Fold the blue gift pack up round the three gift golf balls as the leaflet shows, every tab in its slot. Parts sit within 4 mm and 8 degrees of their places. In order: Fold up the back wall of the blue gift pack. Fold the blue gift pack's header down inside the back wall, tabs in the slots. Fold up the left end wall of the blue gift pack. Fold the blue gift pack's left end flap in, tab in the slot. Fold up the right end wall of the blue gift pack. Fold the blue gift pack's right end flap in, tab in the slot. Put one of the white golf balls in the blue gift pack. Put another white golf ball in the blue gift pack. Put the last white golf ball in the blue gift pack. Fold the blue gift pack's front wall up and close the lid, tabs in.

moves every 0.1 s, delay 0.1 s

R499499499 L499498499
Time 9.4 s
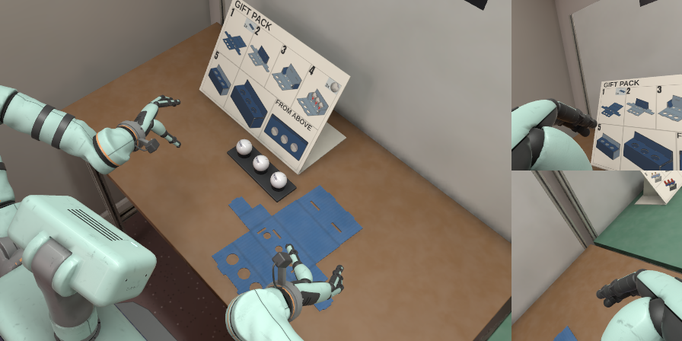C554 R528703357507541591588540475081t513490603i518589604m503589605e537673259 L457717448563571532508535407080t513510603i518411604m503411605e362671422

R499495499e494490498 L499495499e501496499
R498487498e484471493 L498486498e500488497
R497478497501500499500e477457491 L498478497501500499500e499480496
R497474497e474452492 L497475498e500476496
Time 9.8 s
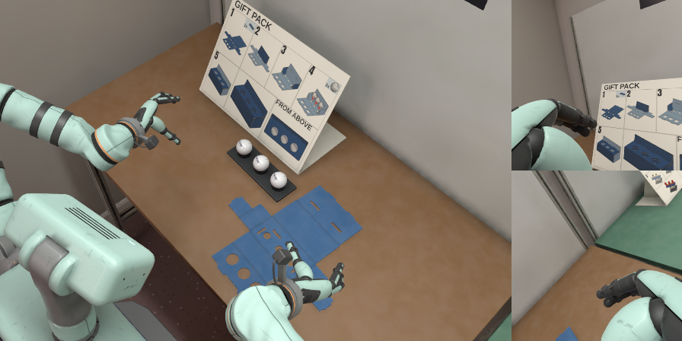C554 R528699357507541591589539476081t513490603i518589604m503589605e534667258 L457713448563570532509535407080t513510603i518411604m503411605e361669421

R499476498500500500500e474453495 L498477499500500500500e502476497
R501482500e474454499 L500482500e504475498
R502491501499500501500e477462503 L502490501e506481499
R502498501e484479503 L502498501
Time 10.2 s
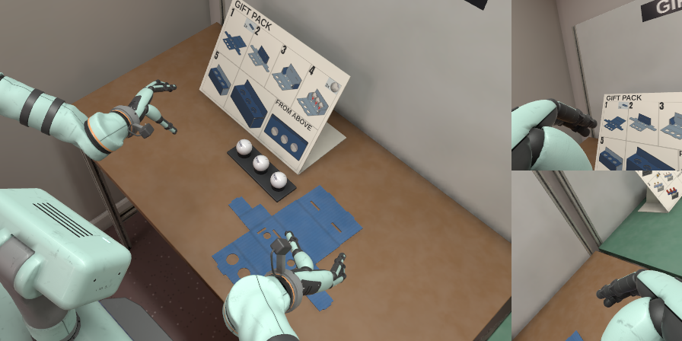C554 R527690357507540591589539476081t513490603i518589604m503589605e523647255 L456704448564570532509535407080t513510603i518411604m503411605e361659420

R501500500
hold
L499496498500500500500
hold
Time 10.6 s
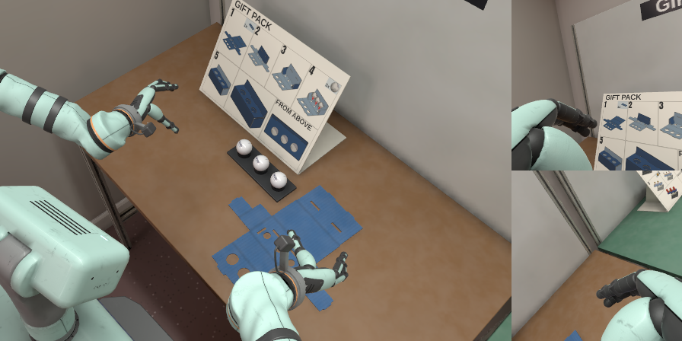C554 R528691357507541591588540476081t513490603i518589604m503589605e519642256 L457705448564570532509535407080t513510603i518411604m503411605e363657420

L499497499
L499493501501502498500
L500483504503504495500e489504498
L501472506506507491500e482506496
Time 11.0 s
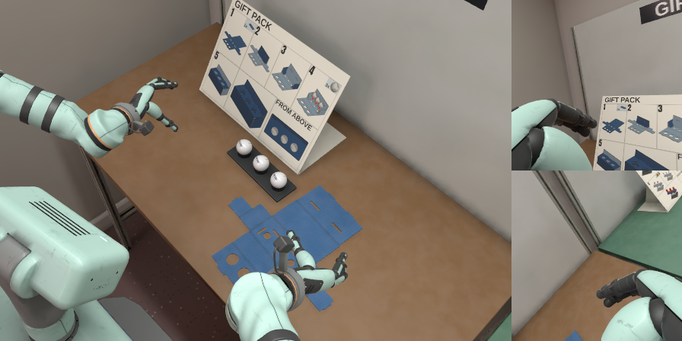C554 R528691357507541591588540476081t513490603i518589604m503589605e519642256 L457703448566569531507536407080t513510603i518411604m503411605e361658420

L500463506509510487500e475513495
L499456504513514485500e471522496
L499452499516518484500e470530498
L498453494519520485500e472539502
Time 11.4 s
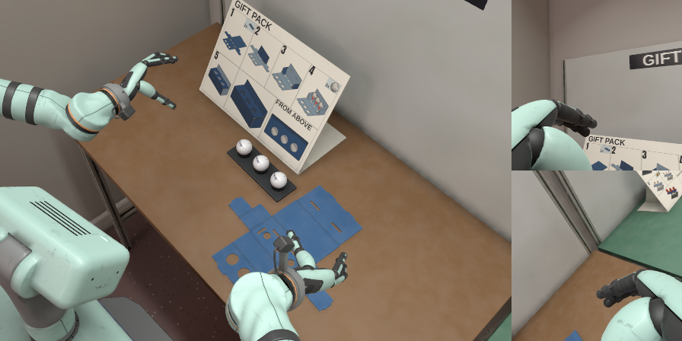C554 R528691357506541591588540476081t513490603i518589604m503589605e519642255 L458685451582550528499549413080t513510603i518411604m503411605e351663418

L497462491521520487500e479550506
L498480495521516491500e490561512
L503507508518507498500e502569518
L514539520511498507500e518572521
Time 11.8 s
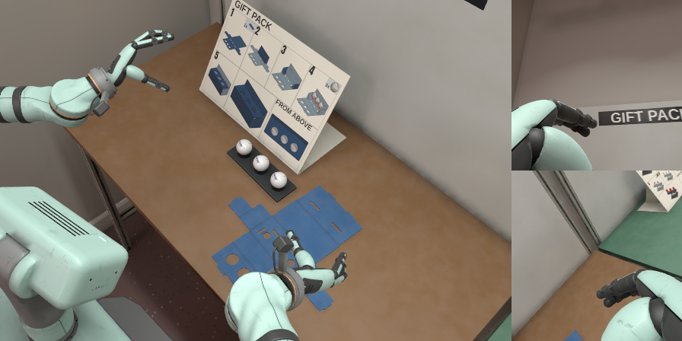C554 R528690357507541591588540476081t513490603i518589604m503589605e519642256 L458673449594530517489573433080t513510603i518411604m503411605e342684420

L527567521503493516500e533568521
L538583508499495525500e541557518
L544586489500501532500e545544515
L543579472502507533500e545533511
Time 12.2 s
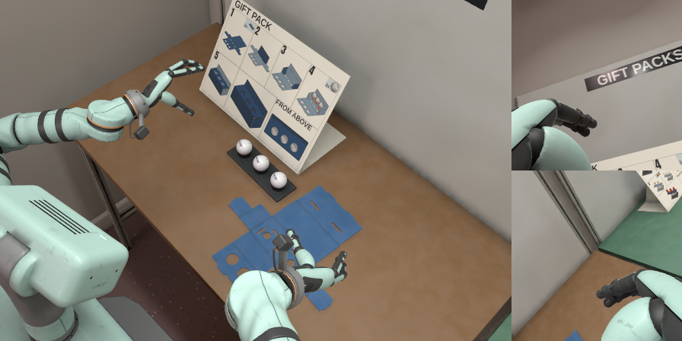C554 R528691357507541591588540475081t513490603i518589604m503589605e518641256 L471705456581554525472572436080t513510603i518411604m503410605e354713429

L537565462503511531500e542523508
L528550461504513526500e536515505
L519535468504512519500e527509504
L510520479502508512500e515504503
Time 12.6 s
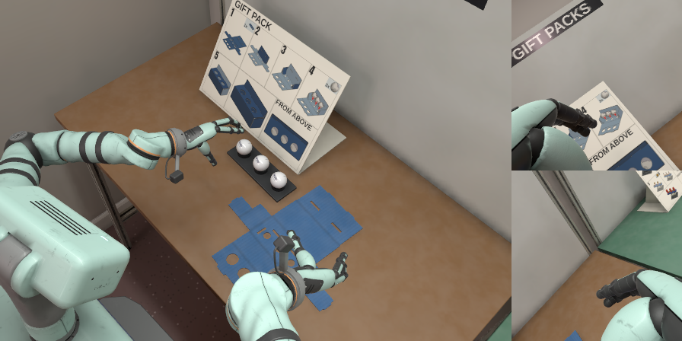C554 R528690357507541591588540476081t513490603i518589604m503589605e518641255 L486732440556581518435556448080t513510603i518411604m503410605e373725433

L503508491501504506500e507501501
hold
L498499499499500500500
hold
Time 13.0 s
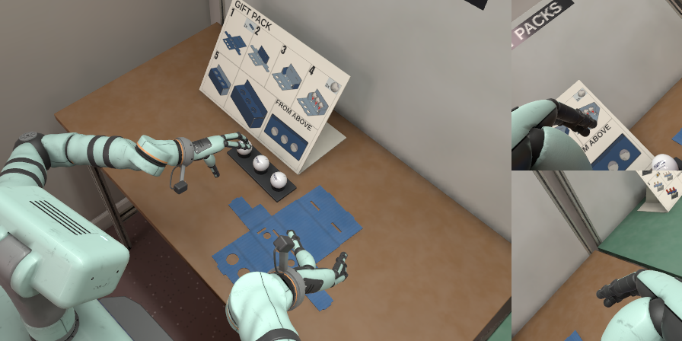C554 R528690357507541591588540476081t513490603i518589604m503589605e518641255 L488736437550585517428551453080t513510603i518411604m503410605e377726433

hold
R500499499501501501500
R501500498502502506500
R501501496504503512500e504507492
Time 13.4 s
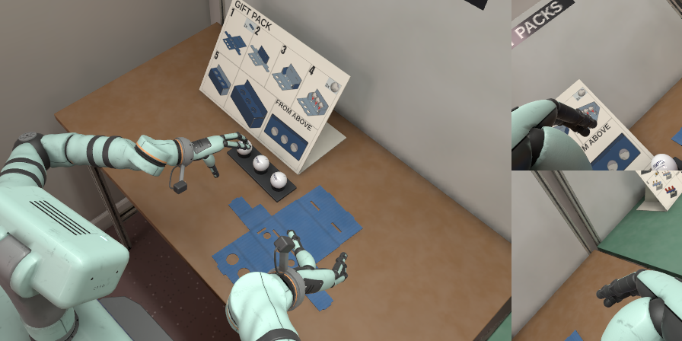C554 R528691357507541591587542475081t513490603i518589604m503589605e519641256 L488736437550585516428551453080t513510603i518411604m503410605e377726433

R501502495508504520500e505510487 L500498499
R501503495512505528500e507515482
R500501496515506535500e510520480
R498497498519507541500e512526479
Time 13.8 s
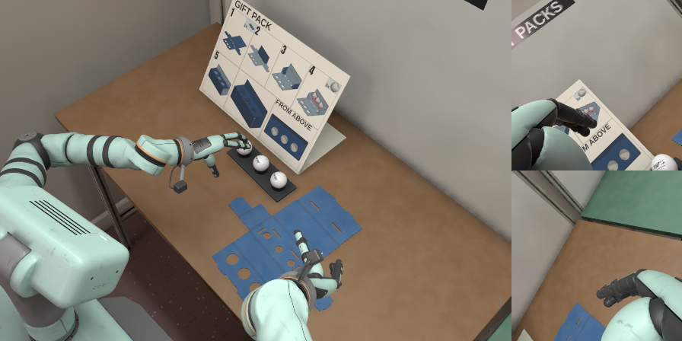C554 R528692356501528596565573478081t513490603i518589604m503590605e521646250 L488736437550585516428551453080t513510603i518411604m503410605e377726433

R498491501524508548500e514532478
R499484504528509555500e516538480
R504476505531510561500e517543483
R513470505533510565500e518548487
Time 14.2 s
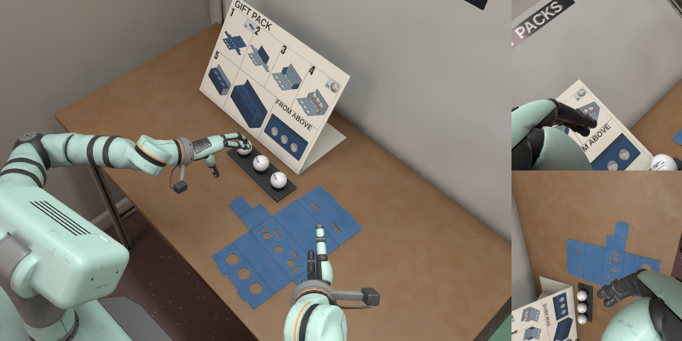C554 R528686357507491599492599510081t513490603i518589604m503590605e527660240 L488736437550585516428551453080t513510603i518411604m503410605e377726433

R524468504535511568500e519552492
R537473502535512571500e519555499
R546485502533512573500e519557507
R553503504528513574500e519559515
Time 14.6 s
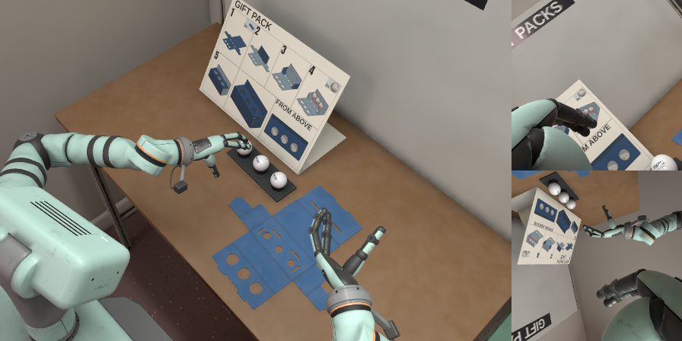C554 R543673358549471582422528556081t513490603i518589604m503590605e535681236 L488736437550585516428551453080t513510603i518411604m503410605e377726433

R551521508524512573500e517556522
R544541515517512570500e514550527
R530556521511510566500
R513566525505509561500
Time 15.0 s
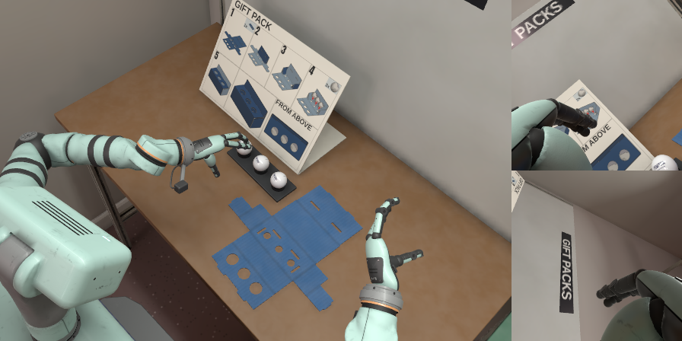C554 R566688363572519567459433562081t513490603i518589604m503590605e542705245 L488736437550585516428551453080t513510603i518411604m503410605e377726433

R497568527499507554500
R485564527495505547500
R476556525492503539500e504519531
R472546520491501531500e503512527
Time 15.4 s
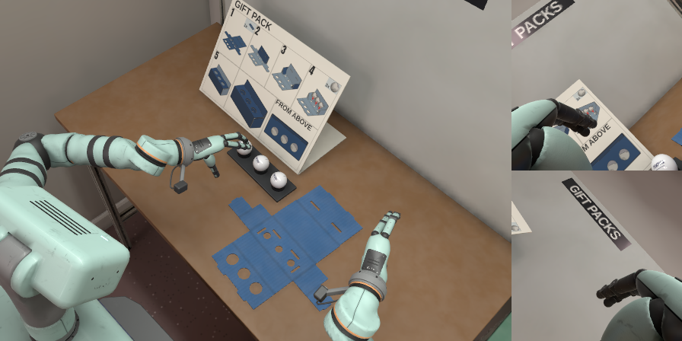C554 R563719375542568560524428565081t513490603i518589604m503590605e545721260 L488736437550585516428551453080t513510603i518411604m503410605e377726433

R473536514492500524500e501510523
R478524509493500517500
R486513504495500510500
R494504501
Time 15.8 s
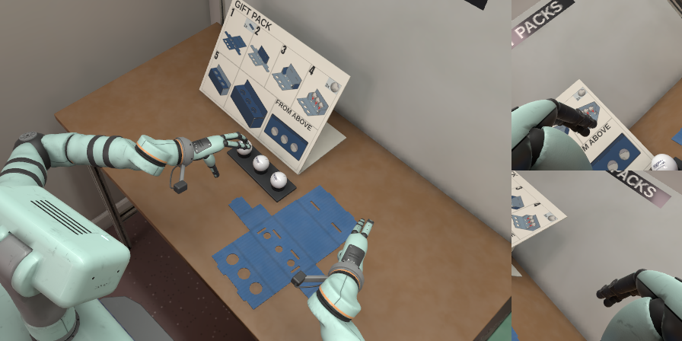C554 R552734381518584551546447572081t513490603i518589604m503590605e545726269 L488736437550585516428551453080t513510603i518411604m503410605e377726433

hold
hold
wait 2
R499497499
hold
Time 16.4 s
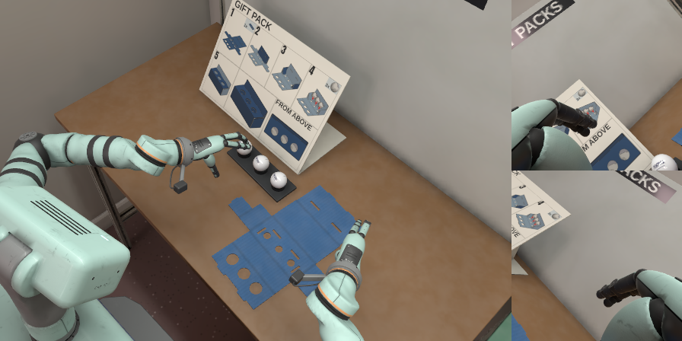C554 R551735381516585550546449572081t513490603i518589604m503590605e545726270 L488736437550585516428551453080t513510603i518411604m503410605e377726433

R499497499
hold
hold
hold
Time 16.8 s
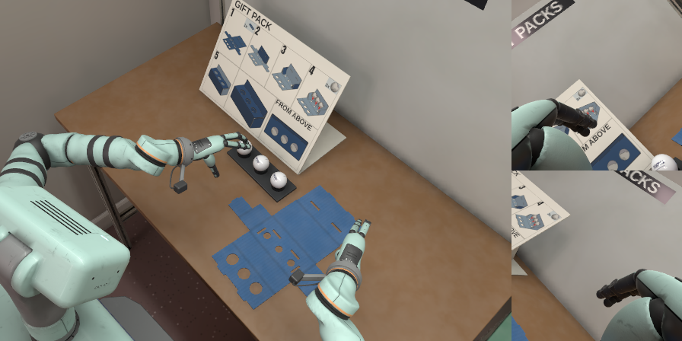C554 R551735381516585550546449572081t513490603i518589604m503590605e545726270 L488736437550585516428551453080t513510603i518411604m503410605e377726433

Re495513503
Re487529507
Re482536511
Re479538514
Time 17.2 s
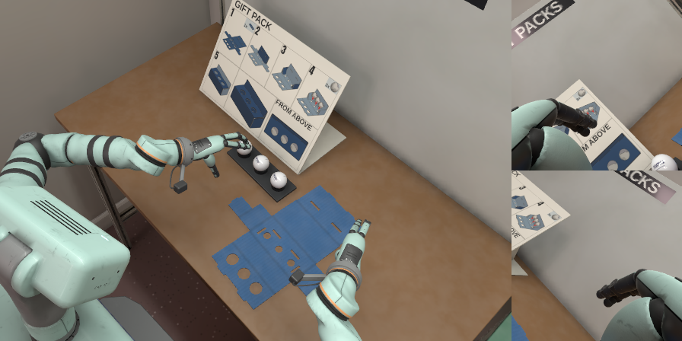C554 R551734381516585550546449572081t513490603i518589604m503590605e543732272 L488736437550585516428551453080t513510603i518411604m503410605e377726433

Re476537517
Re481526514
hold
R499499499
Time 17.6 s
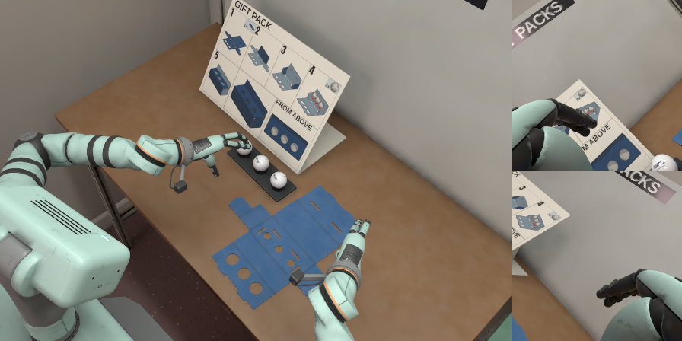C554 R551735381516585550546449572081t513490603i518589604m503590605e534746278 L488736437550585516428551453080t513510603i518411604m503410605e377726433

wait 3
Li499500500m500504500
Li498500500m500524497
Li496500500m501545480
Li496500500m501546466
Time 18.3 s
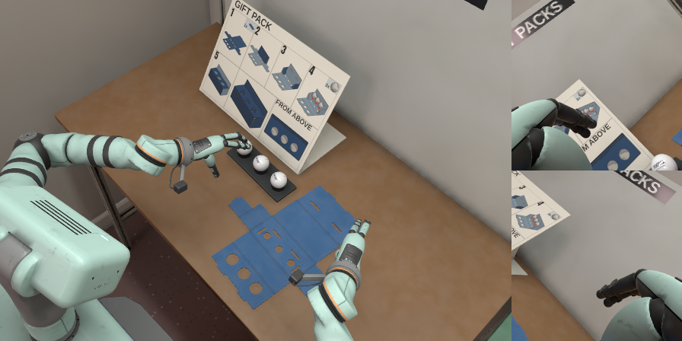C554 R551735381516585550546449572081t513490603i518589604m503590605e533747278 L488736437550585516428551453080t513510603i517411604m503417605e377726433

Lm501529462
Lm500509477
Lm501502489
Lm501501496
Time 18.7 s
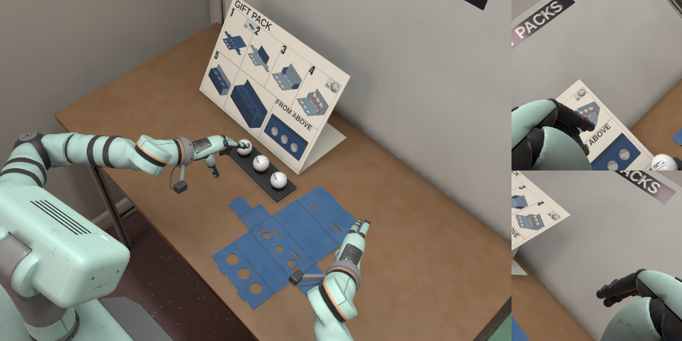C554 R551735381516585550546449572081t513490603i518589604m503590605e533747278 L488736437550585516428551453060t513511603i513412604m505463567e377726433

Rt510503501i500496501m500496500
Rt517511501m500484501
Rt517520502i501483504m500482501 Lm500500499
Rt513532501i502482503m499488503
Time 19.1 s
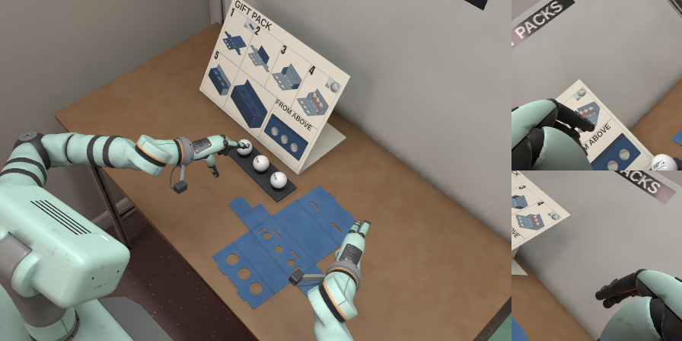C554 R551735381516585550546449572080t521493604i518586605m503585606e533747278 L488736437550585516428551453060t513511603i513412604m506464563e377726433

Rt507534497i502482502m500483497
Rt505534494i501481500m500483497
Rt504527492i499482498m501483496
Rt503518492i499482497m501484494
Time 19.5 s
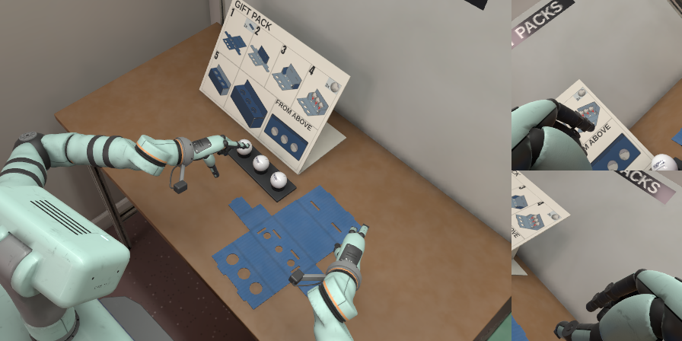C554 R551735381516585550546449572022t534529603i520565608m503563605e533747278 L488736437550585516428551453060t513511603i513412604m505463562e377726433

Rt504510494i498483495m501485492
Rt504505496i498485494m500485491
Rt504502498i499489495m500487491
Rt504501499i499492495m500488490
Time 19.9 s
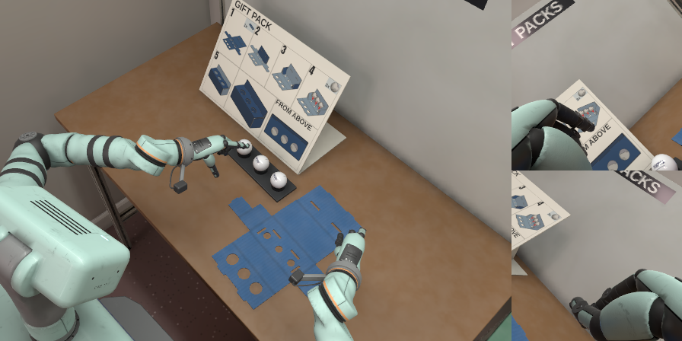C554 R551735381516585550546449572000t539547596i518543603m504544597e533747278 L488736437550585516428551453060t513511603i513412604m505463562e377726433

Rt504500499i499494496m501489489
R499499500500499500500t504500499i499496496m500491489 L499500499t500498501i500502501
R500504510500497502500t504500498i500496496m500494491 L500512496499499504500t500493501i500507499
R502510523500495505500t504500498i500497496m500497492 L502526493497497508500t500490498i500512494
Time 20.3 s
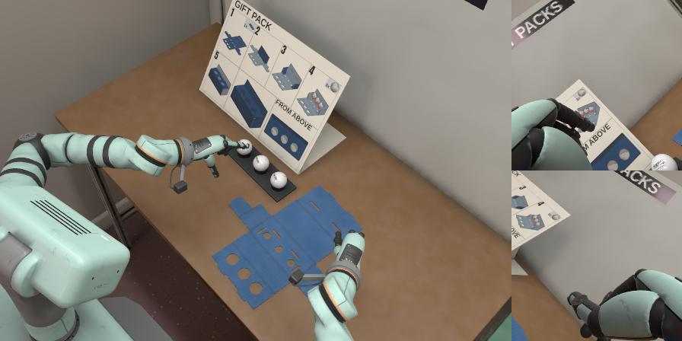C554 R551735381516585550546449572000t544547594i516534598m505530584e534747278 L488737437550585516428551453060t513510603i513413604m505463562e377726433

R503516536499492507500t503501498i500497496m500499494 L504537491495496511500t500488494i500512490
R504521544499490508500i500498496m500500495 L504543489494495514500i499504494
R504522546499489508500i500498496m500501496 L503538490495496513500i500503494
R503520544499490507500i500498496 L502527492497497509500t497502492i500502496
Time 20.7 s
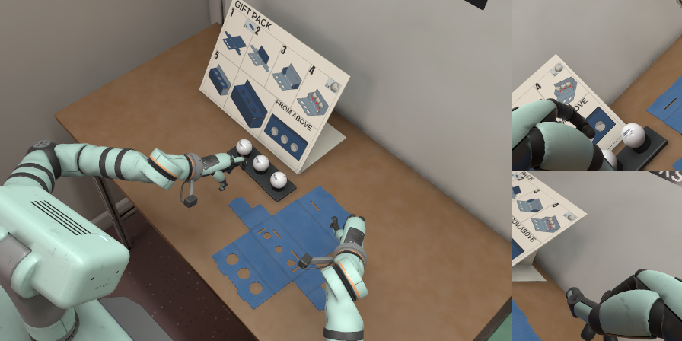C554 R552742396502587550542454578000t547548592i517530592m504527575e535744288 L489753433535593513424536445036t516493603i513427597m505463562e384733431

R502515535500492506500i500498495 L500514494
R501510524500494504500i500498495 L499503497t499504491
R500505512500497502500i500499495 L498499499500500501500t499500495i500501500
R499500503i500499495 L499498499t500497500i500504499m500500499
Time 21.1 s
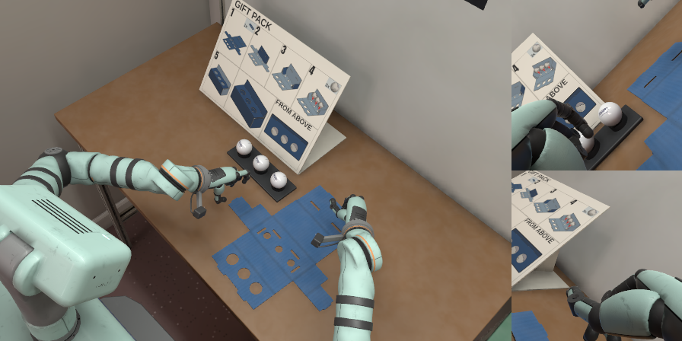C554 R553750412487587548536459584000t548549592i517527586m504528573e536740301 L489761431527596511423528442035t513494596i513429593m505463562e387736429

R499498500i500499495 Lt500499499i499500500m499500500e501496502
Ri500499495 Lt500498500i500502500
Rt501499500i500499495 Lt500500497i500498500
Rt502500499i500500495
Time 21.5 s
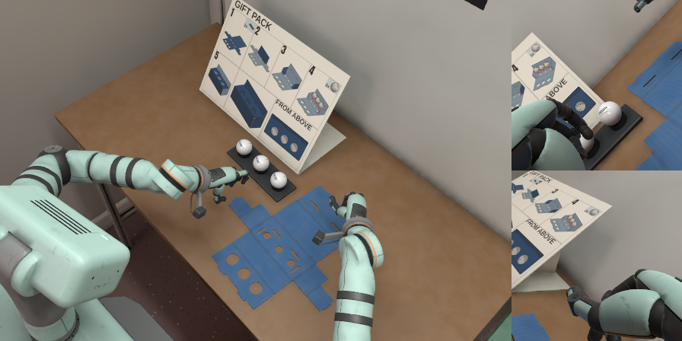C554 R553751413486587548536459584000t548549592i517526580m504528573e535739303 L489761431526596511423527442033t513493595i513430593m505463562e387735430

Rt504500498i500500495 Lm501500500
Rt504501498 Li500499500
Rt504501497 L499497499
Rt504501497
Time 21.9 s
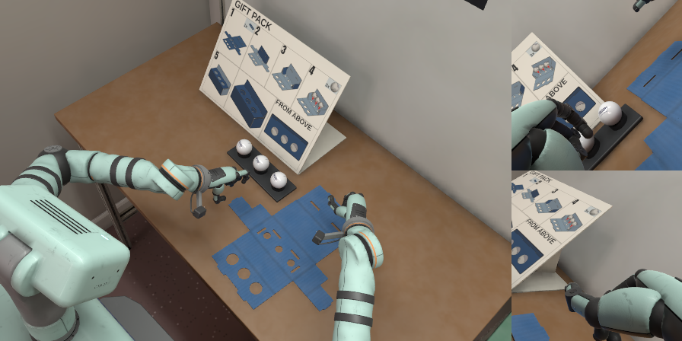C554 R553751413487587548536459584000t552549590i517526574m504528573e535739303 L489761431526596511423527442034t513493592i513429593m505463562e387735430

Rt504501497
Rt504501497
Rt504501497
Rt504501497 L501503500499500503500
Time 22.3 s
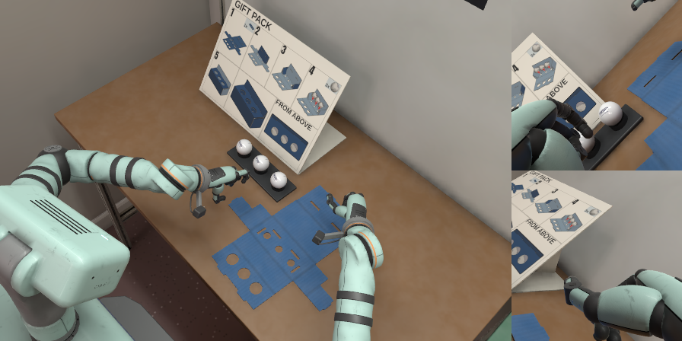C554 R553751413487587548536459584000t557550586i517526574m504528573e535739303 L489761431526596511423527442034t513493592i513429593m506463562e387735430

Rt504501497 L504513501496500509500
Rt503502497 L506521502493499515500
Rt503502497 L507526502493499517500
Rt503502496 L505526502494500514500
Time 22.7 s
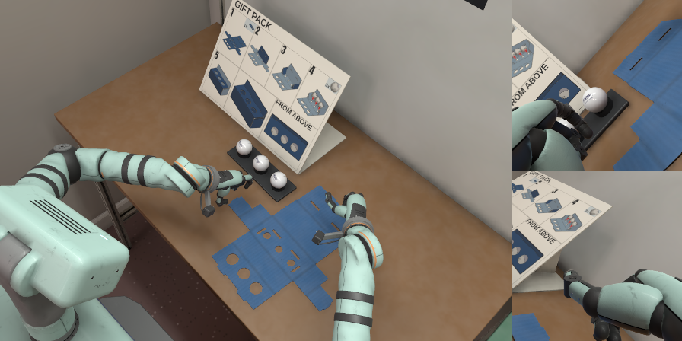C554 R553751413487587548536459584000t561552582i517526574m504528573e535739303 L491768432510599504420510440034t513493592i513429593m506463562e393734431

Rt504502496 L502521501497500508500
Rt506502494 L500513499
Rt507503492 L498505499
Rt506504490
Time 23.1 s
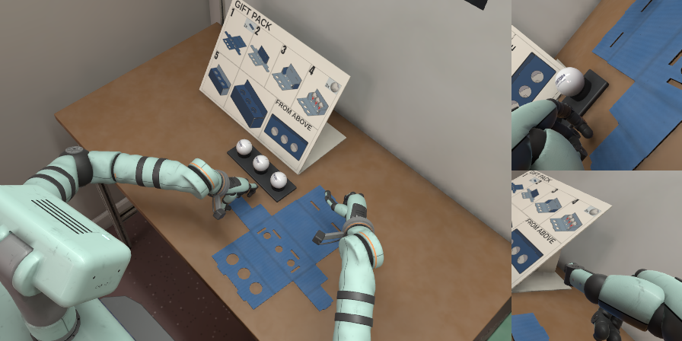C554 R553751413487587548536459584000t567554577i517526574m504528573e535739303 L491777432500600500420500440034t513493592i513429593m506463562e399735430

Rt505505489
Rt504506489
Rt503505490 L500499499
Rt501505492 L500500499
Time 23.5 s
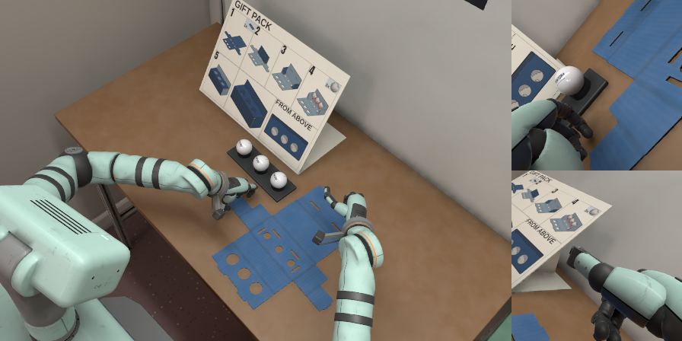C554 R553751413487587548536459584000t573560564i517526574m504528573e535739303 L491777432500600500420500440034t513493592i513429593m506463562e398735429

Rt500504494
L499500499
L499501499
Rt500500499 L500501499
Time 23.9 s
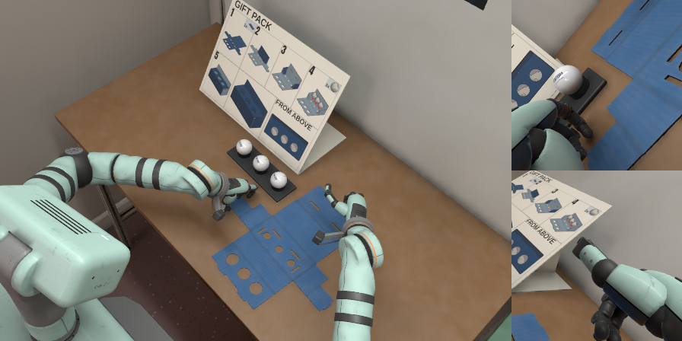C554 R553751413487587548536459584000t574565557i517526574m504528573e535739303 L491778432500600500420500440034t513493592i513429593m506463562e398736429

L500501499
L499501499
L499502499
hold
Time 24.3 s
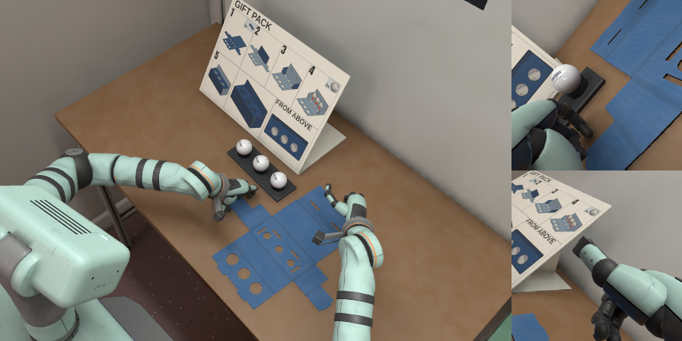C554 R553751413487587548536459584000t574565556i517526574m504528573e535739303 L491778432500600500420500440034t513493592i513429593m506463562e398736429

L499499500
hold
Li500501501
L499499499
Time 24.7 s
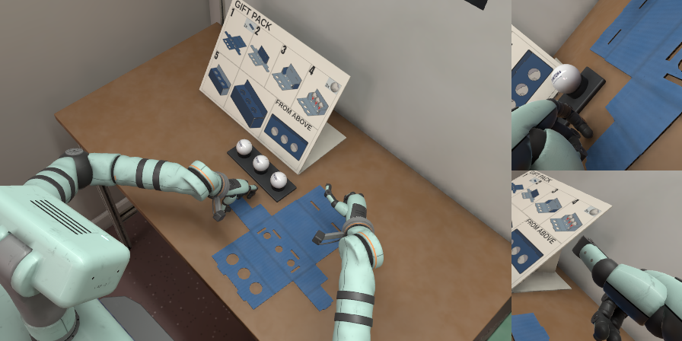C554 R553751413486587548536459584000t574565556i517526574m504528573e535739303 L491778432500600500420500440034t513493592i513429593m506463562e398736429

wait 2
Lt500497499i500503499
L499500499t500494498i500505498
hold
Li500503499
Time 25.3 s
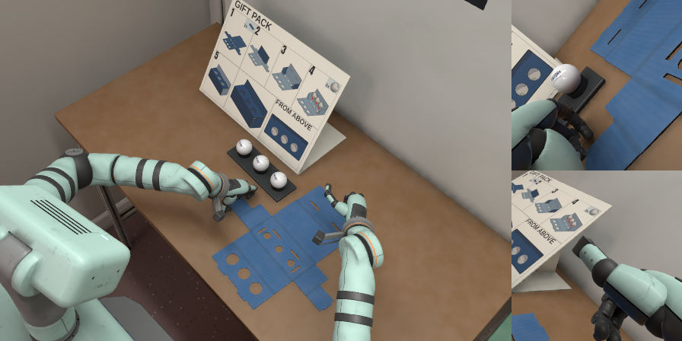C554 R553751413487587548536459584000t574564556i517526574m504528573e535739303 L491779432500600500420500440028t513489591i513432592m506463562e398736429

Lt501495500i501505500
hold
Li501505500
Lt500501500i500501500
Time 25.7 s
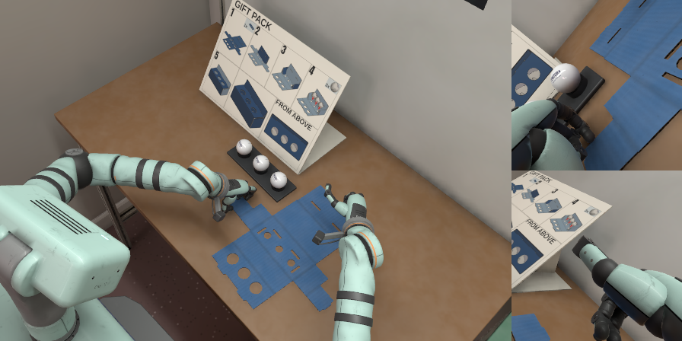C554 R553751413487587548536459584000t574564556i517526574m504528573e535739303 L491779432500600500420500440023t514486591i514436592m506463562e398736429

Lt499498499i500503499m500500498
Li500504499m500500497
Lt500496499
Lm500500497
Lm500500497
L500496499i501505499
L499491499m500500497
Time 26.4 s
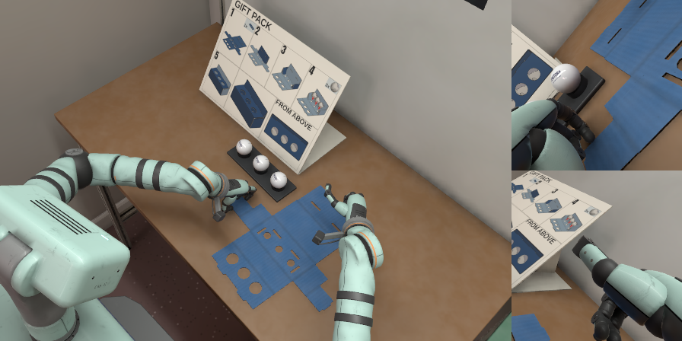C554 R553751413487587548536459584000t574564556i517526574m504528573e535739303 L491779432500600500420500440023t513486591i513437591m506463558e398736429

L498485495501499500500
L496482487503497499500
R505500504499500500500 L494482480504496499500
R515503513497500501500 L493482477505495499500
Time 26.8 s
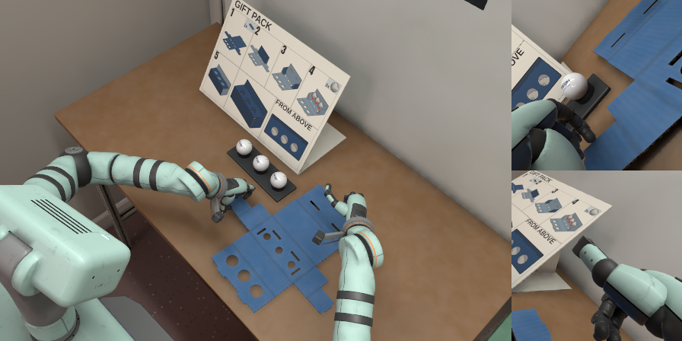C554 R554751413486587548536459584000t574564556i517526574m504528573e535739303 L490773429501600503422502438023t514486591i514437592m506463555e398735429

R524510522495500502500 L493482478505495499500
R530519528494500503500 L493484480505496500500
R525529523495501502500 L495488485504497500500
R512540512497501500500
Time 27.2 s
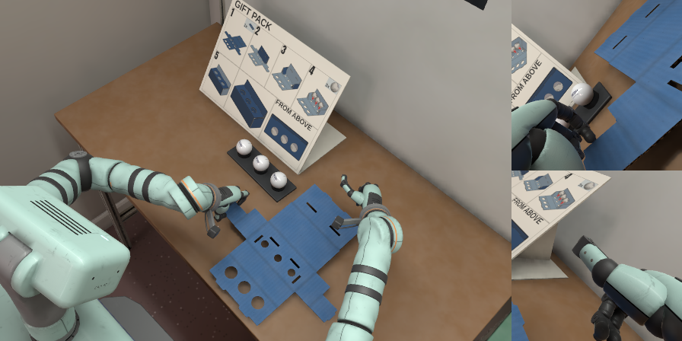C554 R565758423482589541537467587000t574564556i517526574m504528573e535731316 L488766420502599510426508433023t514486591i514437592m506463555e400737428

R503540503
R499532499
R499520498
R499508498
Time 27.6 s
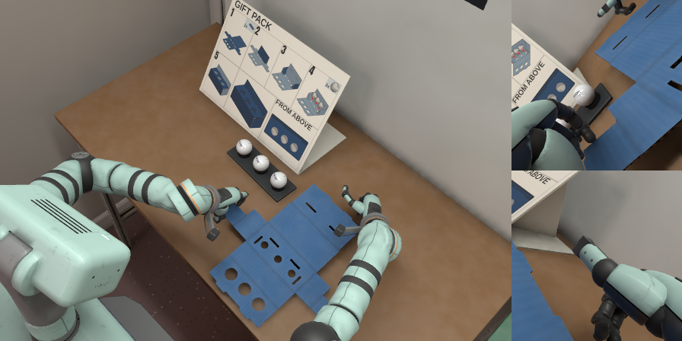C554 R567774425483590540537469587000t574564556i517526574m504528573e528730326 L487765419502599511427509433023t514486591i514437592m506463555e401738428

hold
hold
hold
hold
hold
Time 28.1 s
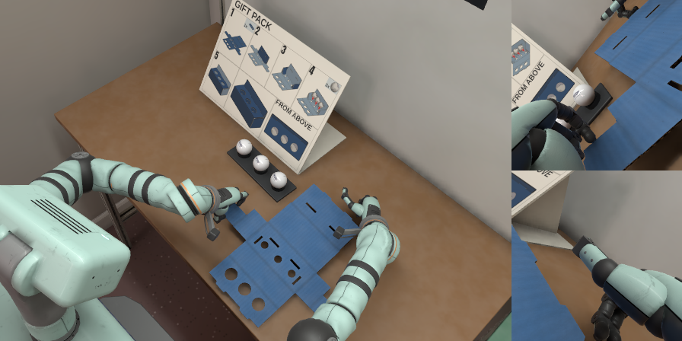C554 R567776426483590540537469587000t574564556i517526574m504528573e527730328 L487765419502599511426509433023t514486591i514437592m506463555e401738428

R497497497 L499499498
hold
hold
hold
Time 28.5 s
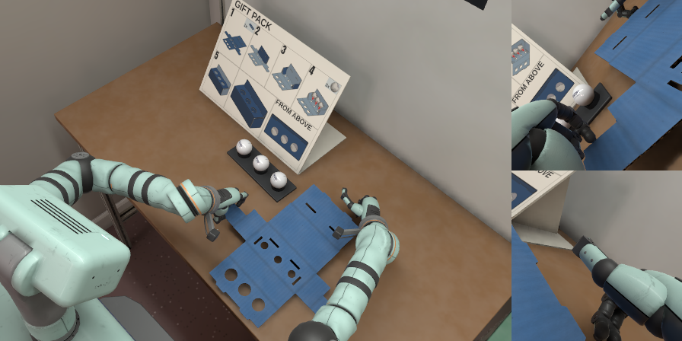C554 R566775425483590540537469587000t574564556i517526574m504528573e527730327 L487765419502599511426509433023t514486591i514437592m506463555e401738427

R495506495
R492512492500501500500
R489508488
R485502485
R483499484
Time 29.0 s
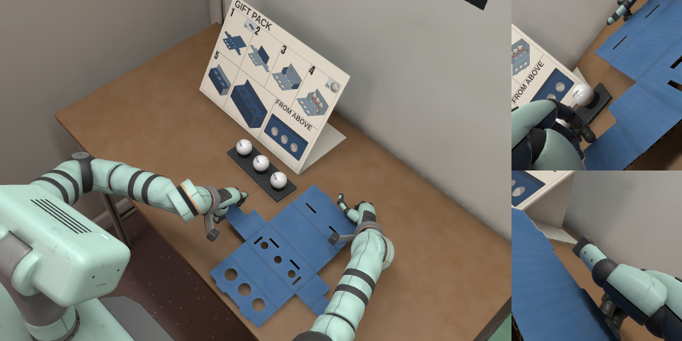C554 R564779423484590540538469587000t574564556i517526574m504528573e528736322 L487765419502599511426509433023t514486591i514437592m506463555e401738427

R484498486
R490498492
R496498497 L499500499499500500500
Ri499500500 L500510500496499500500
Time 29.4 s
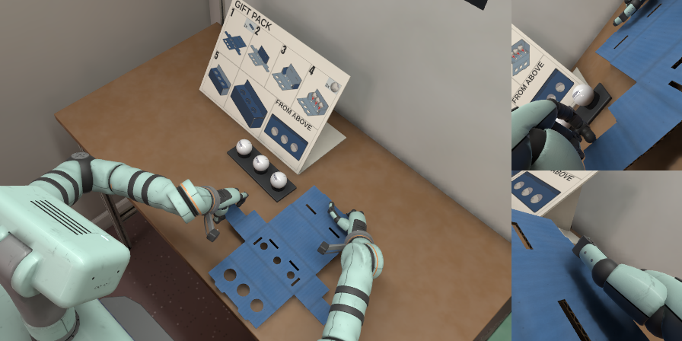C554 R558779418484590540538469587000t574564556i517526574m504528573e529742312 L487765419502599511426509433023t513486591i514437592m506463555e401738427

L500521500494499501500
Ri499500500 L499524500493500501500
Ri499500500 L499521500494500501500
L499511499497500500500
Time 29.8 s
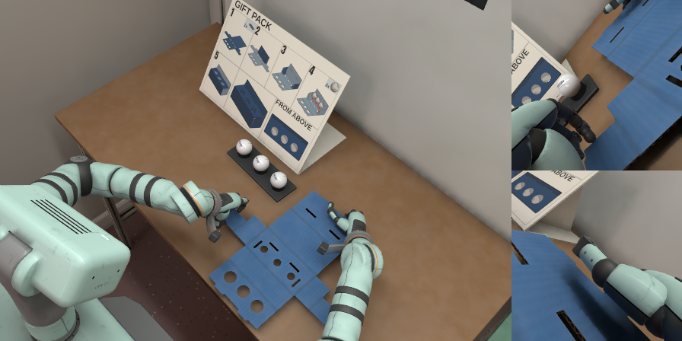C554 R558780418483590540538469587000t574564556i516526574m504528573e529742312 L487773419500600503427502432023t513486591i514437592m506463555e400740426

Ri501500500 L499503499
hold
Ri502500500
Ri501500500
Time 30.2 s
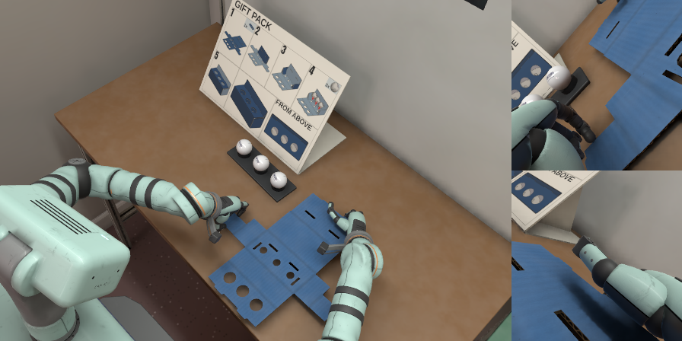C554 R558779418483590540538469587000t574564556i516526574m504528573e529742312 L487777419500600500427500432023t513486591i514437592m506463555e399741426

hold
R500498499i499500500
R500499500
L499498499499500501500
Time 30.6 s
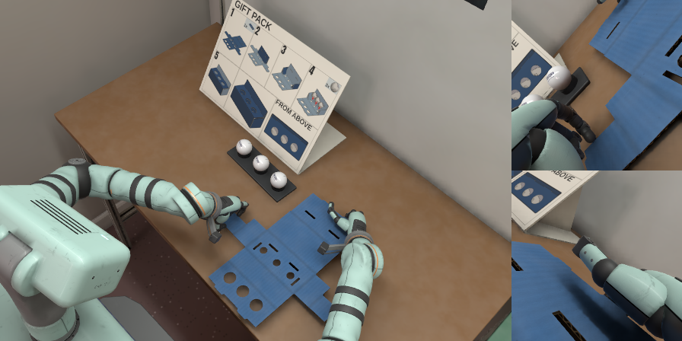C554 R558780418484590540538469587000t574564556i517526574m504528573e529742312 L487777419500600500427501432023t513486591i514437592m506463555e399741426

hold
L500498499500500500500
hold
Lt501498499i500502499
L499499499t501500500i500501500
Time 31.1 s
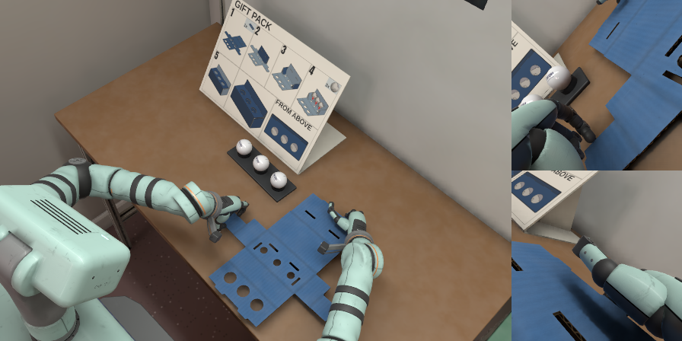C554 R558780418483590540538469587000t574564556i516526574m504528573e529742313 L487777419500600500427500432023t513486591i514437592m506463555e399741426

Ri501500500 Lt500501500i500499500
Lt499502500i500498500
Lt497504500i499494500m500500501
Ri499500500 Lt499509505i499490505m500500504
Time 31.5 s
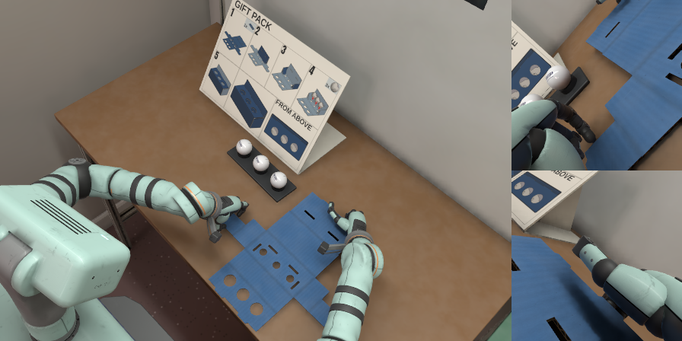C554 R558780418483590540538469587000t574564556i517526574m504528573e529742313 L487777419500600500427500432024t514487591i514437591m506463555e399741426

Ri499500500 Lt500512510i499487510m500500505
Lt501508508m500500505
hold
Lt499502501m500500502
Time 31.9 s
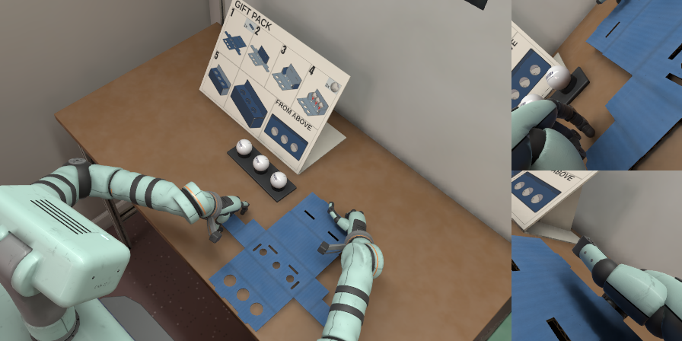C554 R558780418483590540538469587000t574564556i516526574m504528573e529742313 L487776419500600500427500432042t513498599i513423600m506463560e399741426

Lt500502501
Li500499500
L502493500500504500500t500501500m500500501
L506481501500510500500i500499500
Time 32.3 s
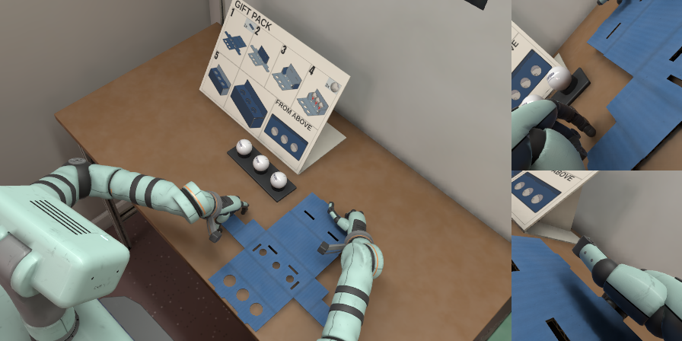C554 R558780418483590540538469587000t574564556i516526574m504528573e529742313 L487776419500600500427500432043t512499601i513422601m506463562e399741426

L514474501501520500500
L524474500503532500500
L533482497505540499500
L537492495506543499500
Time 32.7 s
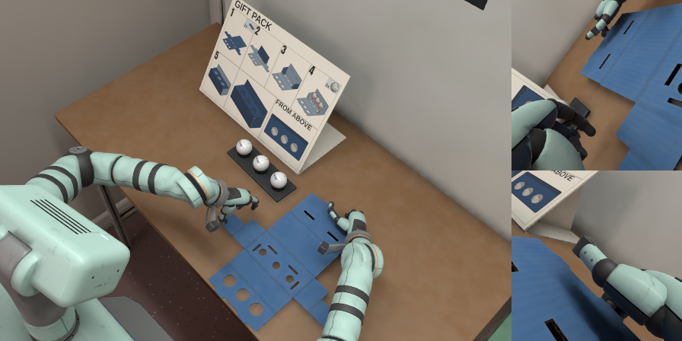C554 R558780418484590540538469587000t574564556i516526574m504528573e529742313 L494768419500600502410500457044t512499600i513422601m506463562e402734430

L539498494507544498500
L540500493507545498500
L538500493506544498500
L536500493506542498500
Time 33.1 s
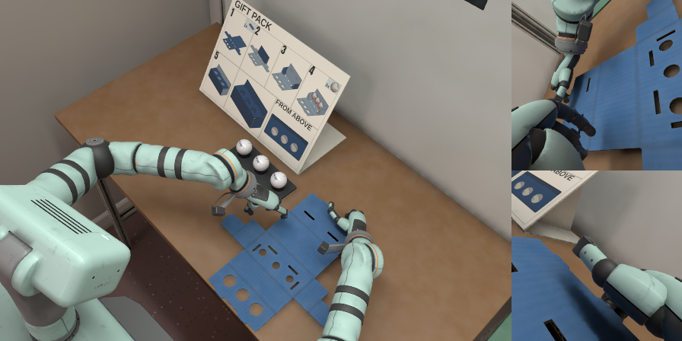C554 R558780418484590540538469587000t574564556i516526574m504528573e529742313 L511766417505599511403502523044t512500600i513422601m506463562e414727430

L532500494506536498500
L524500495504527498500
L513499496503516498500
L504498498502507499500
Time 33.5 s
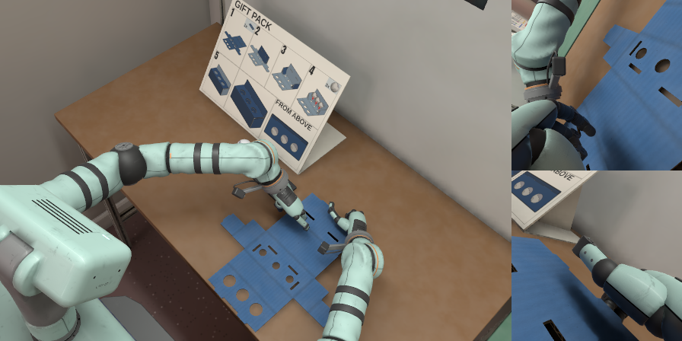C554 R558780418483590540538469587000t574564556i516526574m504528573e529742313 L525767415513598513428500570044t512500600i513422601m506463562e432724423

hold
hold
hold
hold
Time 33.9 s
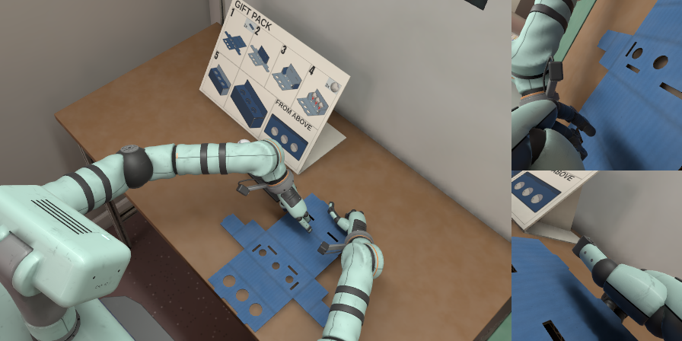C554 R558780418484590540538469587000t574564556i516526574m504528573e529742313 L527767415515598514433500574044t512500600i513422601m506463562e434723422

hold
L499498500
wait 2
L499508496
L500517493
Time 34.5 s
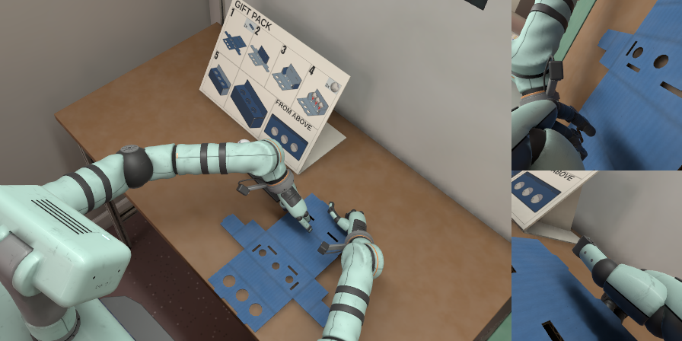C554 R558780418483590540538469587000t574564556i516526574m504528573e529742313 L527768415515598514433500574044t512500600i513422601m506463562e434723422

R499498499 L500518494500501500500
L500515497
L499512498
R498496498i501500499 L498510499
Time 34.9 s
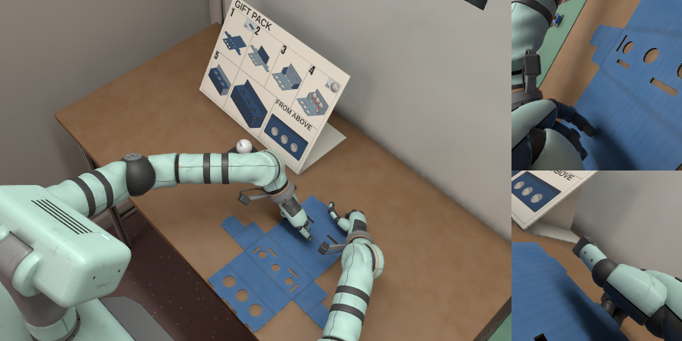C554 R558780418483590540538469587000t574564556i516526574m504528573e529742313 L528775413515598513433500575044t512500600i512422601m506463562e435727419

R496491491500501500500i501500498 L498508500
R494486484i501499497
R491481484i500498495 Lt502500501
R488477487i500497493 Lt503500501
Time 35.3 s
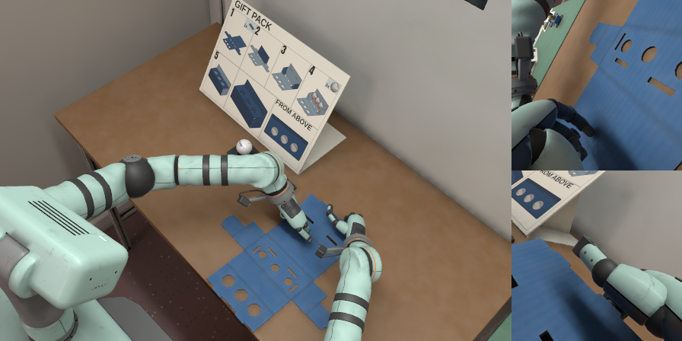C554 R556776413484590540539468587000t574564556i517527575m504528573e530743308 L527776412516598514434500575044t511499600i512422601m506463562e435728418

R485479486i499496492 Li501500501
R483482484i498495493
R483486485i497496495 Lt504500500
R488491488i498497498
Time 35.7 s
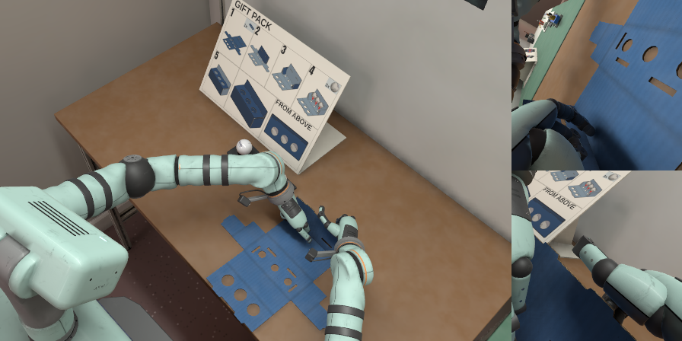C554 R550768407484590540539468587000t574564556i516524570m504528573e531745299 L527776412515598514434500575044t511499601i513421601m506463562e435728418

R503498502i500500502 Li501501501
R519502517499500501500i502502506
R527494525496500502500i503506509 Lt505501500
R527481526492500503500i503507508 L498505500501499500500
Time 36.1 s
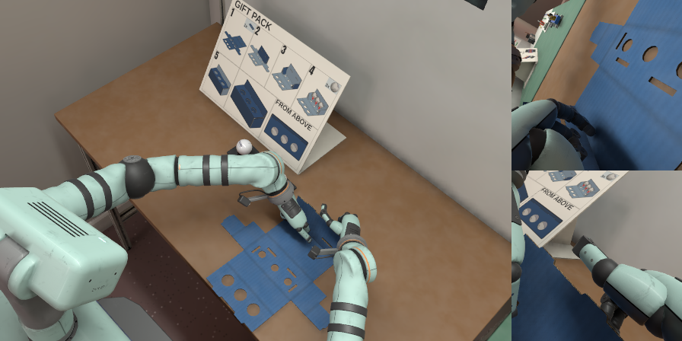C554 R553767410483591538539470587000t574564556i516524574m504528573e532744300 L527776412516598513434500575044t511499600i513422601m506463562e435728418

R518473517490500504500i502508505 L494494496503499498500
R507472506490500504500i500501499 L486482490505500495500t505500500
R501480500494501502500i499497495 L472481477511500489500t500500501
R498490498498501500500i498495495 L458491464516500483500t497500500i499500499
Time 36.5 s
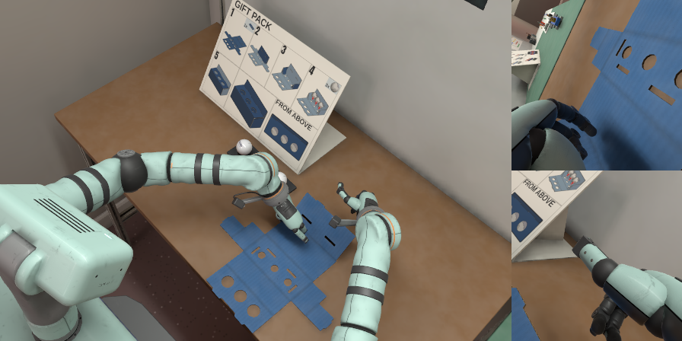C554 R560757416477594526540485590000t574564556i518531579m504528573e536731313 L524771410522596520433499574044t516500600i514422602m506463562e430728422

Ri499496496 L453497458517501480500e447532503
L456500460516501481500e452540489
R500500500 L470507472512500486500e466533485
L484514485507500492500e480522486
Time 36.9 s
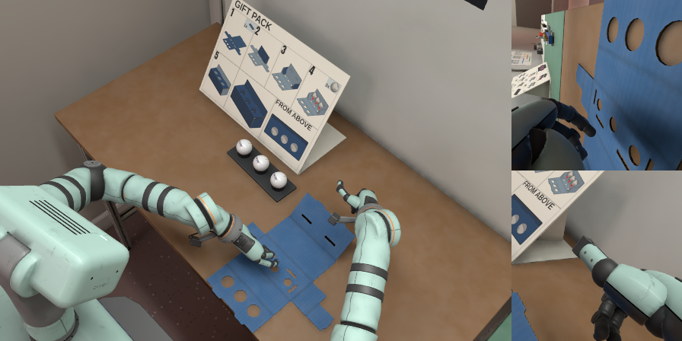C554 R559756415478594525541486590000t574564556i517526574m504528573e537729314 L506771394546578541433500575044t513500600i513422601m506463562e407741424

L494517494
L498515498
L499509499
Li501499501
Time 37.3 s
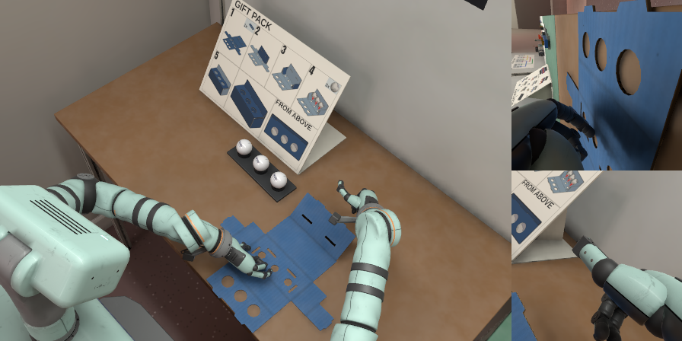C554 R560756415477594525541486590000t574564556i517526574m504528573e537729314 L504776392550574545433500575044t509500600i511422601m506463562e401748420

Lt504499501i503499501
L500505500t505499501
Lt506499501i504499501
hold
Lt507500500i505499501
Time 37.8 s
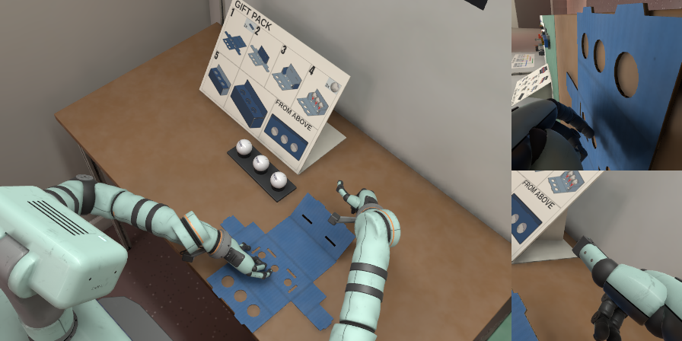C554 R559757415478594525541486590000t574564556i517526574m504528573e536729314 L504776392550574545433500574044t509499601i510422601m506463562e401748419

Lt508500500
R501499500 Li506499501
Lt509500500
Lt509500500i506499501
Lt510499500i506499501
R498498495497503500500t501487513i501523526m499522525 Li506499501
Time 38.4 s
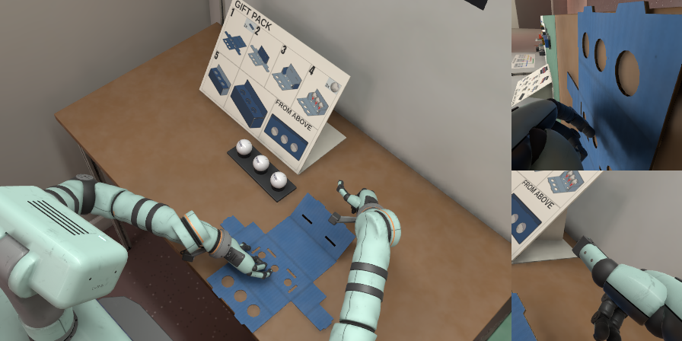C554 R560757415478594525541486590000t574564556i517526574m504528573e536729315 L504776392550574545433500574044t510500601i511422601m506463562e401748419

R493495487490510500500t494471529i501546532m499544532 Lt510499499i506499501
R490495480485516501500t477457540i501547526 Lt511499499i506499501
R490497477484518501500t453453537i500530508
R491504480484516502500t445464523i500514501m500514502 Lt511499499i506499501
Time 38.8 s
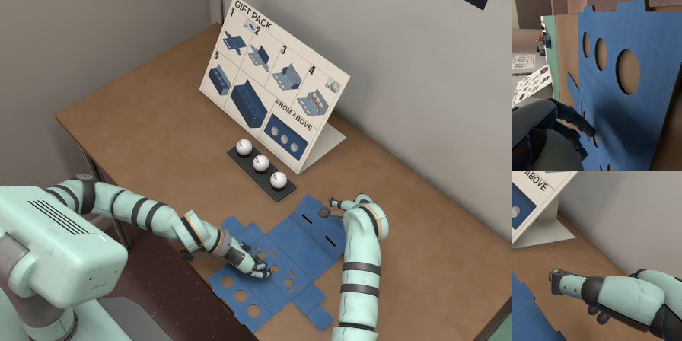C554 R556756409480597514556499583023t564532589i518568606m503567604e538728312 L504776392551574544434501575044t511499600i512422601m506463562e401748420

R493515487487509503500t457478509i500505500 Lt512499500
R495523493491503505500t480490501
R496525496493501505500t492496499
R498520497495500504500t496498499
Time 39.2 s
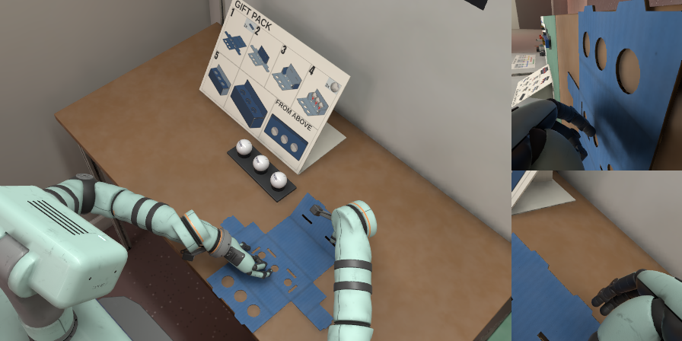C554 R553763404476597500565516574060t516504605i518576606m503576605e538728313 L504776392551574545433500575044t511499600i513422601m506463562e401748420

R499509498497500502500t497499499
R495501495
R487500488
R481499482
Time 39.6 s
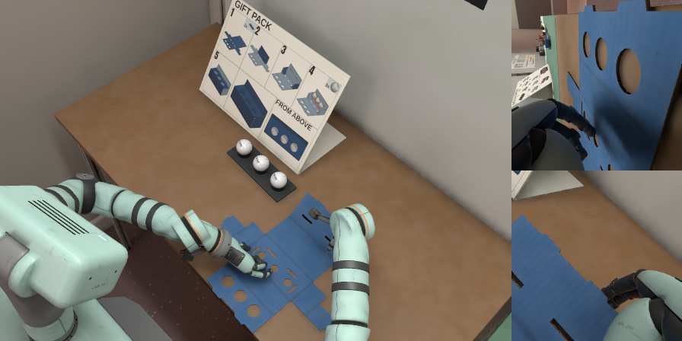C554 R551767402474596496565521573061t512502604i518576606m503576605e537729314 L504776392550574545433500575044t511499600i513422602m506463562e401748420

R479497480501500499500 Lt511500500
R481495482502500499500i500499500
R484491486 Lt510500500
R487487489501499500500
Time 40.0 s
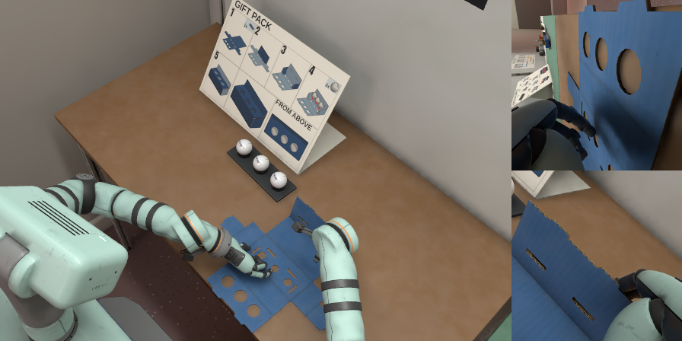C554 R543766394475597499565518574062t512502604i518577605m503576605e538733305 L504776392550574545433500575044t511499601i513422602m506463562e401748420

R489483491501499499500
R488481490501500499500i500498500 Li506499500
R485478486502500499500i500497500 Lt509500499
R481479483502500498500i501496500 Lt509500500
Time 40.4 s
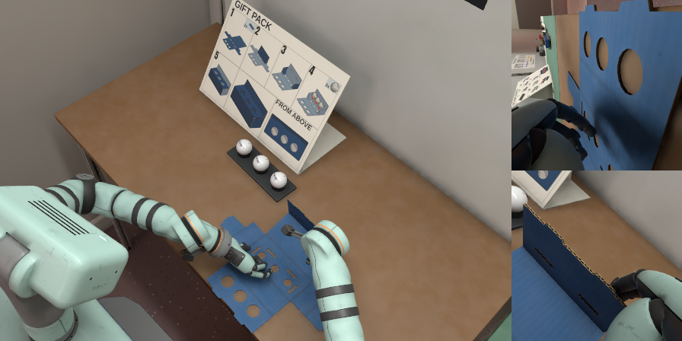C554 R538759390477597501565515574063t512502604i517579605m503578605e540732301 L504776392551574545434500575044t511500601i513422601m506463562e401748420

R479482481502500498500m500498500 Li505499501
R477487480502499498500i501496500m500497500 Lt509499500
R476492479502499498500i500496500 Lt508499500
R475497478502500499500
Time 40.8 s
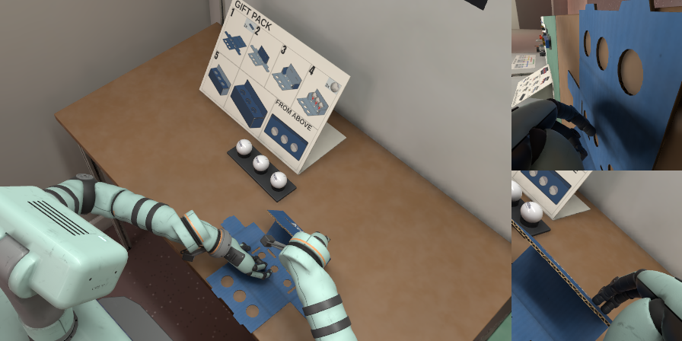C554 R528752381482598505566509575062t512502604i518577605m503578605e543731295 L504776392551574544434501575044t511499601i513422601m506463562e401748420

R475503478501500500500m500496499
R477506480i500500501
R480508483i500502500
R486507487m500497500 Lt508500500
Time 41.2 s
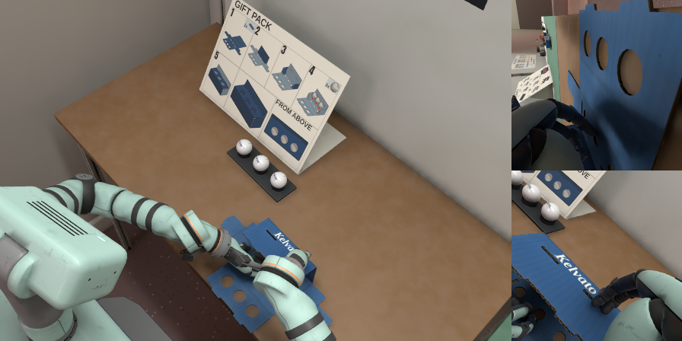C554 R517753372483598507566506575061t512502604i518575605m504577604e543732289 L504776392551574544434501575044t511499601i513422601m506463562e401748420

Rm500497501 Li504499501
R499501498 Lt507500500
Rm500498501
Rm500498501
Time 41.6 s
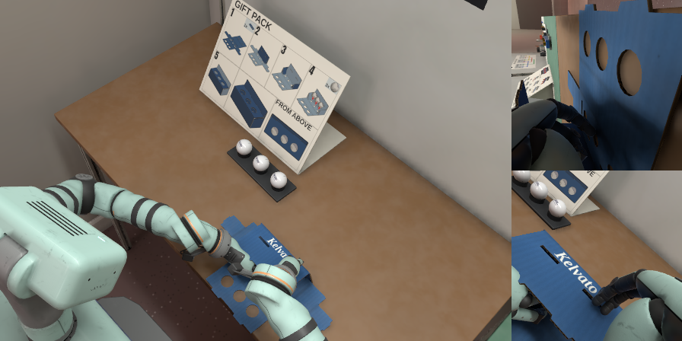C554 R515754370483598507566506575061t512502604i518576605m504576605e543733288 L504776392551574544434501575044t510499601i513422601m506463562e401748420

hold
R503495504501501501500
R508484511502502501500m499498501
R517474519502503501500m499500501 Lt507499500
R528471526502502501500
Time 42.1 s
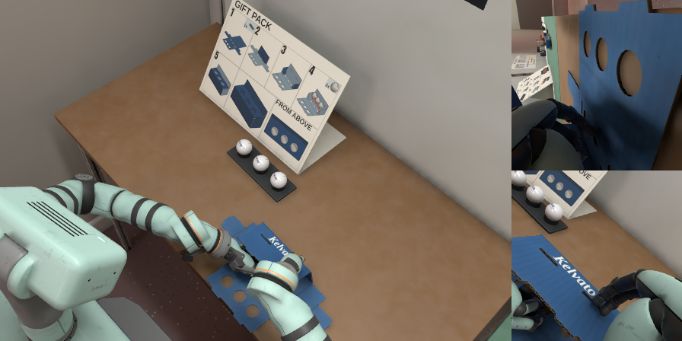C554 R516751372482598509567505574060t512502604i518576605m504575606e543731289 L504776392551574544434501575044t510499601i513422601m506463562e401748420

R534472533502501501500
R535476539503502500500m500500499e498492526
R536482542504503499500m501501499
R537488543504503500500 Lt506499500
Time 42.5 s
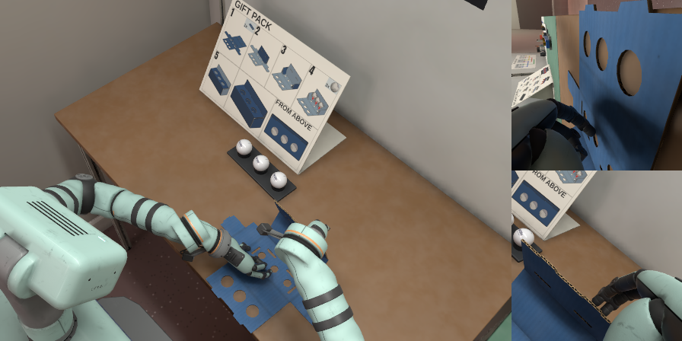C554 R530739386481597512569505572061t512502604i518576605m503575606e545724299 L504776392551574544434501575044t510499601i513422601m506463562e401748420

R537497541
R538509536500501501500
R530519525499501501500
R513528509
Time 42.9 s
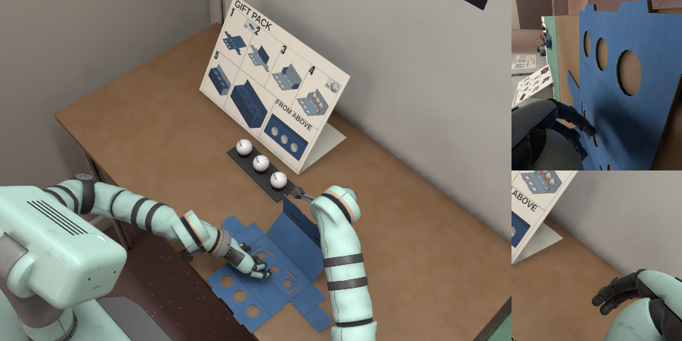C554 R546738404480597514571505571061t512502604i518576605m504576605e541721312 L504776392551574544434501575044t510499601i513422601m506463562e401748420

R497526495
R486512486
R480500481 Li505500501
R476496479
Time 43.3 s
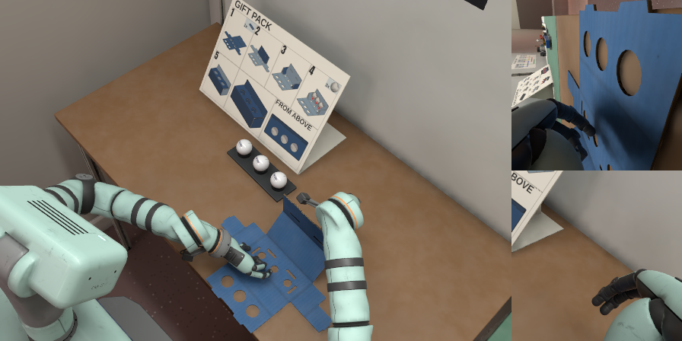C554 R546748404480597514571505570061t512502604i518576605m504576605e540726310 L504776392551574544434501575043t510499601i513421601m506463562e401748420

R475497479 Lt505499500i504500502
R475501478
R476506479t501499500
R477512480 Li505499501
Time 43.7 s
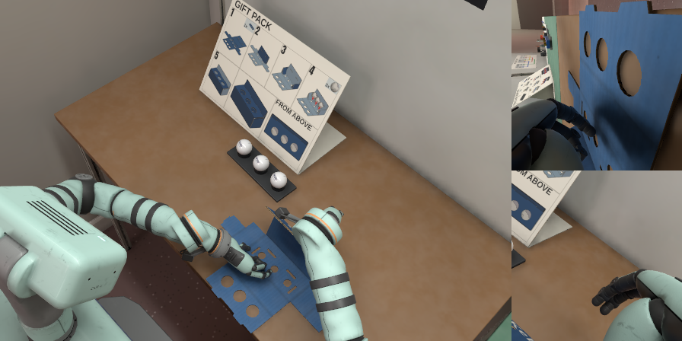C554 R535747395480597515571504570061t512503604i518576605m504576605e541729303 L504776392551574544434501575043t510499601i512422602m506463562e401748420

R481516483
R486518487
R491514492 Lt505499500i505499500
R496507497
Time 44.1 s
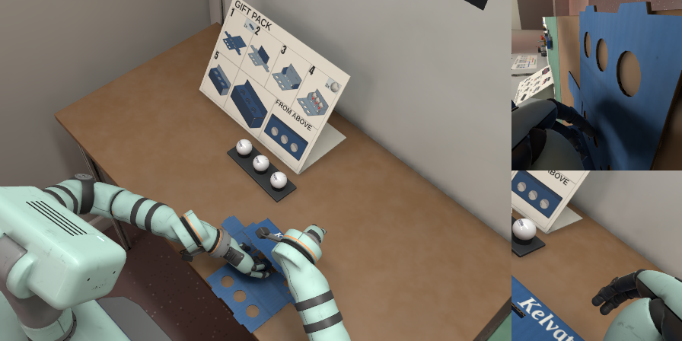C554 R527753388480597514571504570062t513502604i518576605m504576605e540734298 L504776392551574544434501575043t510499600i512422602m506463562e401748420

R500502499500500501500
Rt499501500
Rt499501501
R501504500501500499500t499507500i500493500m500495500 Li505500501
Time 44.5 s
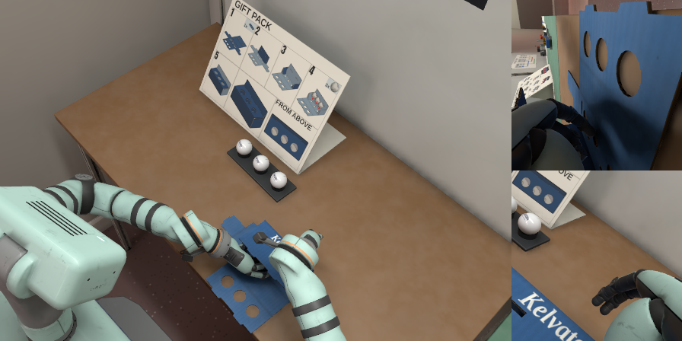C554 R526755387479597514571505570063t513501604i518576605m504576605e540735297 L504776392551574544433501575043t510499600i512421601m506463562e401748419

R501511499503500498500t499512500m500489500
R501516498504500498500m500493500 Lt503499501
R502518498505500497500t500505500i500494500m500495500
R503518499505500496500t499505500m500497500 Lt503499500
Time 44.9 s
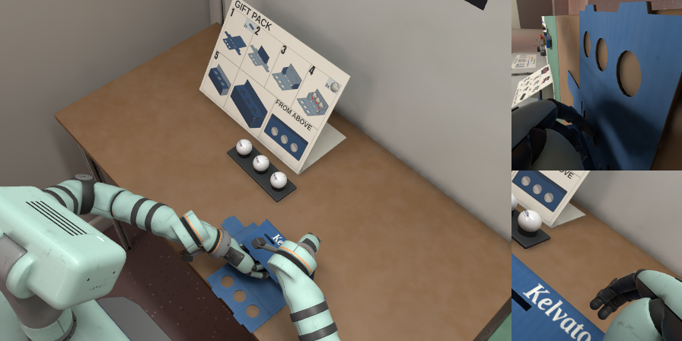C554 R526759387481597517571502570049t513507604i518570605m504568605e538738294 L504776392551574544433501575043t510499601i512422601m506463562e401748419

R503519500504500496500t499502500i500498500m500499500 Lt505500500i506500501
R502515501504500496500t499508500i499497500m500498500 Lt504500500
R501507501
Rt499507500i500496500m500497500 Lt503500500
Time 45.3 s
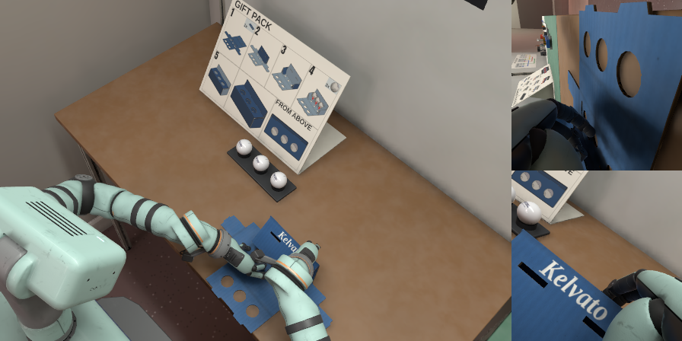C554 R526766387486596523571494570042t514511604i518566605m504566605e536743290 L504776392551574544433501575043t510499601i512422601m506463563e401748419

Rt499500500i500501500m499500500
R501500500t499499500
Rm500501500 Li506500500
hold
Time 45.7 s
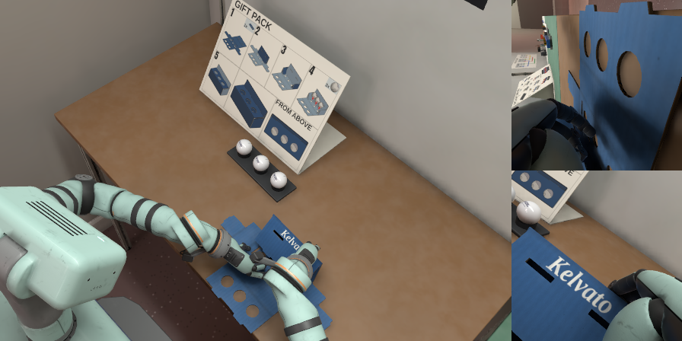C554 R527767387487596524571493570039t513513605i518565605m503565605e535743290 L504776392551574544433501575043t510499601i512422601m506463563e401748419

Rm500495500 Lt503500500
Rm500489500 Li506500501
Rt500508499i500496500m500498499
hold
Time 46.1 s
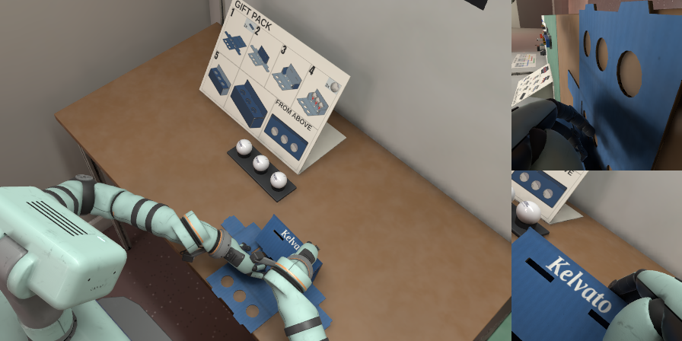C554 R527767387487596524571493570037t513513605i517566605m503560606e535743290 L504776392550574544433501574043t510499600i513422601m506463563e401748419

Rt500511499i500494500m500501499
Ri500495500m500499500 Lt504500500
Ri500494499m500498500
Rt500507499i500493499m500497500 Li506500502
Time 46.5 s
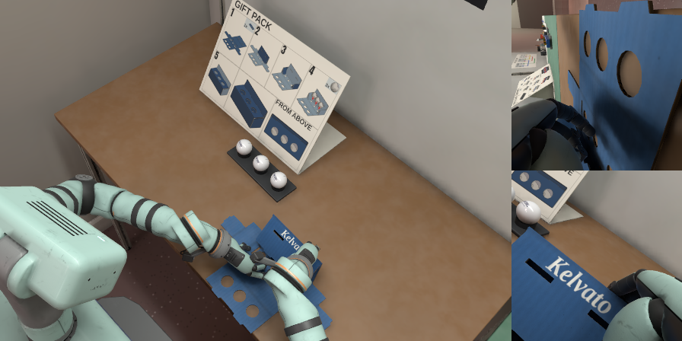C554 R527767387487596524571493570030t513519604i518562605m503561605e535743290 L504776392551574544433501574043t510499600i513422601m506463563e401748419

Rt500508498i500492498m500496499
Rt500510498i500492499
Rt500510497i500491498m500496499
Rt500510498i500491499 Lt505499500
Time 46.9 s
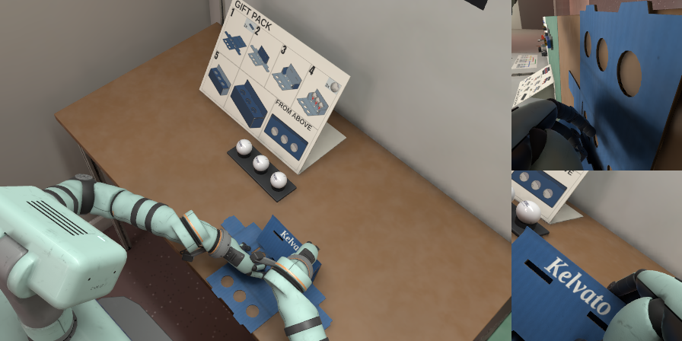C554 R527767387487596524571493570023t513523604i518560605m503558604e535743290 L504776392551574544434502575043t510499600i513422602m506463563e401748419

Rt500509498i500490498m500495499
Rt500509498i499490498m500495499
Rt500509497i499489497m500495499
Rt500510497i499488497m500495499
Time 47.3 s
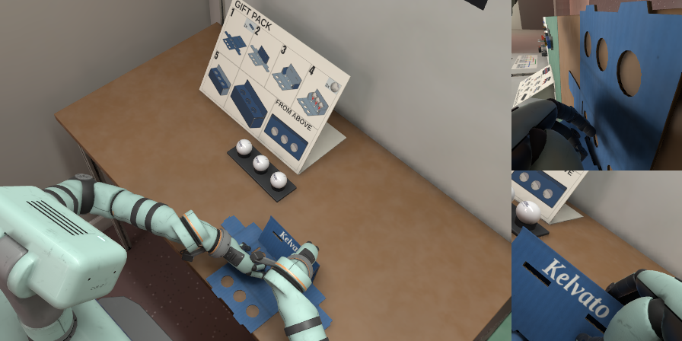C554 R527767387487596524571493570015t513528603i518556605m503555604e535743290 L504776392551574544434502575043t510499600i513422602m506463563e401748420

Rt501511497i500488497m500495499 Lt504499501
Rt501511497i500488497m500495499
Rt501512496i500488496m500495499
R500500498t501513495i499486495m500494498
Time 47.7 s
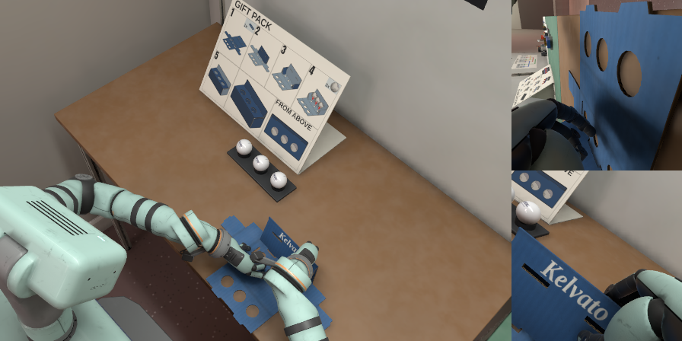C554 R527766387487596524571492570009t513531603i518553605m503552604e535743290 L504776392551574544433502575043t510499601i513422602m506463563e401748420

R498501498502500498500t501514495m501493498
R497501497503500497500t501511496i499487496m501494498 Li506500500
R497502496504500496500t501510497i500489497m500495499
R496503496505500495500t500508497i500490497m500495498
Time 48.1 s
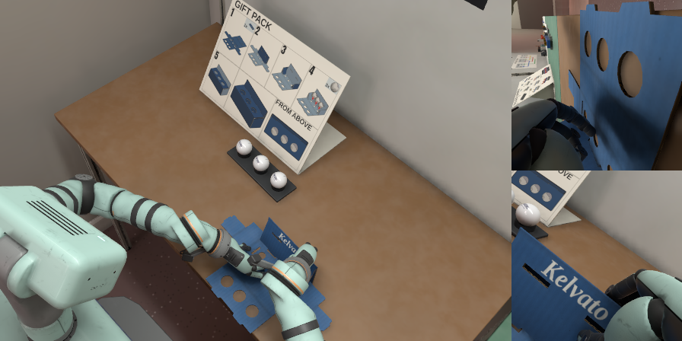C554 R526767387490596527571488570009t513532603i517553605m504552604e535744289 L504776392551574544433501575043t510498601i513422601m506463563e401748419

R495503496505500494500t500506498 Lt504500500
R495504496506499494500t500505499i500490497 Lt504500499
R495505496507499494500t499503499
R495505496506500495500 Lt503500500
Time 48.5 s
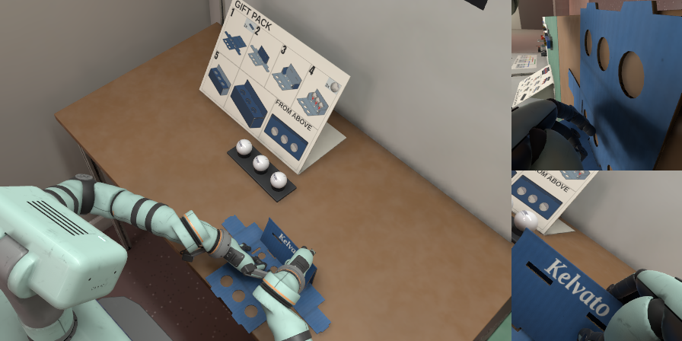C554 R526767386499594535569475568010t514533602i518556606m503554605e533747285 L504776391551574544434502575043t510499601i513422601m506463563e401748419

R495505497504500496500 Lt504500500i505500502
R496505498503499497500t499502500
Lt503500500
R497505499500500500500 Lt504500500
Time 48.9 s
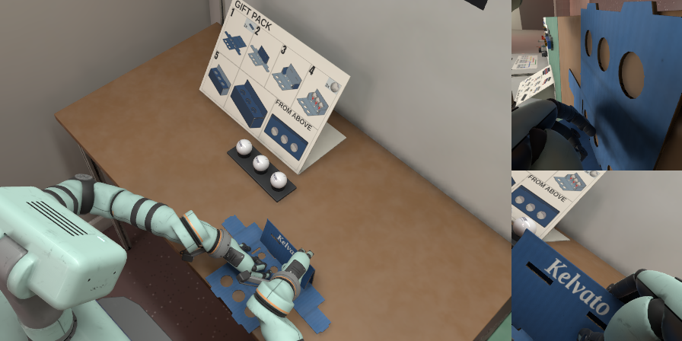C554 R525767385504591541567467567010t514532602i518557606m504554605e531749282 L504776391551574543434502575043t510499600i513422601m506463563e401748420

hold
hold
Rt498502500i499489497 L491495499500500503500
Rt498501500 L481482499496498505500
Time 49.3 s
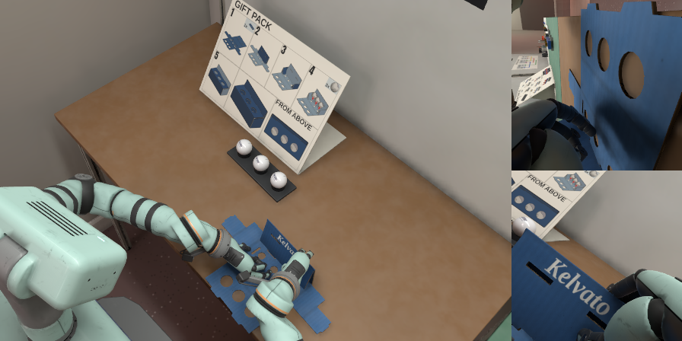C554 R525767385504591541567467566011t514532603i518556606m504554605e531749282 L503776391551575543434502575043t511499600i514421602m506463563e401748420

R499504499m500494498 L477470509487485506500i501501500
R499504500i500490497 L474465520477471507500t500501500i497500499
Ri500489497 L474466527472463507500i495500499
R499504499t498502499 L477471531471460506500
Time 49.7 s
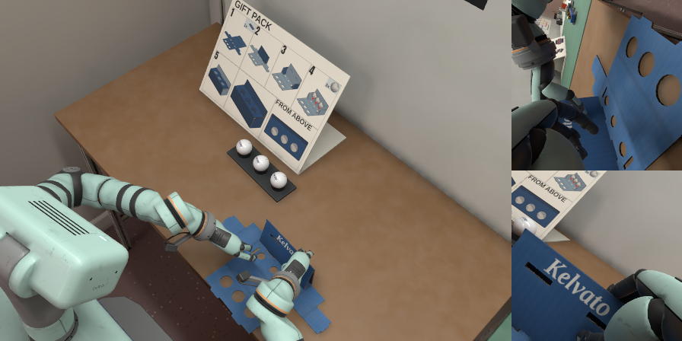C554 R525767386504591541567467566011t514531603i517555605m503553605e531749282 L492764397533588534415512551044t513499600i516422602m506463563e395745423

Ri500491497 L483480531474457502500
L488489529478455497500
L493497525483455493500
Ri500490497 L496503521487457491500
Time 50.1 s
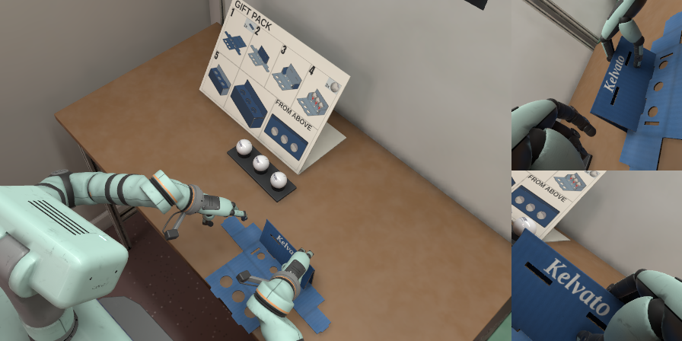C554 R525767386504591541567467566011t514530603i518555605m503553605e531749282 L485757409518597513403520484044t513500600i513422602m506463563e390746422

L498505517491464492500
L498504512494474494500
L499501506497486497500
L499499501500495499500
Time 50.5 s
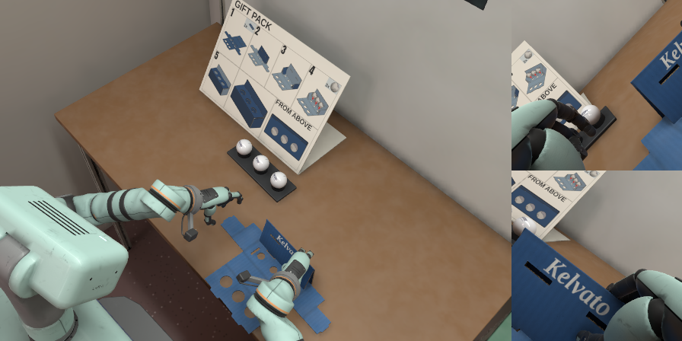C554 R525767385504591541567467566011t514530603i518555605m503553605e531749282 L485759416523597509424524439045t513500600i513422602m506463563e392756411

L499499500
hold
L500499500500500500500
Lt500501501i500498501m500500503
Lt500503503i502495503m499498517
Lt500507503i504491503m498481535
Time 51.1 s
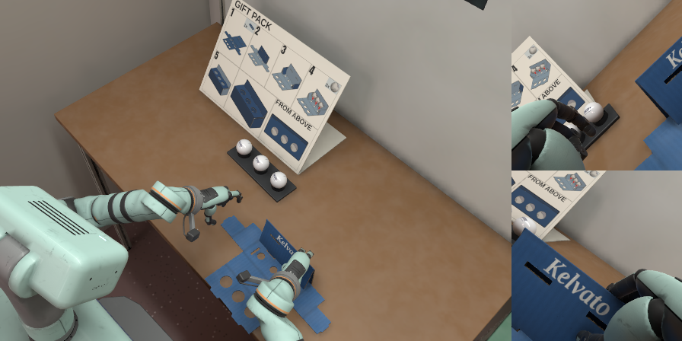C554 R525767386504591541567467566011t514530603i518555605m503553605e531749282 L485759416523597510425524438045t513500600i513421602m506463563e392757410

Lt501509502i504493502m498454538
Lt501506501m499454526
Lt499504500i502499500m500464509
Li501499500m500483500
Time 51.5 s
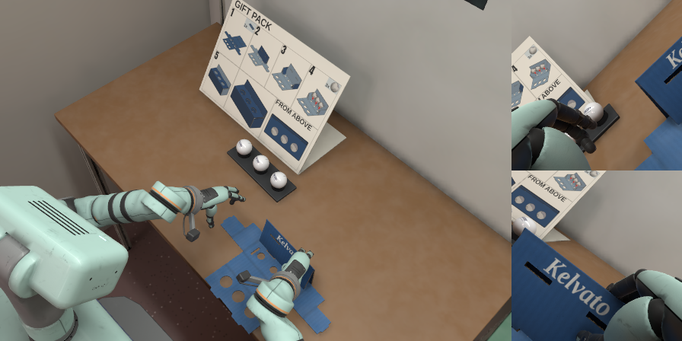C554 R525767386504591541567467566011t514530603i518555605m503553605e531749282 L485759416523597510425524438077t514509604i517412605m503428605e392757410

Lm500492499
hold
Lt500493501i500503501m500502500
Lt500491501i500508501m500509500
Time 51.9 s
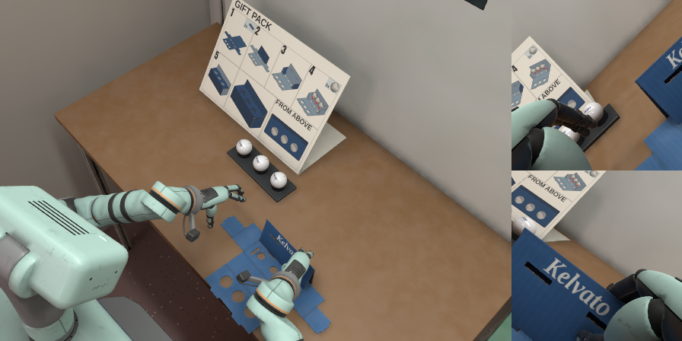C554 R525767386504591541567467566011t514530603i518555605m503553605e531749282 L485759416523597510425524438080t513510603i518412604m503411605e392757410

Lt500491501i500512501m500512500
Lt500494501m500510500
Lt500495500m500505500
Lt500495500i500494499m500501500
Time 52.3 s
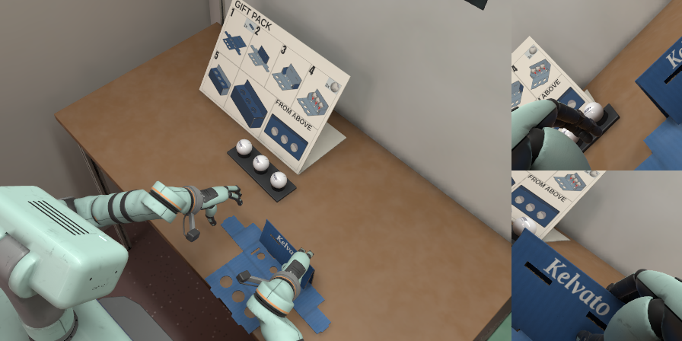C554 R525767386504591541567467566011t514530603i518555605m503553605e531749282 L485759416523597510425524438064t513501605i518424606m503422605e392757410

Lt500491500i500497500m500502500
Lt500499500i500500499m500501500
R499503500 L501499500t500497500i500506500m500502500
R501498501503499498500 L508504506499499504500t500504500i500502500m500499500
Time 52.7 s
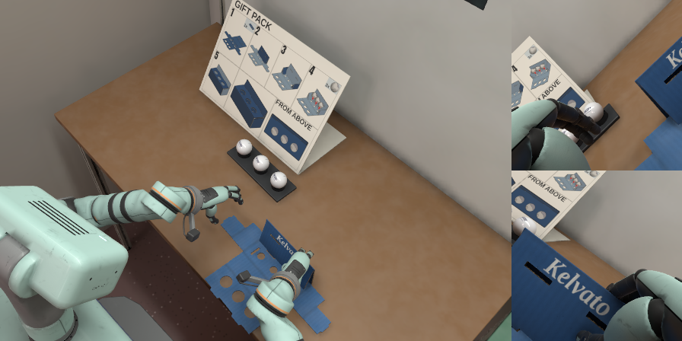C554 R525767386504591541567467566011t514530603i518555605m503553605e531749282 L485760416523597510425524438058t513495605i518422605m503424605e392757410

R504493503507499496500 L516508513499499508500m500499500
R507488505510499495500 L519508513499499508500m500499500
R507485505510499495500 L515507511500499506500
R506485504510499495500 L508503506500500503500
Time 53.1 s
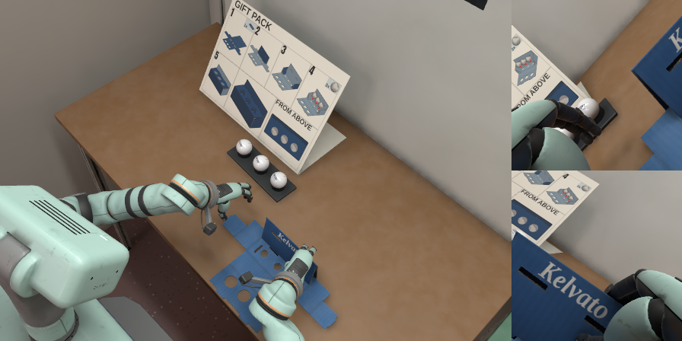C554 R528764388508586550564457563012t513528604i518553605m503551604e531749281 L491763421513599509424515436061t513498605i518423606m503423605e400755412

R504487503509500496500i499494498m500498499 L501499501500500501500
R502492502505500497500t499506499
R500497501502500499500t499505499
R500499500t500504500i500496499m500499500
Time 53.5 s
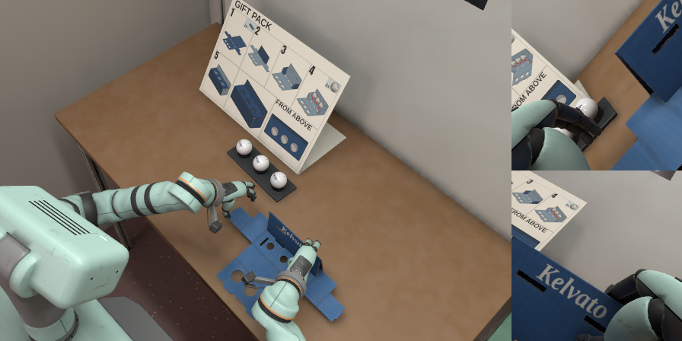C554 R529760389512580558562448559012t513528604i517553605m503551604e531749279 L492764422511599509424514436061t513498605i518423606m503423605e402754412

hold
Rt500504499 L499501499
Rm501498499 L498509498500499500500
L497517497500498500500
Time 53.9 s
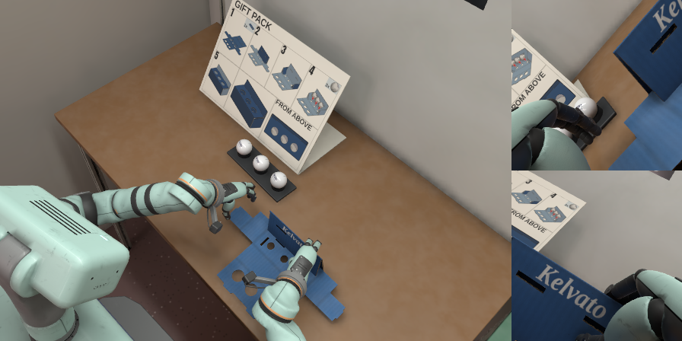C554 R530760389512580558562448559012t513528604i518553605m503552605e531749279 L492765422511599509424514436061t513498605i518423606m503423605e402754412

L496521496500498500500
L497519496
L498510498500499500500
L499503499
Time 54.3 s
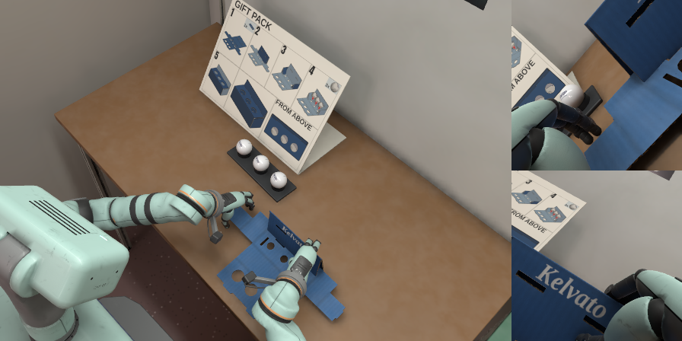C554 R530760389512580558562448559012t513528604i518553605m504552605e531749279 L491774421510599509426513434061t513498605i518423606m503423605e399757410

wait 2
Lt500498500i500501500m500503500
L499498499t500493500i500506500m500508500
Lt500489500i500510500m500512500
Lt500489500i500510500m500512500
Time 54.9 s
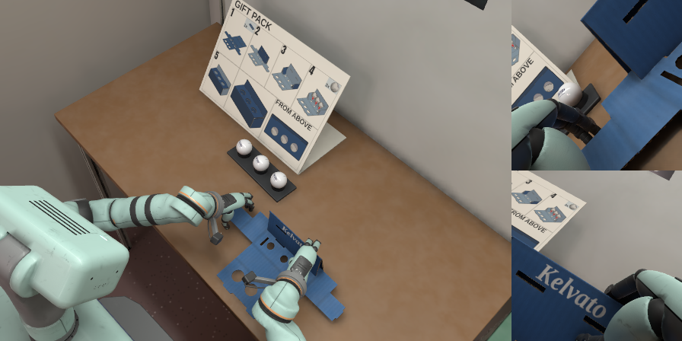C554 R530760389512580558562448559012t513528604i518553605m504552605e531749279 L491774421510599509426513434058t513496605i518425606m503426605e399757409

Lt500490500i500510500m500512500
Lt500490500i500512500m500513500
Lt500490500i500513500m500512500
Lt500496500i500505500m500506500
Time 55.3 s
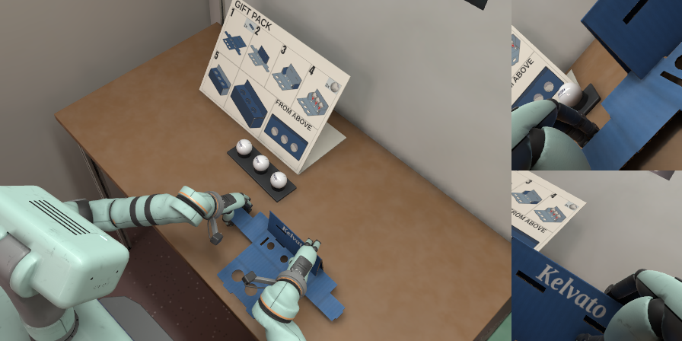C554 R530760389512580558562448559012t513528604i518553605m504552605e531749279 L491774421510599509426513434031t513484605i518438606m503441606e399757409

Rt501503499 Lt500498499i500504499m500500499
Lt501493498i500505498m500499499
Lt501488497i500508498m500501499
Lt501487497m500503499
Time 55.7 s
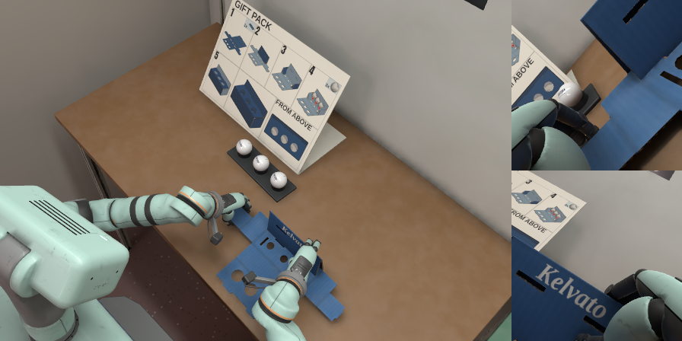C554 R530760389512580558562448559012t513527604i518553605m504552605e531749279 L491774421510599509426513434026t513483605i518442605m503446605e399757409

Li500508498
hold
R499499500 L499497499500500499500i499509498
R500504501496499502500 L500491498499501496500
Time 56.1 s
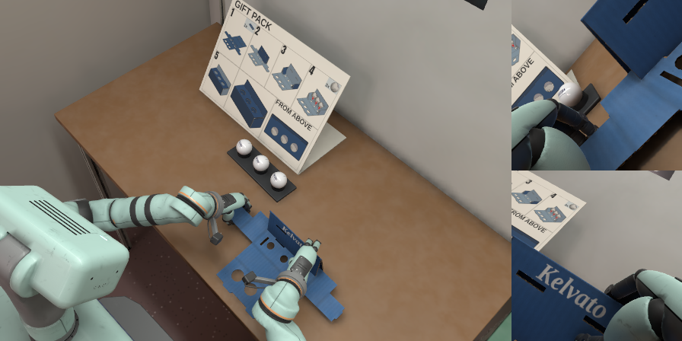C554 R530760389512580558562448559013t513527604i518553605m504552605e531749279 L491774421510599509426514434023t513481604i518443605m503447605e399757409

R502510503493499503500 L502484496497502493500
R502513505491500504500e507494511 L504480494493502491500
R502513505491500504500t501505499i500494498 L506479492491502490500t501494499i500505499e500498504
R502512505491499504500t501506499m500498499 L508481489491502491500t501494500i500506499e503498503
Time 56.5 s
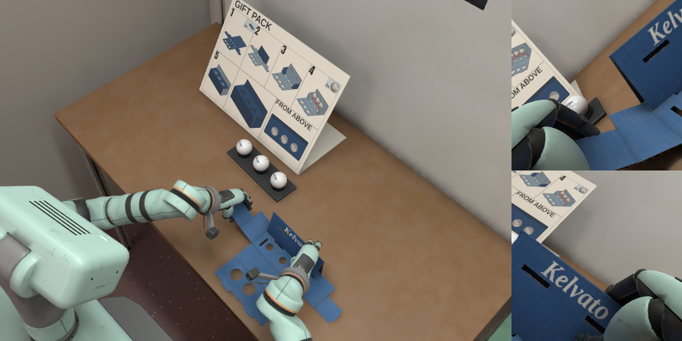C554 R531765391507587549564458564013t514527604i518553605m504552605e532748282 L493767418521598501426517434018t513477603i517444605m503449604e398757410

R502511504492499504500t500507498i499493497m500497498 L510483488492504493500t500499500i500503499m500499500
R501508501495500502500 L510487486495512496500t500501501i500501500m500501500
R501506500i499493498 L510492486499520499500t500500501i501502500m500502500
R500499500500500500500i500492498 L500500501500499500500t500498500
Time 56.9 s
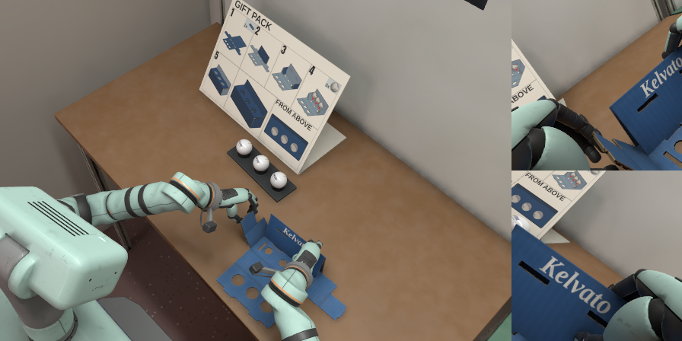C554 R531768392503591541565467568013t515528603i517554604m504553604e534745286 L497761412528595489420517443014t513475603i517448604m503449604e399756412

L495502507i500503499m500502500
Rt498506499 Lt500497499i500503500
hold
hold
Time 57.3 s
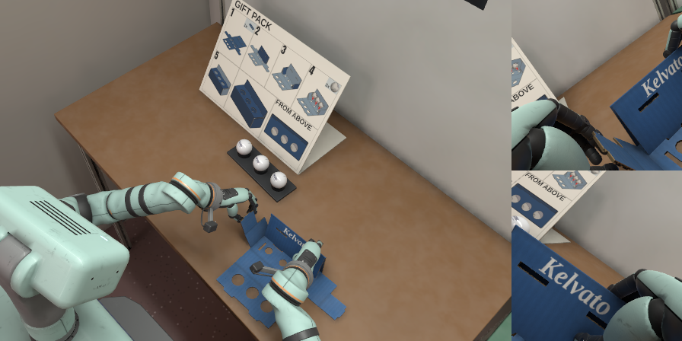C554 R531768392502591541565467569013t515527604i518553604m504552604e534745286 L497762414529595490422517439008t513472603i518451604m503451604e399756412

R500504500 L506495491502519501500t500498500i500502500
R500507500500501499500 L512492483505536502500t500497500i500503499m500503500
L509494486507536503500t500496499i500504499
L506496491508530504500t500495499i500504499m500501500
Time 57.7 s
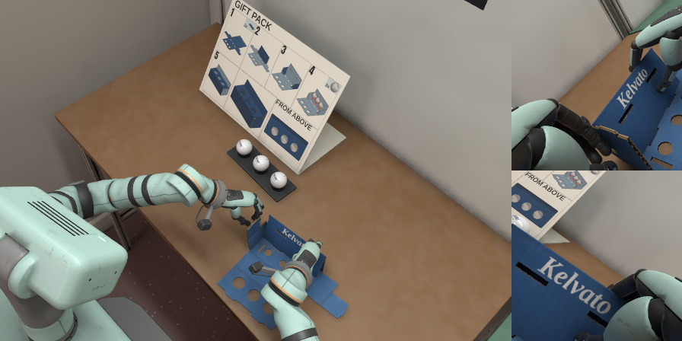C554 R531768392503591541565467568013t514528604i518553605m504553604e534746286 L500760409523596487407518469004t513470603i518453604m503452604e400751417

L505497494508526504500t499503502i500495502m500496501
L504498495507522503500i500492502
L502498497504513501500i500491502
hold
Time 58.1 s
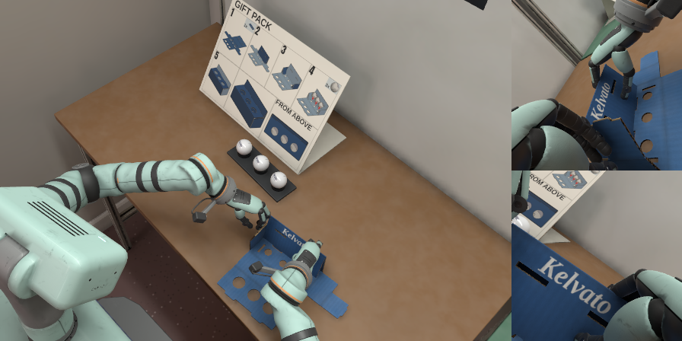C554 R531768392503591541565467568013t514528604i518553605m504553604e534746286 L501759407514599492401514506008t513471604i517451605m503450605e404743424

Li500495501
hold
hold
Li501497501
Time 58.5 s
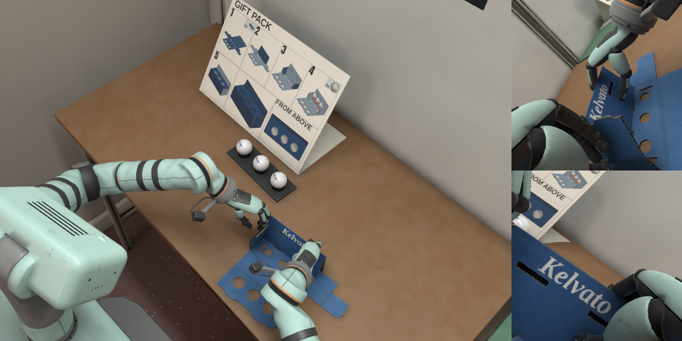C554 R531768392503591541565467568013t514528604i518553605m504553604e534746286 L501759407514599491401514507011t512472605i517448605m503449605e404742424

Rt497506498i500493498 L501500498501502501500t500503500i501495501m500497500
L501503488504510502500t500508500i501489501m500492500
L501507480507520503500i501488500e510499498
L503512484506526504500e515497498
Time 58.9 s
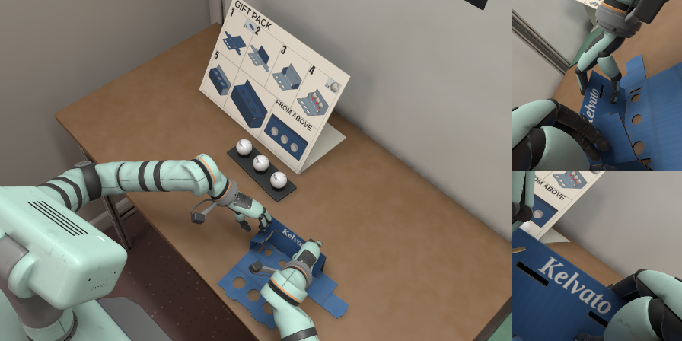C554 R531768392503591541565467568013t514527603i518553605m504553604e534746286 L501761403511599495402512519020t512476605i518443606m503445605e405741424

L506516492504527505500i500493499
L504519499503519506500i500497499
L500519503503510506500i499504500
L498512503i499506500
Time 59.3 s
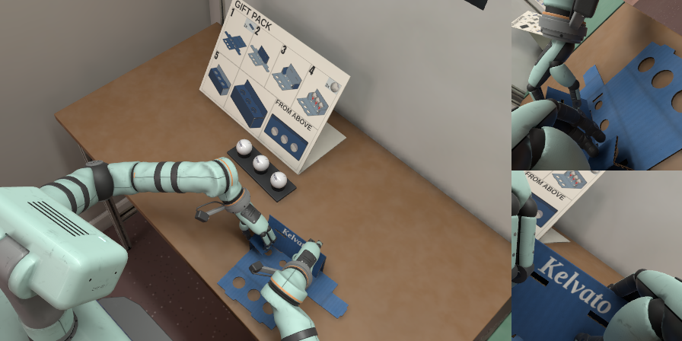C554 R531768392503591541565467568013t514527603i518553605m504553604e534746286 L502768401502600499413502550029t512480605i518435605m503441605e412740424

L499503501501501501500t501497499i499500500
Lt501493499i500500499m500501500
L500499500t501489498i500502499m500503499
Lm500504499
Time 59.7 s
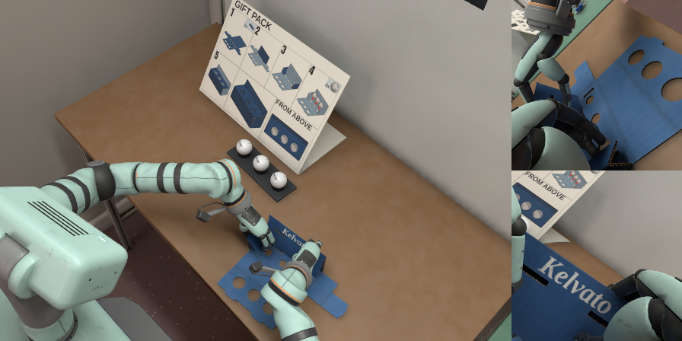C554 R531768392503591541565467568013t514527603i518553605m504553604e534746286 L502771401500600500415500552026t513478604i518438605m503441605e412740423

hold
L501499500t500496499
Lt500499500
Lt499500500i500499501m500501500
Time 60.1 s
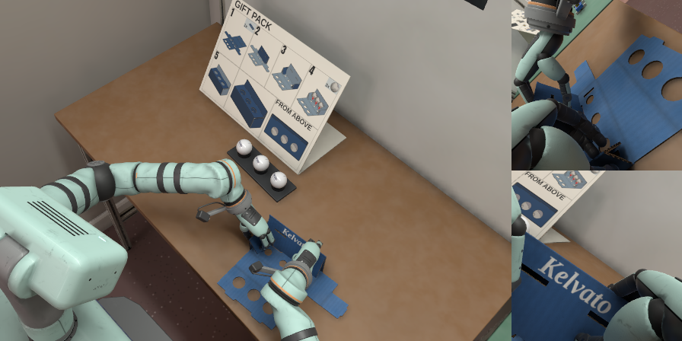C554 R531768392503591541565467568013t514527603i518553605m504553604e534746286 L502771401500600500415500552018t513473604i517441604m503444605e412740423

Lt499501500i500498501
hold
L501500499
Li500499500
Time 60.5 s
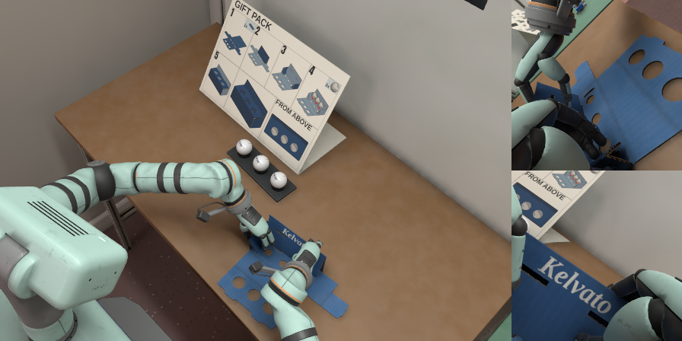C554 R531768392503591541565467568013t514527603i518553605m504553604e534746286 L502771401500600500414500552021t513476604i517439605m503444605e413740423

Lt500499500
L500499500
L500499501501501502500t500496500i500502500m500501500
L501500503503503505500t500492498i500505499m500503499
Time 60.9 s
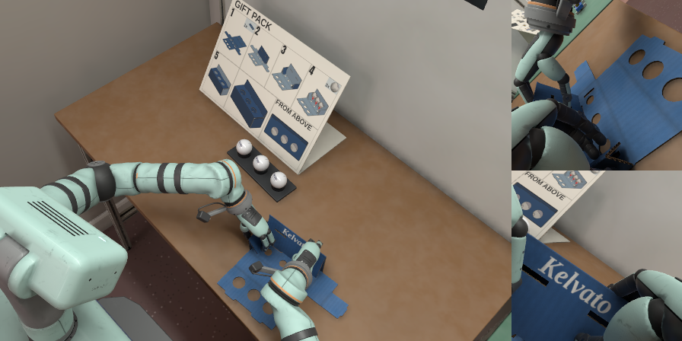C554 R531768392503591541565467568013t514527603i518553605m504553604e534746286 L502771401500600500415500552022t512476604i518438605m503444605e413740423

L502500503503503505500t501490497i500506499
Lm500503499
L501499501501500501500t500493498i500503499m500504499
Lt499495499
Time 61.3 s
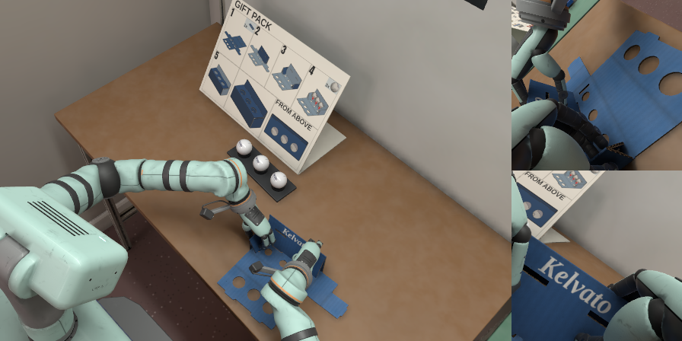C554 R531768392503591541565467568013t514527603i518553605m504553604e534746286 L502771402494600504416493555013t513471603i517444604m503446604e416737424

L500499500i500501500
L501499499501500502500
L502499499504500506500t499494498i500501500m500505499
L503499498506500510500
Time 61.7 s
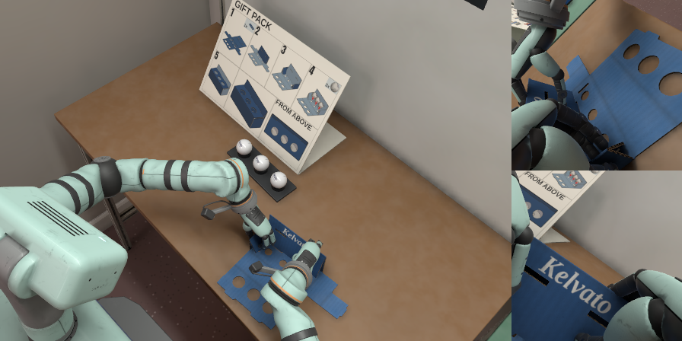C554 R531768392503591541565467568013t514527603i518553605m504553604e534746286 L502771402492600505417490554013t513472604i517445604m503446604e416736424

L503498498507500511500t500493498
L503498498507500510500t500492498
L503498497506499510500
L503499497505499509500t500490497
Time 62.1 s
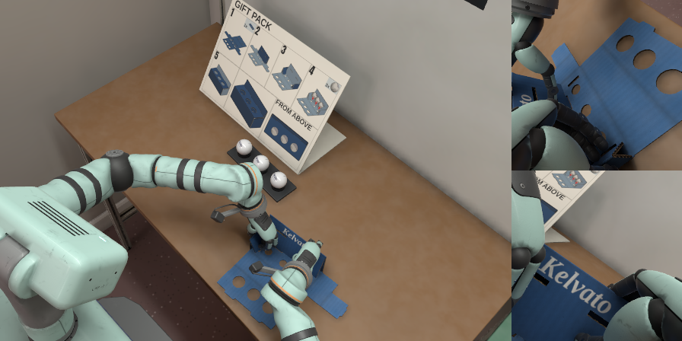C554 R531768392503591541565467568013t514527603i518553605m504553604e534746286 L503771402477596516420472553014t512474604i517446604m503447604e424730424

L503500498503500505500
L502500498502500503500
L502501498
L502501498501500502500
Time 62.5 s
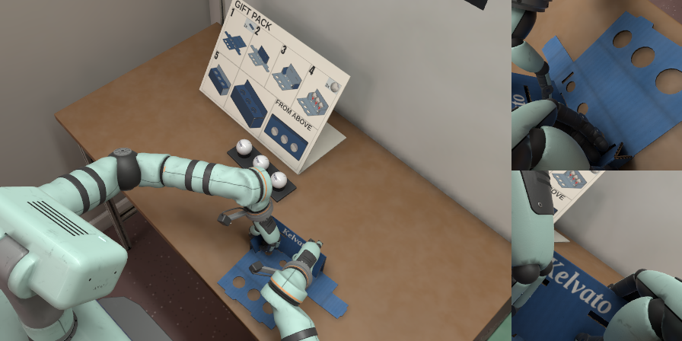C554 R531768392503591541565467568013t514527603i518553605m504553604e534746286 L504771401470593520422464551015t512475604i517446604m503448604e429727423

Lm500501500
hold
hold
R500499500500500500500 L500499500500500500500
hold
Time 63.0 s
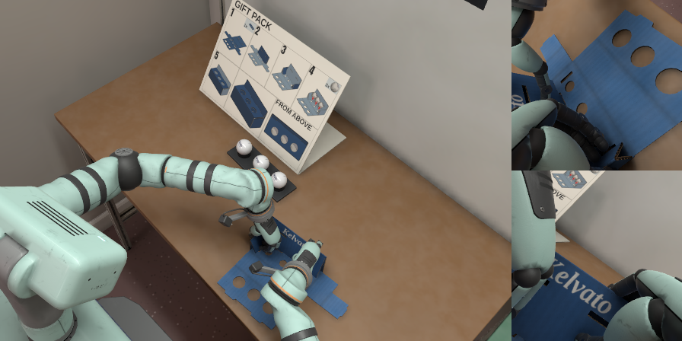C554 R531768392503591541565467568013t514528603i518553605m504553604e534746286 L504771401469593521422463551015t512475604i517446604m503448604e430727422

hold
hold
hold
R499498499500500500500 L499499499500500500500
hold
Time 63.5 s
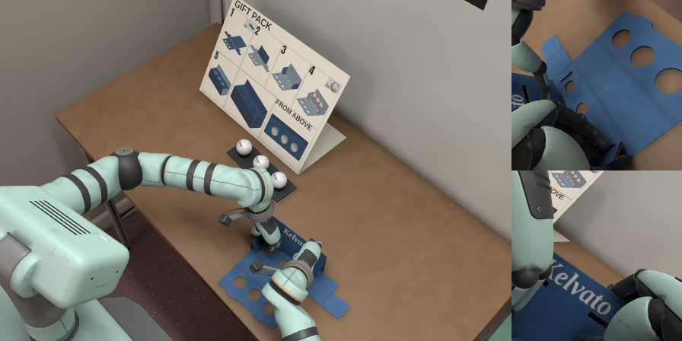C554 R531768392503591541566468568013t513527603i518553605m504553604e534746286 L504771402470593521422463551015t512474604i517446604m503447604e430727423

R499499500
hold
Rt499505499i499495499 Lt500491498
Rt500502500i500498500m500499500 Lt500497499m500501500
Rt500499500i500501500m500501500 L500499500t500501500m500499500
Rt500499500m500501500 Lt500501500i500498500
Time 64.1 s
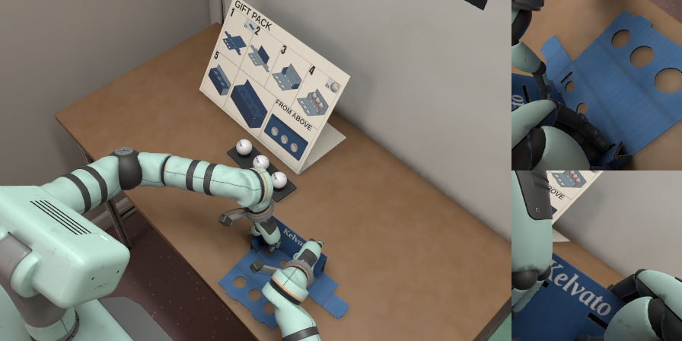C554 R531768392502591541566468568014t513527604i518553605m504553605e534745287 L504771401470593521422463551015t512475604i517446604m503447604e430727423

Rt500498500i500502500m500502500 Lt500502500i500497500m500497500
Rt500497500i500502500m500502500 Lt500502500i500496500m500497500
Rt500494500i500505500m500505500 Lt500506500i500494501m500494501
Rt500486500i500512500m500511500 Lt500511500i500489501m500490501
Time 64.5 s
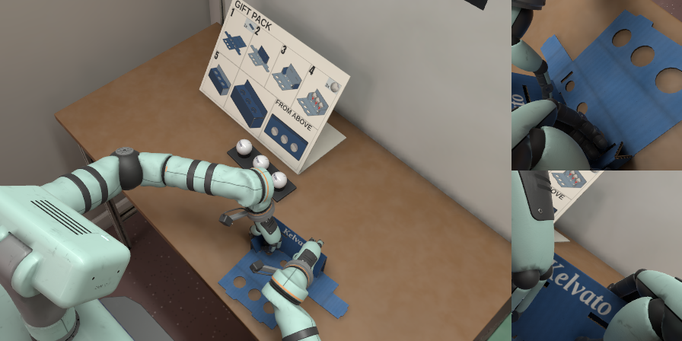C554 R531768392503591541566468568019t513524604i518556605m504556605e534746287 L504771402469593521422463551021t512477604i517443604m503444604e430727423

Rt500486500i500513500m500513500 Li500491501m500491501
Li500495501m500493501
Rt500494500
Rm499502501
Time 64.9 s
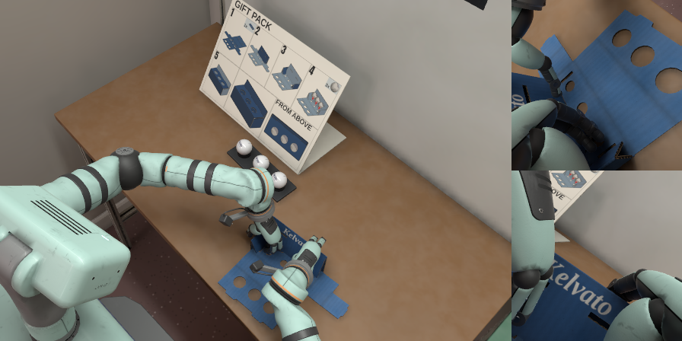C554 R531768392503591541566468568045t513511604i518569605m504568605e534746287 L504771402469593521422463551040t512487605i518433605m503434605e430727423

Rt500499501
hold
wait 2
R499497499 L498497500499500499500
R500489498500499499500 L497490501495498493500
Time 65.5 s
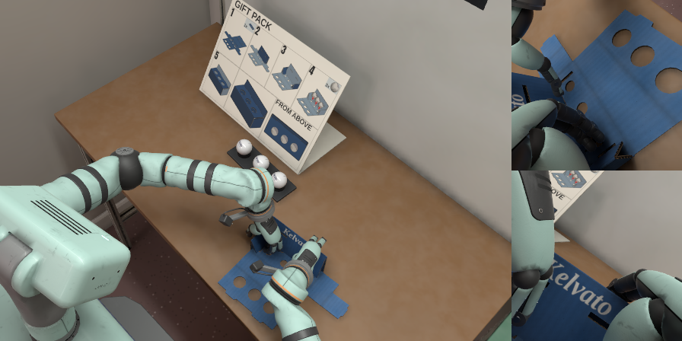C554 R531768392503591541566468568048t513509605i518569605m503570606e534746287 L504771402470593520422463551041t512488604i517434606m503434606e430727423

R500479497499498500500 L495481503490495485500
R504469489497495502500 L494473505487488479500
R510463478494492503500 L495468508485479477500
R516476466493495501500e522466472 L498468508485471481500
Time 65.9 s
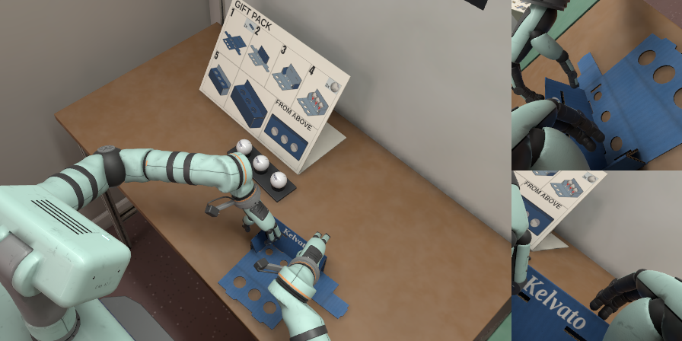C554 R533758388499593538562471573048t513509605i518570605m503570606e538741285 L503762403492600503410491543041t512488604i517434606m503434606e419730427

R521496457493501497500 L502472505486465487500e480513499
R523508454493504494500 L509479502488462490500e493515493
R523511457493505493500 L516487499490460490500e504518486
R518510465494505494500 L522495496493460490500e516523478
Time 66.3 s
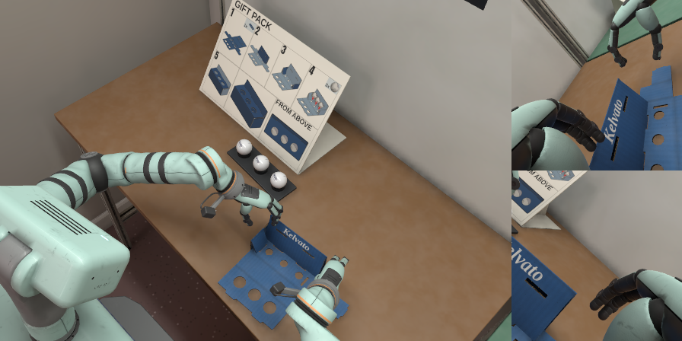C554 R542757370505596528562475575048t513509605i518570605m503570606e543730270 L507752405516598486402514490041t512488604i517434606m503434606e409736427

R512507475496504496500 L525502494496460491500e526526469
R506504487 L521512494498466492500
R501500496 L515520495501475493500
L508523496503484496500
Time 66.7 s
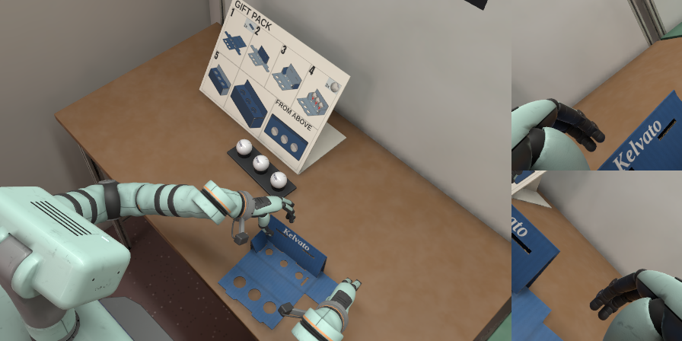C554 R547760361510597524564475573048t513509605i518570605m503570606e543727260 L517755403534594493423523441041t512488604i517434606m503434606e417747415

L502521497503492498500
L499513499502497498500
L498504499501499499500
hold
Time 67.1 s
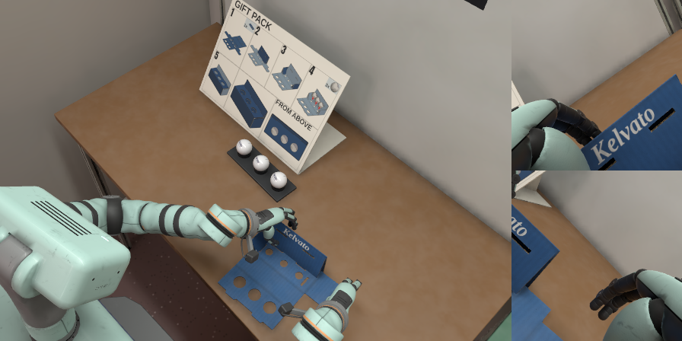C554 R547760361511597523564475573048t513509605i518570605m503570606e543727260 L519762402537593500431528433041t512488604i517434606m503434606e418752408

L499499500
hold
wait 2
R498498500 L497498500
hold
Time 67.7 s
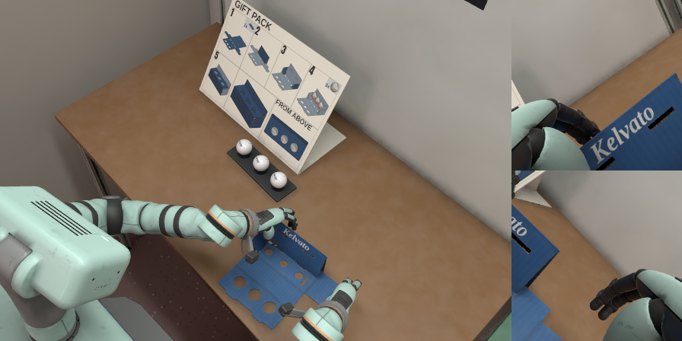C554 R547760361511597523564475573048t513509605i518570605m503570606e543727260 L519762402537593500431528433041t512488604i517434606m503434606e418753408

hold
hold
L500506501
L501512502500501500500
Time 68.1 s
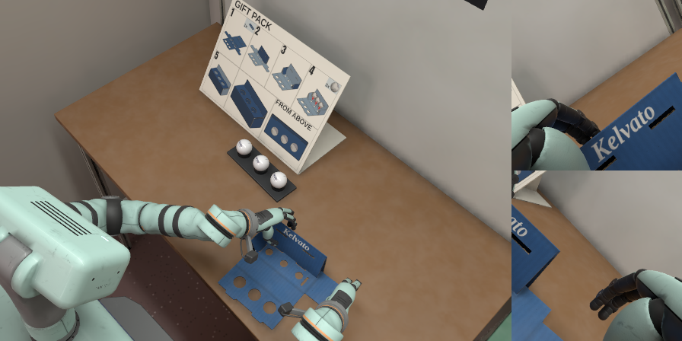C554 R547760361511597523564475573048t513509605i518570605m503570606e543727260 L518763402537593500431528433041t512488604i517434606m503434606e418753408

L500513501
L499511501
L499506501
L499501500
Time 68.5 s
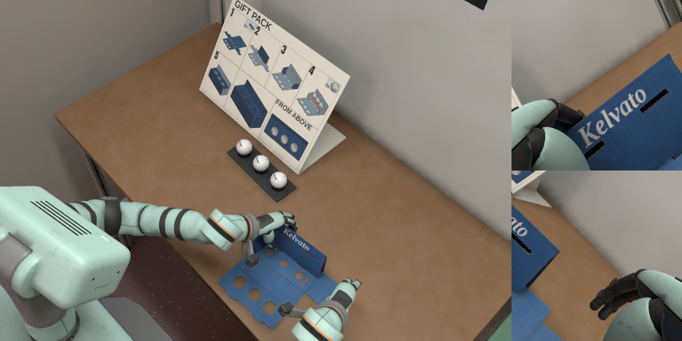C554 R547760361511597523564475573048t513509605i518570605m503570606e543727260 L519769403537593500430528434041t512488604i517434606m503434606e417753408

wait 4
L499498499
hold
hold
L499498500
hold
Lt501496500i500503500m500503500
Lt501494500i500505500m500506500
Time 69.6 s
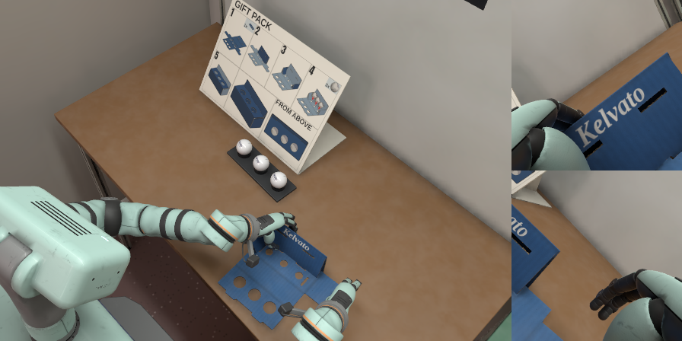C554 R547760361511597523564475573048t513509605i518570605m503570606e543727260 L519769403537593500430528434041t512488604i517434606m503434606e417754408

Li500506500
Lt500495500i500506500m500506500
Lt500496500i500506500m500506500
Lt500496500i500506500m500506500
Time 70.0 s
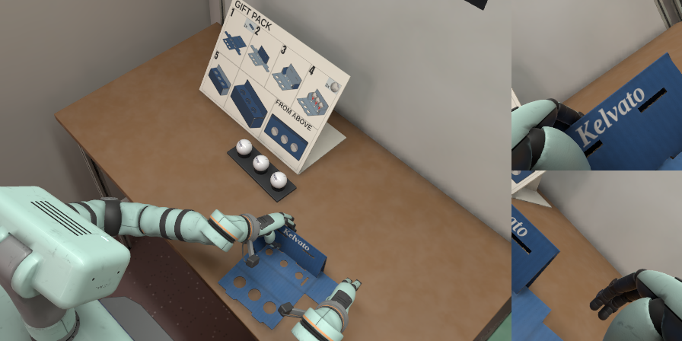C554 R547760361511597523564475573048t513509605i518570605m503570606e543727260 L519769403537593500430528434028t513482605i517440606m503440606e417754408

Lt500496500i500506500m500506500
Lt500496500i500506500m500506500
Lt500495500i500507500m500506500
Lt500498500i500502500m500506500
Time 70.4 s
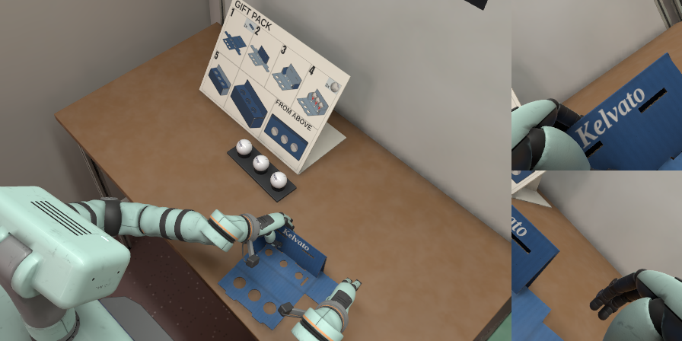C554 R547760361511597523564475573048t513509605i518570605m503570606e543727260 L519769403537593500430528434018t513478605i517447606m503448606e417754408

Lt500500499i500501499m500506499
Lt500497499i500505499m500501499
Lt500491498i500507498m500501498
Lt501487497i500509497m500502498
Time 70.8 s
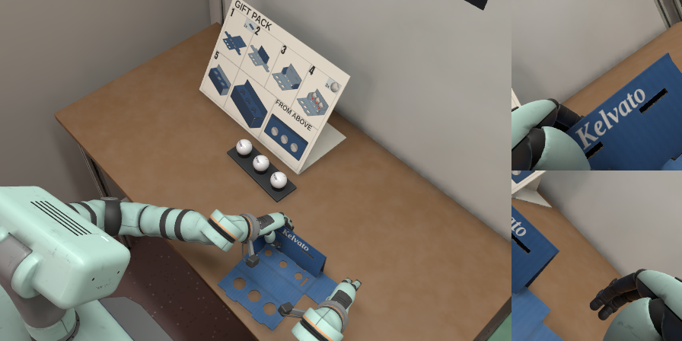C554 R547760361511597523564475573048t513509605i518570605m503570606e543727260 L519769403537593500430528434016t513478605i518449606m503451606e417754408

Lt501486497i500509497m501503499
hold
hold
Lt500488497m500504498
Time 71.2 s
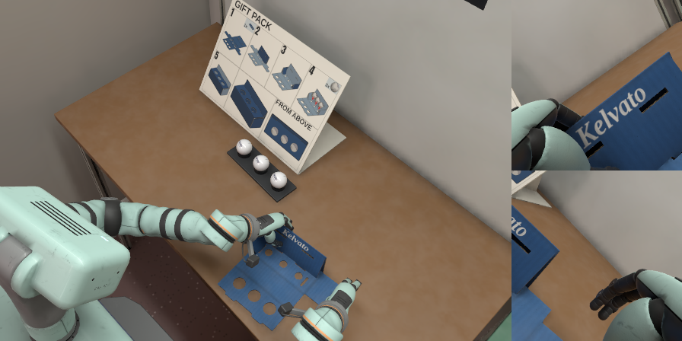C554 R547760361511597523564475573048t513509605i518570605m503570606e543727260 L519769403537593500430527434014t514477605i518449606m504451605e417754408

hold
Rt500497500i500503501m500503500
Rt500493500i500507501m500507500
Ri500506500
hold
R499499501499500500500 L499498500500501499500
R504504509496502500500 L501493503502501496500e497496507
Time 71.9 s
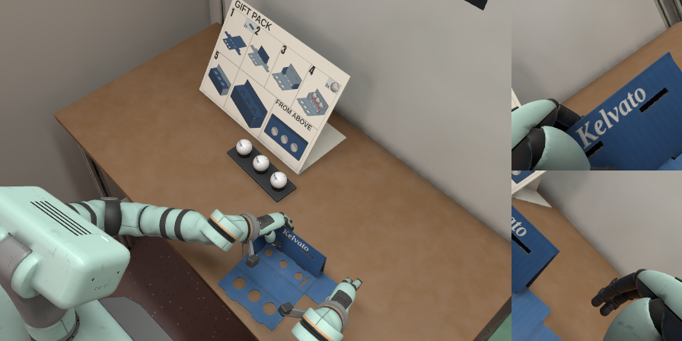C554 R547760361511597523564475573060t513503605i518576605m503576606e543727260 L519769403537593500430527434014t514477605i518449606m504451605e417754408

R510508517493504501500 L502488507503501492500
R510508519492504501500 L503486509504501490500
R508506516493504500500 L503485508504502490500
R504502508496502500500 L502485507504502490500
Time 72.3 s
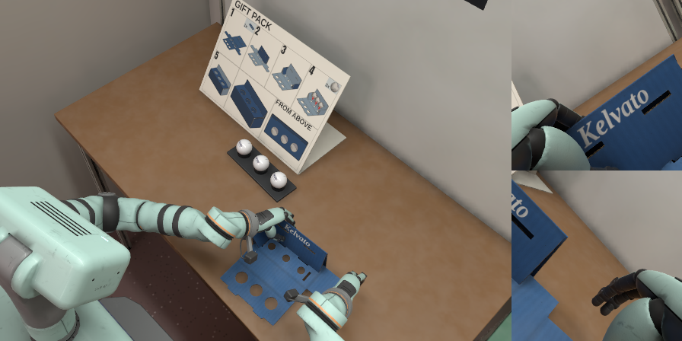C554 R551763367510598514567483572061t513502605i518576605m503576606e544729270 L521765405546589502432536436013t513477605i518449606m504451605e415752410

L502487506504501491500
L501492503
L499496501501500498500
R499499500
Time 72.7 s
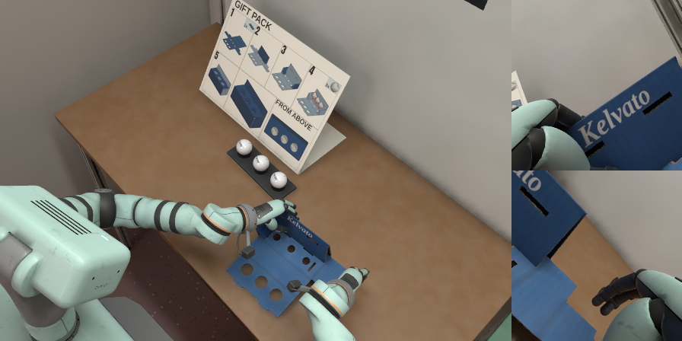C554 R552764369510599510569486571061t513502605i518576605m503576606e544729273 L522760408555583505436547439013t513476605i518449606m504451605e413752412

L499499500
hold
hold
R499508500
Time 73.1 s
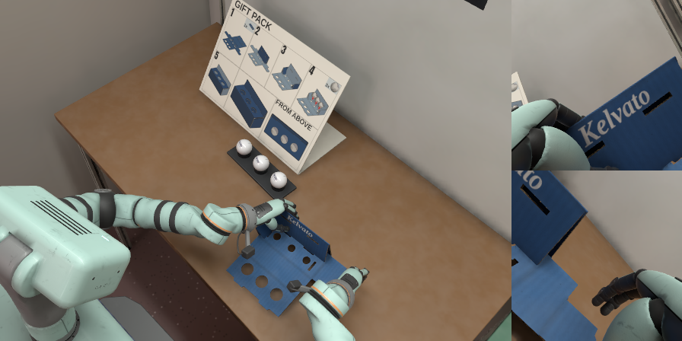C554 R552764369510599511569486571061t513502605i518576605m503576606e544729274 L522760408556583506436547440013t513476605i518449606m504451605e413752412

R500518500
R500521500
R499519500500499500500
R499511500
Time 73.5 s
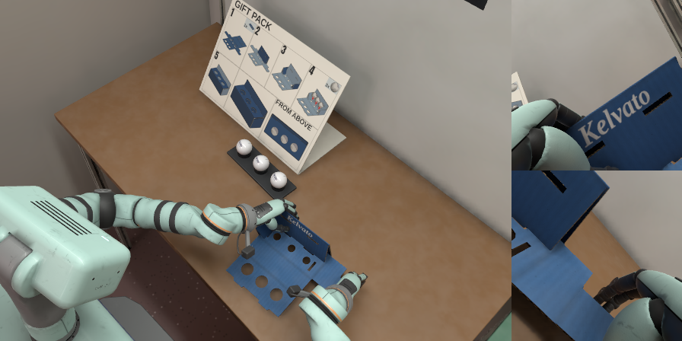C554 R553772369510599510568486572061t513502605i518576605m503576606e543733273 L522760408556583506436547440013t513476605i518449606m504451605e413752412

hold
hold
hold
Rt500505500i500494500m500495500 Lt502488497m500503499
Rt500510500i500488500m500489500
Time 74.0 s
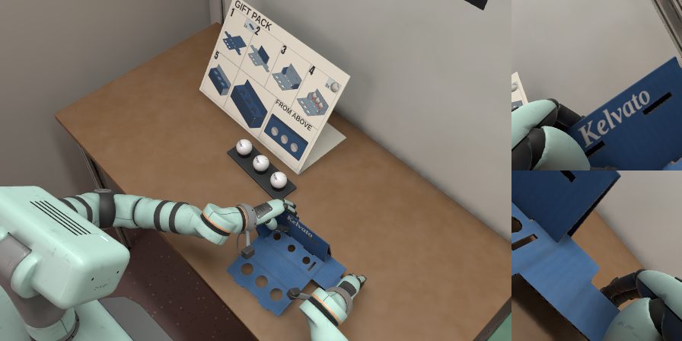C554 R553774369510599510568486572061t513502605i518576605m503576606e542734273 L522760408556583506436547440013t513476605i518449606m504451605e413752412

Rt500511500i500487500m500488500
R499499500t500511500i500488500m500488500
Rt500510500i500488500m500487500
Rt500510500i500488500m500487500
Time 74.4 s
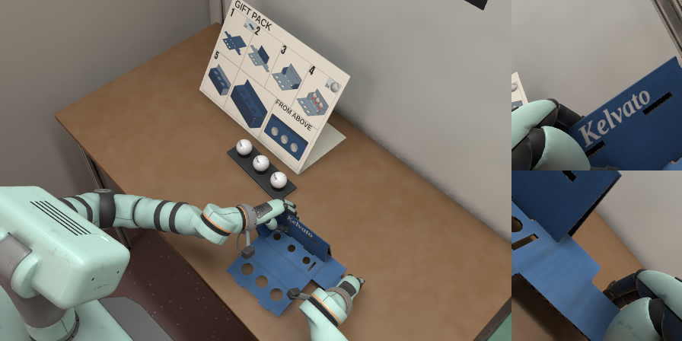C554 R553774369510599510568486572037t513513605i518561605m503563606e542734273 L522760408556583506436547440014t514476605i519449606m503451605e413752412

Rt500510500i500495500m500494499
Rt500511500i500495500m500495499
Rt500502499i500497499
Rt501504498i499493498m500497499
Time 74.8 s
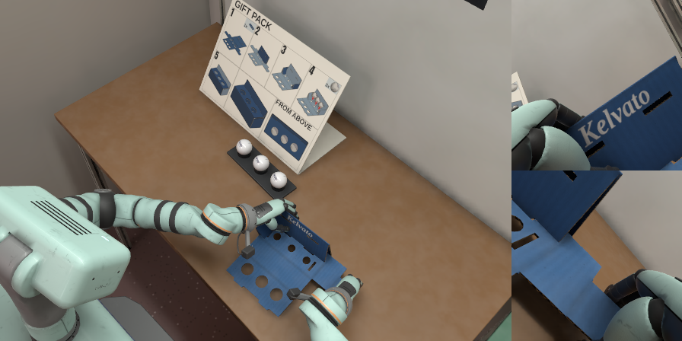C554 R553774369510599510568486572019t513522605i518554606m503553605e542734273 L522760408556583506436547440014t514476605i519449606m503451605e413752412

Rt501506497i499491497m501497499
Rt501507498i499494498
Rt501508499i500494499m500497500
Rt500507499
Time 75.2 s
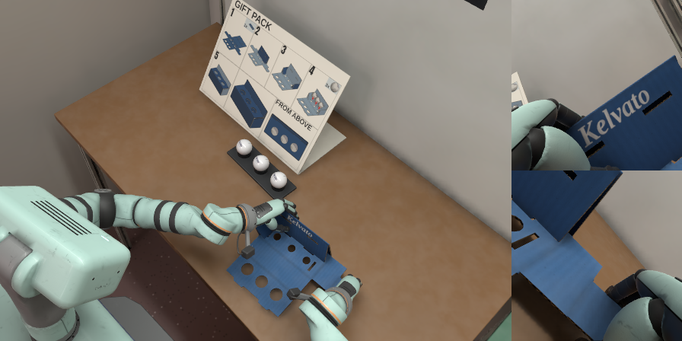C554 R553774369510599511568486572013t513524603i517549604m504549604e542734273 L522760408556583506436547440014t514476605i519449606m503451605e413752412

Rm500498500
hold
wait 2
R498494500502500500500 L500502500499500502500
R496486501506499502500 L502508502498500505500
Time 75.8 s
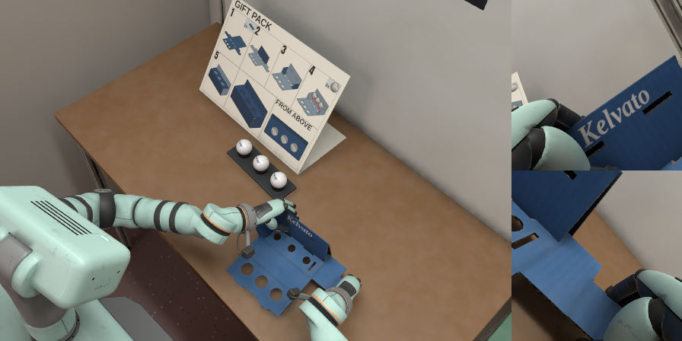C554 R553774369510599511568486572012t513524604i518550605m504547604e542734273 L522760408555583506436547439013t514476605i519449606m503451605e413752412

R494480503509498504500 L504512502497500508500
R493479506509498507500 L504513502496501509500
R491480508509498509500t501507499i500494499m500498500 L504512502496501509500e512491504
R488482510509497509500 L504513502497500509500e512491503
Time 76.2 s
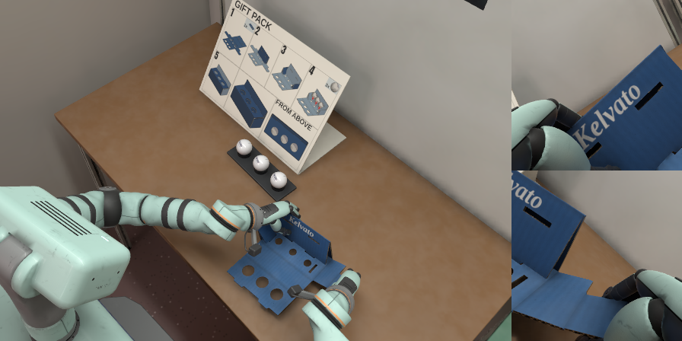C554 R550766371501597523568482571007t513527603i518547604m504547604e542732270 L524766409545589501430535438014t515477605i519449606m503451605e416750412

R487485510506492506500t500504499i500494498 L503511502498500507500e510494501
R486487510503484503500t499502500 Lt498487497e504498499
R487491509500477500500t500504499m500498499 L500506502500500501500
R488496508498474497500t499497502i500508502m500505501
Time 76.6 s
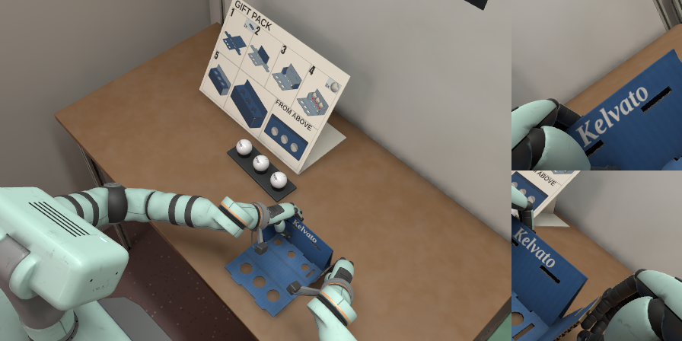C554 R544761376489595529556482581001t513531602i518543603m504546604e544729271 L525769409537593497427527437014t514476605i519449606m503451605e420747413

R499499500500501500500i500511503 L499499500500500500500
Ri500512503
R501498498i500508502 L499499500
hold
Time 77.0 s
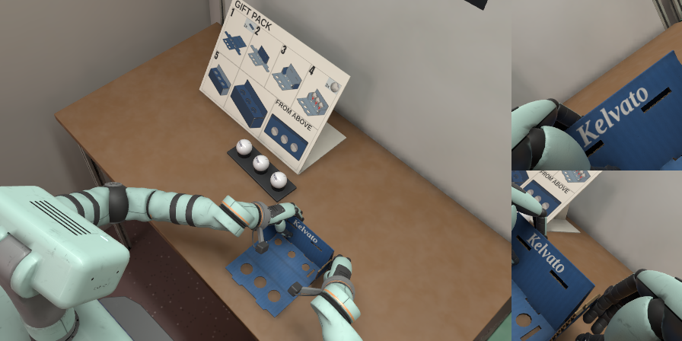C554 R543761376488595528553482583011t512528604i518553606m504550605e545727271 L525769409536593497427526437013t514476605i519449606m503450605e420747413

Ri500502500
Ri500499500
R494498504498484496500i500498500 L498500501
R487496509494462490500i500498500 L498502502501499498500
R488495509494460489500i500497499e510477518
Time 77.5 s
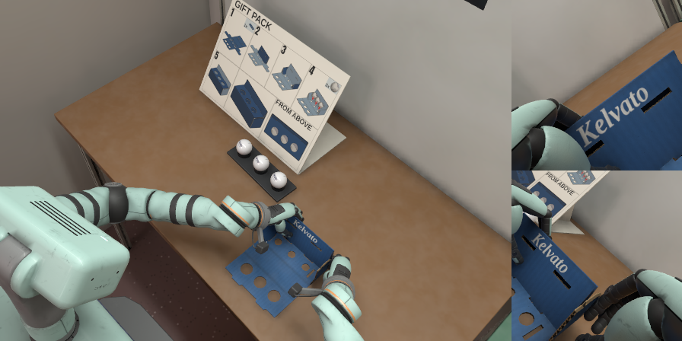C554 R543761377488596526544482588012t512528604i518555606m504551605e546725271 L525769409536593497427526437013t514476605i519449606m503450605e420747413

R492495506496469491500i500497499
R494496504498482494500
R497498502499493498500 L499502501501500499500
hold
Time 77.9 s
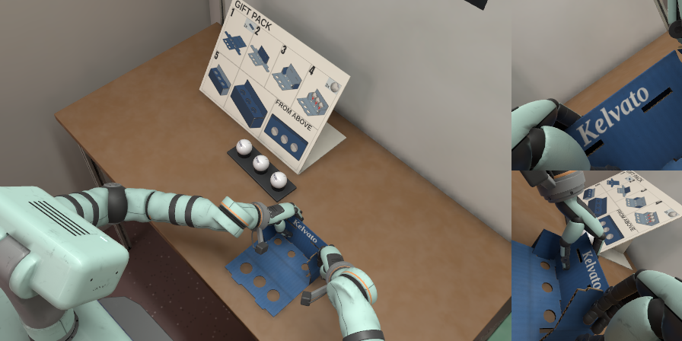C554 R539760379493599514497486599010t512528604i517550605m504551605e549718277 L525769409537593497427527437014t514476605i519449606m503450605e420747413

hold
R491503501499488496500t500499500i501503500m500502500
R484507501497475493500t500493500i501509500m500507500
R487511504496470494500t500492500i501512500m500508500
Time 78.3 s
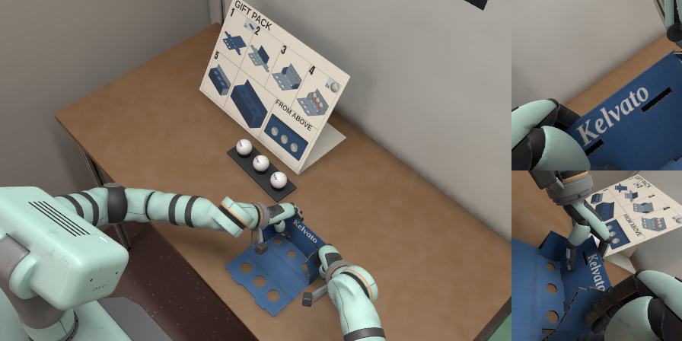C554 R538760379494599513488487598010t512528604i517550605m504551605e549718279 L525769409537593498427528437014t514476605i519449606m503450605e420747413

R493515507495471496500i501513501
R499519505494480496500i501510501
R502520500494489496500i500501501m500503501
R502512499i499497500
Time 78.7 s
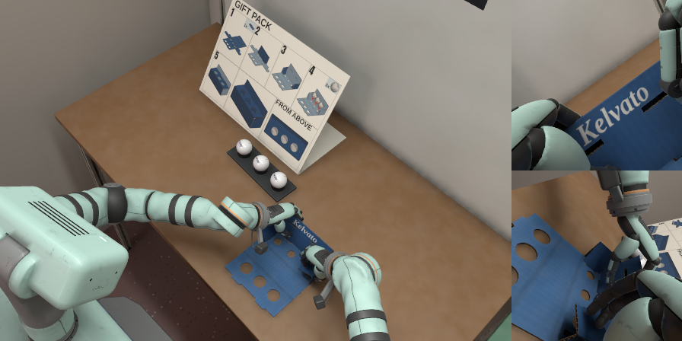C554 R535767381498600504450496587027t512520604i519563605m504558605e548720288 L525769409537593497427528437014t514476605i519449606m503450605e420747413

R500503499499499499500t501500500i499495500
Rm499501500
hold
R500499501499500499500t501503500i500497500
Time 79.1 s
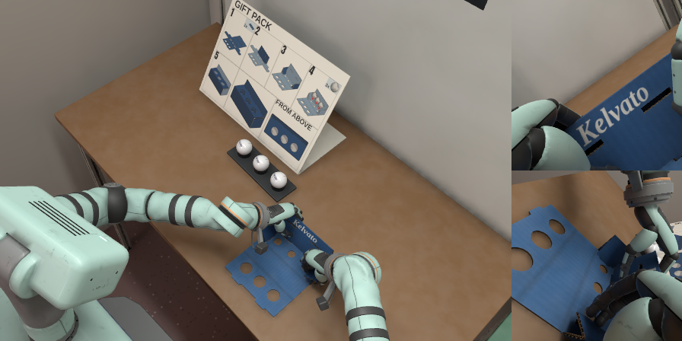C554 R535771380500600501446499584027t512519604i518559605m504560606e548721290 L525769409537593498427528437014t514476605i519449606m503450605e420747413

R502499502496498498500t500502500i500498500m500499500
R504499502494497496500t500506499i500496499m501497499
R503499502t500509498i500495499m501495499
Rt500509498i500495499 Lt498488496i498510497m501504498
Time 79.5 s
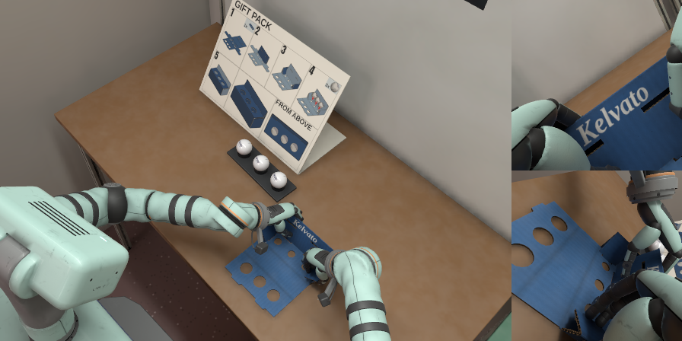C554 R537771381503600496444505583024t513521604i518556605m503560605e548719293 L525769409537593498427528437014t514476605i519449606m503450605e420747413

Rt500508498i500495499m500495499
Ri500496499m500496499
Rt500505499i500496499
Rt500505499
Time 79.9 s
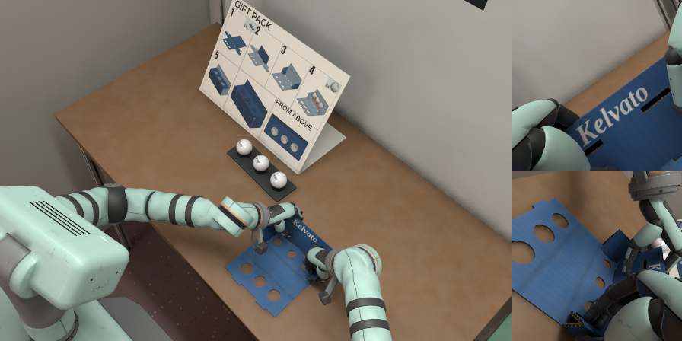C554 R537771381504600495444506583013t513528603i518551604m504555604e548719293 L525769409537593498427528437013t514476604i517449606m504450605e420747413

R499498500499500499500t500506499i500497499m500497500
R498498501495500497500
R497499503491500494500i500497499m500496499
R497499503490500493500t500507498
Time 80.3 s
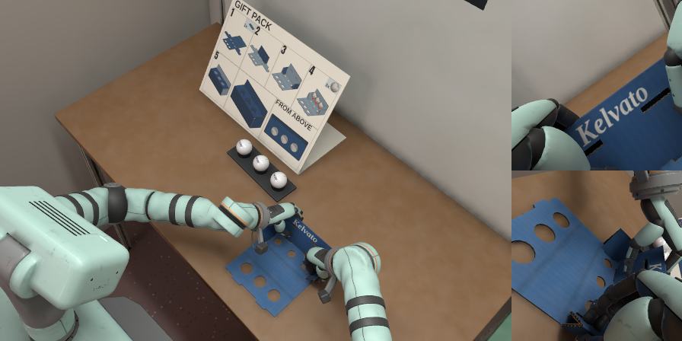C554 R537771381506599492444510582012t513527604i518550604m504555605e548718295 L525769409537593498427528437013t514476604i517450606m504450605e420747413

R497499503490500493500t500509497
R497499503490500493500t500508498
R497499502490500493500
R497499501493500495500
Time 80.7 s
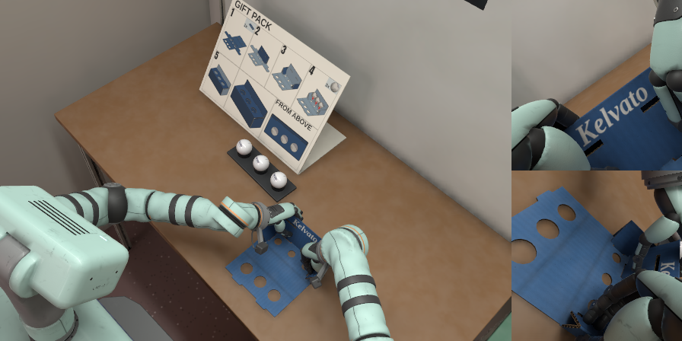C554 R536771382516596477446528580013t513527604i518549604m504555604e547714303 L525769410537593497427528437013t514476604i517449606m504450605e420747413

R498500501496500498500
R498501501497500499500
R498501501498500498500
hold
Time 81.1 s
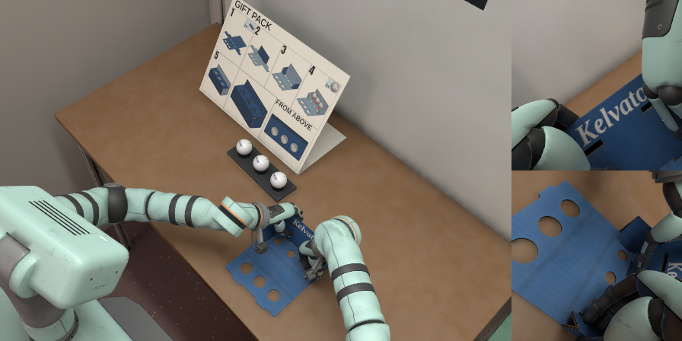C554 R536771382520593471447536577014t513526604i518549604m504555604e546712307 L525769409537593497427528437013t514476604i517450606m504450605e420747413

hold
R499499500500500500500 L499499500500500500500
hold
hold
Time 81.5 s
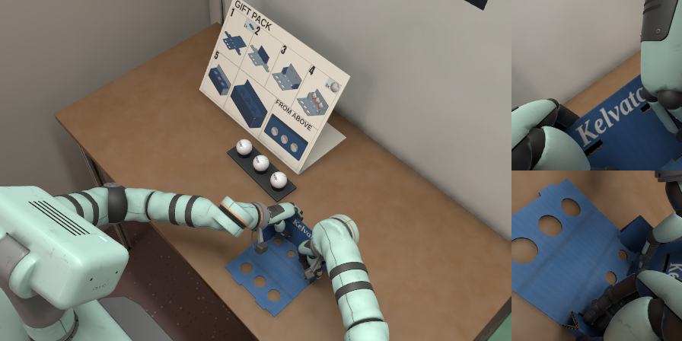C554 R536771382522593470448537577013t513526604i518549603m504554604e546712307 L525769409537593497427527437013t513476604i517450606m504450605e420747413

hold
R499498500500500500500 L499498500500500500500
hold
hold
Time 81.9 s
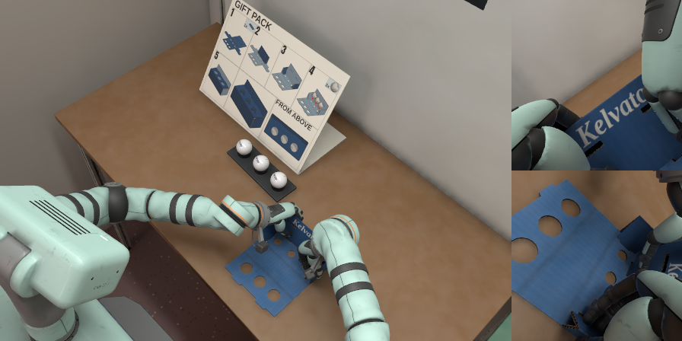C554 R536771382521593471447536577013t513526604i518549603m504555605e546712307 L525769410536593496427526437013t513476604i517450606m504450605e420747413

hold
Ri500499500 Lt499489497i500508497
Rt500504499m500498500 L499499499t499495499i500504499m500502500
Rt500499500i500500499m500501500 Lt500501500i500499500m500499500
Ri500501500
Rt500498500i500502500m500502500 Lt500502500i500499500m500498500
Rt500498500i500503501m500503500 Lt500502500i500498500m500498500
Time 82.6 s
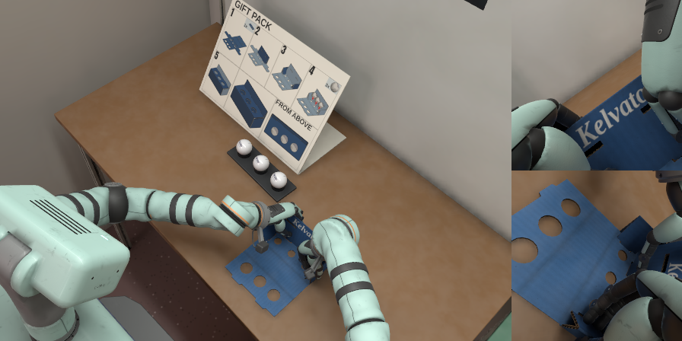C554 R536771382521593471447536577015t513524604i518550603m504555605e546712307 L525769409537593497427526437017t513478604i517448606m504449606e420747413

R499499499t500497500i500504500m500504500 Lt500503500i500497500m500497500
Rt500490500i500511501m500509500 Lt500510500i500487499m500489500
Rt500487500i500515501m500512500 Lt500514500i500483499m500485500
Ri500514501 Lt500511500i501486499m499486500
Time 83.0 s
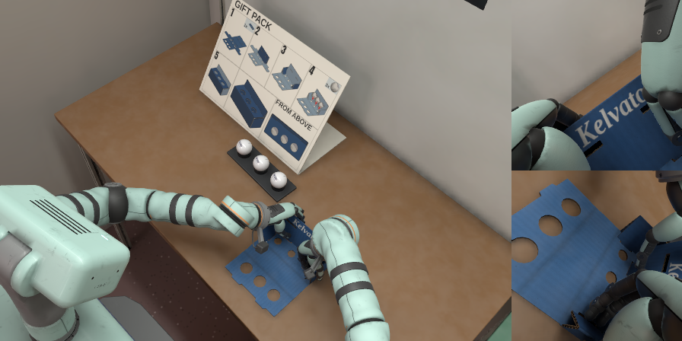C554 R536771382521593471447536577028t513519604i518557604m504562605e546712307 L525769409537593497427527437029t513484604i517441606m504442606e420747413

Rt500493500 Lt500505500i501493500
hold
Ri500502500
hold
hold
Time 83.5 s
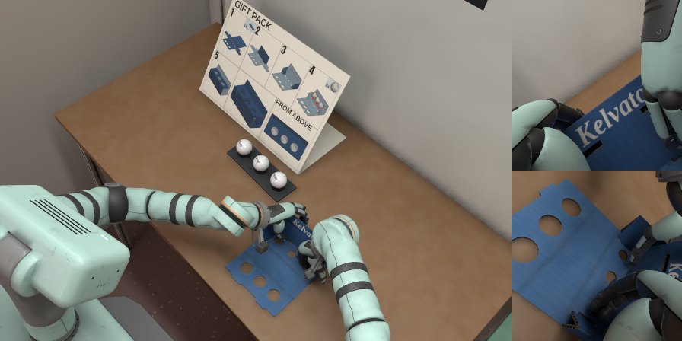C554 R536771382521593471447536577047t512509604i518569605m504570605e546712307 L525769409537593497427527437048t513491604i518430606m503431606e420747413

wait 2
R500492498504502503500 L498490500501500499500
R503482496513504509500 L497477501502500498500
R505473492521509513500 L490465505503502498500
R507467488526517515500 L481457510505506497500
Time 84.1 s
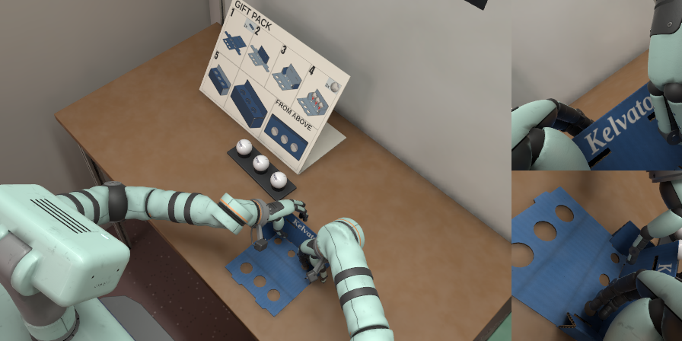C554 R536767382515597478448526581048t512509604i518569605m504570605e548712301 L525765410538592498428529437048t513491604i518430606m503431606e420746414

R507467486525526514500 L477464523508508495500e474482528
R505470486522532513500 L479480541511508494500e466480529
R508473484520535510500 L481493551512508495500
R515474479520536507500e491503449 L483499552512507496500
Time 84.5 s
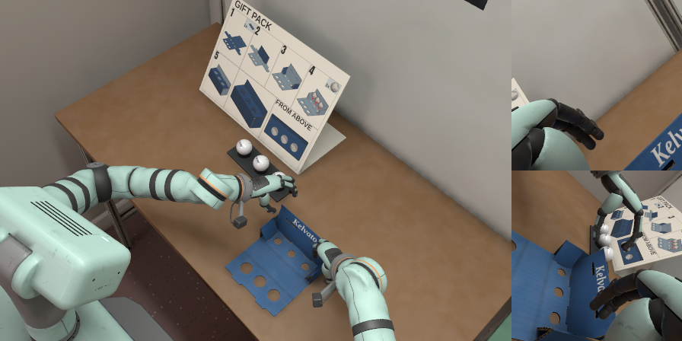C554 R539754378494599514480485597048t512509604i518569605m504570605e550713277 L517751421544590505424540449048t513491604i518430606m503431606e409740424

R521476473520535503500e485512451 L487501545510506496500
R526479469518533499500e481520456 L490500533508504496500
R525483471515528498500 L493499519505502498500
R520488478512521498500 L497499507
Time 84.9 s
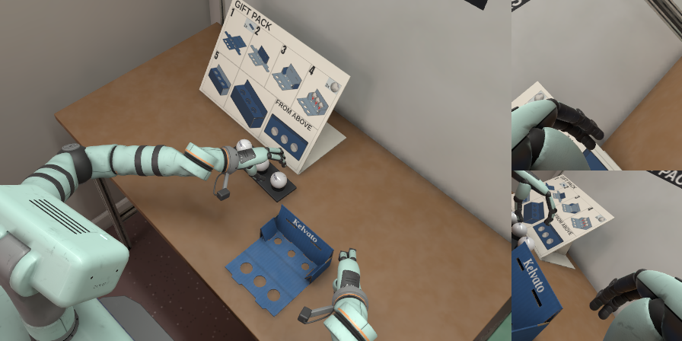C554 R548744368504591542531459586048t513509604i518569605m504570605e544717255 L511751441550585514423552463048t513491604i518430606m503431606e397733431

R512492487507513498500
R505496495
hold
hold
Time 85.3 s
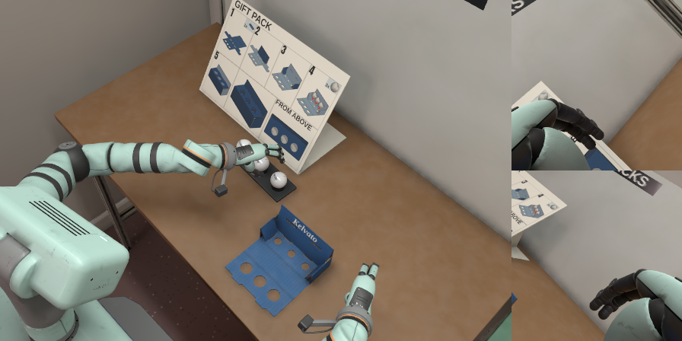C554 R554740362515585550546449573048t513509604i518569605m504570605e539723249 L511751443551585515423552465048t513491604i518430606m503431606e397732431

hold
hold
L501511501t500503500i500497500m500496500
L504525503t500505500i500495500m500494500
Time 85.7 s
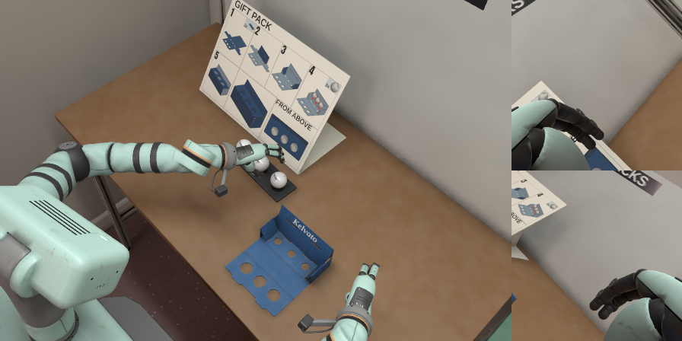C554 R554740362516585550546449572048t513509604i518569605m504570605e539723249 L511752443551585515423553465048t513491604i518430606m503431606e397733431

L507529503
L508528504
L508523503
L508516502
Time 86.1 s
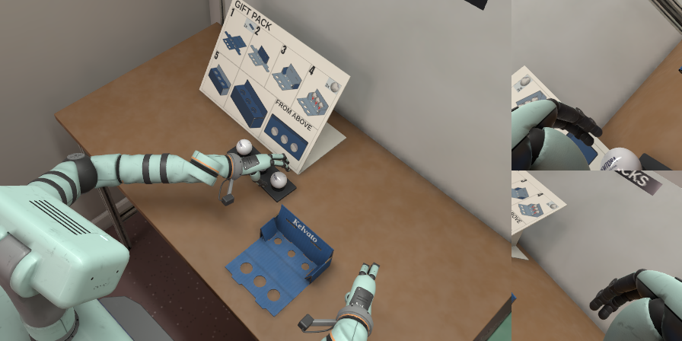C554 R554740362516585550546449572048t513509604i518569605m504570605e539723249 L515765445550585515422552464057t513496604i518426606m503425606e400738427

L504508501
hold
hold
hold
Lt500496500i500501500m500503500
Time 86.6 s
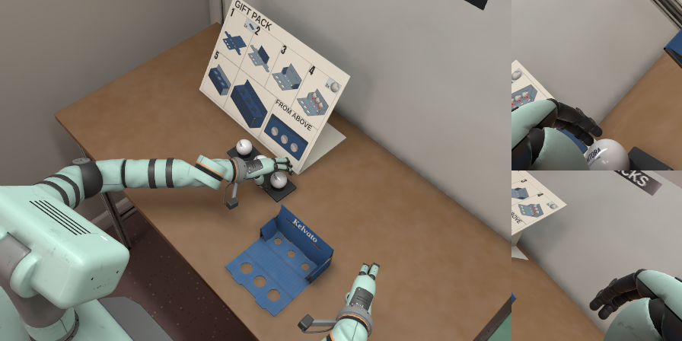C554 R554740362516585550546449572048t513509604i518569605m504570605e539723249 L516768445551585515423552465058t513496604i518425606m503425606e402740425

Lt500491500i500507500m500508500
Lt500487500i500511500m500512500
Lt500488500i500511500m500512500
Lt500501500i500510500m500506500
Lt500501500i500501500m500501500
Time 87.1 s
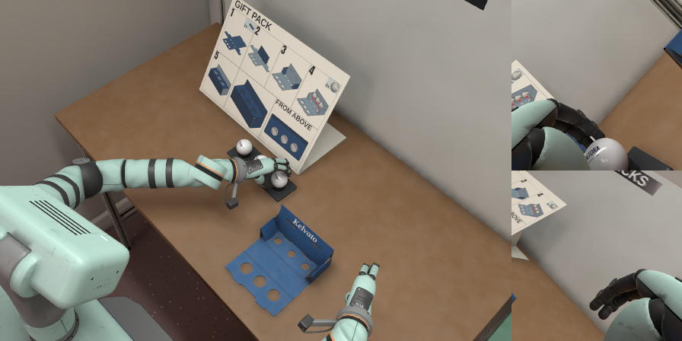C554 R554740362516585550546449572048t513509604i518569605m504570605e539723249 L517768445550585515423552465039t513486605i518435606m503435606e402740425

Lt500494499i500503499m500502499
Lt501487498i500504498m500503498
Lt501484497i499507498m500504498
hold
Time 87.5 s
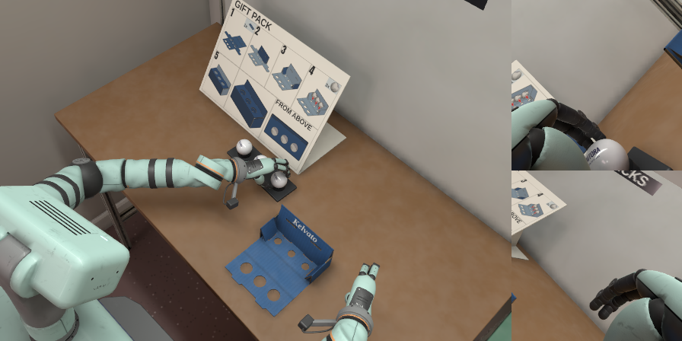C554 R555740362516585550546449572048t513509604i518569605m504570605e539723249 L517768445550585515423552465038t513487604i518437605m503436605e402740425

Li499509499m500506499
Li500509499
hold
L499496500t500486498
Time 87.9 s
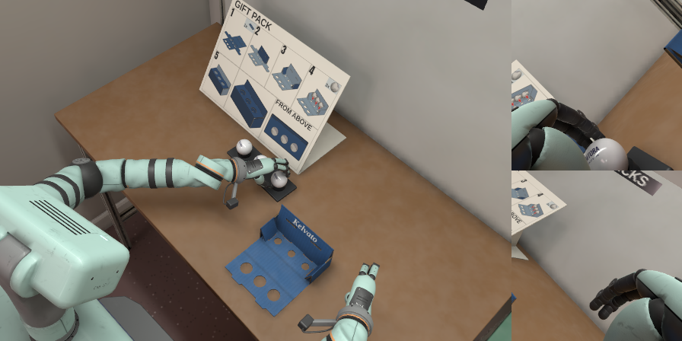C554 R554740362516585550546449572048t513509604i518569605m504570605e539723249 L517768445550585515423552464036t513486604i518436605m503436605e402740425

L498483499
L497468498
L497455496e499478514
L498449490500499500500e502477513
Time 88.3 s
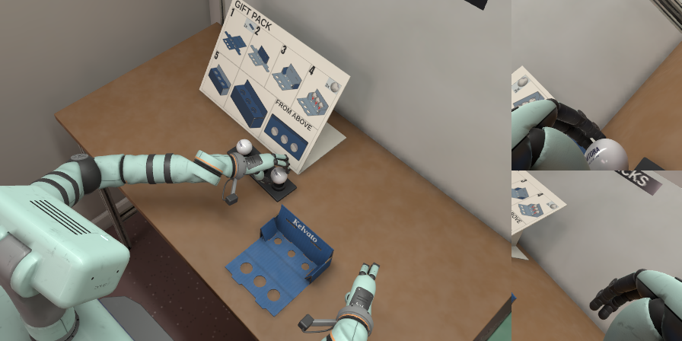C554 R555740362516585550546449572048t513509604i518569605m504570605e539723249 L516761445551585515423552464036t513486604i518437605m503437605e402737427

L503463472500496501500e512495501
R499499499 L509481454500492502500e525515486
L512492444501491502500e534524476
L513497441501491502500e538525470
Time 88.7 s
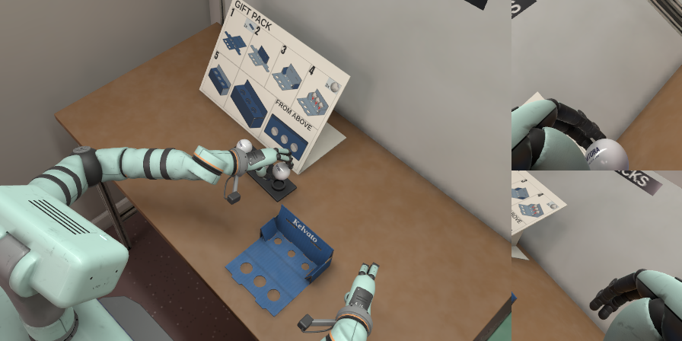C554 R554740362516585550546449573048t513509604i518569605m504570605e539723249 L518746433548586518424551460036t513486604i518437605m503437605e407735428

L513499442501490502500e541523464
L513499442501490502500
L512498441501491502500
L512500442500491503500
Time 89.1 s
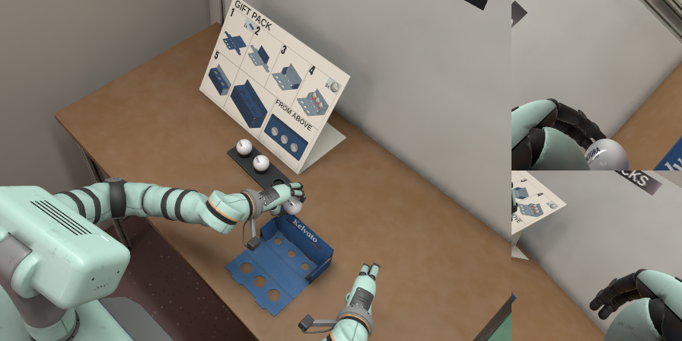C554 R555740362516585550546449572048t513509604i518569605m504570605e539723249 L524746408543587526429550450036t513486604i518437605m503437605e423746412

L510509449500491502500e529509455
L508519460501493501500
L504524478501497501500
L500523493
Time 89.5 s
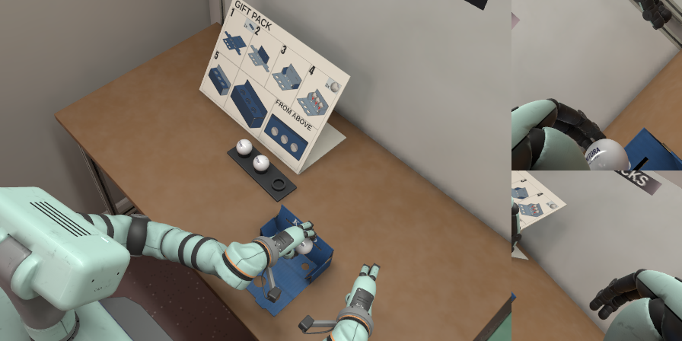C554 R555740361516585550546449572048t513509604i518569605m504570605e539723249 L528750387536588532435548441036t513486604i518437605m503437605e436751393

L498514500
hold
hold
hold
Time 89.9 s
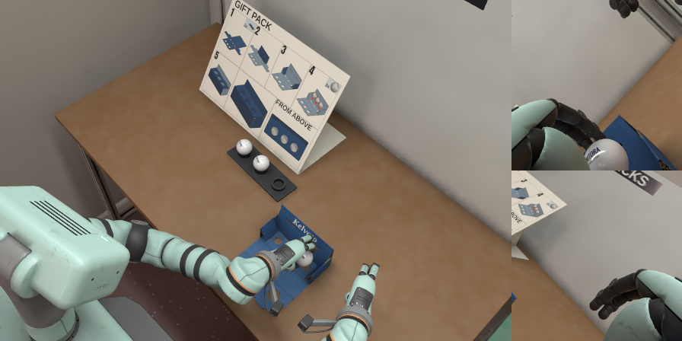C554 R554740362516585550546449572048t513509604i518569605m504570605e539723249 L529757385536588532435548441036t513486604i518437605m503437605e434752392

L501510502500499500500
L502521505500498500500
L502522506500498500500e499499503
L501519505e500499503
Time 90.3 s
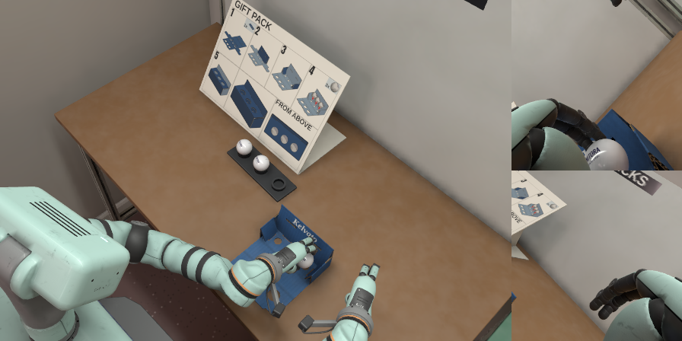C554 R555740361516585550546449572048t513509604i518569605m504570605e539723249 L530762386535588533436548440036t513486604i518437605m503437605e434753391

L501516502e500500501
L500512501
L499505501
hold
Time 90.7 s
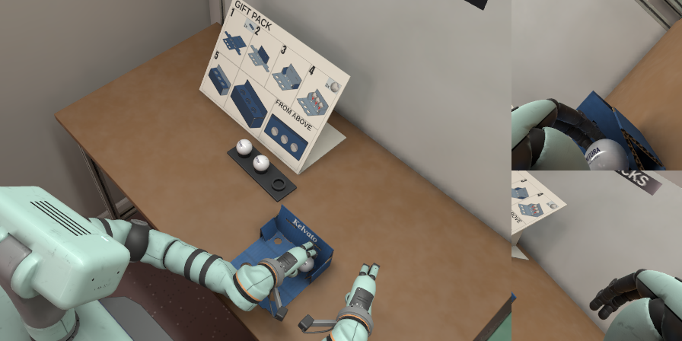C554 R555740362516585550546449572048t513509604i518569605m504570605e539723249 L531770387535588533436548440036t513486604i518437605m503437605e433753392

hold
L499499500500499500500t500489498i499506499m501504499
Lt500496500i500502500m500501500
Lt500501500i500499500m500499500
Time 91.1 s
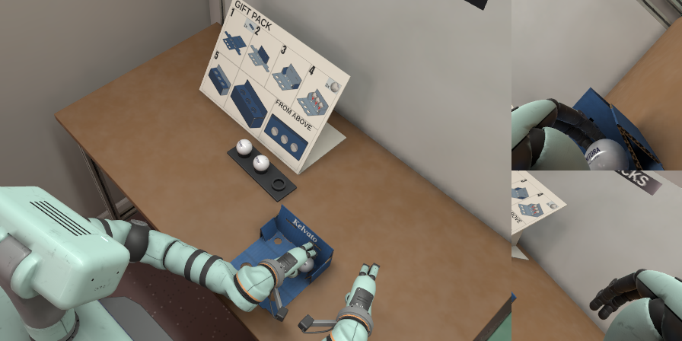C554 R555740362516585550546449572048t513509604i518569605m504570605e539723249 L531771388534588533437548439037t513486604i518437605m503437605e433753392

Lt500501500i500499500m500499500
Lt500502500i500498500m500498500
Lt500502500i500498500m500498500
Lt500504500i500496500m500496500
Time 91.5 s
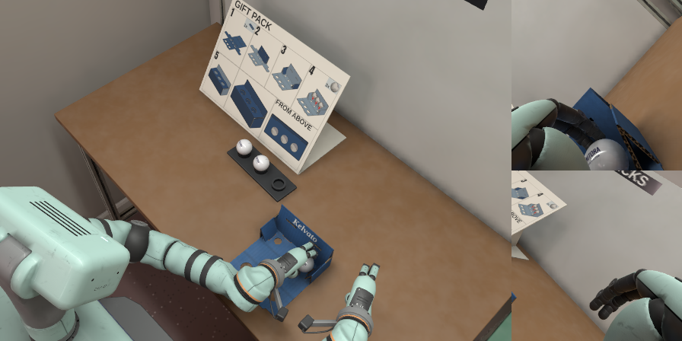C554 R555740362516585550546449572048t513509604i518569605m504570605e539723249 L531771388534588533437548439041t513488604i518435605m503434606e434753392

hold
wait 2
Lt500502500
hold
L498496499t500503500
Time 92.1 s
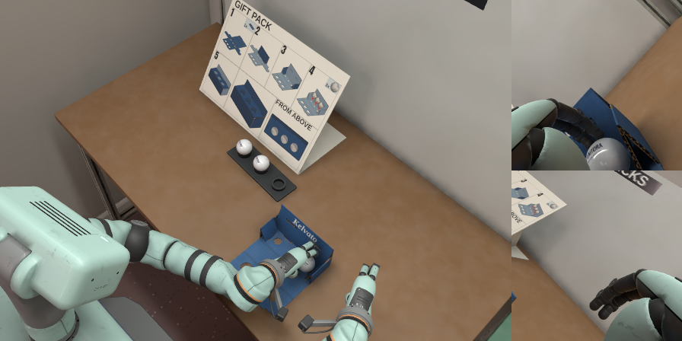C554 R555740362516585550546449572048t513509604i518569605m504570605e539723249 L531771388534588533437548439046t513490604i518431605m503431606e434753392

L494487495
L491475492t500501500
L490465492t500499500e503499497
L491459495e506496498
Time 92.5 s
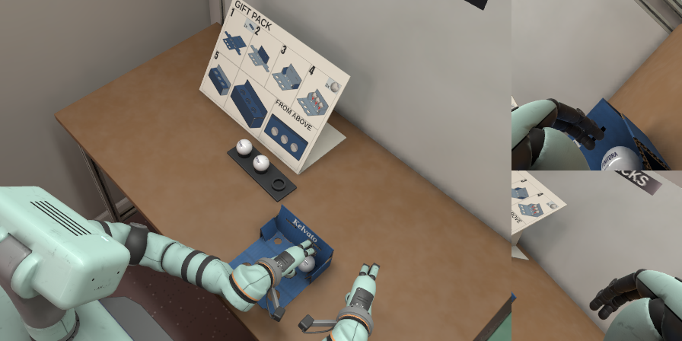C554 R555740362516585550546449572048t513509604i518569605m504570605e539723249 L528764385534588533437548439049t513493604i518431605m503431606e433754391

L490458508500501499500t500498500e502495506
L488464524500503499500m501500500e495495518
L484479540500504499500e482495533
L480494551500505498500e469495543
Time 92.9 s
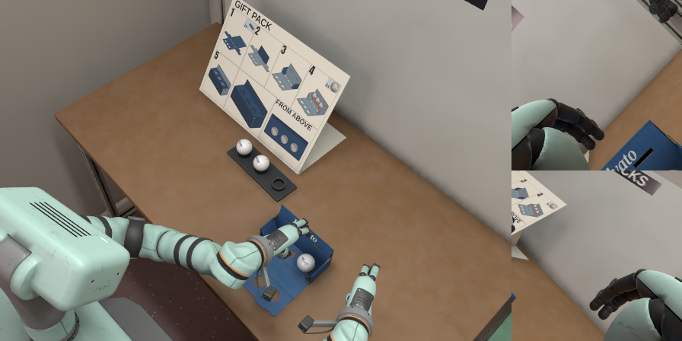C554 R555740361516585550546449572048t513509604i518569605m504570605e539723249 L524748391536588531435548441047t513491604i518431605m503431606e433752394

L478501555500505498500e462492545
L478503554500505498500e459488542
L478502553499506498500e458484539
L478502554499506498500e457480535
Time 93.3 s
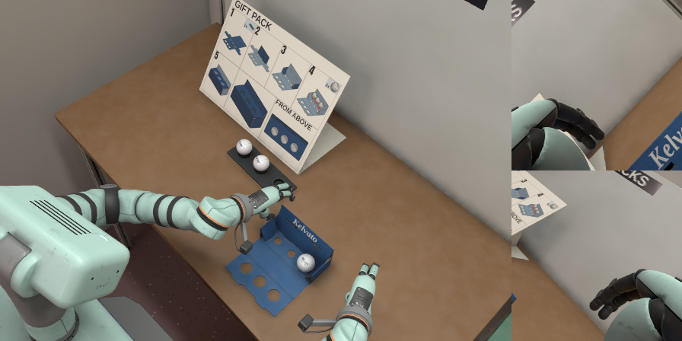C554 R554740362516585550546449572048t513509604i518569605m504570605e539723249 L515749415541587528432550446047t513491604i518431605m504431606e417748413

L478502554500505498500e459478530
L478502554500505498500
L479502553499506498500
L481501549499505498500
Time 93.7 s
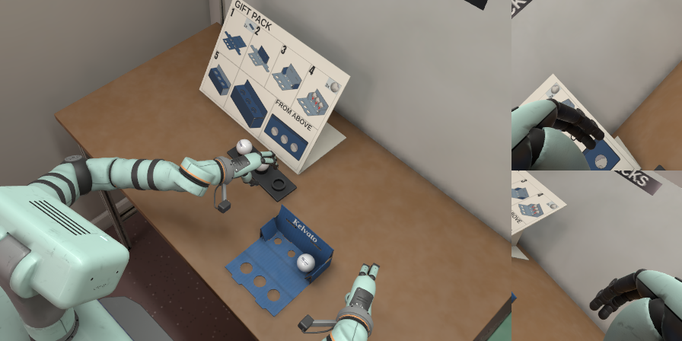C554 R554740362516585550546449572048t513509604i518569605m504570605e539723249 L506750439546586524429551452047t513491604i518431605m504431606e399739427

L484500539500504499500
L488500528500503499500
L494499514
L498499503
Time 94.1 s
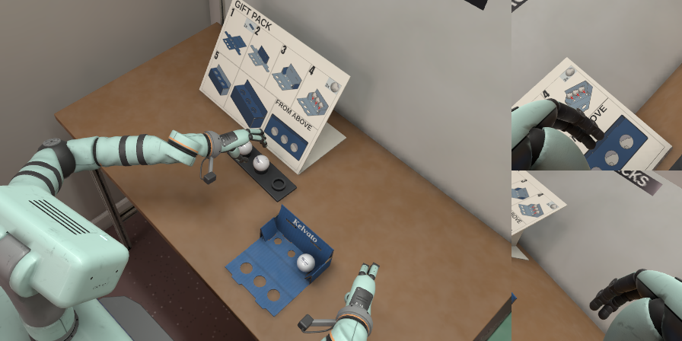C554 R554740362516585550546449572048t513509604i518569605m504570605e539723249 L501751455548585521427552456047t513491604i518431605m504431606e388731432

hold
hold
hold
hold
L500511502t500505500i500494500m500494500
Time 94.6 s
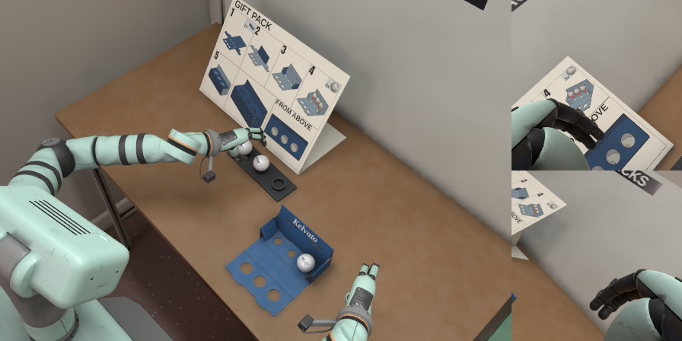C554 R554740362516585550546449572048t513509604i518569605m504570605e539723249 L501751455548585521427552456047t513491604i518431605m504431606e388730432

L502524504
L506529506
L508529506
L508523504e513510494
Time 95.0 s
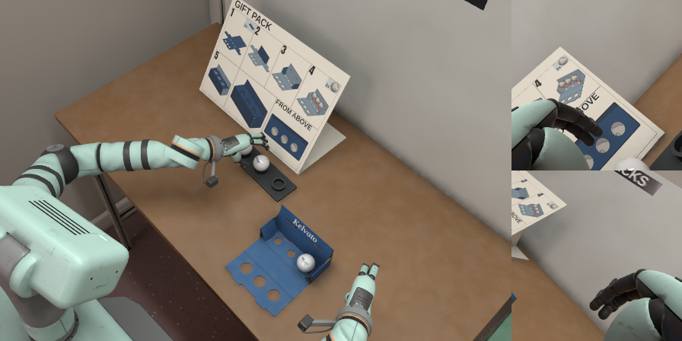C554 R554740362516585550546449572048t513509604i518569605m504570605e539723249 L502760457548585520427552456056t512495605i518426605m504426606e390735430

L507516503e511506496
L504507501e508503498
L501501500e504501499
Le502500500
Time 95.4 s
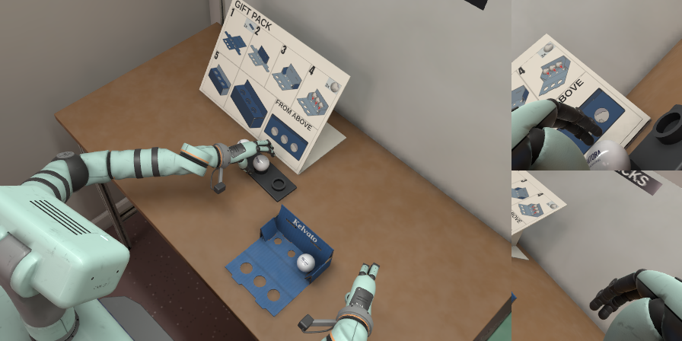C554 R554740362516585550546449572048t513509604i518569605m504570605e539723249 L506768458548585521427552456057t512496604i518425605m504425606e394738428

hold
Lt500497500i500503500m500503500
Lt500491500i500508500m500508500
Lt500488500i500512500m500512500
Lt500488500i500512500m500512500
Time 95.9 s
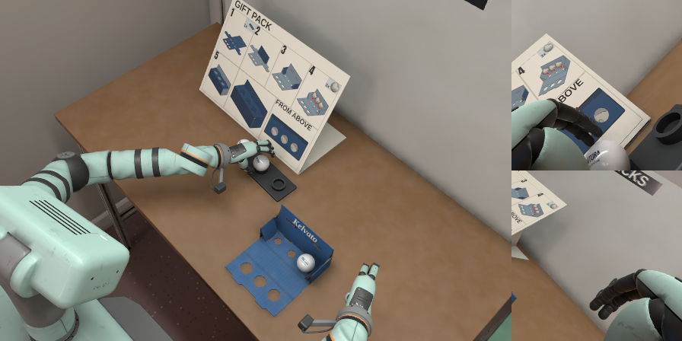C554 R554740362516585550546449572048t513509604i518569605m504570605e539723249 L506768459548585521427552456052t512493605i518428605m504428606e394738428

Lt500498500i500501500m500501500
Lt501494499i499502499m500500499
Lt501491499i499504499m500501499
Lt501489498i499507499m500504499
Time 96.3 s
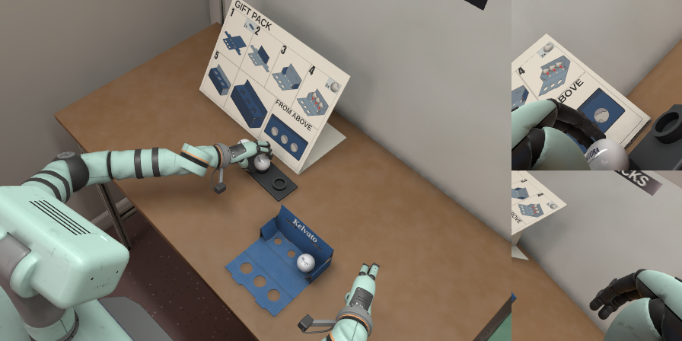C554 R554740362516585550546449572048t513509604i518569605m504570605e539723249 L506768459548585521427552456039t513487605i518435605m504435606e394738428

Lt500489498i500508499m500505499
Lt500487498i500509499m500505499
Lt500486498i500510499m500506499
L499496499
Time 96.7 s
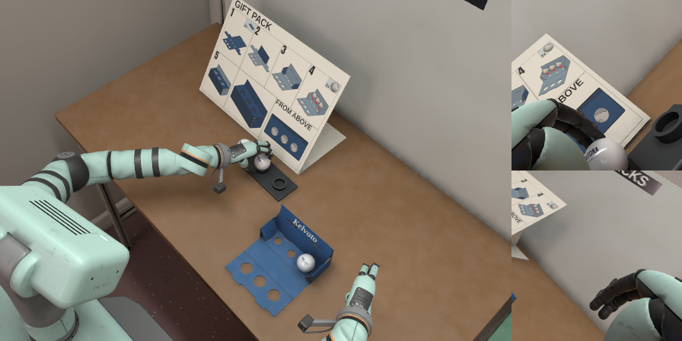C554 R554740362516585550546449572048t513509604i518569605m504570605e539723249 L506768459548585521427552456037t513485604i518436605m503435605e394738428

L498485499
L497471499
L497458498
L497452493500499500500
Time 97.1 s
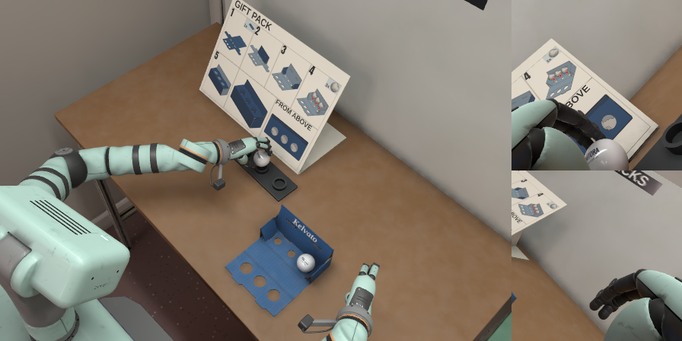C554 R554740362516585550546449572048t513509604i518569605m504570605e539723249 L505762458548585521427552456036t512486605i518437605m503436605e393735430

L502461477500497501500e506490505
L508477460500496501500e516505497
L513489450500495501500e524517489
L514495447501494502500e530522483
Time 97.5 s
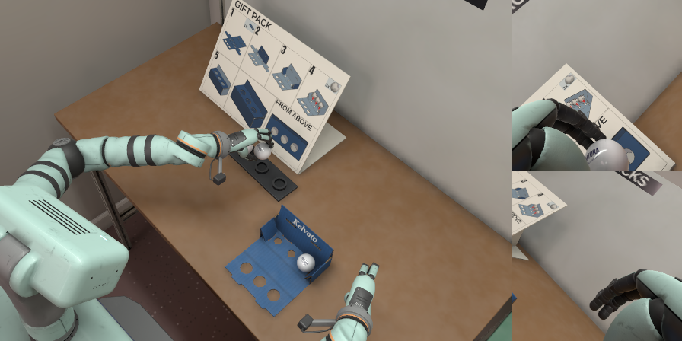C554 R554740362516585550546449572048t513509604i518569605m504570605e539723249 L506747449547585523428552453036t512486605i518437605m503436605e395731432

L513497447501494502500e534523479
L513499446500494502500e536522475
L513499446500494502500e538521471
L513498447501494502500e539519466
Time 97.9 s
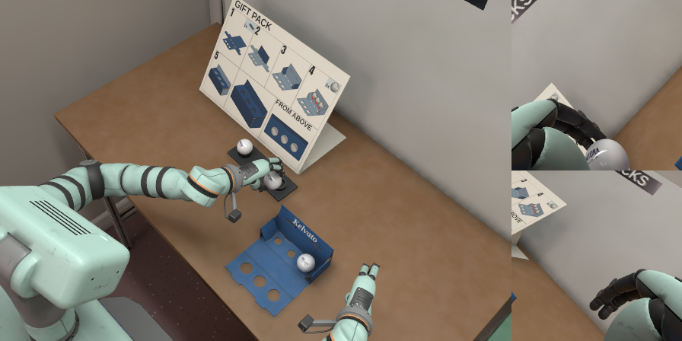C554 R555740362516585550546449572048t513509604i518569605m504570605e539723249 L512746426542587527432550447036t512486605i518437605m503436605e409741423

L513499447501494502500e539518462
L512500448500494502500e536514460
L510510457500495502500
L507521467501497501500
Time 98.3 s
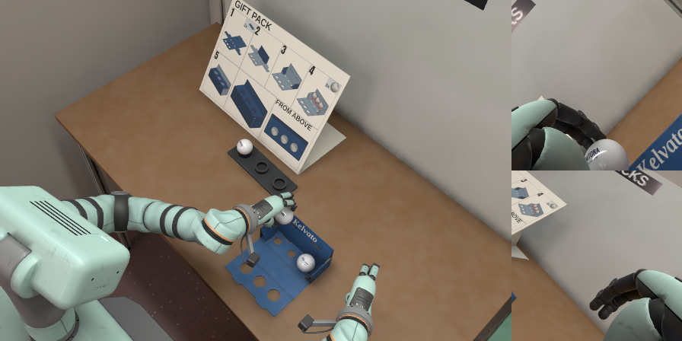C554 R555740362516585550546449572048t513509604i518569605m504570605e539723249 L518746403537588531435548441036t512486605i518437605m503436605e426749406

L502524482
L499521495500500500500
L498513501
hold
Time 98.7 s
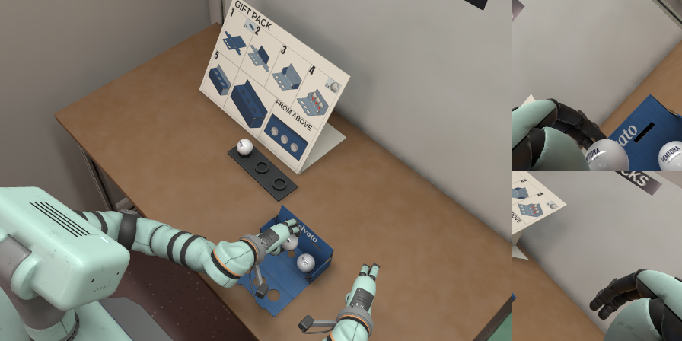C554 R555740362516585550546449572048t513509604i518569605m504570605e539723249 L521756393535588533437548439036t512486605i518437605m503436605e428753399

hold
hold
L501510502e500498504
L503521504e498498506
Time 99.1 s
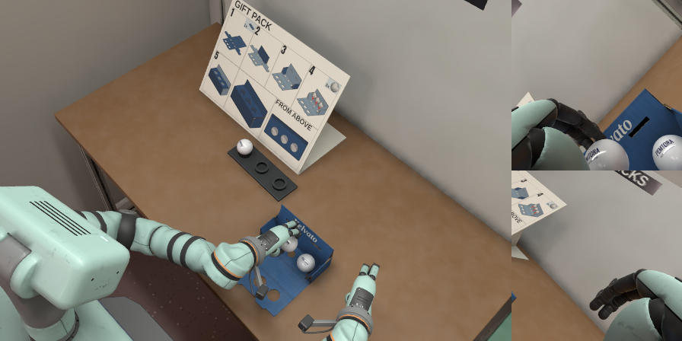C554 R555740362516585550546449572048t513509604i518569605m504570605e539723249 L521757394535588533436548440036t512486605i518437605m503436605e427753399

L503522504e497499504
L502519503e498499503
L500515502
L500512501
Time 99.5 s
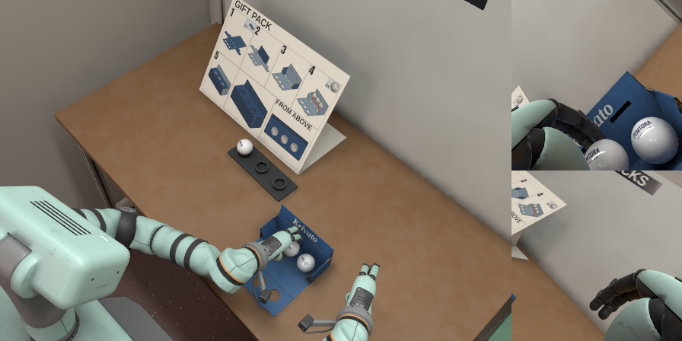C554 R555740362516585550546449572048t513509604i518569605m504570605e539723249 L522767395535588533436548440036t512486605i518437605m503436605e426753401

L499506501
hold
Lt502485497m500504499
hold
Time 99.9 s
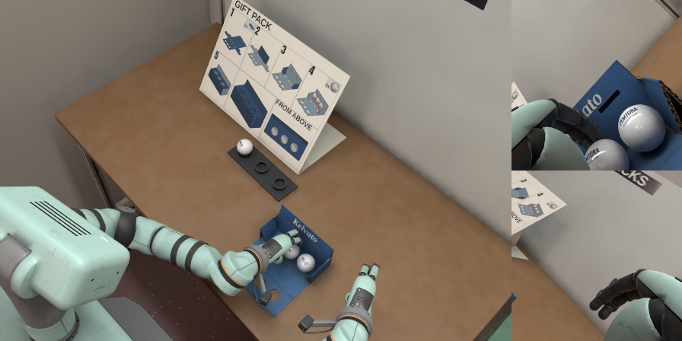C554 R555740362516585550546449572048t513509604i518569605m504570605e539723249 L523771396535588533436548440036t512486605i518437605m503436605e426753401

Lt501489498i499506499m500503499
Lt500497500i500502500m500501500
Lt500501500i500499500m500499500
Lt500502500
Lt500502500i500498500m500498500
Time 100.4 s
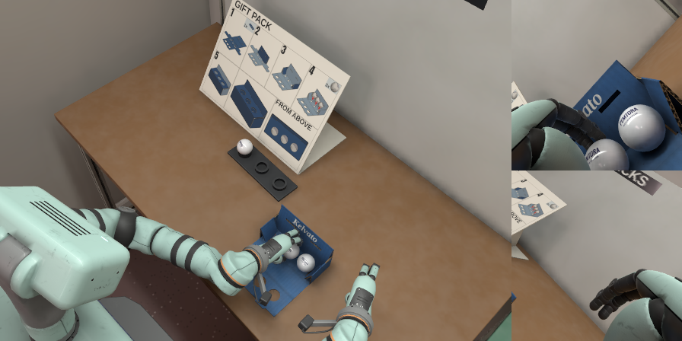C554 R555740362516585550546449572048t513509604i518569605m504570605e539723249 L523771396535588533436548440039t512487605i518435606m503435605e426753401

Lt500502500i500498500m500498500
Lt500504500i500495500m500496500
Li500496500
Lt500502500i500498500
hold
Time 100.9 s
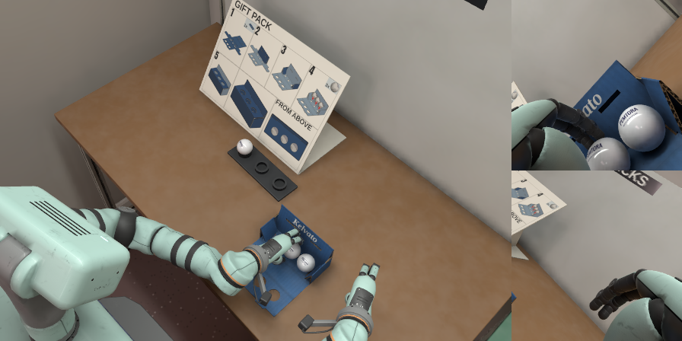C554 R555740362516585550546449572048t513509604i518569605m504570605e539723249 L523771396535588533436548440046t512490605i518431606m503431605e426753401

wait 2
L498497499
L495488496
L492477492
L490467492e503500497
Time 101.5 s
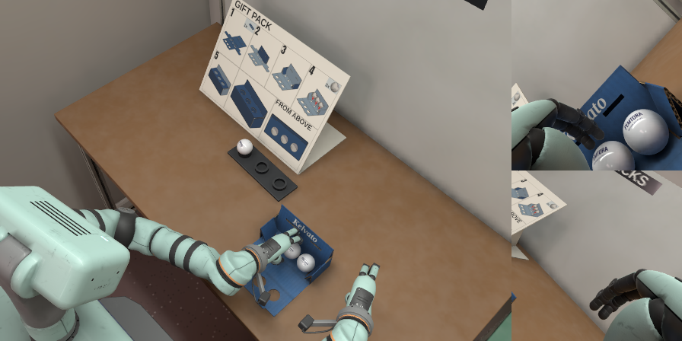C554 R555740362516585550546449572048t513509604i518569605m504570605e539723249 L521767394535588533436548440048t512491605i518430606m503431605e425754401

L490462495500500500500e505498498
L491458505e505495502
L491460517500501499500
L486476533500502499500
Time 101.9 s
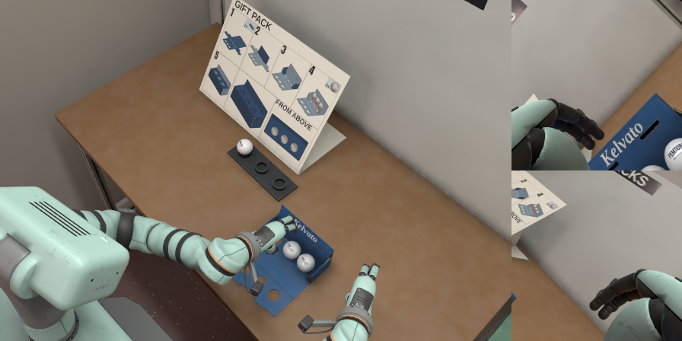C554 R555740361516585550546449572048t513509604i518569605m504570605e539723249 L518751395535588532436548440048t512491605i518430606m503430605e427753400

L481493546500502499500
L479500551500502498500e464488538
L478502552500502498500e461484538
L479502551500502498500e460482533
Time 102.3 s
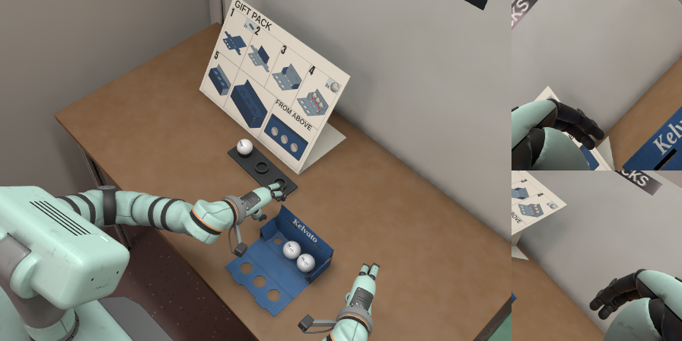C554 R554740362516585550546449572048t513509604i518569605m504570605e539723249 L510748415538587531435549442048t512491605i518430606m503430605e416749413

L479501551500502498500e461481528
L479501551500503498500e461479524
L479502551e463478520
L479501551500502499500
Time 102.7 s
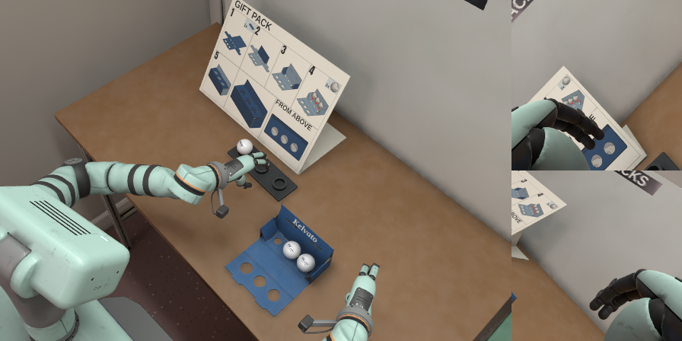C554 R554740362516585550546449572048t513509604i518569605m504570605e539723249 L502749437542586529434551444048t512491605i518430606m503430605e398741426

L479501551500503498500
L479502549
L481501545500502498500
L485500535
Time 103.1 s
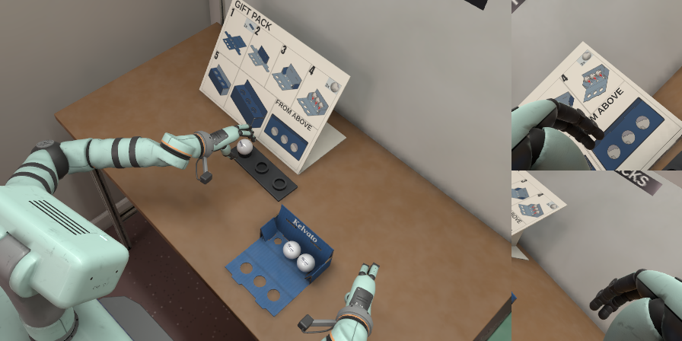C554 R554740362516585550546449572048t513509604i518569605m504570605e539723249 L493751460544585528433552447048t512491605i518430606m503430605e385731431

L489500524500501499500
L494499512
L498498503
hold
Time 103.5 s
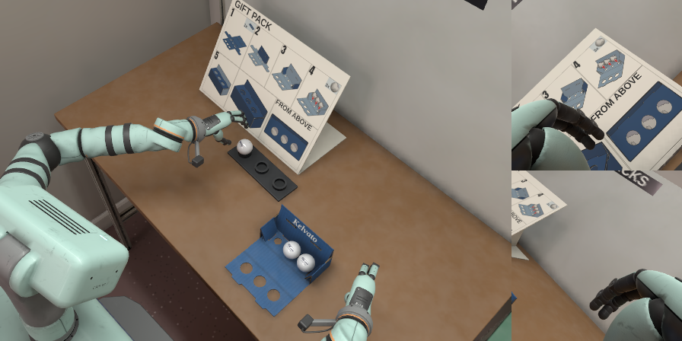C554 R554740362516585550546449572048t513509604i518569605m504570605e539723249 L489751469546585527433553448048t512491605i518431606m503430605e380727433

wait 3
L500499499
hold
hold
L499499499
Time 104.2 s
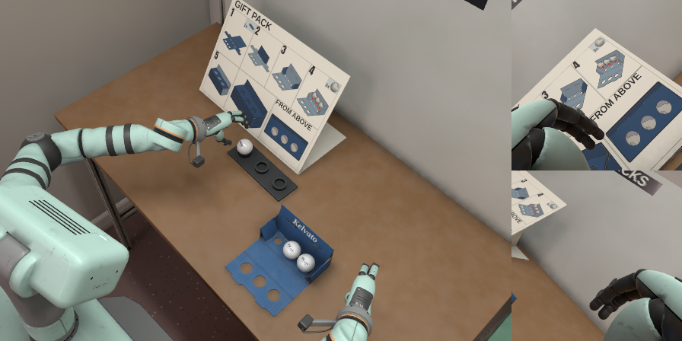C554 R554740362516585550546449572048t513509604i518569605m504570605e539723249 L490751469546585527433553448048t512491605i518431606m503430605e381727433

hold
L500500499t500503500i500497500m501497500
L501511501t500505500i500495500m501495500
L502523503
L505529504m500497500e509513495
L507529505e513513495
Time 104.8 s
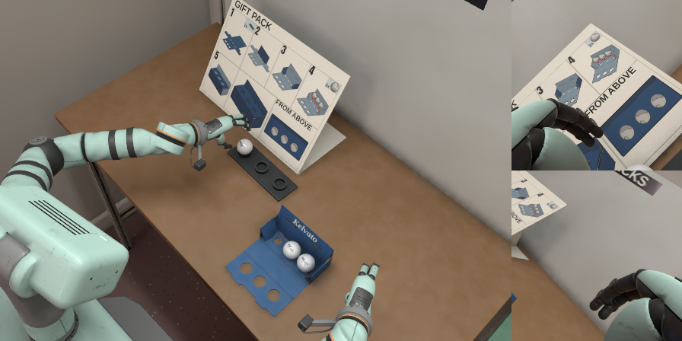C554 R554740362516585550546449572048t513509604i518569605m504570605e539723249 L491757469546585527433553448055t512495605i518426606m504427605e382730432

L508523505
L507516504
L504507502
L500501500
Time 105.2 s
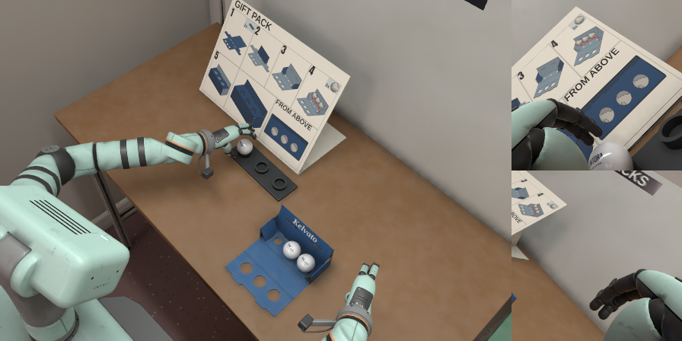C554 R554740362516585550546449573048t513509604i518569605m504570605e539723249 L494768472546585527433553448057t512496605i518426606m504425605e387735430

hold
hold
hold
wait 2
L499498500
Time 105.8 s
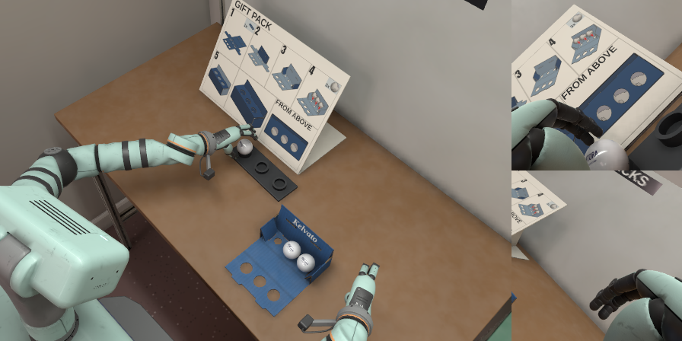C554 R554740362516585550546449572048t513509604i518569605m504570605e539723249 L495768472546585527433553448057t512496605i518426606m504425605e387736429

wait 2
Lt501498500i499501500m500503500
Lt501492500i499507500m500508500
Lt500489500i500510500m500512500
Lt500489500i500510500m500512500
Lt500503500i500510500m500505500
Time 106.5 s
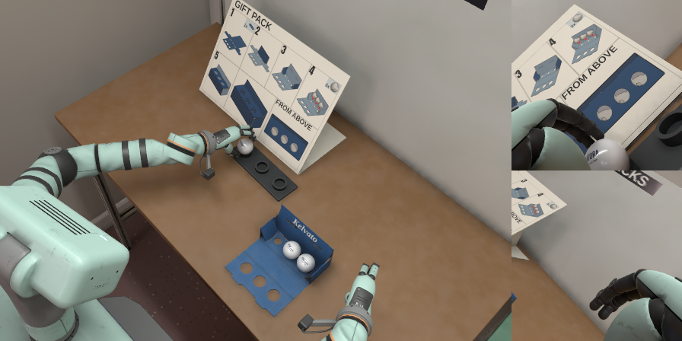C554 R554740362516585550546449572048t513509604i518569605m504570605e539723249 L495768472546585527433553448042t513489605i518433606m504434606e387735430

Li500506500m500500499
Lt500496499i500503499m500502499
Lt500488499i500505499m500504499
Lt501483498i500508498m500505499
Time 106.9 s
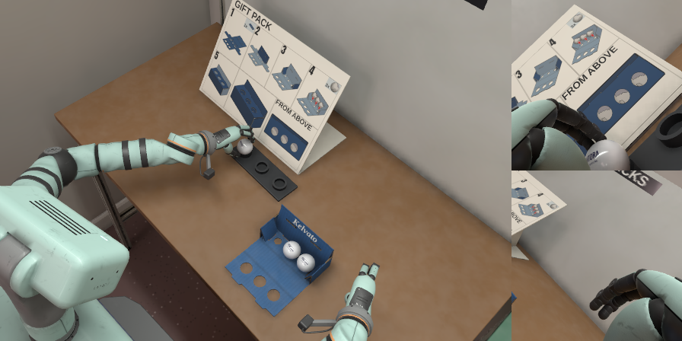C554 R554740362516585550546449572048t513509604i518569605m504570605e539723249 L495768472546585527433553448039t513490605i518438606m504437605e387735430

Lt501490499i500505499m500503500
Lt501490499i500507499m500505500
Lm500505499
Lt500490499
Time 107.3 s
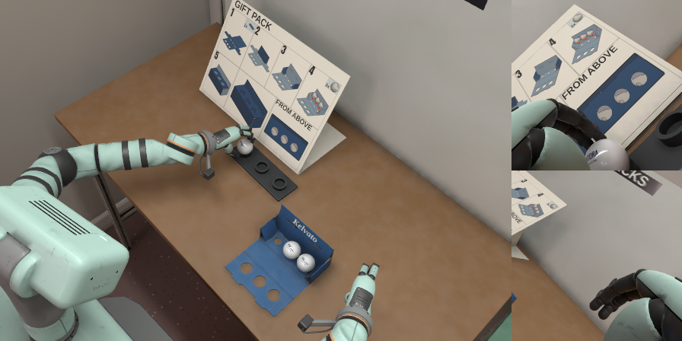C554 R554740362516585550546449572048t513509604i518569605m504570605e539723249 L494768472546585527433553448037t513488605i518438605m503438606e387735430

hold
hold
L498484499
L497468498
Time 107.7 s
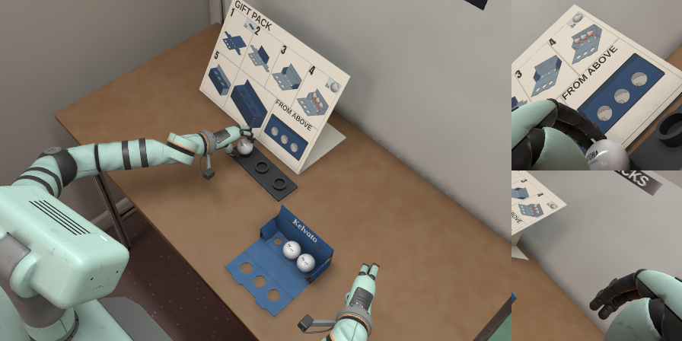C554 R554740362516585550546449572048t513509604i518569605m504570605e539723249 L494768472545585527433552447037t513488605i518438606m503438605e387735430

L497454496
L499449490
L505462473500499501500t501488498i499507498
L511479456500498501500t501486498i499508498m500505499e512504499
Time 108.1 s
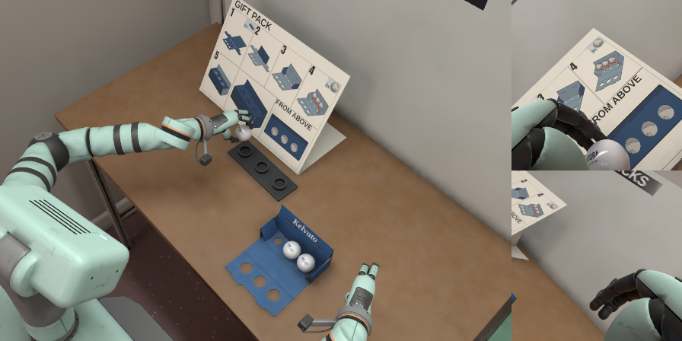C554 R554740362516585550546449572048t513509604i518569605m504570605e539723249 L494749469545585527433553447037t513488605i518438606m503438605e385727434

L514491447500497502500t501485497i499509498
L515497444500497502500
L516498444500497502500
L516498444500497502500
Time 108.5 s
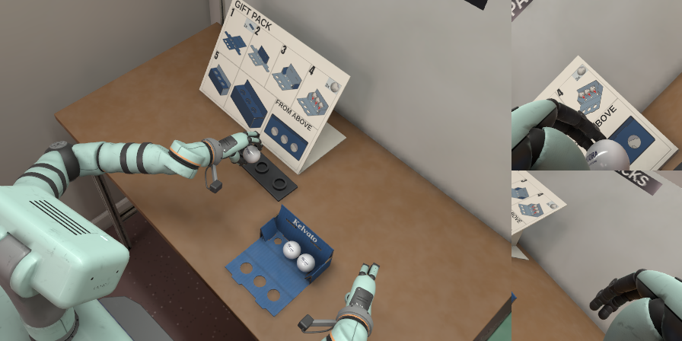C554 R554740362516585550546449572048t513509604i518569605m504570605e539723249 L500746445542586529434551444036t513487604i518438605m503438605e392732431

L515498444500497502500e536521481
L515499444500497502500e538519477
L515499445501497502500e539520472
L514500447501498502500e538520468
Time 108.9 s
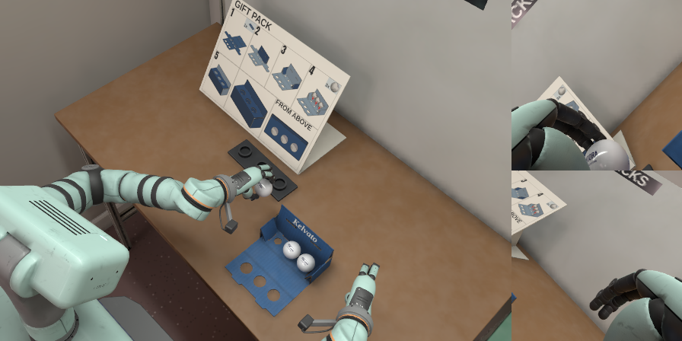C554 R554740362516585550546449572048t513509604i518569605m504570605e539723249 L507746421538587531435549441036t513487604i518438605m503438605e408742422

L512510453500498502500t500488499i500507499e529517469
L509519463500498501500t500486498i500508498m501505498e518514474
L504523480i499509498e505509486
L500523494e497505497
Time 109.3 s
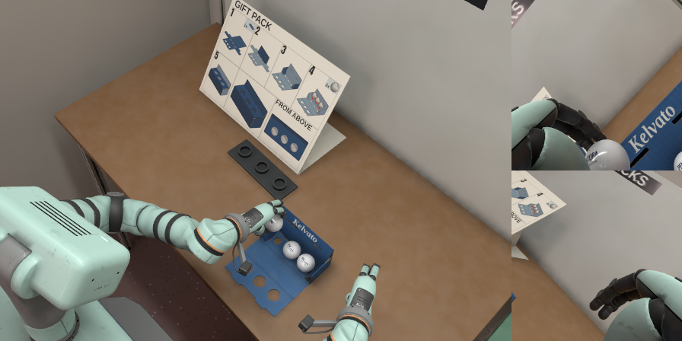C554 R555740361516585550546449572048t513509604i518569605m504570605e539723249 L513752402535588533436548440036t513488604i518438605m503438605e420750409

L498514500t501488498i499507499e496501501
Lt501490499i500506499m500504499
L499499500
hold
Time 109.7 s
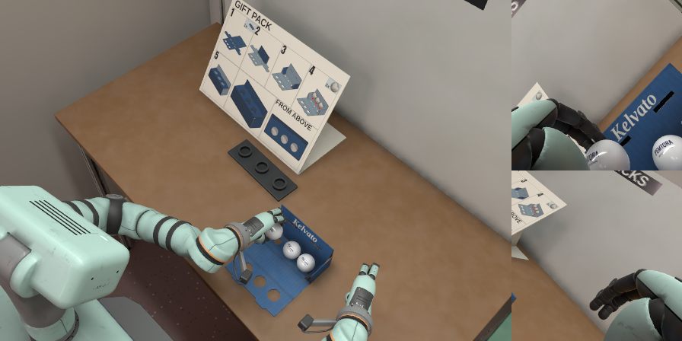C554 R554740362516585550546449572048t513509604i518569605m504570605e539723249 L513757402535588533436548440037t513488604i518438605m504438605e419752408

L499500500
L501510502
L502520504
L502521504
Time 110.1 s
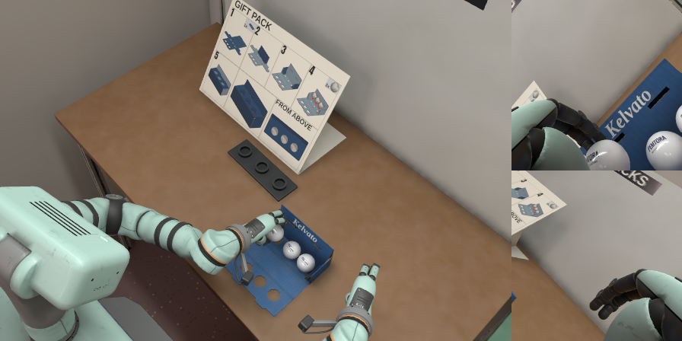C554 R555740362516585550546449572048t513509604i518569605m504570605e539723249 L514761402535588533436548440037t513488604i518438605m503438605e419752408

L502519503
L501516502e499498503
L500512501
L499505501
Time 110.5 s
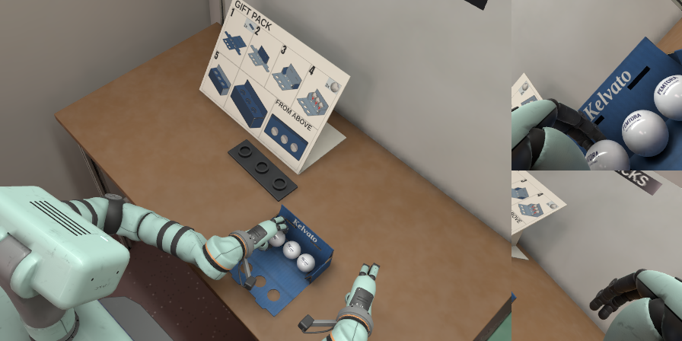C554 R555740362516585550546449572048t513509604i518569605m504570605e539723249 L515770404535588533436548440037t513488604i518438605m503438605e417752409

hold
L499499500
hold
R497499502499498500500t500501500i500499500 Lt500492499i499504499m500503499
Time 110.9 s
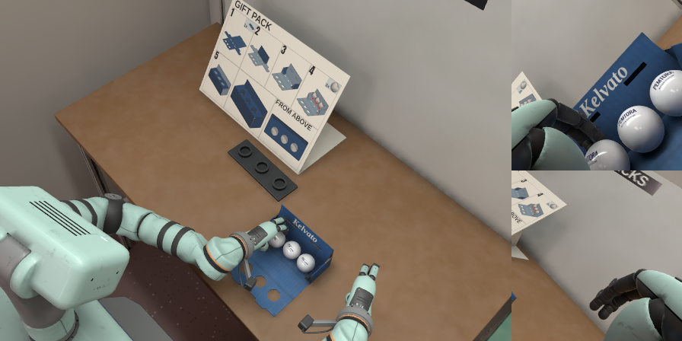C554 R554740362516585550546449572048t513509604i518569605m504570605e539723249 L515771404535588533436548440037t513488605i518438605m503438605e417752409

R492504509495488498500m500499500 Lt500497500i500501500m500501500
R487509514491479497500 Lt500501500i500499500m500499500
R491505510493484498500 Lt500502500i500499500m500499500
R497500503 L498497499t500502500i500498500m500498500
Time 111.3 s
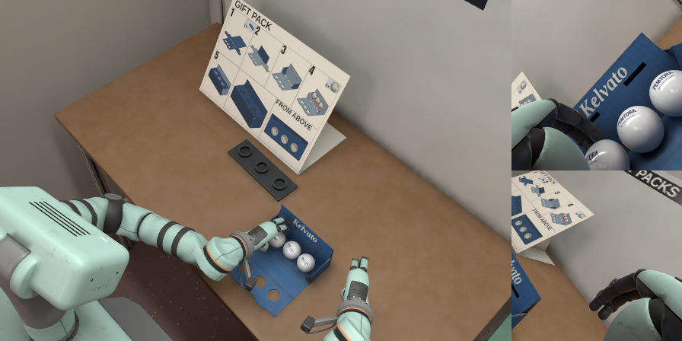C554 R551743365509589545529454584046t513510604i518568605m504569605e543717252 L515771404535588533436548440039t513489605i518437605m503437605e417752409

L494488496t500502500i500498500m500498500
L491477492t500503500i500497500m500497500
L490469492t500501500i500496500m500496500
L491464492t500499500e506499498
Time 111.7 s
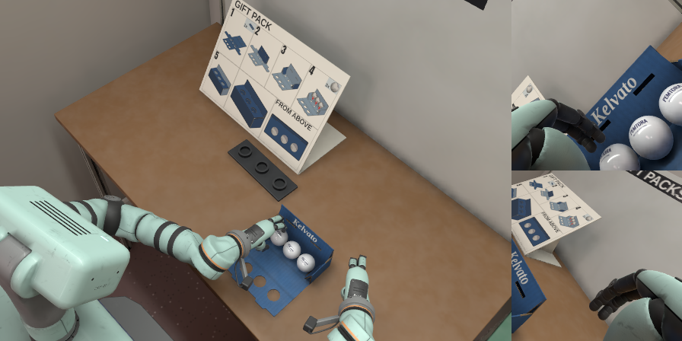C554 R551743366508589544527455585046t513510604i518568605m504569605e544714253 L513764402535588533436548440044t513492605i518434605m503434605e417753408

L494461488500501499500e511497496
L496463481501503497500e513499492
L496482467503505495500e507504489
R496500501499497499500 L495502455504506493500e502509487
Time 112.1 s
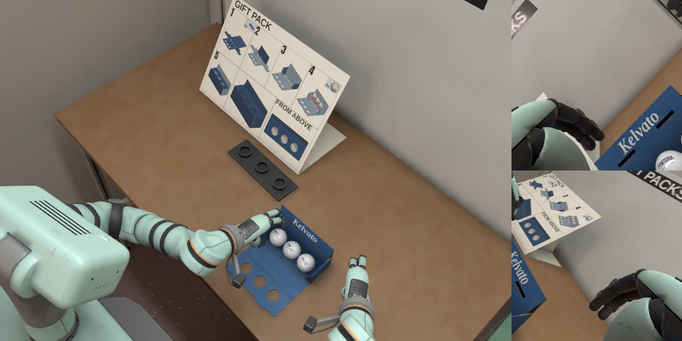C554 R551744366508589544527455585046t513510604i518568605m504569605e544714253 L511749394539586532436551443046t513491605i518432605m503432605e420753406

R487507512492482498500 L494511452504507492500e500509487
R481515523484466496500e520468540 L494514453503507493500e499508487
R480517528481460494500 L495513455503507493500e501507486
R477517530482457494500 L495513457503507493500e503506487
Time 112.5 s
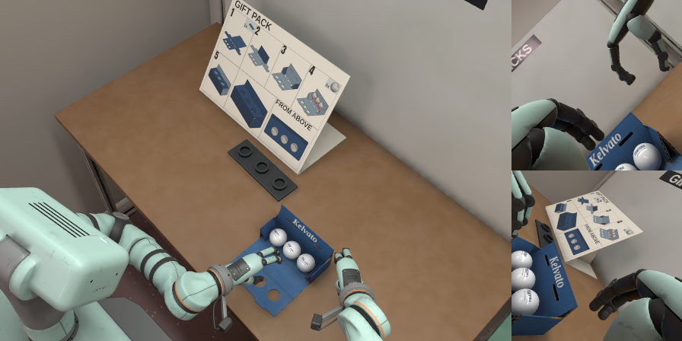C554 R546749372500595530495470595046t513510604i518568605m504569605e548707261 L509754373552579533437561452046t513491605i518432605m503432605e421757400

R477513525485462496500 L495511463502506494500
R481508518489472497500 L496507473502505496500
R488503510493484498500 L497503484501503498500
R494499503
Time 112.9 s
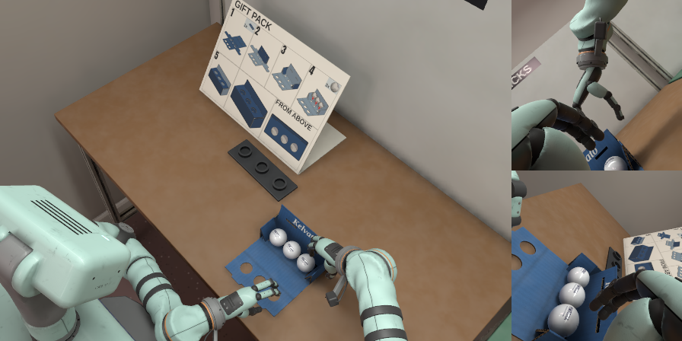C554 R538756381495599509448490585046t513510604i518568605m504569605e551709285 L508758359560574531438567460046t513491605i518432605m503432605e422759394

hold
hold
R499499500
hold
hold
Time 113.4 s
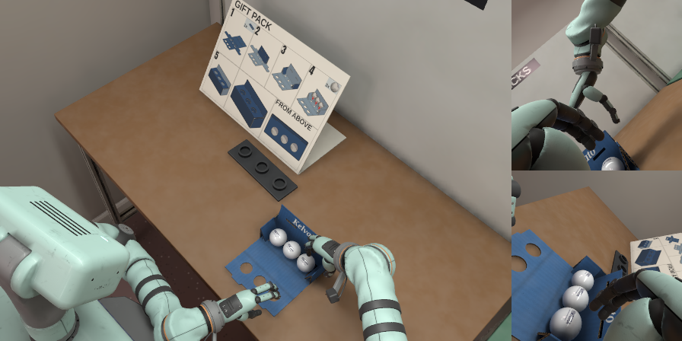C554 R537756381495600507446491584046t513510604i518568605m504569605e551709288 L508759359560574531438567460046t513491605i518432605m503432605e422759393

R499499500
L498499501
hold
hold
Rt500502500i500498500m500499500 L500511501
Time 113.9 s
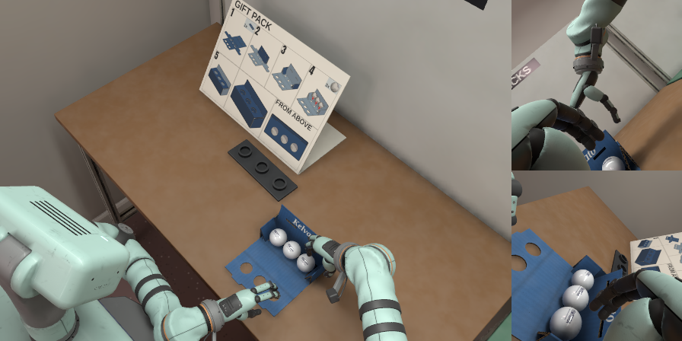C554 R537756381495600507446491584046t513510604i518568605m504569605e551709288 L508759359560574531438567460046t513491605i518432605m503432605e422759394

R498500500t500507500i500492500m500493500 L501524501e497500503
R498509501t500512500i500488500m500489500 L501526502e498500503
R499518501t500512500i500488500m500489500 L501521502500499500500e498500501
R499519500500499500500t500503499i500499500m500500501 L500512501
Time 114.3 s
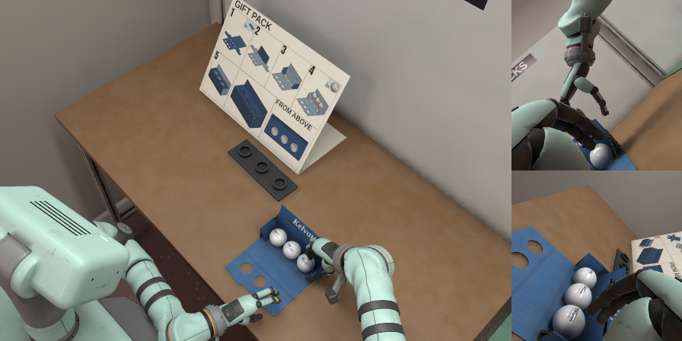C554 R537759381495600507446491584030t513518605i518560605m504561605e551710288 L509768360560574531438568460046t513491605i518432605m503432605e421760395

R499516500t501513497i499492498m500496499
R499514500t500502500i500498500m500496500
R499510500t501507499i500494499m500496499
R498505500t502516494i500489496m500493498
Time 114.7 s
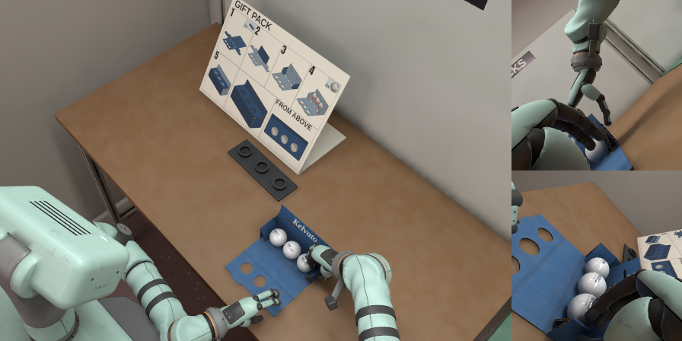C554 R537767381495600507445491583016t513526603i518554604m504556605e550715289 L509771360560574531438567459045t513490605i518432605m503432605e420760394

Rt500499500i500501500m500500501
Rt500507498i499496499m500497499
Rt500507498i499496499m500497499
Rt500508498i500495499m500497499
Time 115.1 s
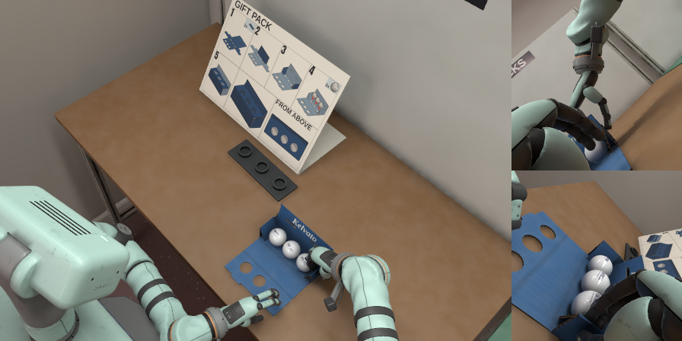C554 R537768381495600507445491583007t513532602i517550603m504553604e549716289 L509771360560574531438567459045t513490605i518432605m503432605e420760394

Rt499490503i501506502m500502501
R499497500t499488503i501508503m500503502
Rt499487503i501508502m500503502 L499498499
Rt500495501i500503501m500501501
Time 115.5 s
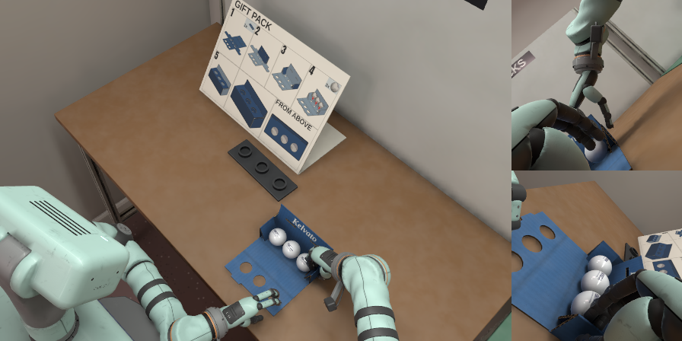C554 R537767381495600507445491583016t512525604i518554605m504554605e549716289 L509770360560574531438567459045t513490605i518432605m503432605e420760394

Rt500501500i500499500
hold
R498498500
Rt500506500i500493500m500494500
hold
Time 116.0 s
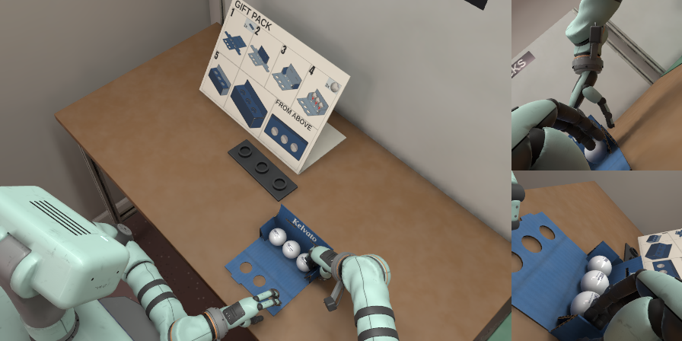C554 R537767382495600507445491583018t512524605i518555606m504554606e549716289 L509770359560574531438567459045t513490605i518432605m503432605e420760394

Rt500506500i500493500m500494500
Rt500505499i500493499m500499499
Rt500505500i500493499
Rt500501499i499496499m500498499
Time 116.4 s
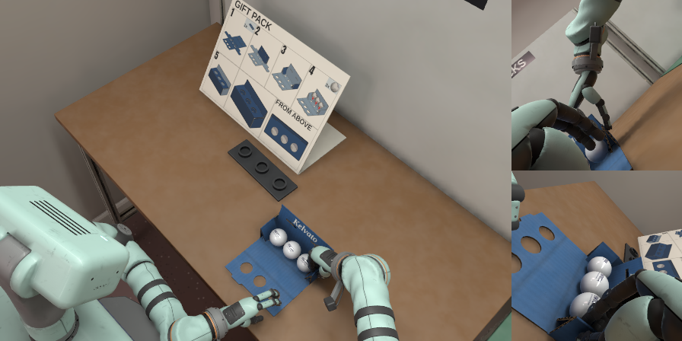C554 R537767382495600507445491583006t512530605i518547606m504550606e549716289 L509770359560574531438567459045t513490605i518432605m503432605e420760394

Rt501506498i499495498m500496499
Rt502511496i499492497m500494499
Rt502514495i499491496m500495498
hold
Rt502514495m500495498
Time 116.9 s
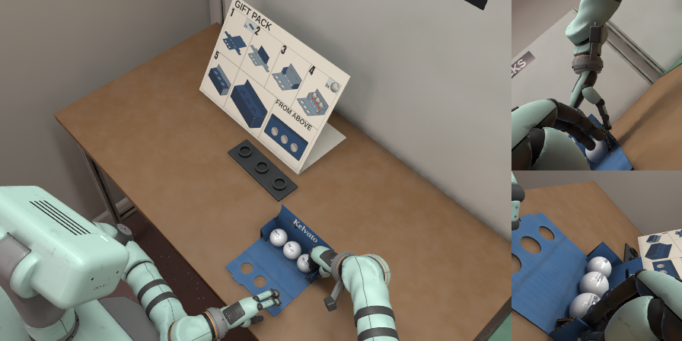C554 R537767381495600507445491583003t512531604i517545605m503548605e549716289 L509770359560574531438567459045t513490605i518432605m503432605e420760394

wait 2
R497494501498500498500
R496489503495500495500
R495487504494500494500
R495486504494500494500
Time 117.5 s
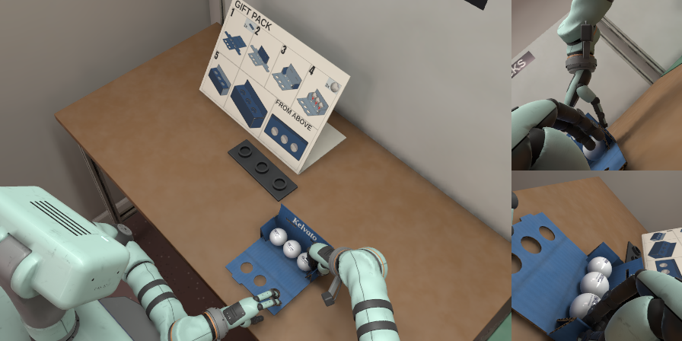C554 R537765382500600503445498583003t512531604i517545605m503548605e550713290 L509770359560574531438567459045t513490605i518432605m503432605e420760394

R495486504494500494500
R495488503494500495500 L499499501
R497492502 L505499506
R498497500 L511499511
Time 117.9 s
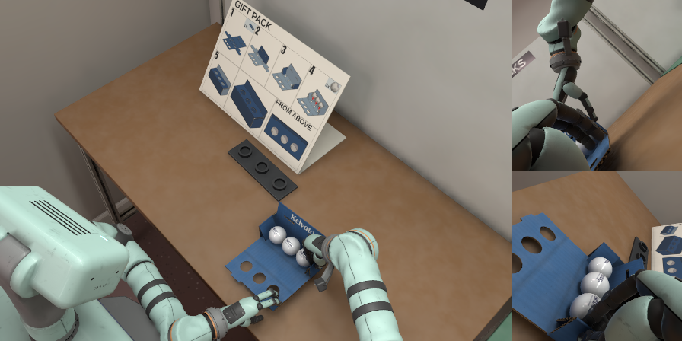C554 R535760383507600494445509583003t512531604i517545605m503547605e550707296 L509770360560574531438567459045t513490605i518432605m503432605e420760394

R500504498502500502500 L513499513
R502509497505501504500 L511498512
R503511496506501505500 L507494508
R503512496506500505500 L502488503e505494506
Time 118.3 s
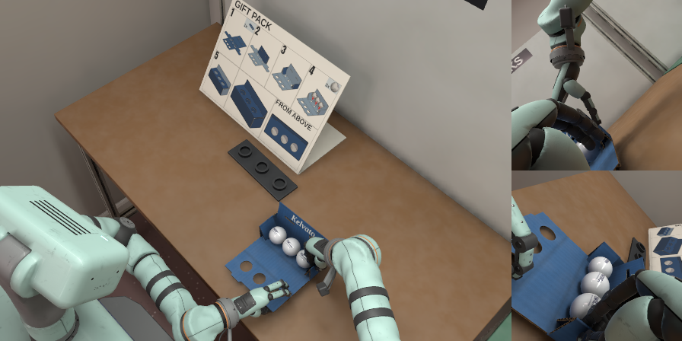C554 R536763383503600499445503584003t512531604i517545605m503547605e550709294 L515770365560574531438567459045t513490605i518432605m503432605e423757397

R502511496506500505500 L502479503e507493507
R501510496505500505500 L506472507e508492506
R500506497503500503500 L509470510t500498500e510490507
L512470512t500497500e511488508
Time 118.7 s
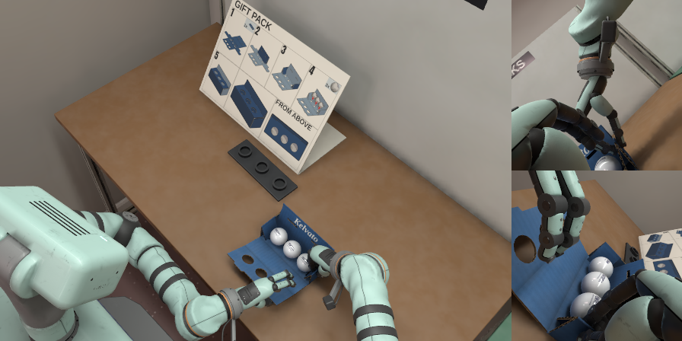C554 R537767382495600507445491583003t512531604i517545605m503548605e549715289 L517761367560574531438567459047t513492605i518432605m503432605e425755399

L515473515e511487509
L517476517t500496500e511485510
L519481519t500495500e511484511
L520484520e511483512
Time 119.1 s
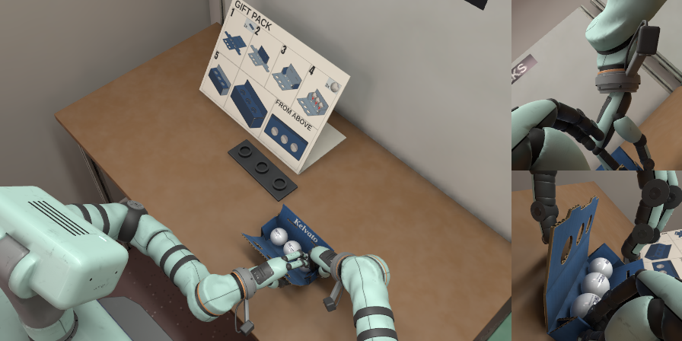C554 R537767382495600508445491583003t512531604i517545605m503548605e549716289 L524751374560574531438567459048t513492605i518432605m503432605e430749402

L518488518t499494499e509484511
L512492515
L493497508
L471502501t499496500
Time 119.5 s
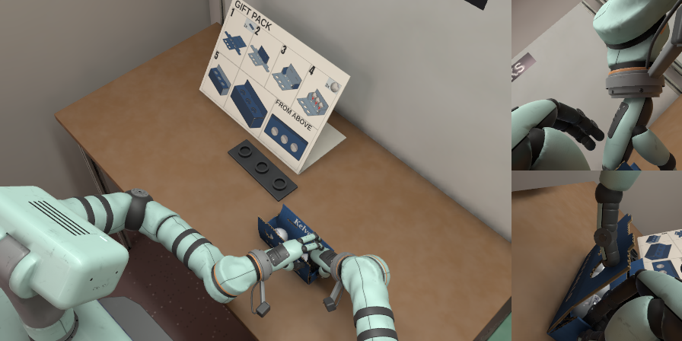C554 R537768382495600508445491583003t512531604i517545605m503548605e549716289 L531747381560574531438567459044t513489604i518432605m503432605e434743406

Rt502513495i500492497m501494497 L455506497
L446509494500500500500t498498500e462520507
L446511483499500502500e466521498
L451513473498500504500t499500500e472525485
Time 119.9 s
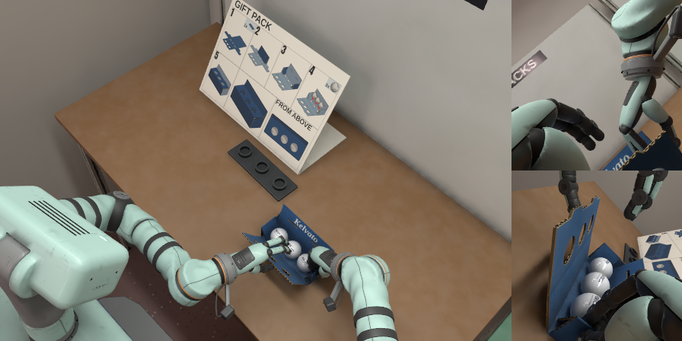C554 R537768382495600508445491583002t512531604i518545605m504547605e549716289 L511750379560574531438567459042t512487604i518432605m503432605e422750409

L459519470497499505500t500502500e476525479
L466526472496499505500t501503500e478521480
L477527482497500505500
L487524493498500504500
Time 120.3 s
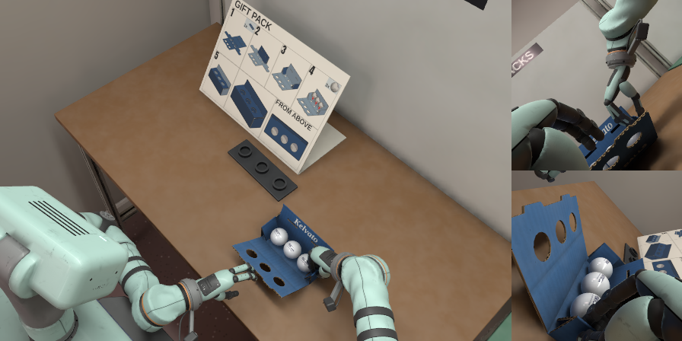C554 R537768382495600508445491583002t512531604i518545605m504547605e549716289 L494760367555579527434561456043t512488604i518432605m503432605e410760402

L494514498
L498505499499500501500
L499500500
hold
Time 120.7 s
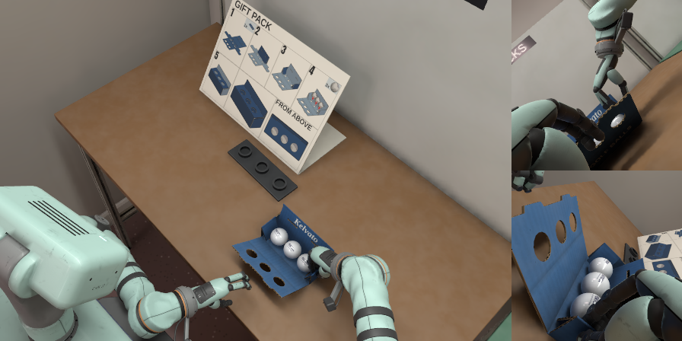C554 R537768382495600508445491583002t512531604i518545605m504547605e549716289 L492765366553581526432558455044t512489604i518432605m503432605e406761400

Rt501510497i499494498m500496498 Lt500503500i500497500m500497500
R500501499t500503499i500498499m500499499 Lt500509500i500492500m500492500
R500500499t500499500i500501500m500501500 Lt500513500i500488500m500488500
R501497498t500499500i500501500m500501500
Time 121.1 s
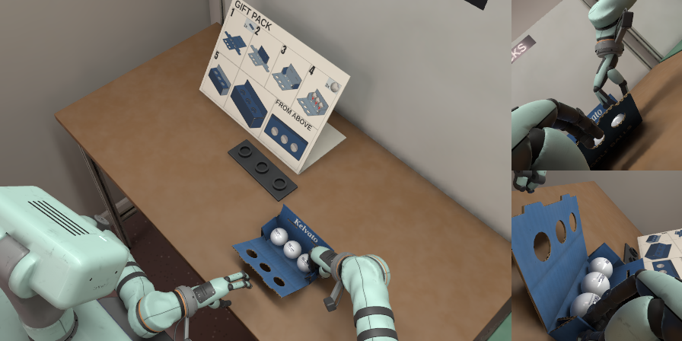C554 R537768382495600508445491583004t512531604i518546605m504548605e549716289 L492765367552581526432558455054t512494604i518427605m503427605e406761400

R501492498t500498500i500502500m500502500
R500480498t500498500i500502500m500502500
R498469501500499501500t500494500i500507500m500506500
R499463514502497505500t500491500i500511500m500509500
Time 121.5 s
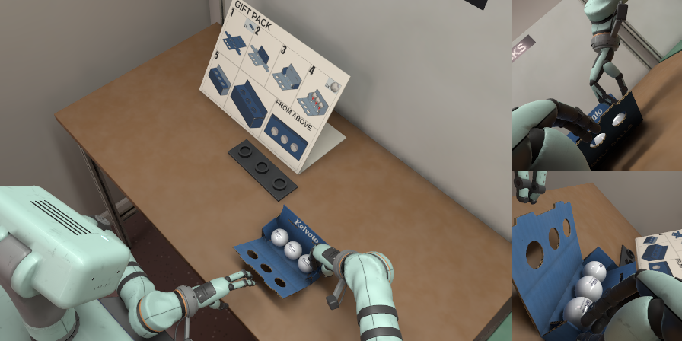C554 R538762381495600507445491583008t512528604i518548605m504550605e550714288 L492765367552581526432558455070t512502604i518420605m503420605e406762400

R500462528504495509500
R500474541506493512500m499505501
R500489549508493514500i499503500
R498506544509495513500
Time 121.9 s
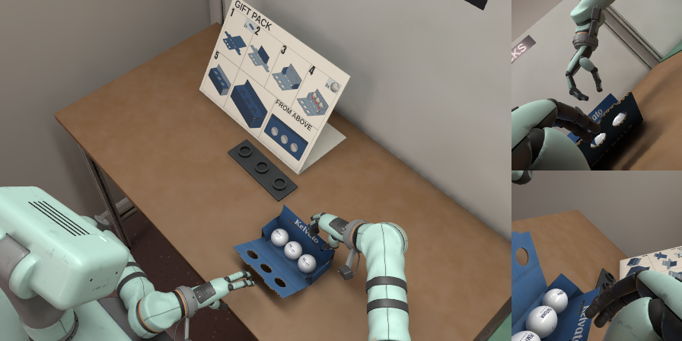C554 R538749395479597513441477577025t512520604i518558605m504559605e549712299 L492765366552581526432558455070t512503604i518420605m503420605e406761400

R497519532508497509500
R497524516505499504500
R497523503
R498514499
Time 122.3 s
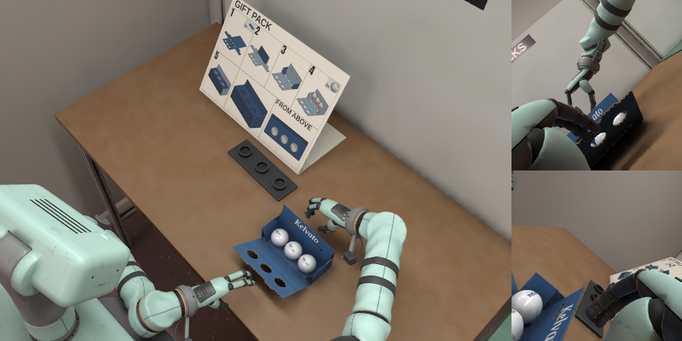C554 R537757407466592520441463572026t512520604i517559605m503559606e540719316 L492765367552581526432558455070t512503604i518420605m503420605e406762400

R499504499
hold
hold
R499505497500501500500t501497501i500502500m500502500 L507499508500496500500
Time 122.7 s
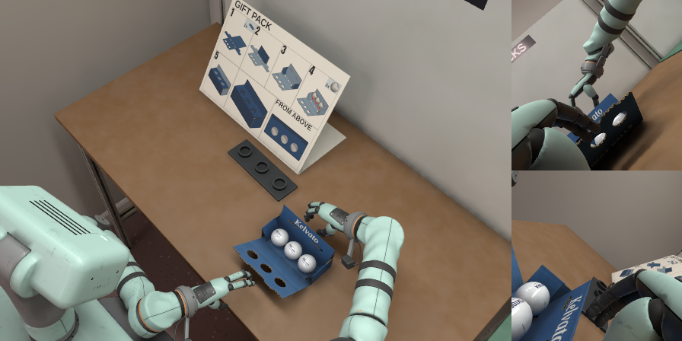C554 R537760407467592521441463572026t512520604i517559605m503559606e539722317 L492765367552581526432558455070t512503604i518420605m503420605e406762400

R499510495500502500500t501495501i500504500m500504500 L515497515500492500500e511499497
R499511495500502500500t500496500 L518492516
R499510495500502500500 L518487517
L518486518m500498500
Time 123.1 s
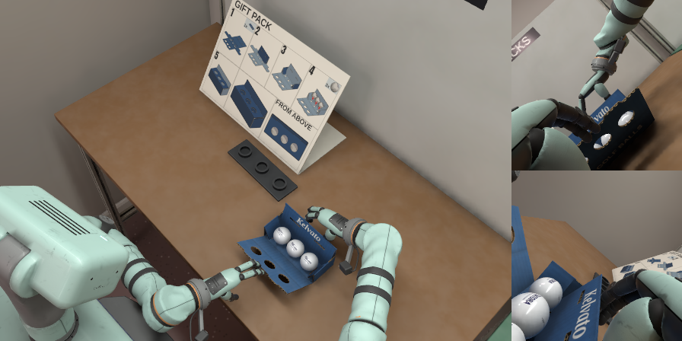C554 R537764406468592522443463573034t512516605i517563605m503563606e539724315 L499763372551581529436558450069t512503604i518420605m503421605e410761400

R498503498t502498500 L520490520e514488512
Ri502499500 L522494521499499502500e515487513
L523497521i499506502
Rt504497501i502498500 L523499521497500504500i499512503
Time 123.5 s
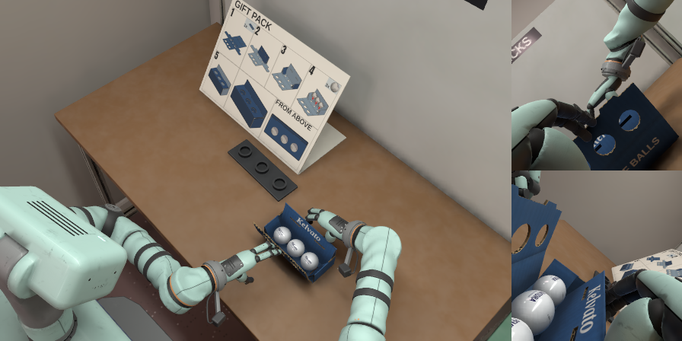C554 R537765405468592522444463574034t511517604i517564605m503563606e539725314 L507758381551581530436559450076t512503604i519409602m503419605e416756404

L522500521496500506500i499516504
Rt504497501 L521503520494500509500i499520505e514485509
Rt503499500 L520507518491500511500i498522504e515485508
L515510515490500512500i498524504
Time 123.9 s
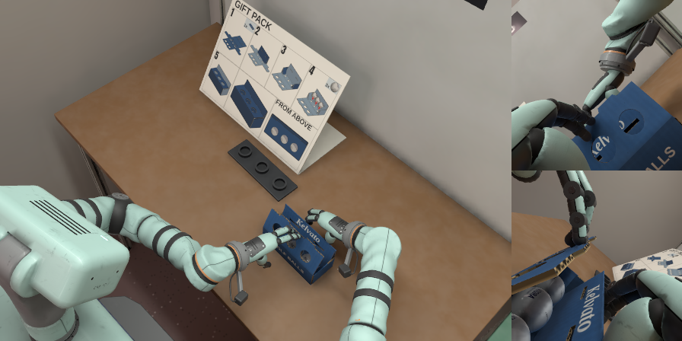C554 R537765405467592522444463574036t513514605i518563605m503563606e539725314 L517758389544586525432550447075t512502604i518409603m503420605e422750408

L510512510491500512500i499523503m500498501
Rt499501500 L504509504492500510500i500504500m500498501
Rt498501500 L498507500493500508500i501492499m500497501
L495506497495501506500i501489499m500497501
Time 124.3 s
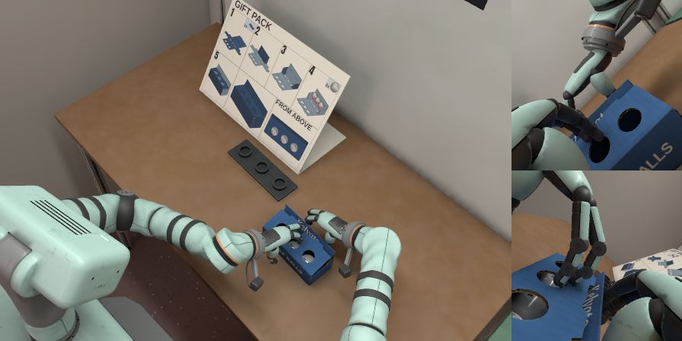C554 R537766405468592522444463574036t514514605i518563605m503563606e539725313 L520762392530594514426532441066t512503604i517429606m504419605e426747408

L495506496496501505500
L497506497
Lm500504501
hold
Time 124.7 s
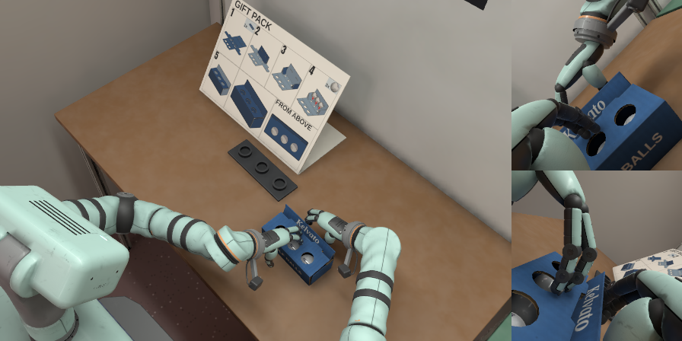C554 R537766405468592522444463574035t513515605i518563605m503563606e539725314 L519764391525596510424526441072t512503604i518420605m503415605e426748407

Lm500505501
Lm500505501
Ri500501500 Lm500506501
hold
Lm500507500
Ri500501500
Ri500501500 Lm500508500
hold
Lm500508500
Ri500499500 L501500502t500492500i500506500m500507500
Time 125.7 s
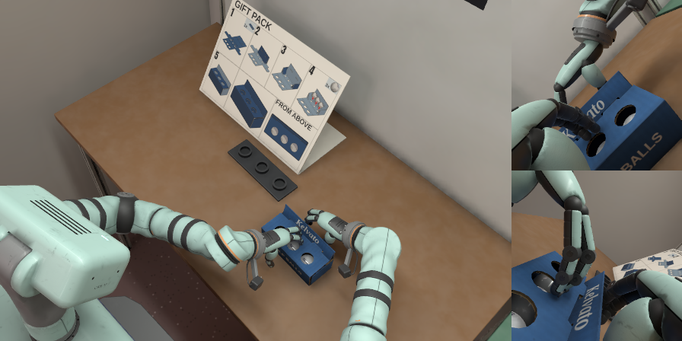C554 R537766405468592522444463574036t513515605i518564605m503563606e539725313 L519764391525596510424526441071t512503604i518420605m503418605e426748407

L507498506t500487500i500512500m500511500
R499499499 L509498507t500497500i500503500m500505500
R499499499 L506499505501500499500t501489500i500506500m500503500
L503500504t501477497i499514499m500506500e502495504
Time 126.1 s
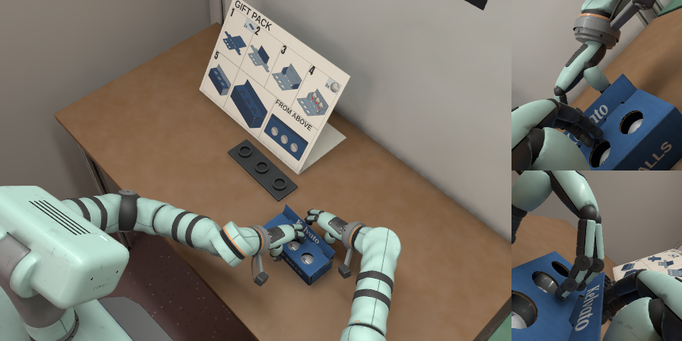C554 R537766405468592522444463574035t513515605i518563605m503563606e539725313 L522764394525596510424526441054t512495604i518427605m503428604e428746408

L502500503501500498500t503464492i499524497m500512499e501495504
L502500502t503468490i499522495m500513498
L502499503501500499500t499509501i501494500m500500501
L502499503501500499500t499512501i501488501m500494502
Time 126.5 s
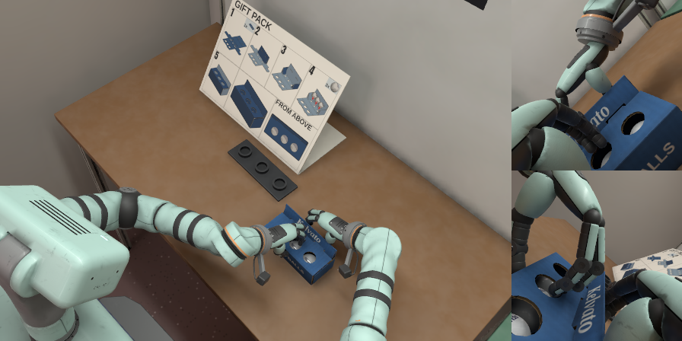C554 R537765405468592522444463574035t511515605i517563605m503563606e539725313 L523764394527596511424528441025t514480603i517445603m504438603e428745409

Ri501500500 L502497503t498514501i501485502
L500498502501500499500m500491502
L499497500i500499500m500498500
Lt500498500
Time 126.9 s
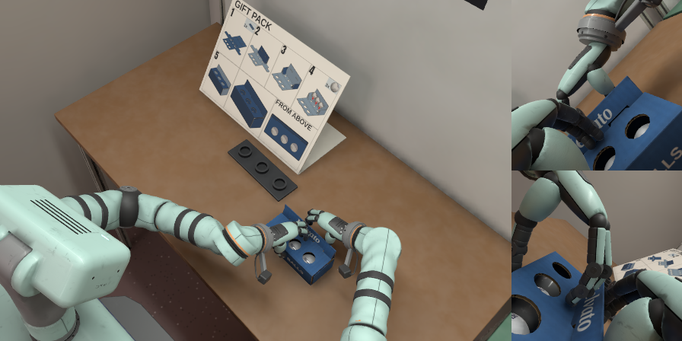C554 R537766405468592522444463574036t512515605i518563605m503563606e539725313 L524763396528595513424530442050t512493605i518431605m504430605e428745409

Lt500497500m500501500
Lt501496500
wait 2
R500485500t500495500i501505500m500505500 L495483499t500502500i500495500m500496500
R501471501t500492500i501511500m500509500 L489469500500501498500t500503500
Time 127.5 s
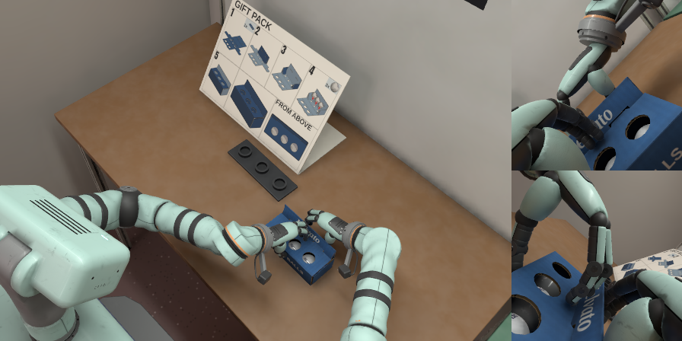C554 R537765405468592522444463574036t512515605i518563605m503563606e539725313 L524762395528595513425530442048t513492605i518431605m504431605e428745409

R501459501i500509500 L479466514501504494500i500496500m500496500e482493521
R503453499500504500500i500505500 L470468530503506491500e463488536
R507457487500517500500i499500500 L466471538504508489500
R510466472500530500500 L468475538504508489500
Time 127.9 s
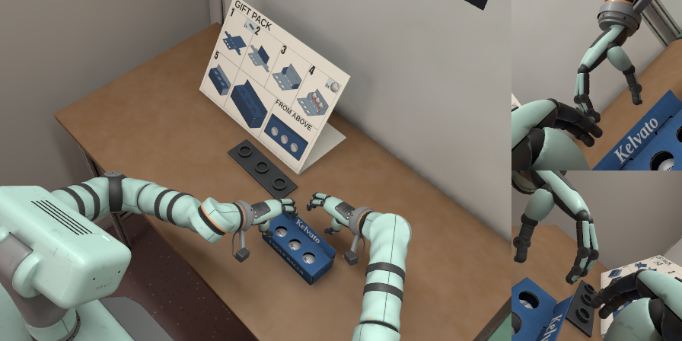C554 R539747405470592524448463577052t512508605i518573605m503572606e543718311 L515748404539591513424540448055t512494605i518427605m504427605e420742418

R510474462500535501500 L474480530503507491500
R509479462500534502500 L482485520502505494500
R507485470501528502500 L490492511501503497500
R504490480501519501500 L497497505
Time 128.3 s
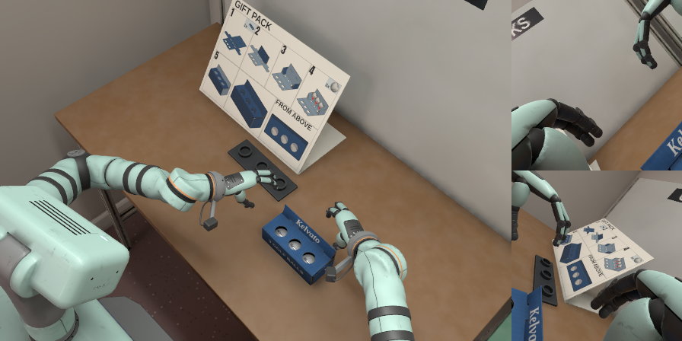C554 R544737390485592535493463593052t512507605i517572606m503572606e552706283 L505740416550585513425551457055t512495605i518427605m504427605e400736428

R501494491500510501500
hold
hold
hold
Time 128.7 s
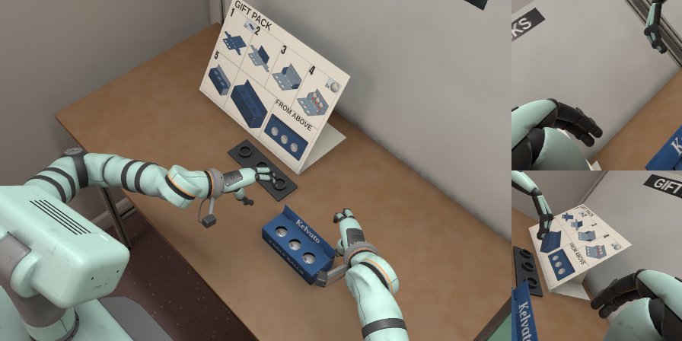C554 R545735387488592538506463593052t512507605i517572606m503572606e552700275 L505741417551585512425551457055t512495605i518427605m504427605e399736429

hold
hold
hold
L499499499
hold
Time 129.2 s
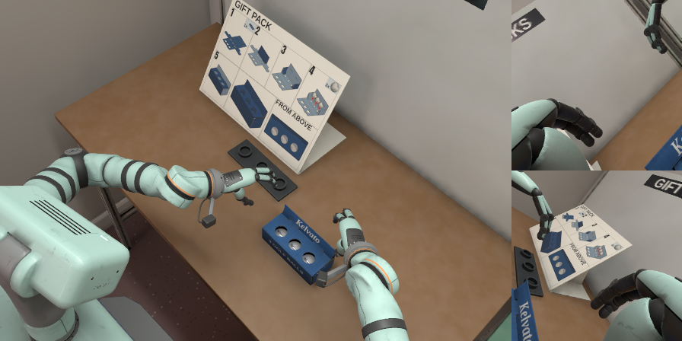C554 R545735386488592538505463593052t512507605i517572606m503572606e552700275 L505740416551585512425551457055t512495604i518427605m504427605e399736429

L498498499
hold
hold
hold
hold
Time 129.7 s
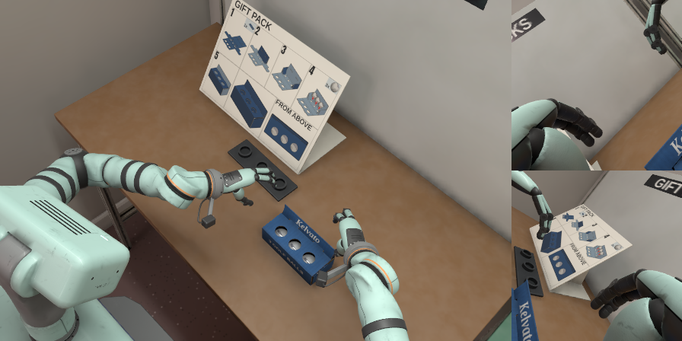C554 R545735386488592538505463593052t512507605i517572606m503572606e552700275 L505740416551585512425551457055t512495604i518427605m504427605e399736429

hold
hold
hold
hold
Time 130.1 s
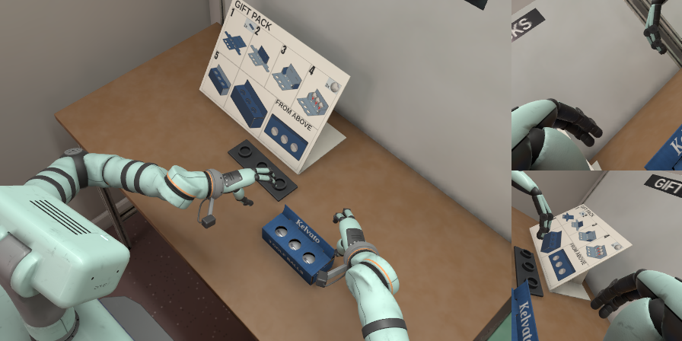C554 R545735386488592538505463593052t512507605i517572606m503572606e552700275 L505740416551585512425551457055t512495604i518427605m504427605e399736429

hold
hold
hold
hold
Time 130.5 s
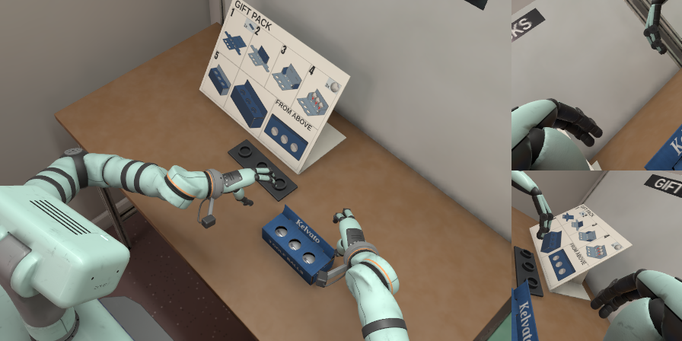C554 R545735386488592538505463593052t512507605i517572606m503572606e552700275 L505740416551585512425551457055t512495604i518427605m504427605e399736429

done
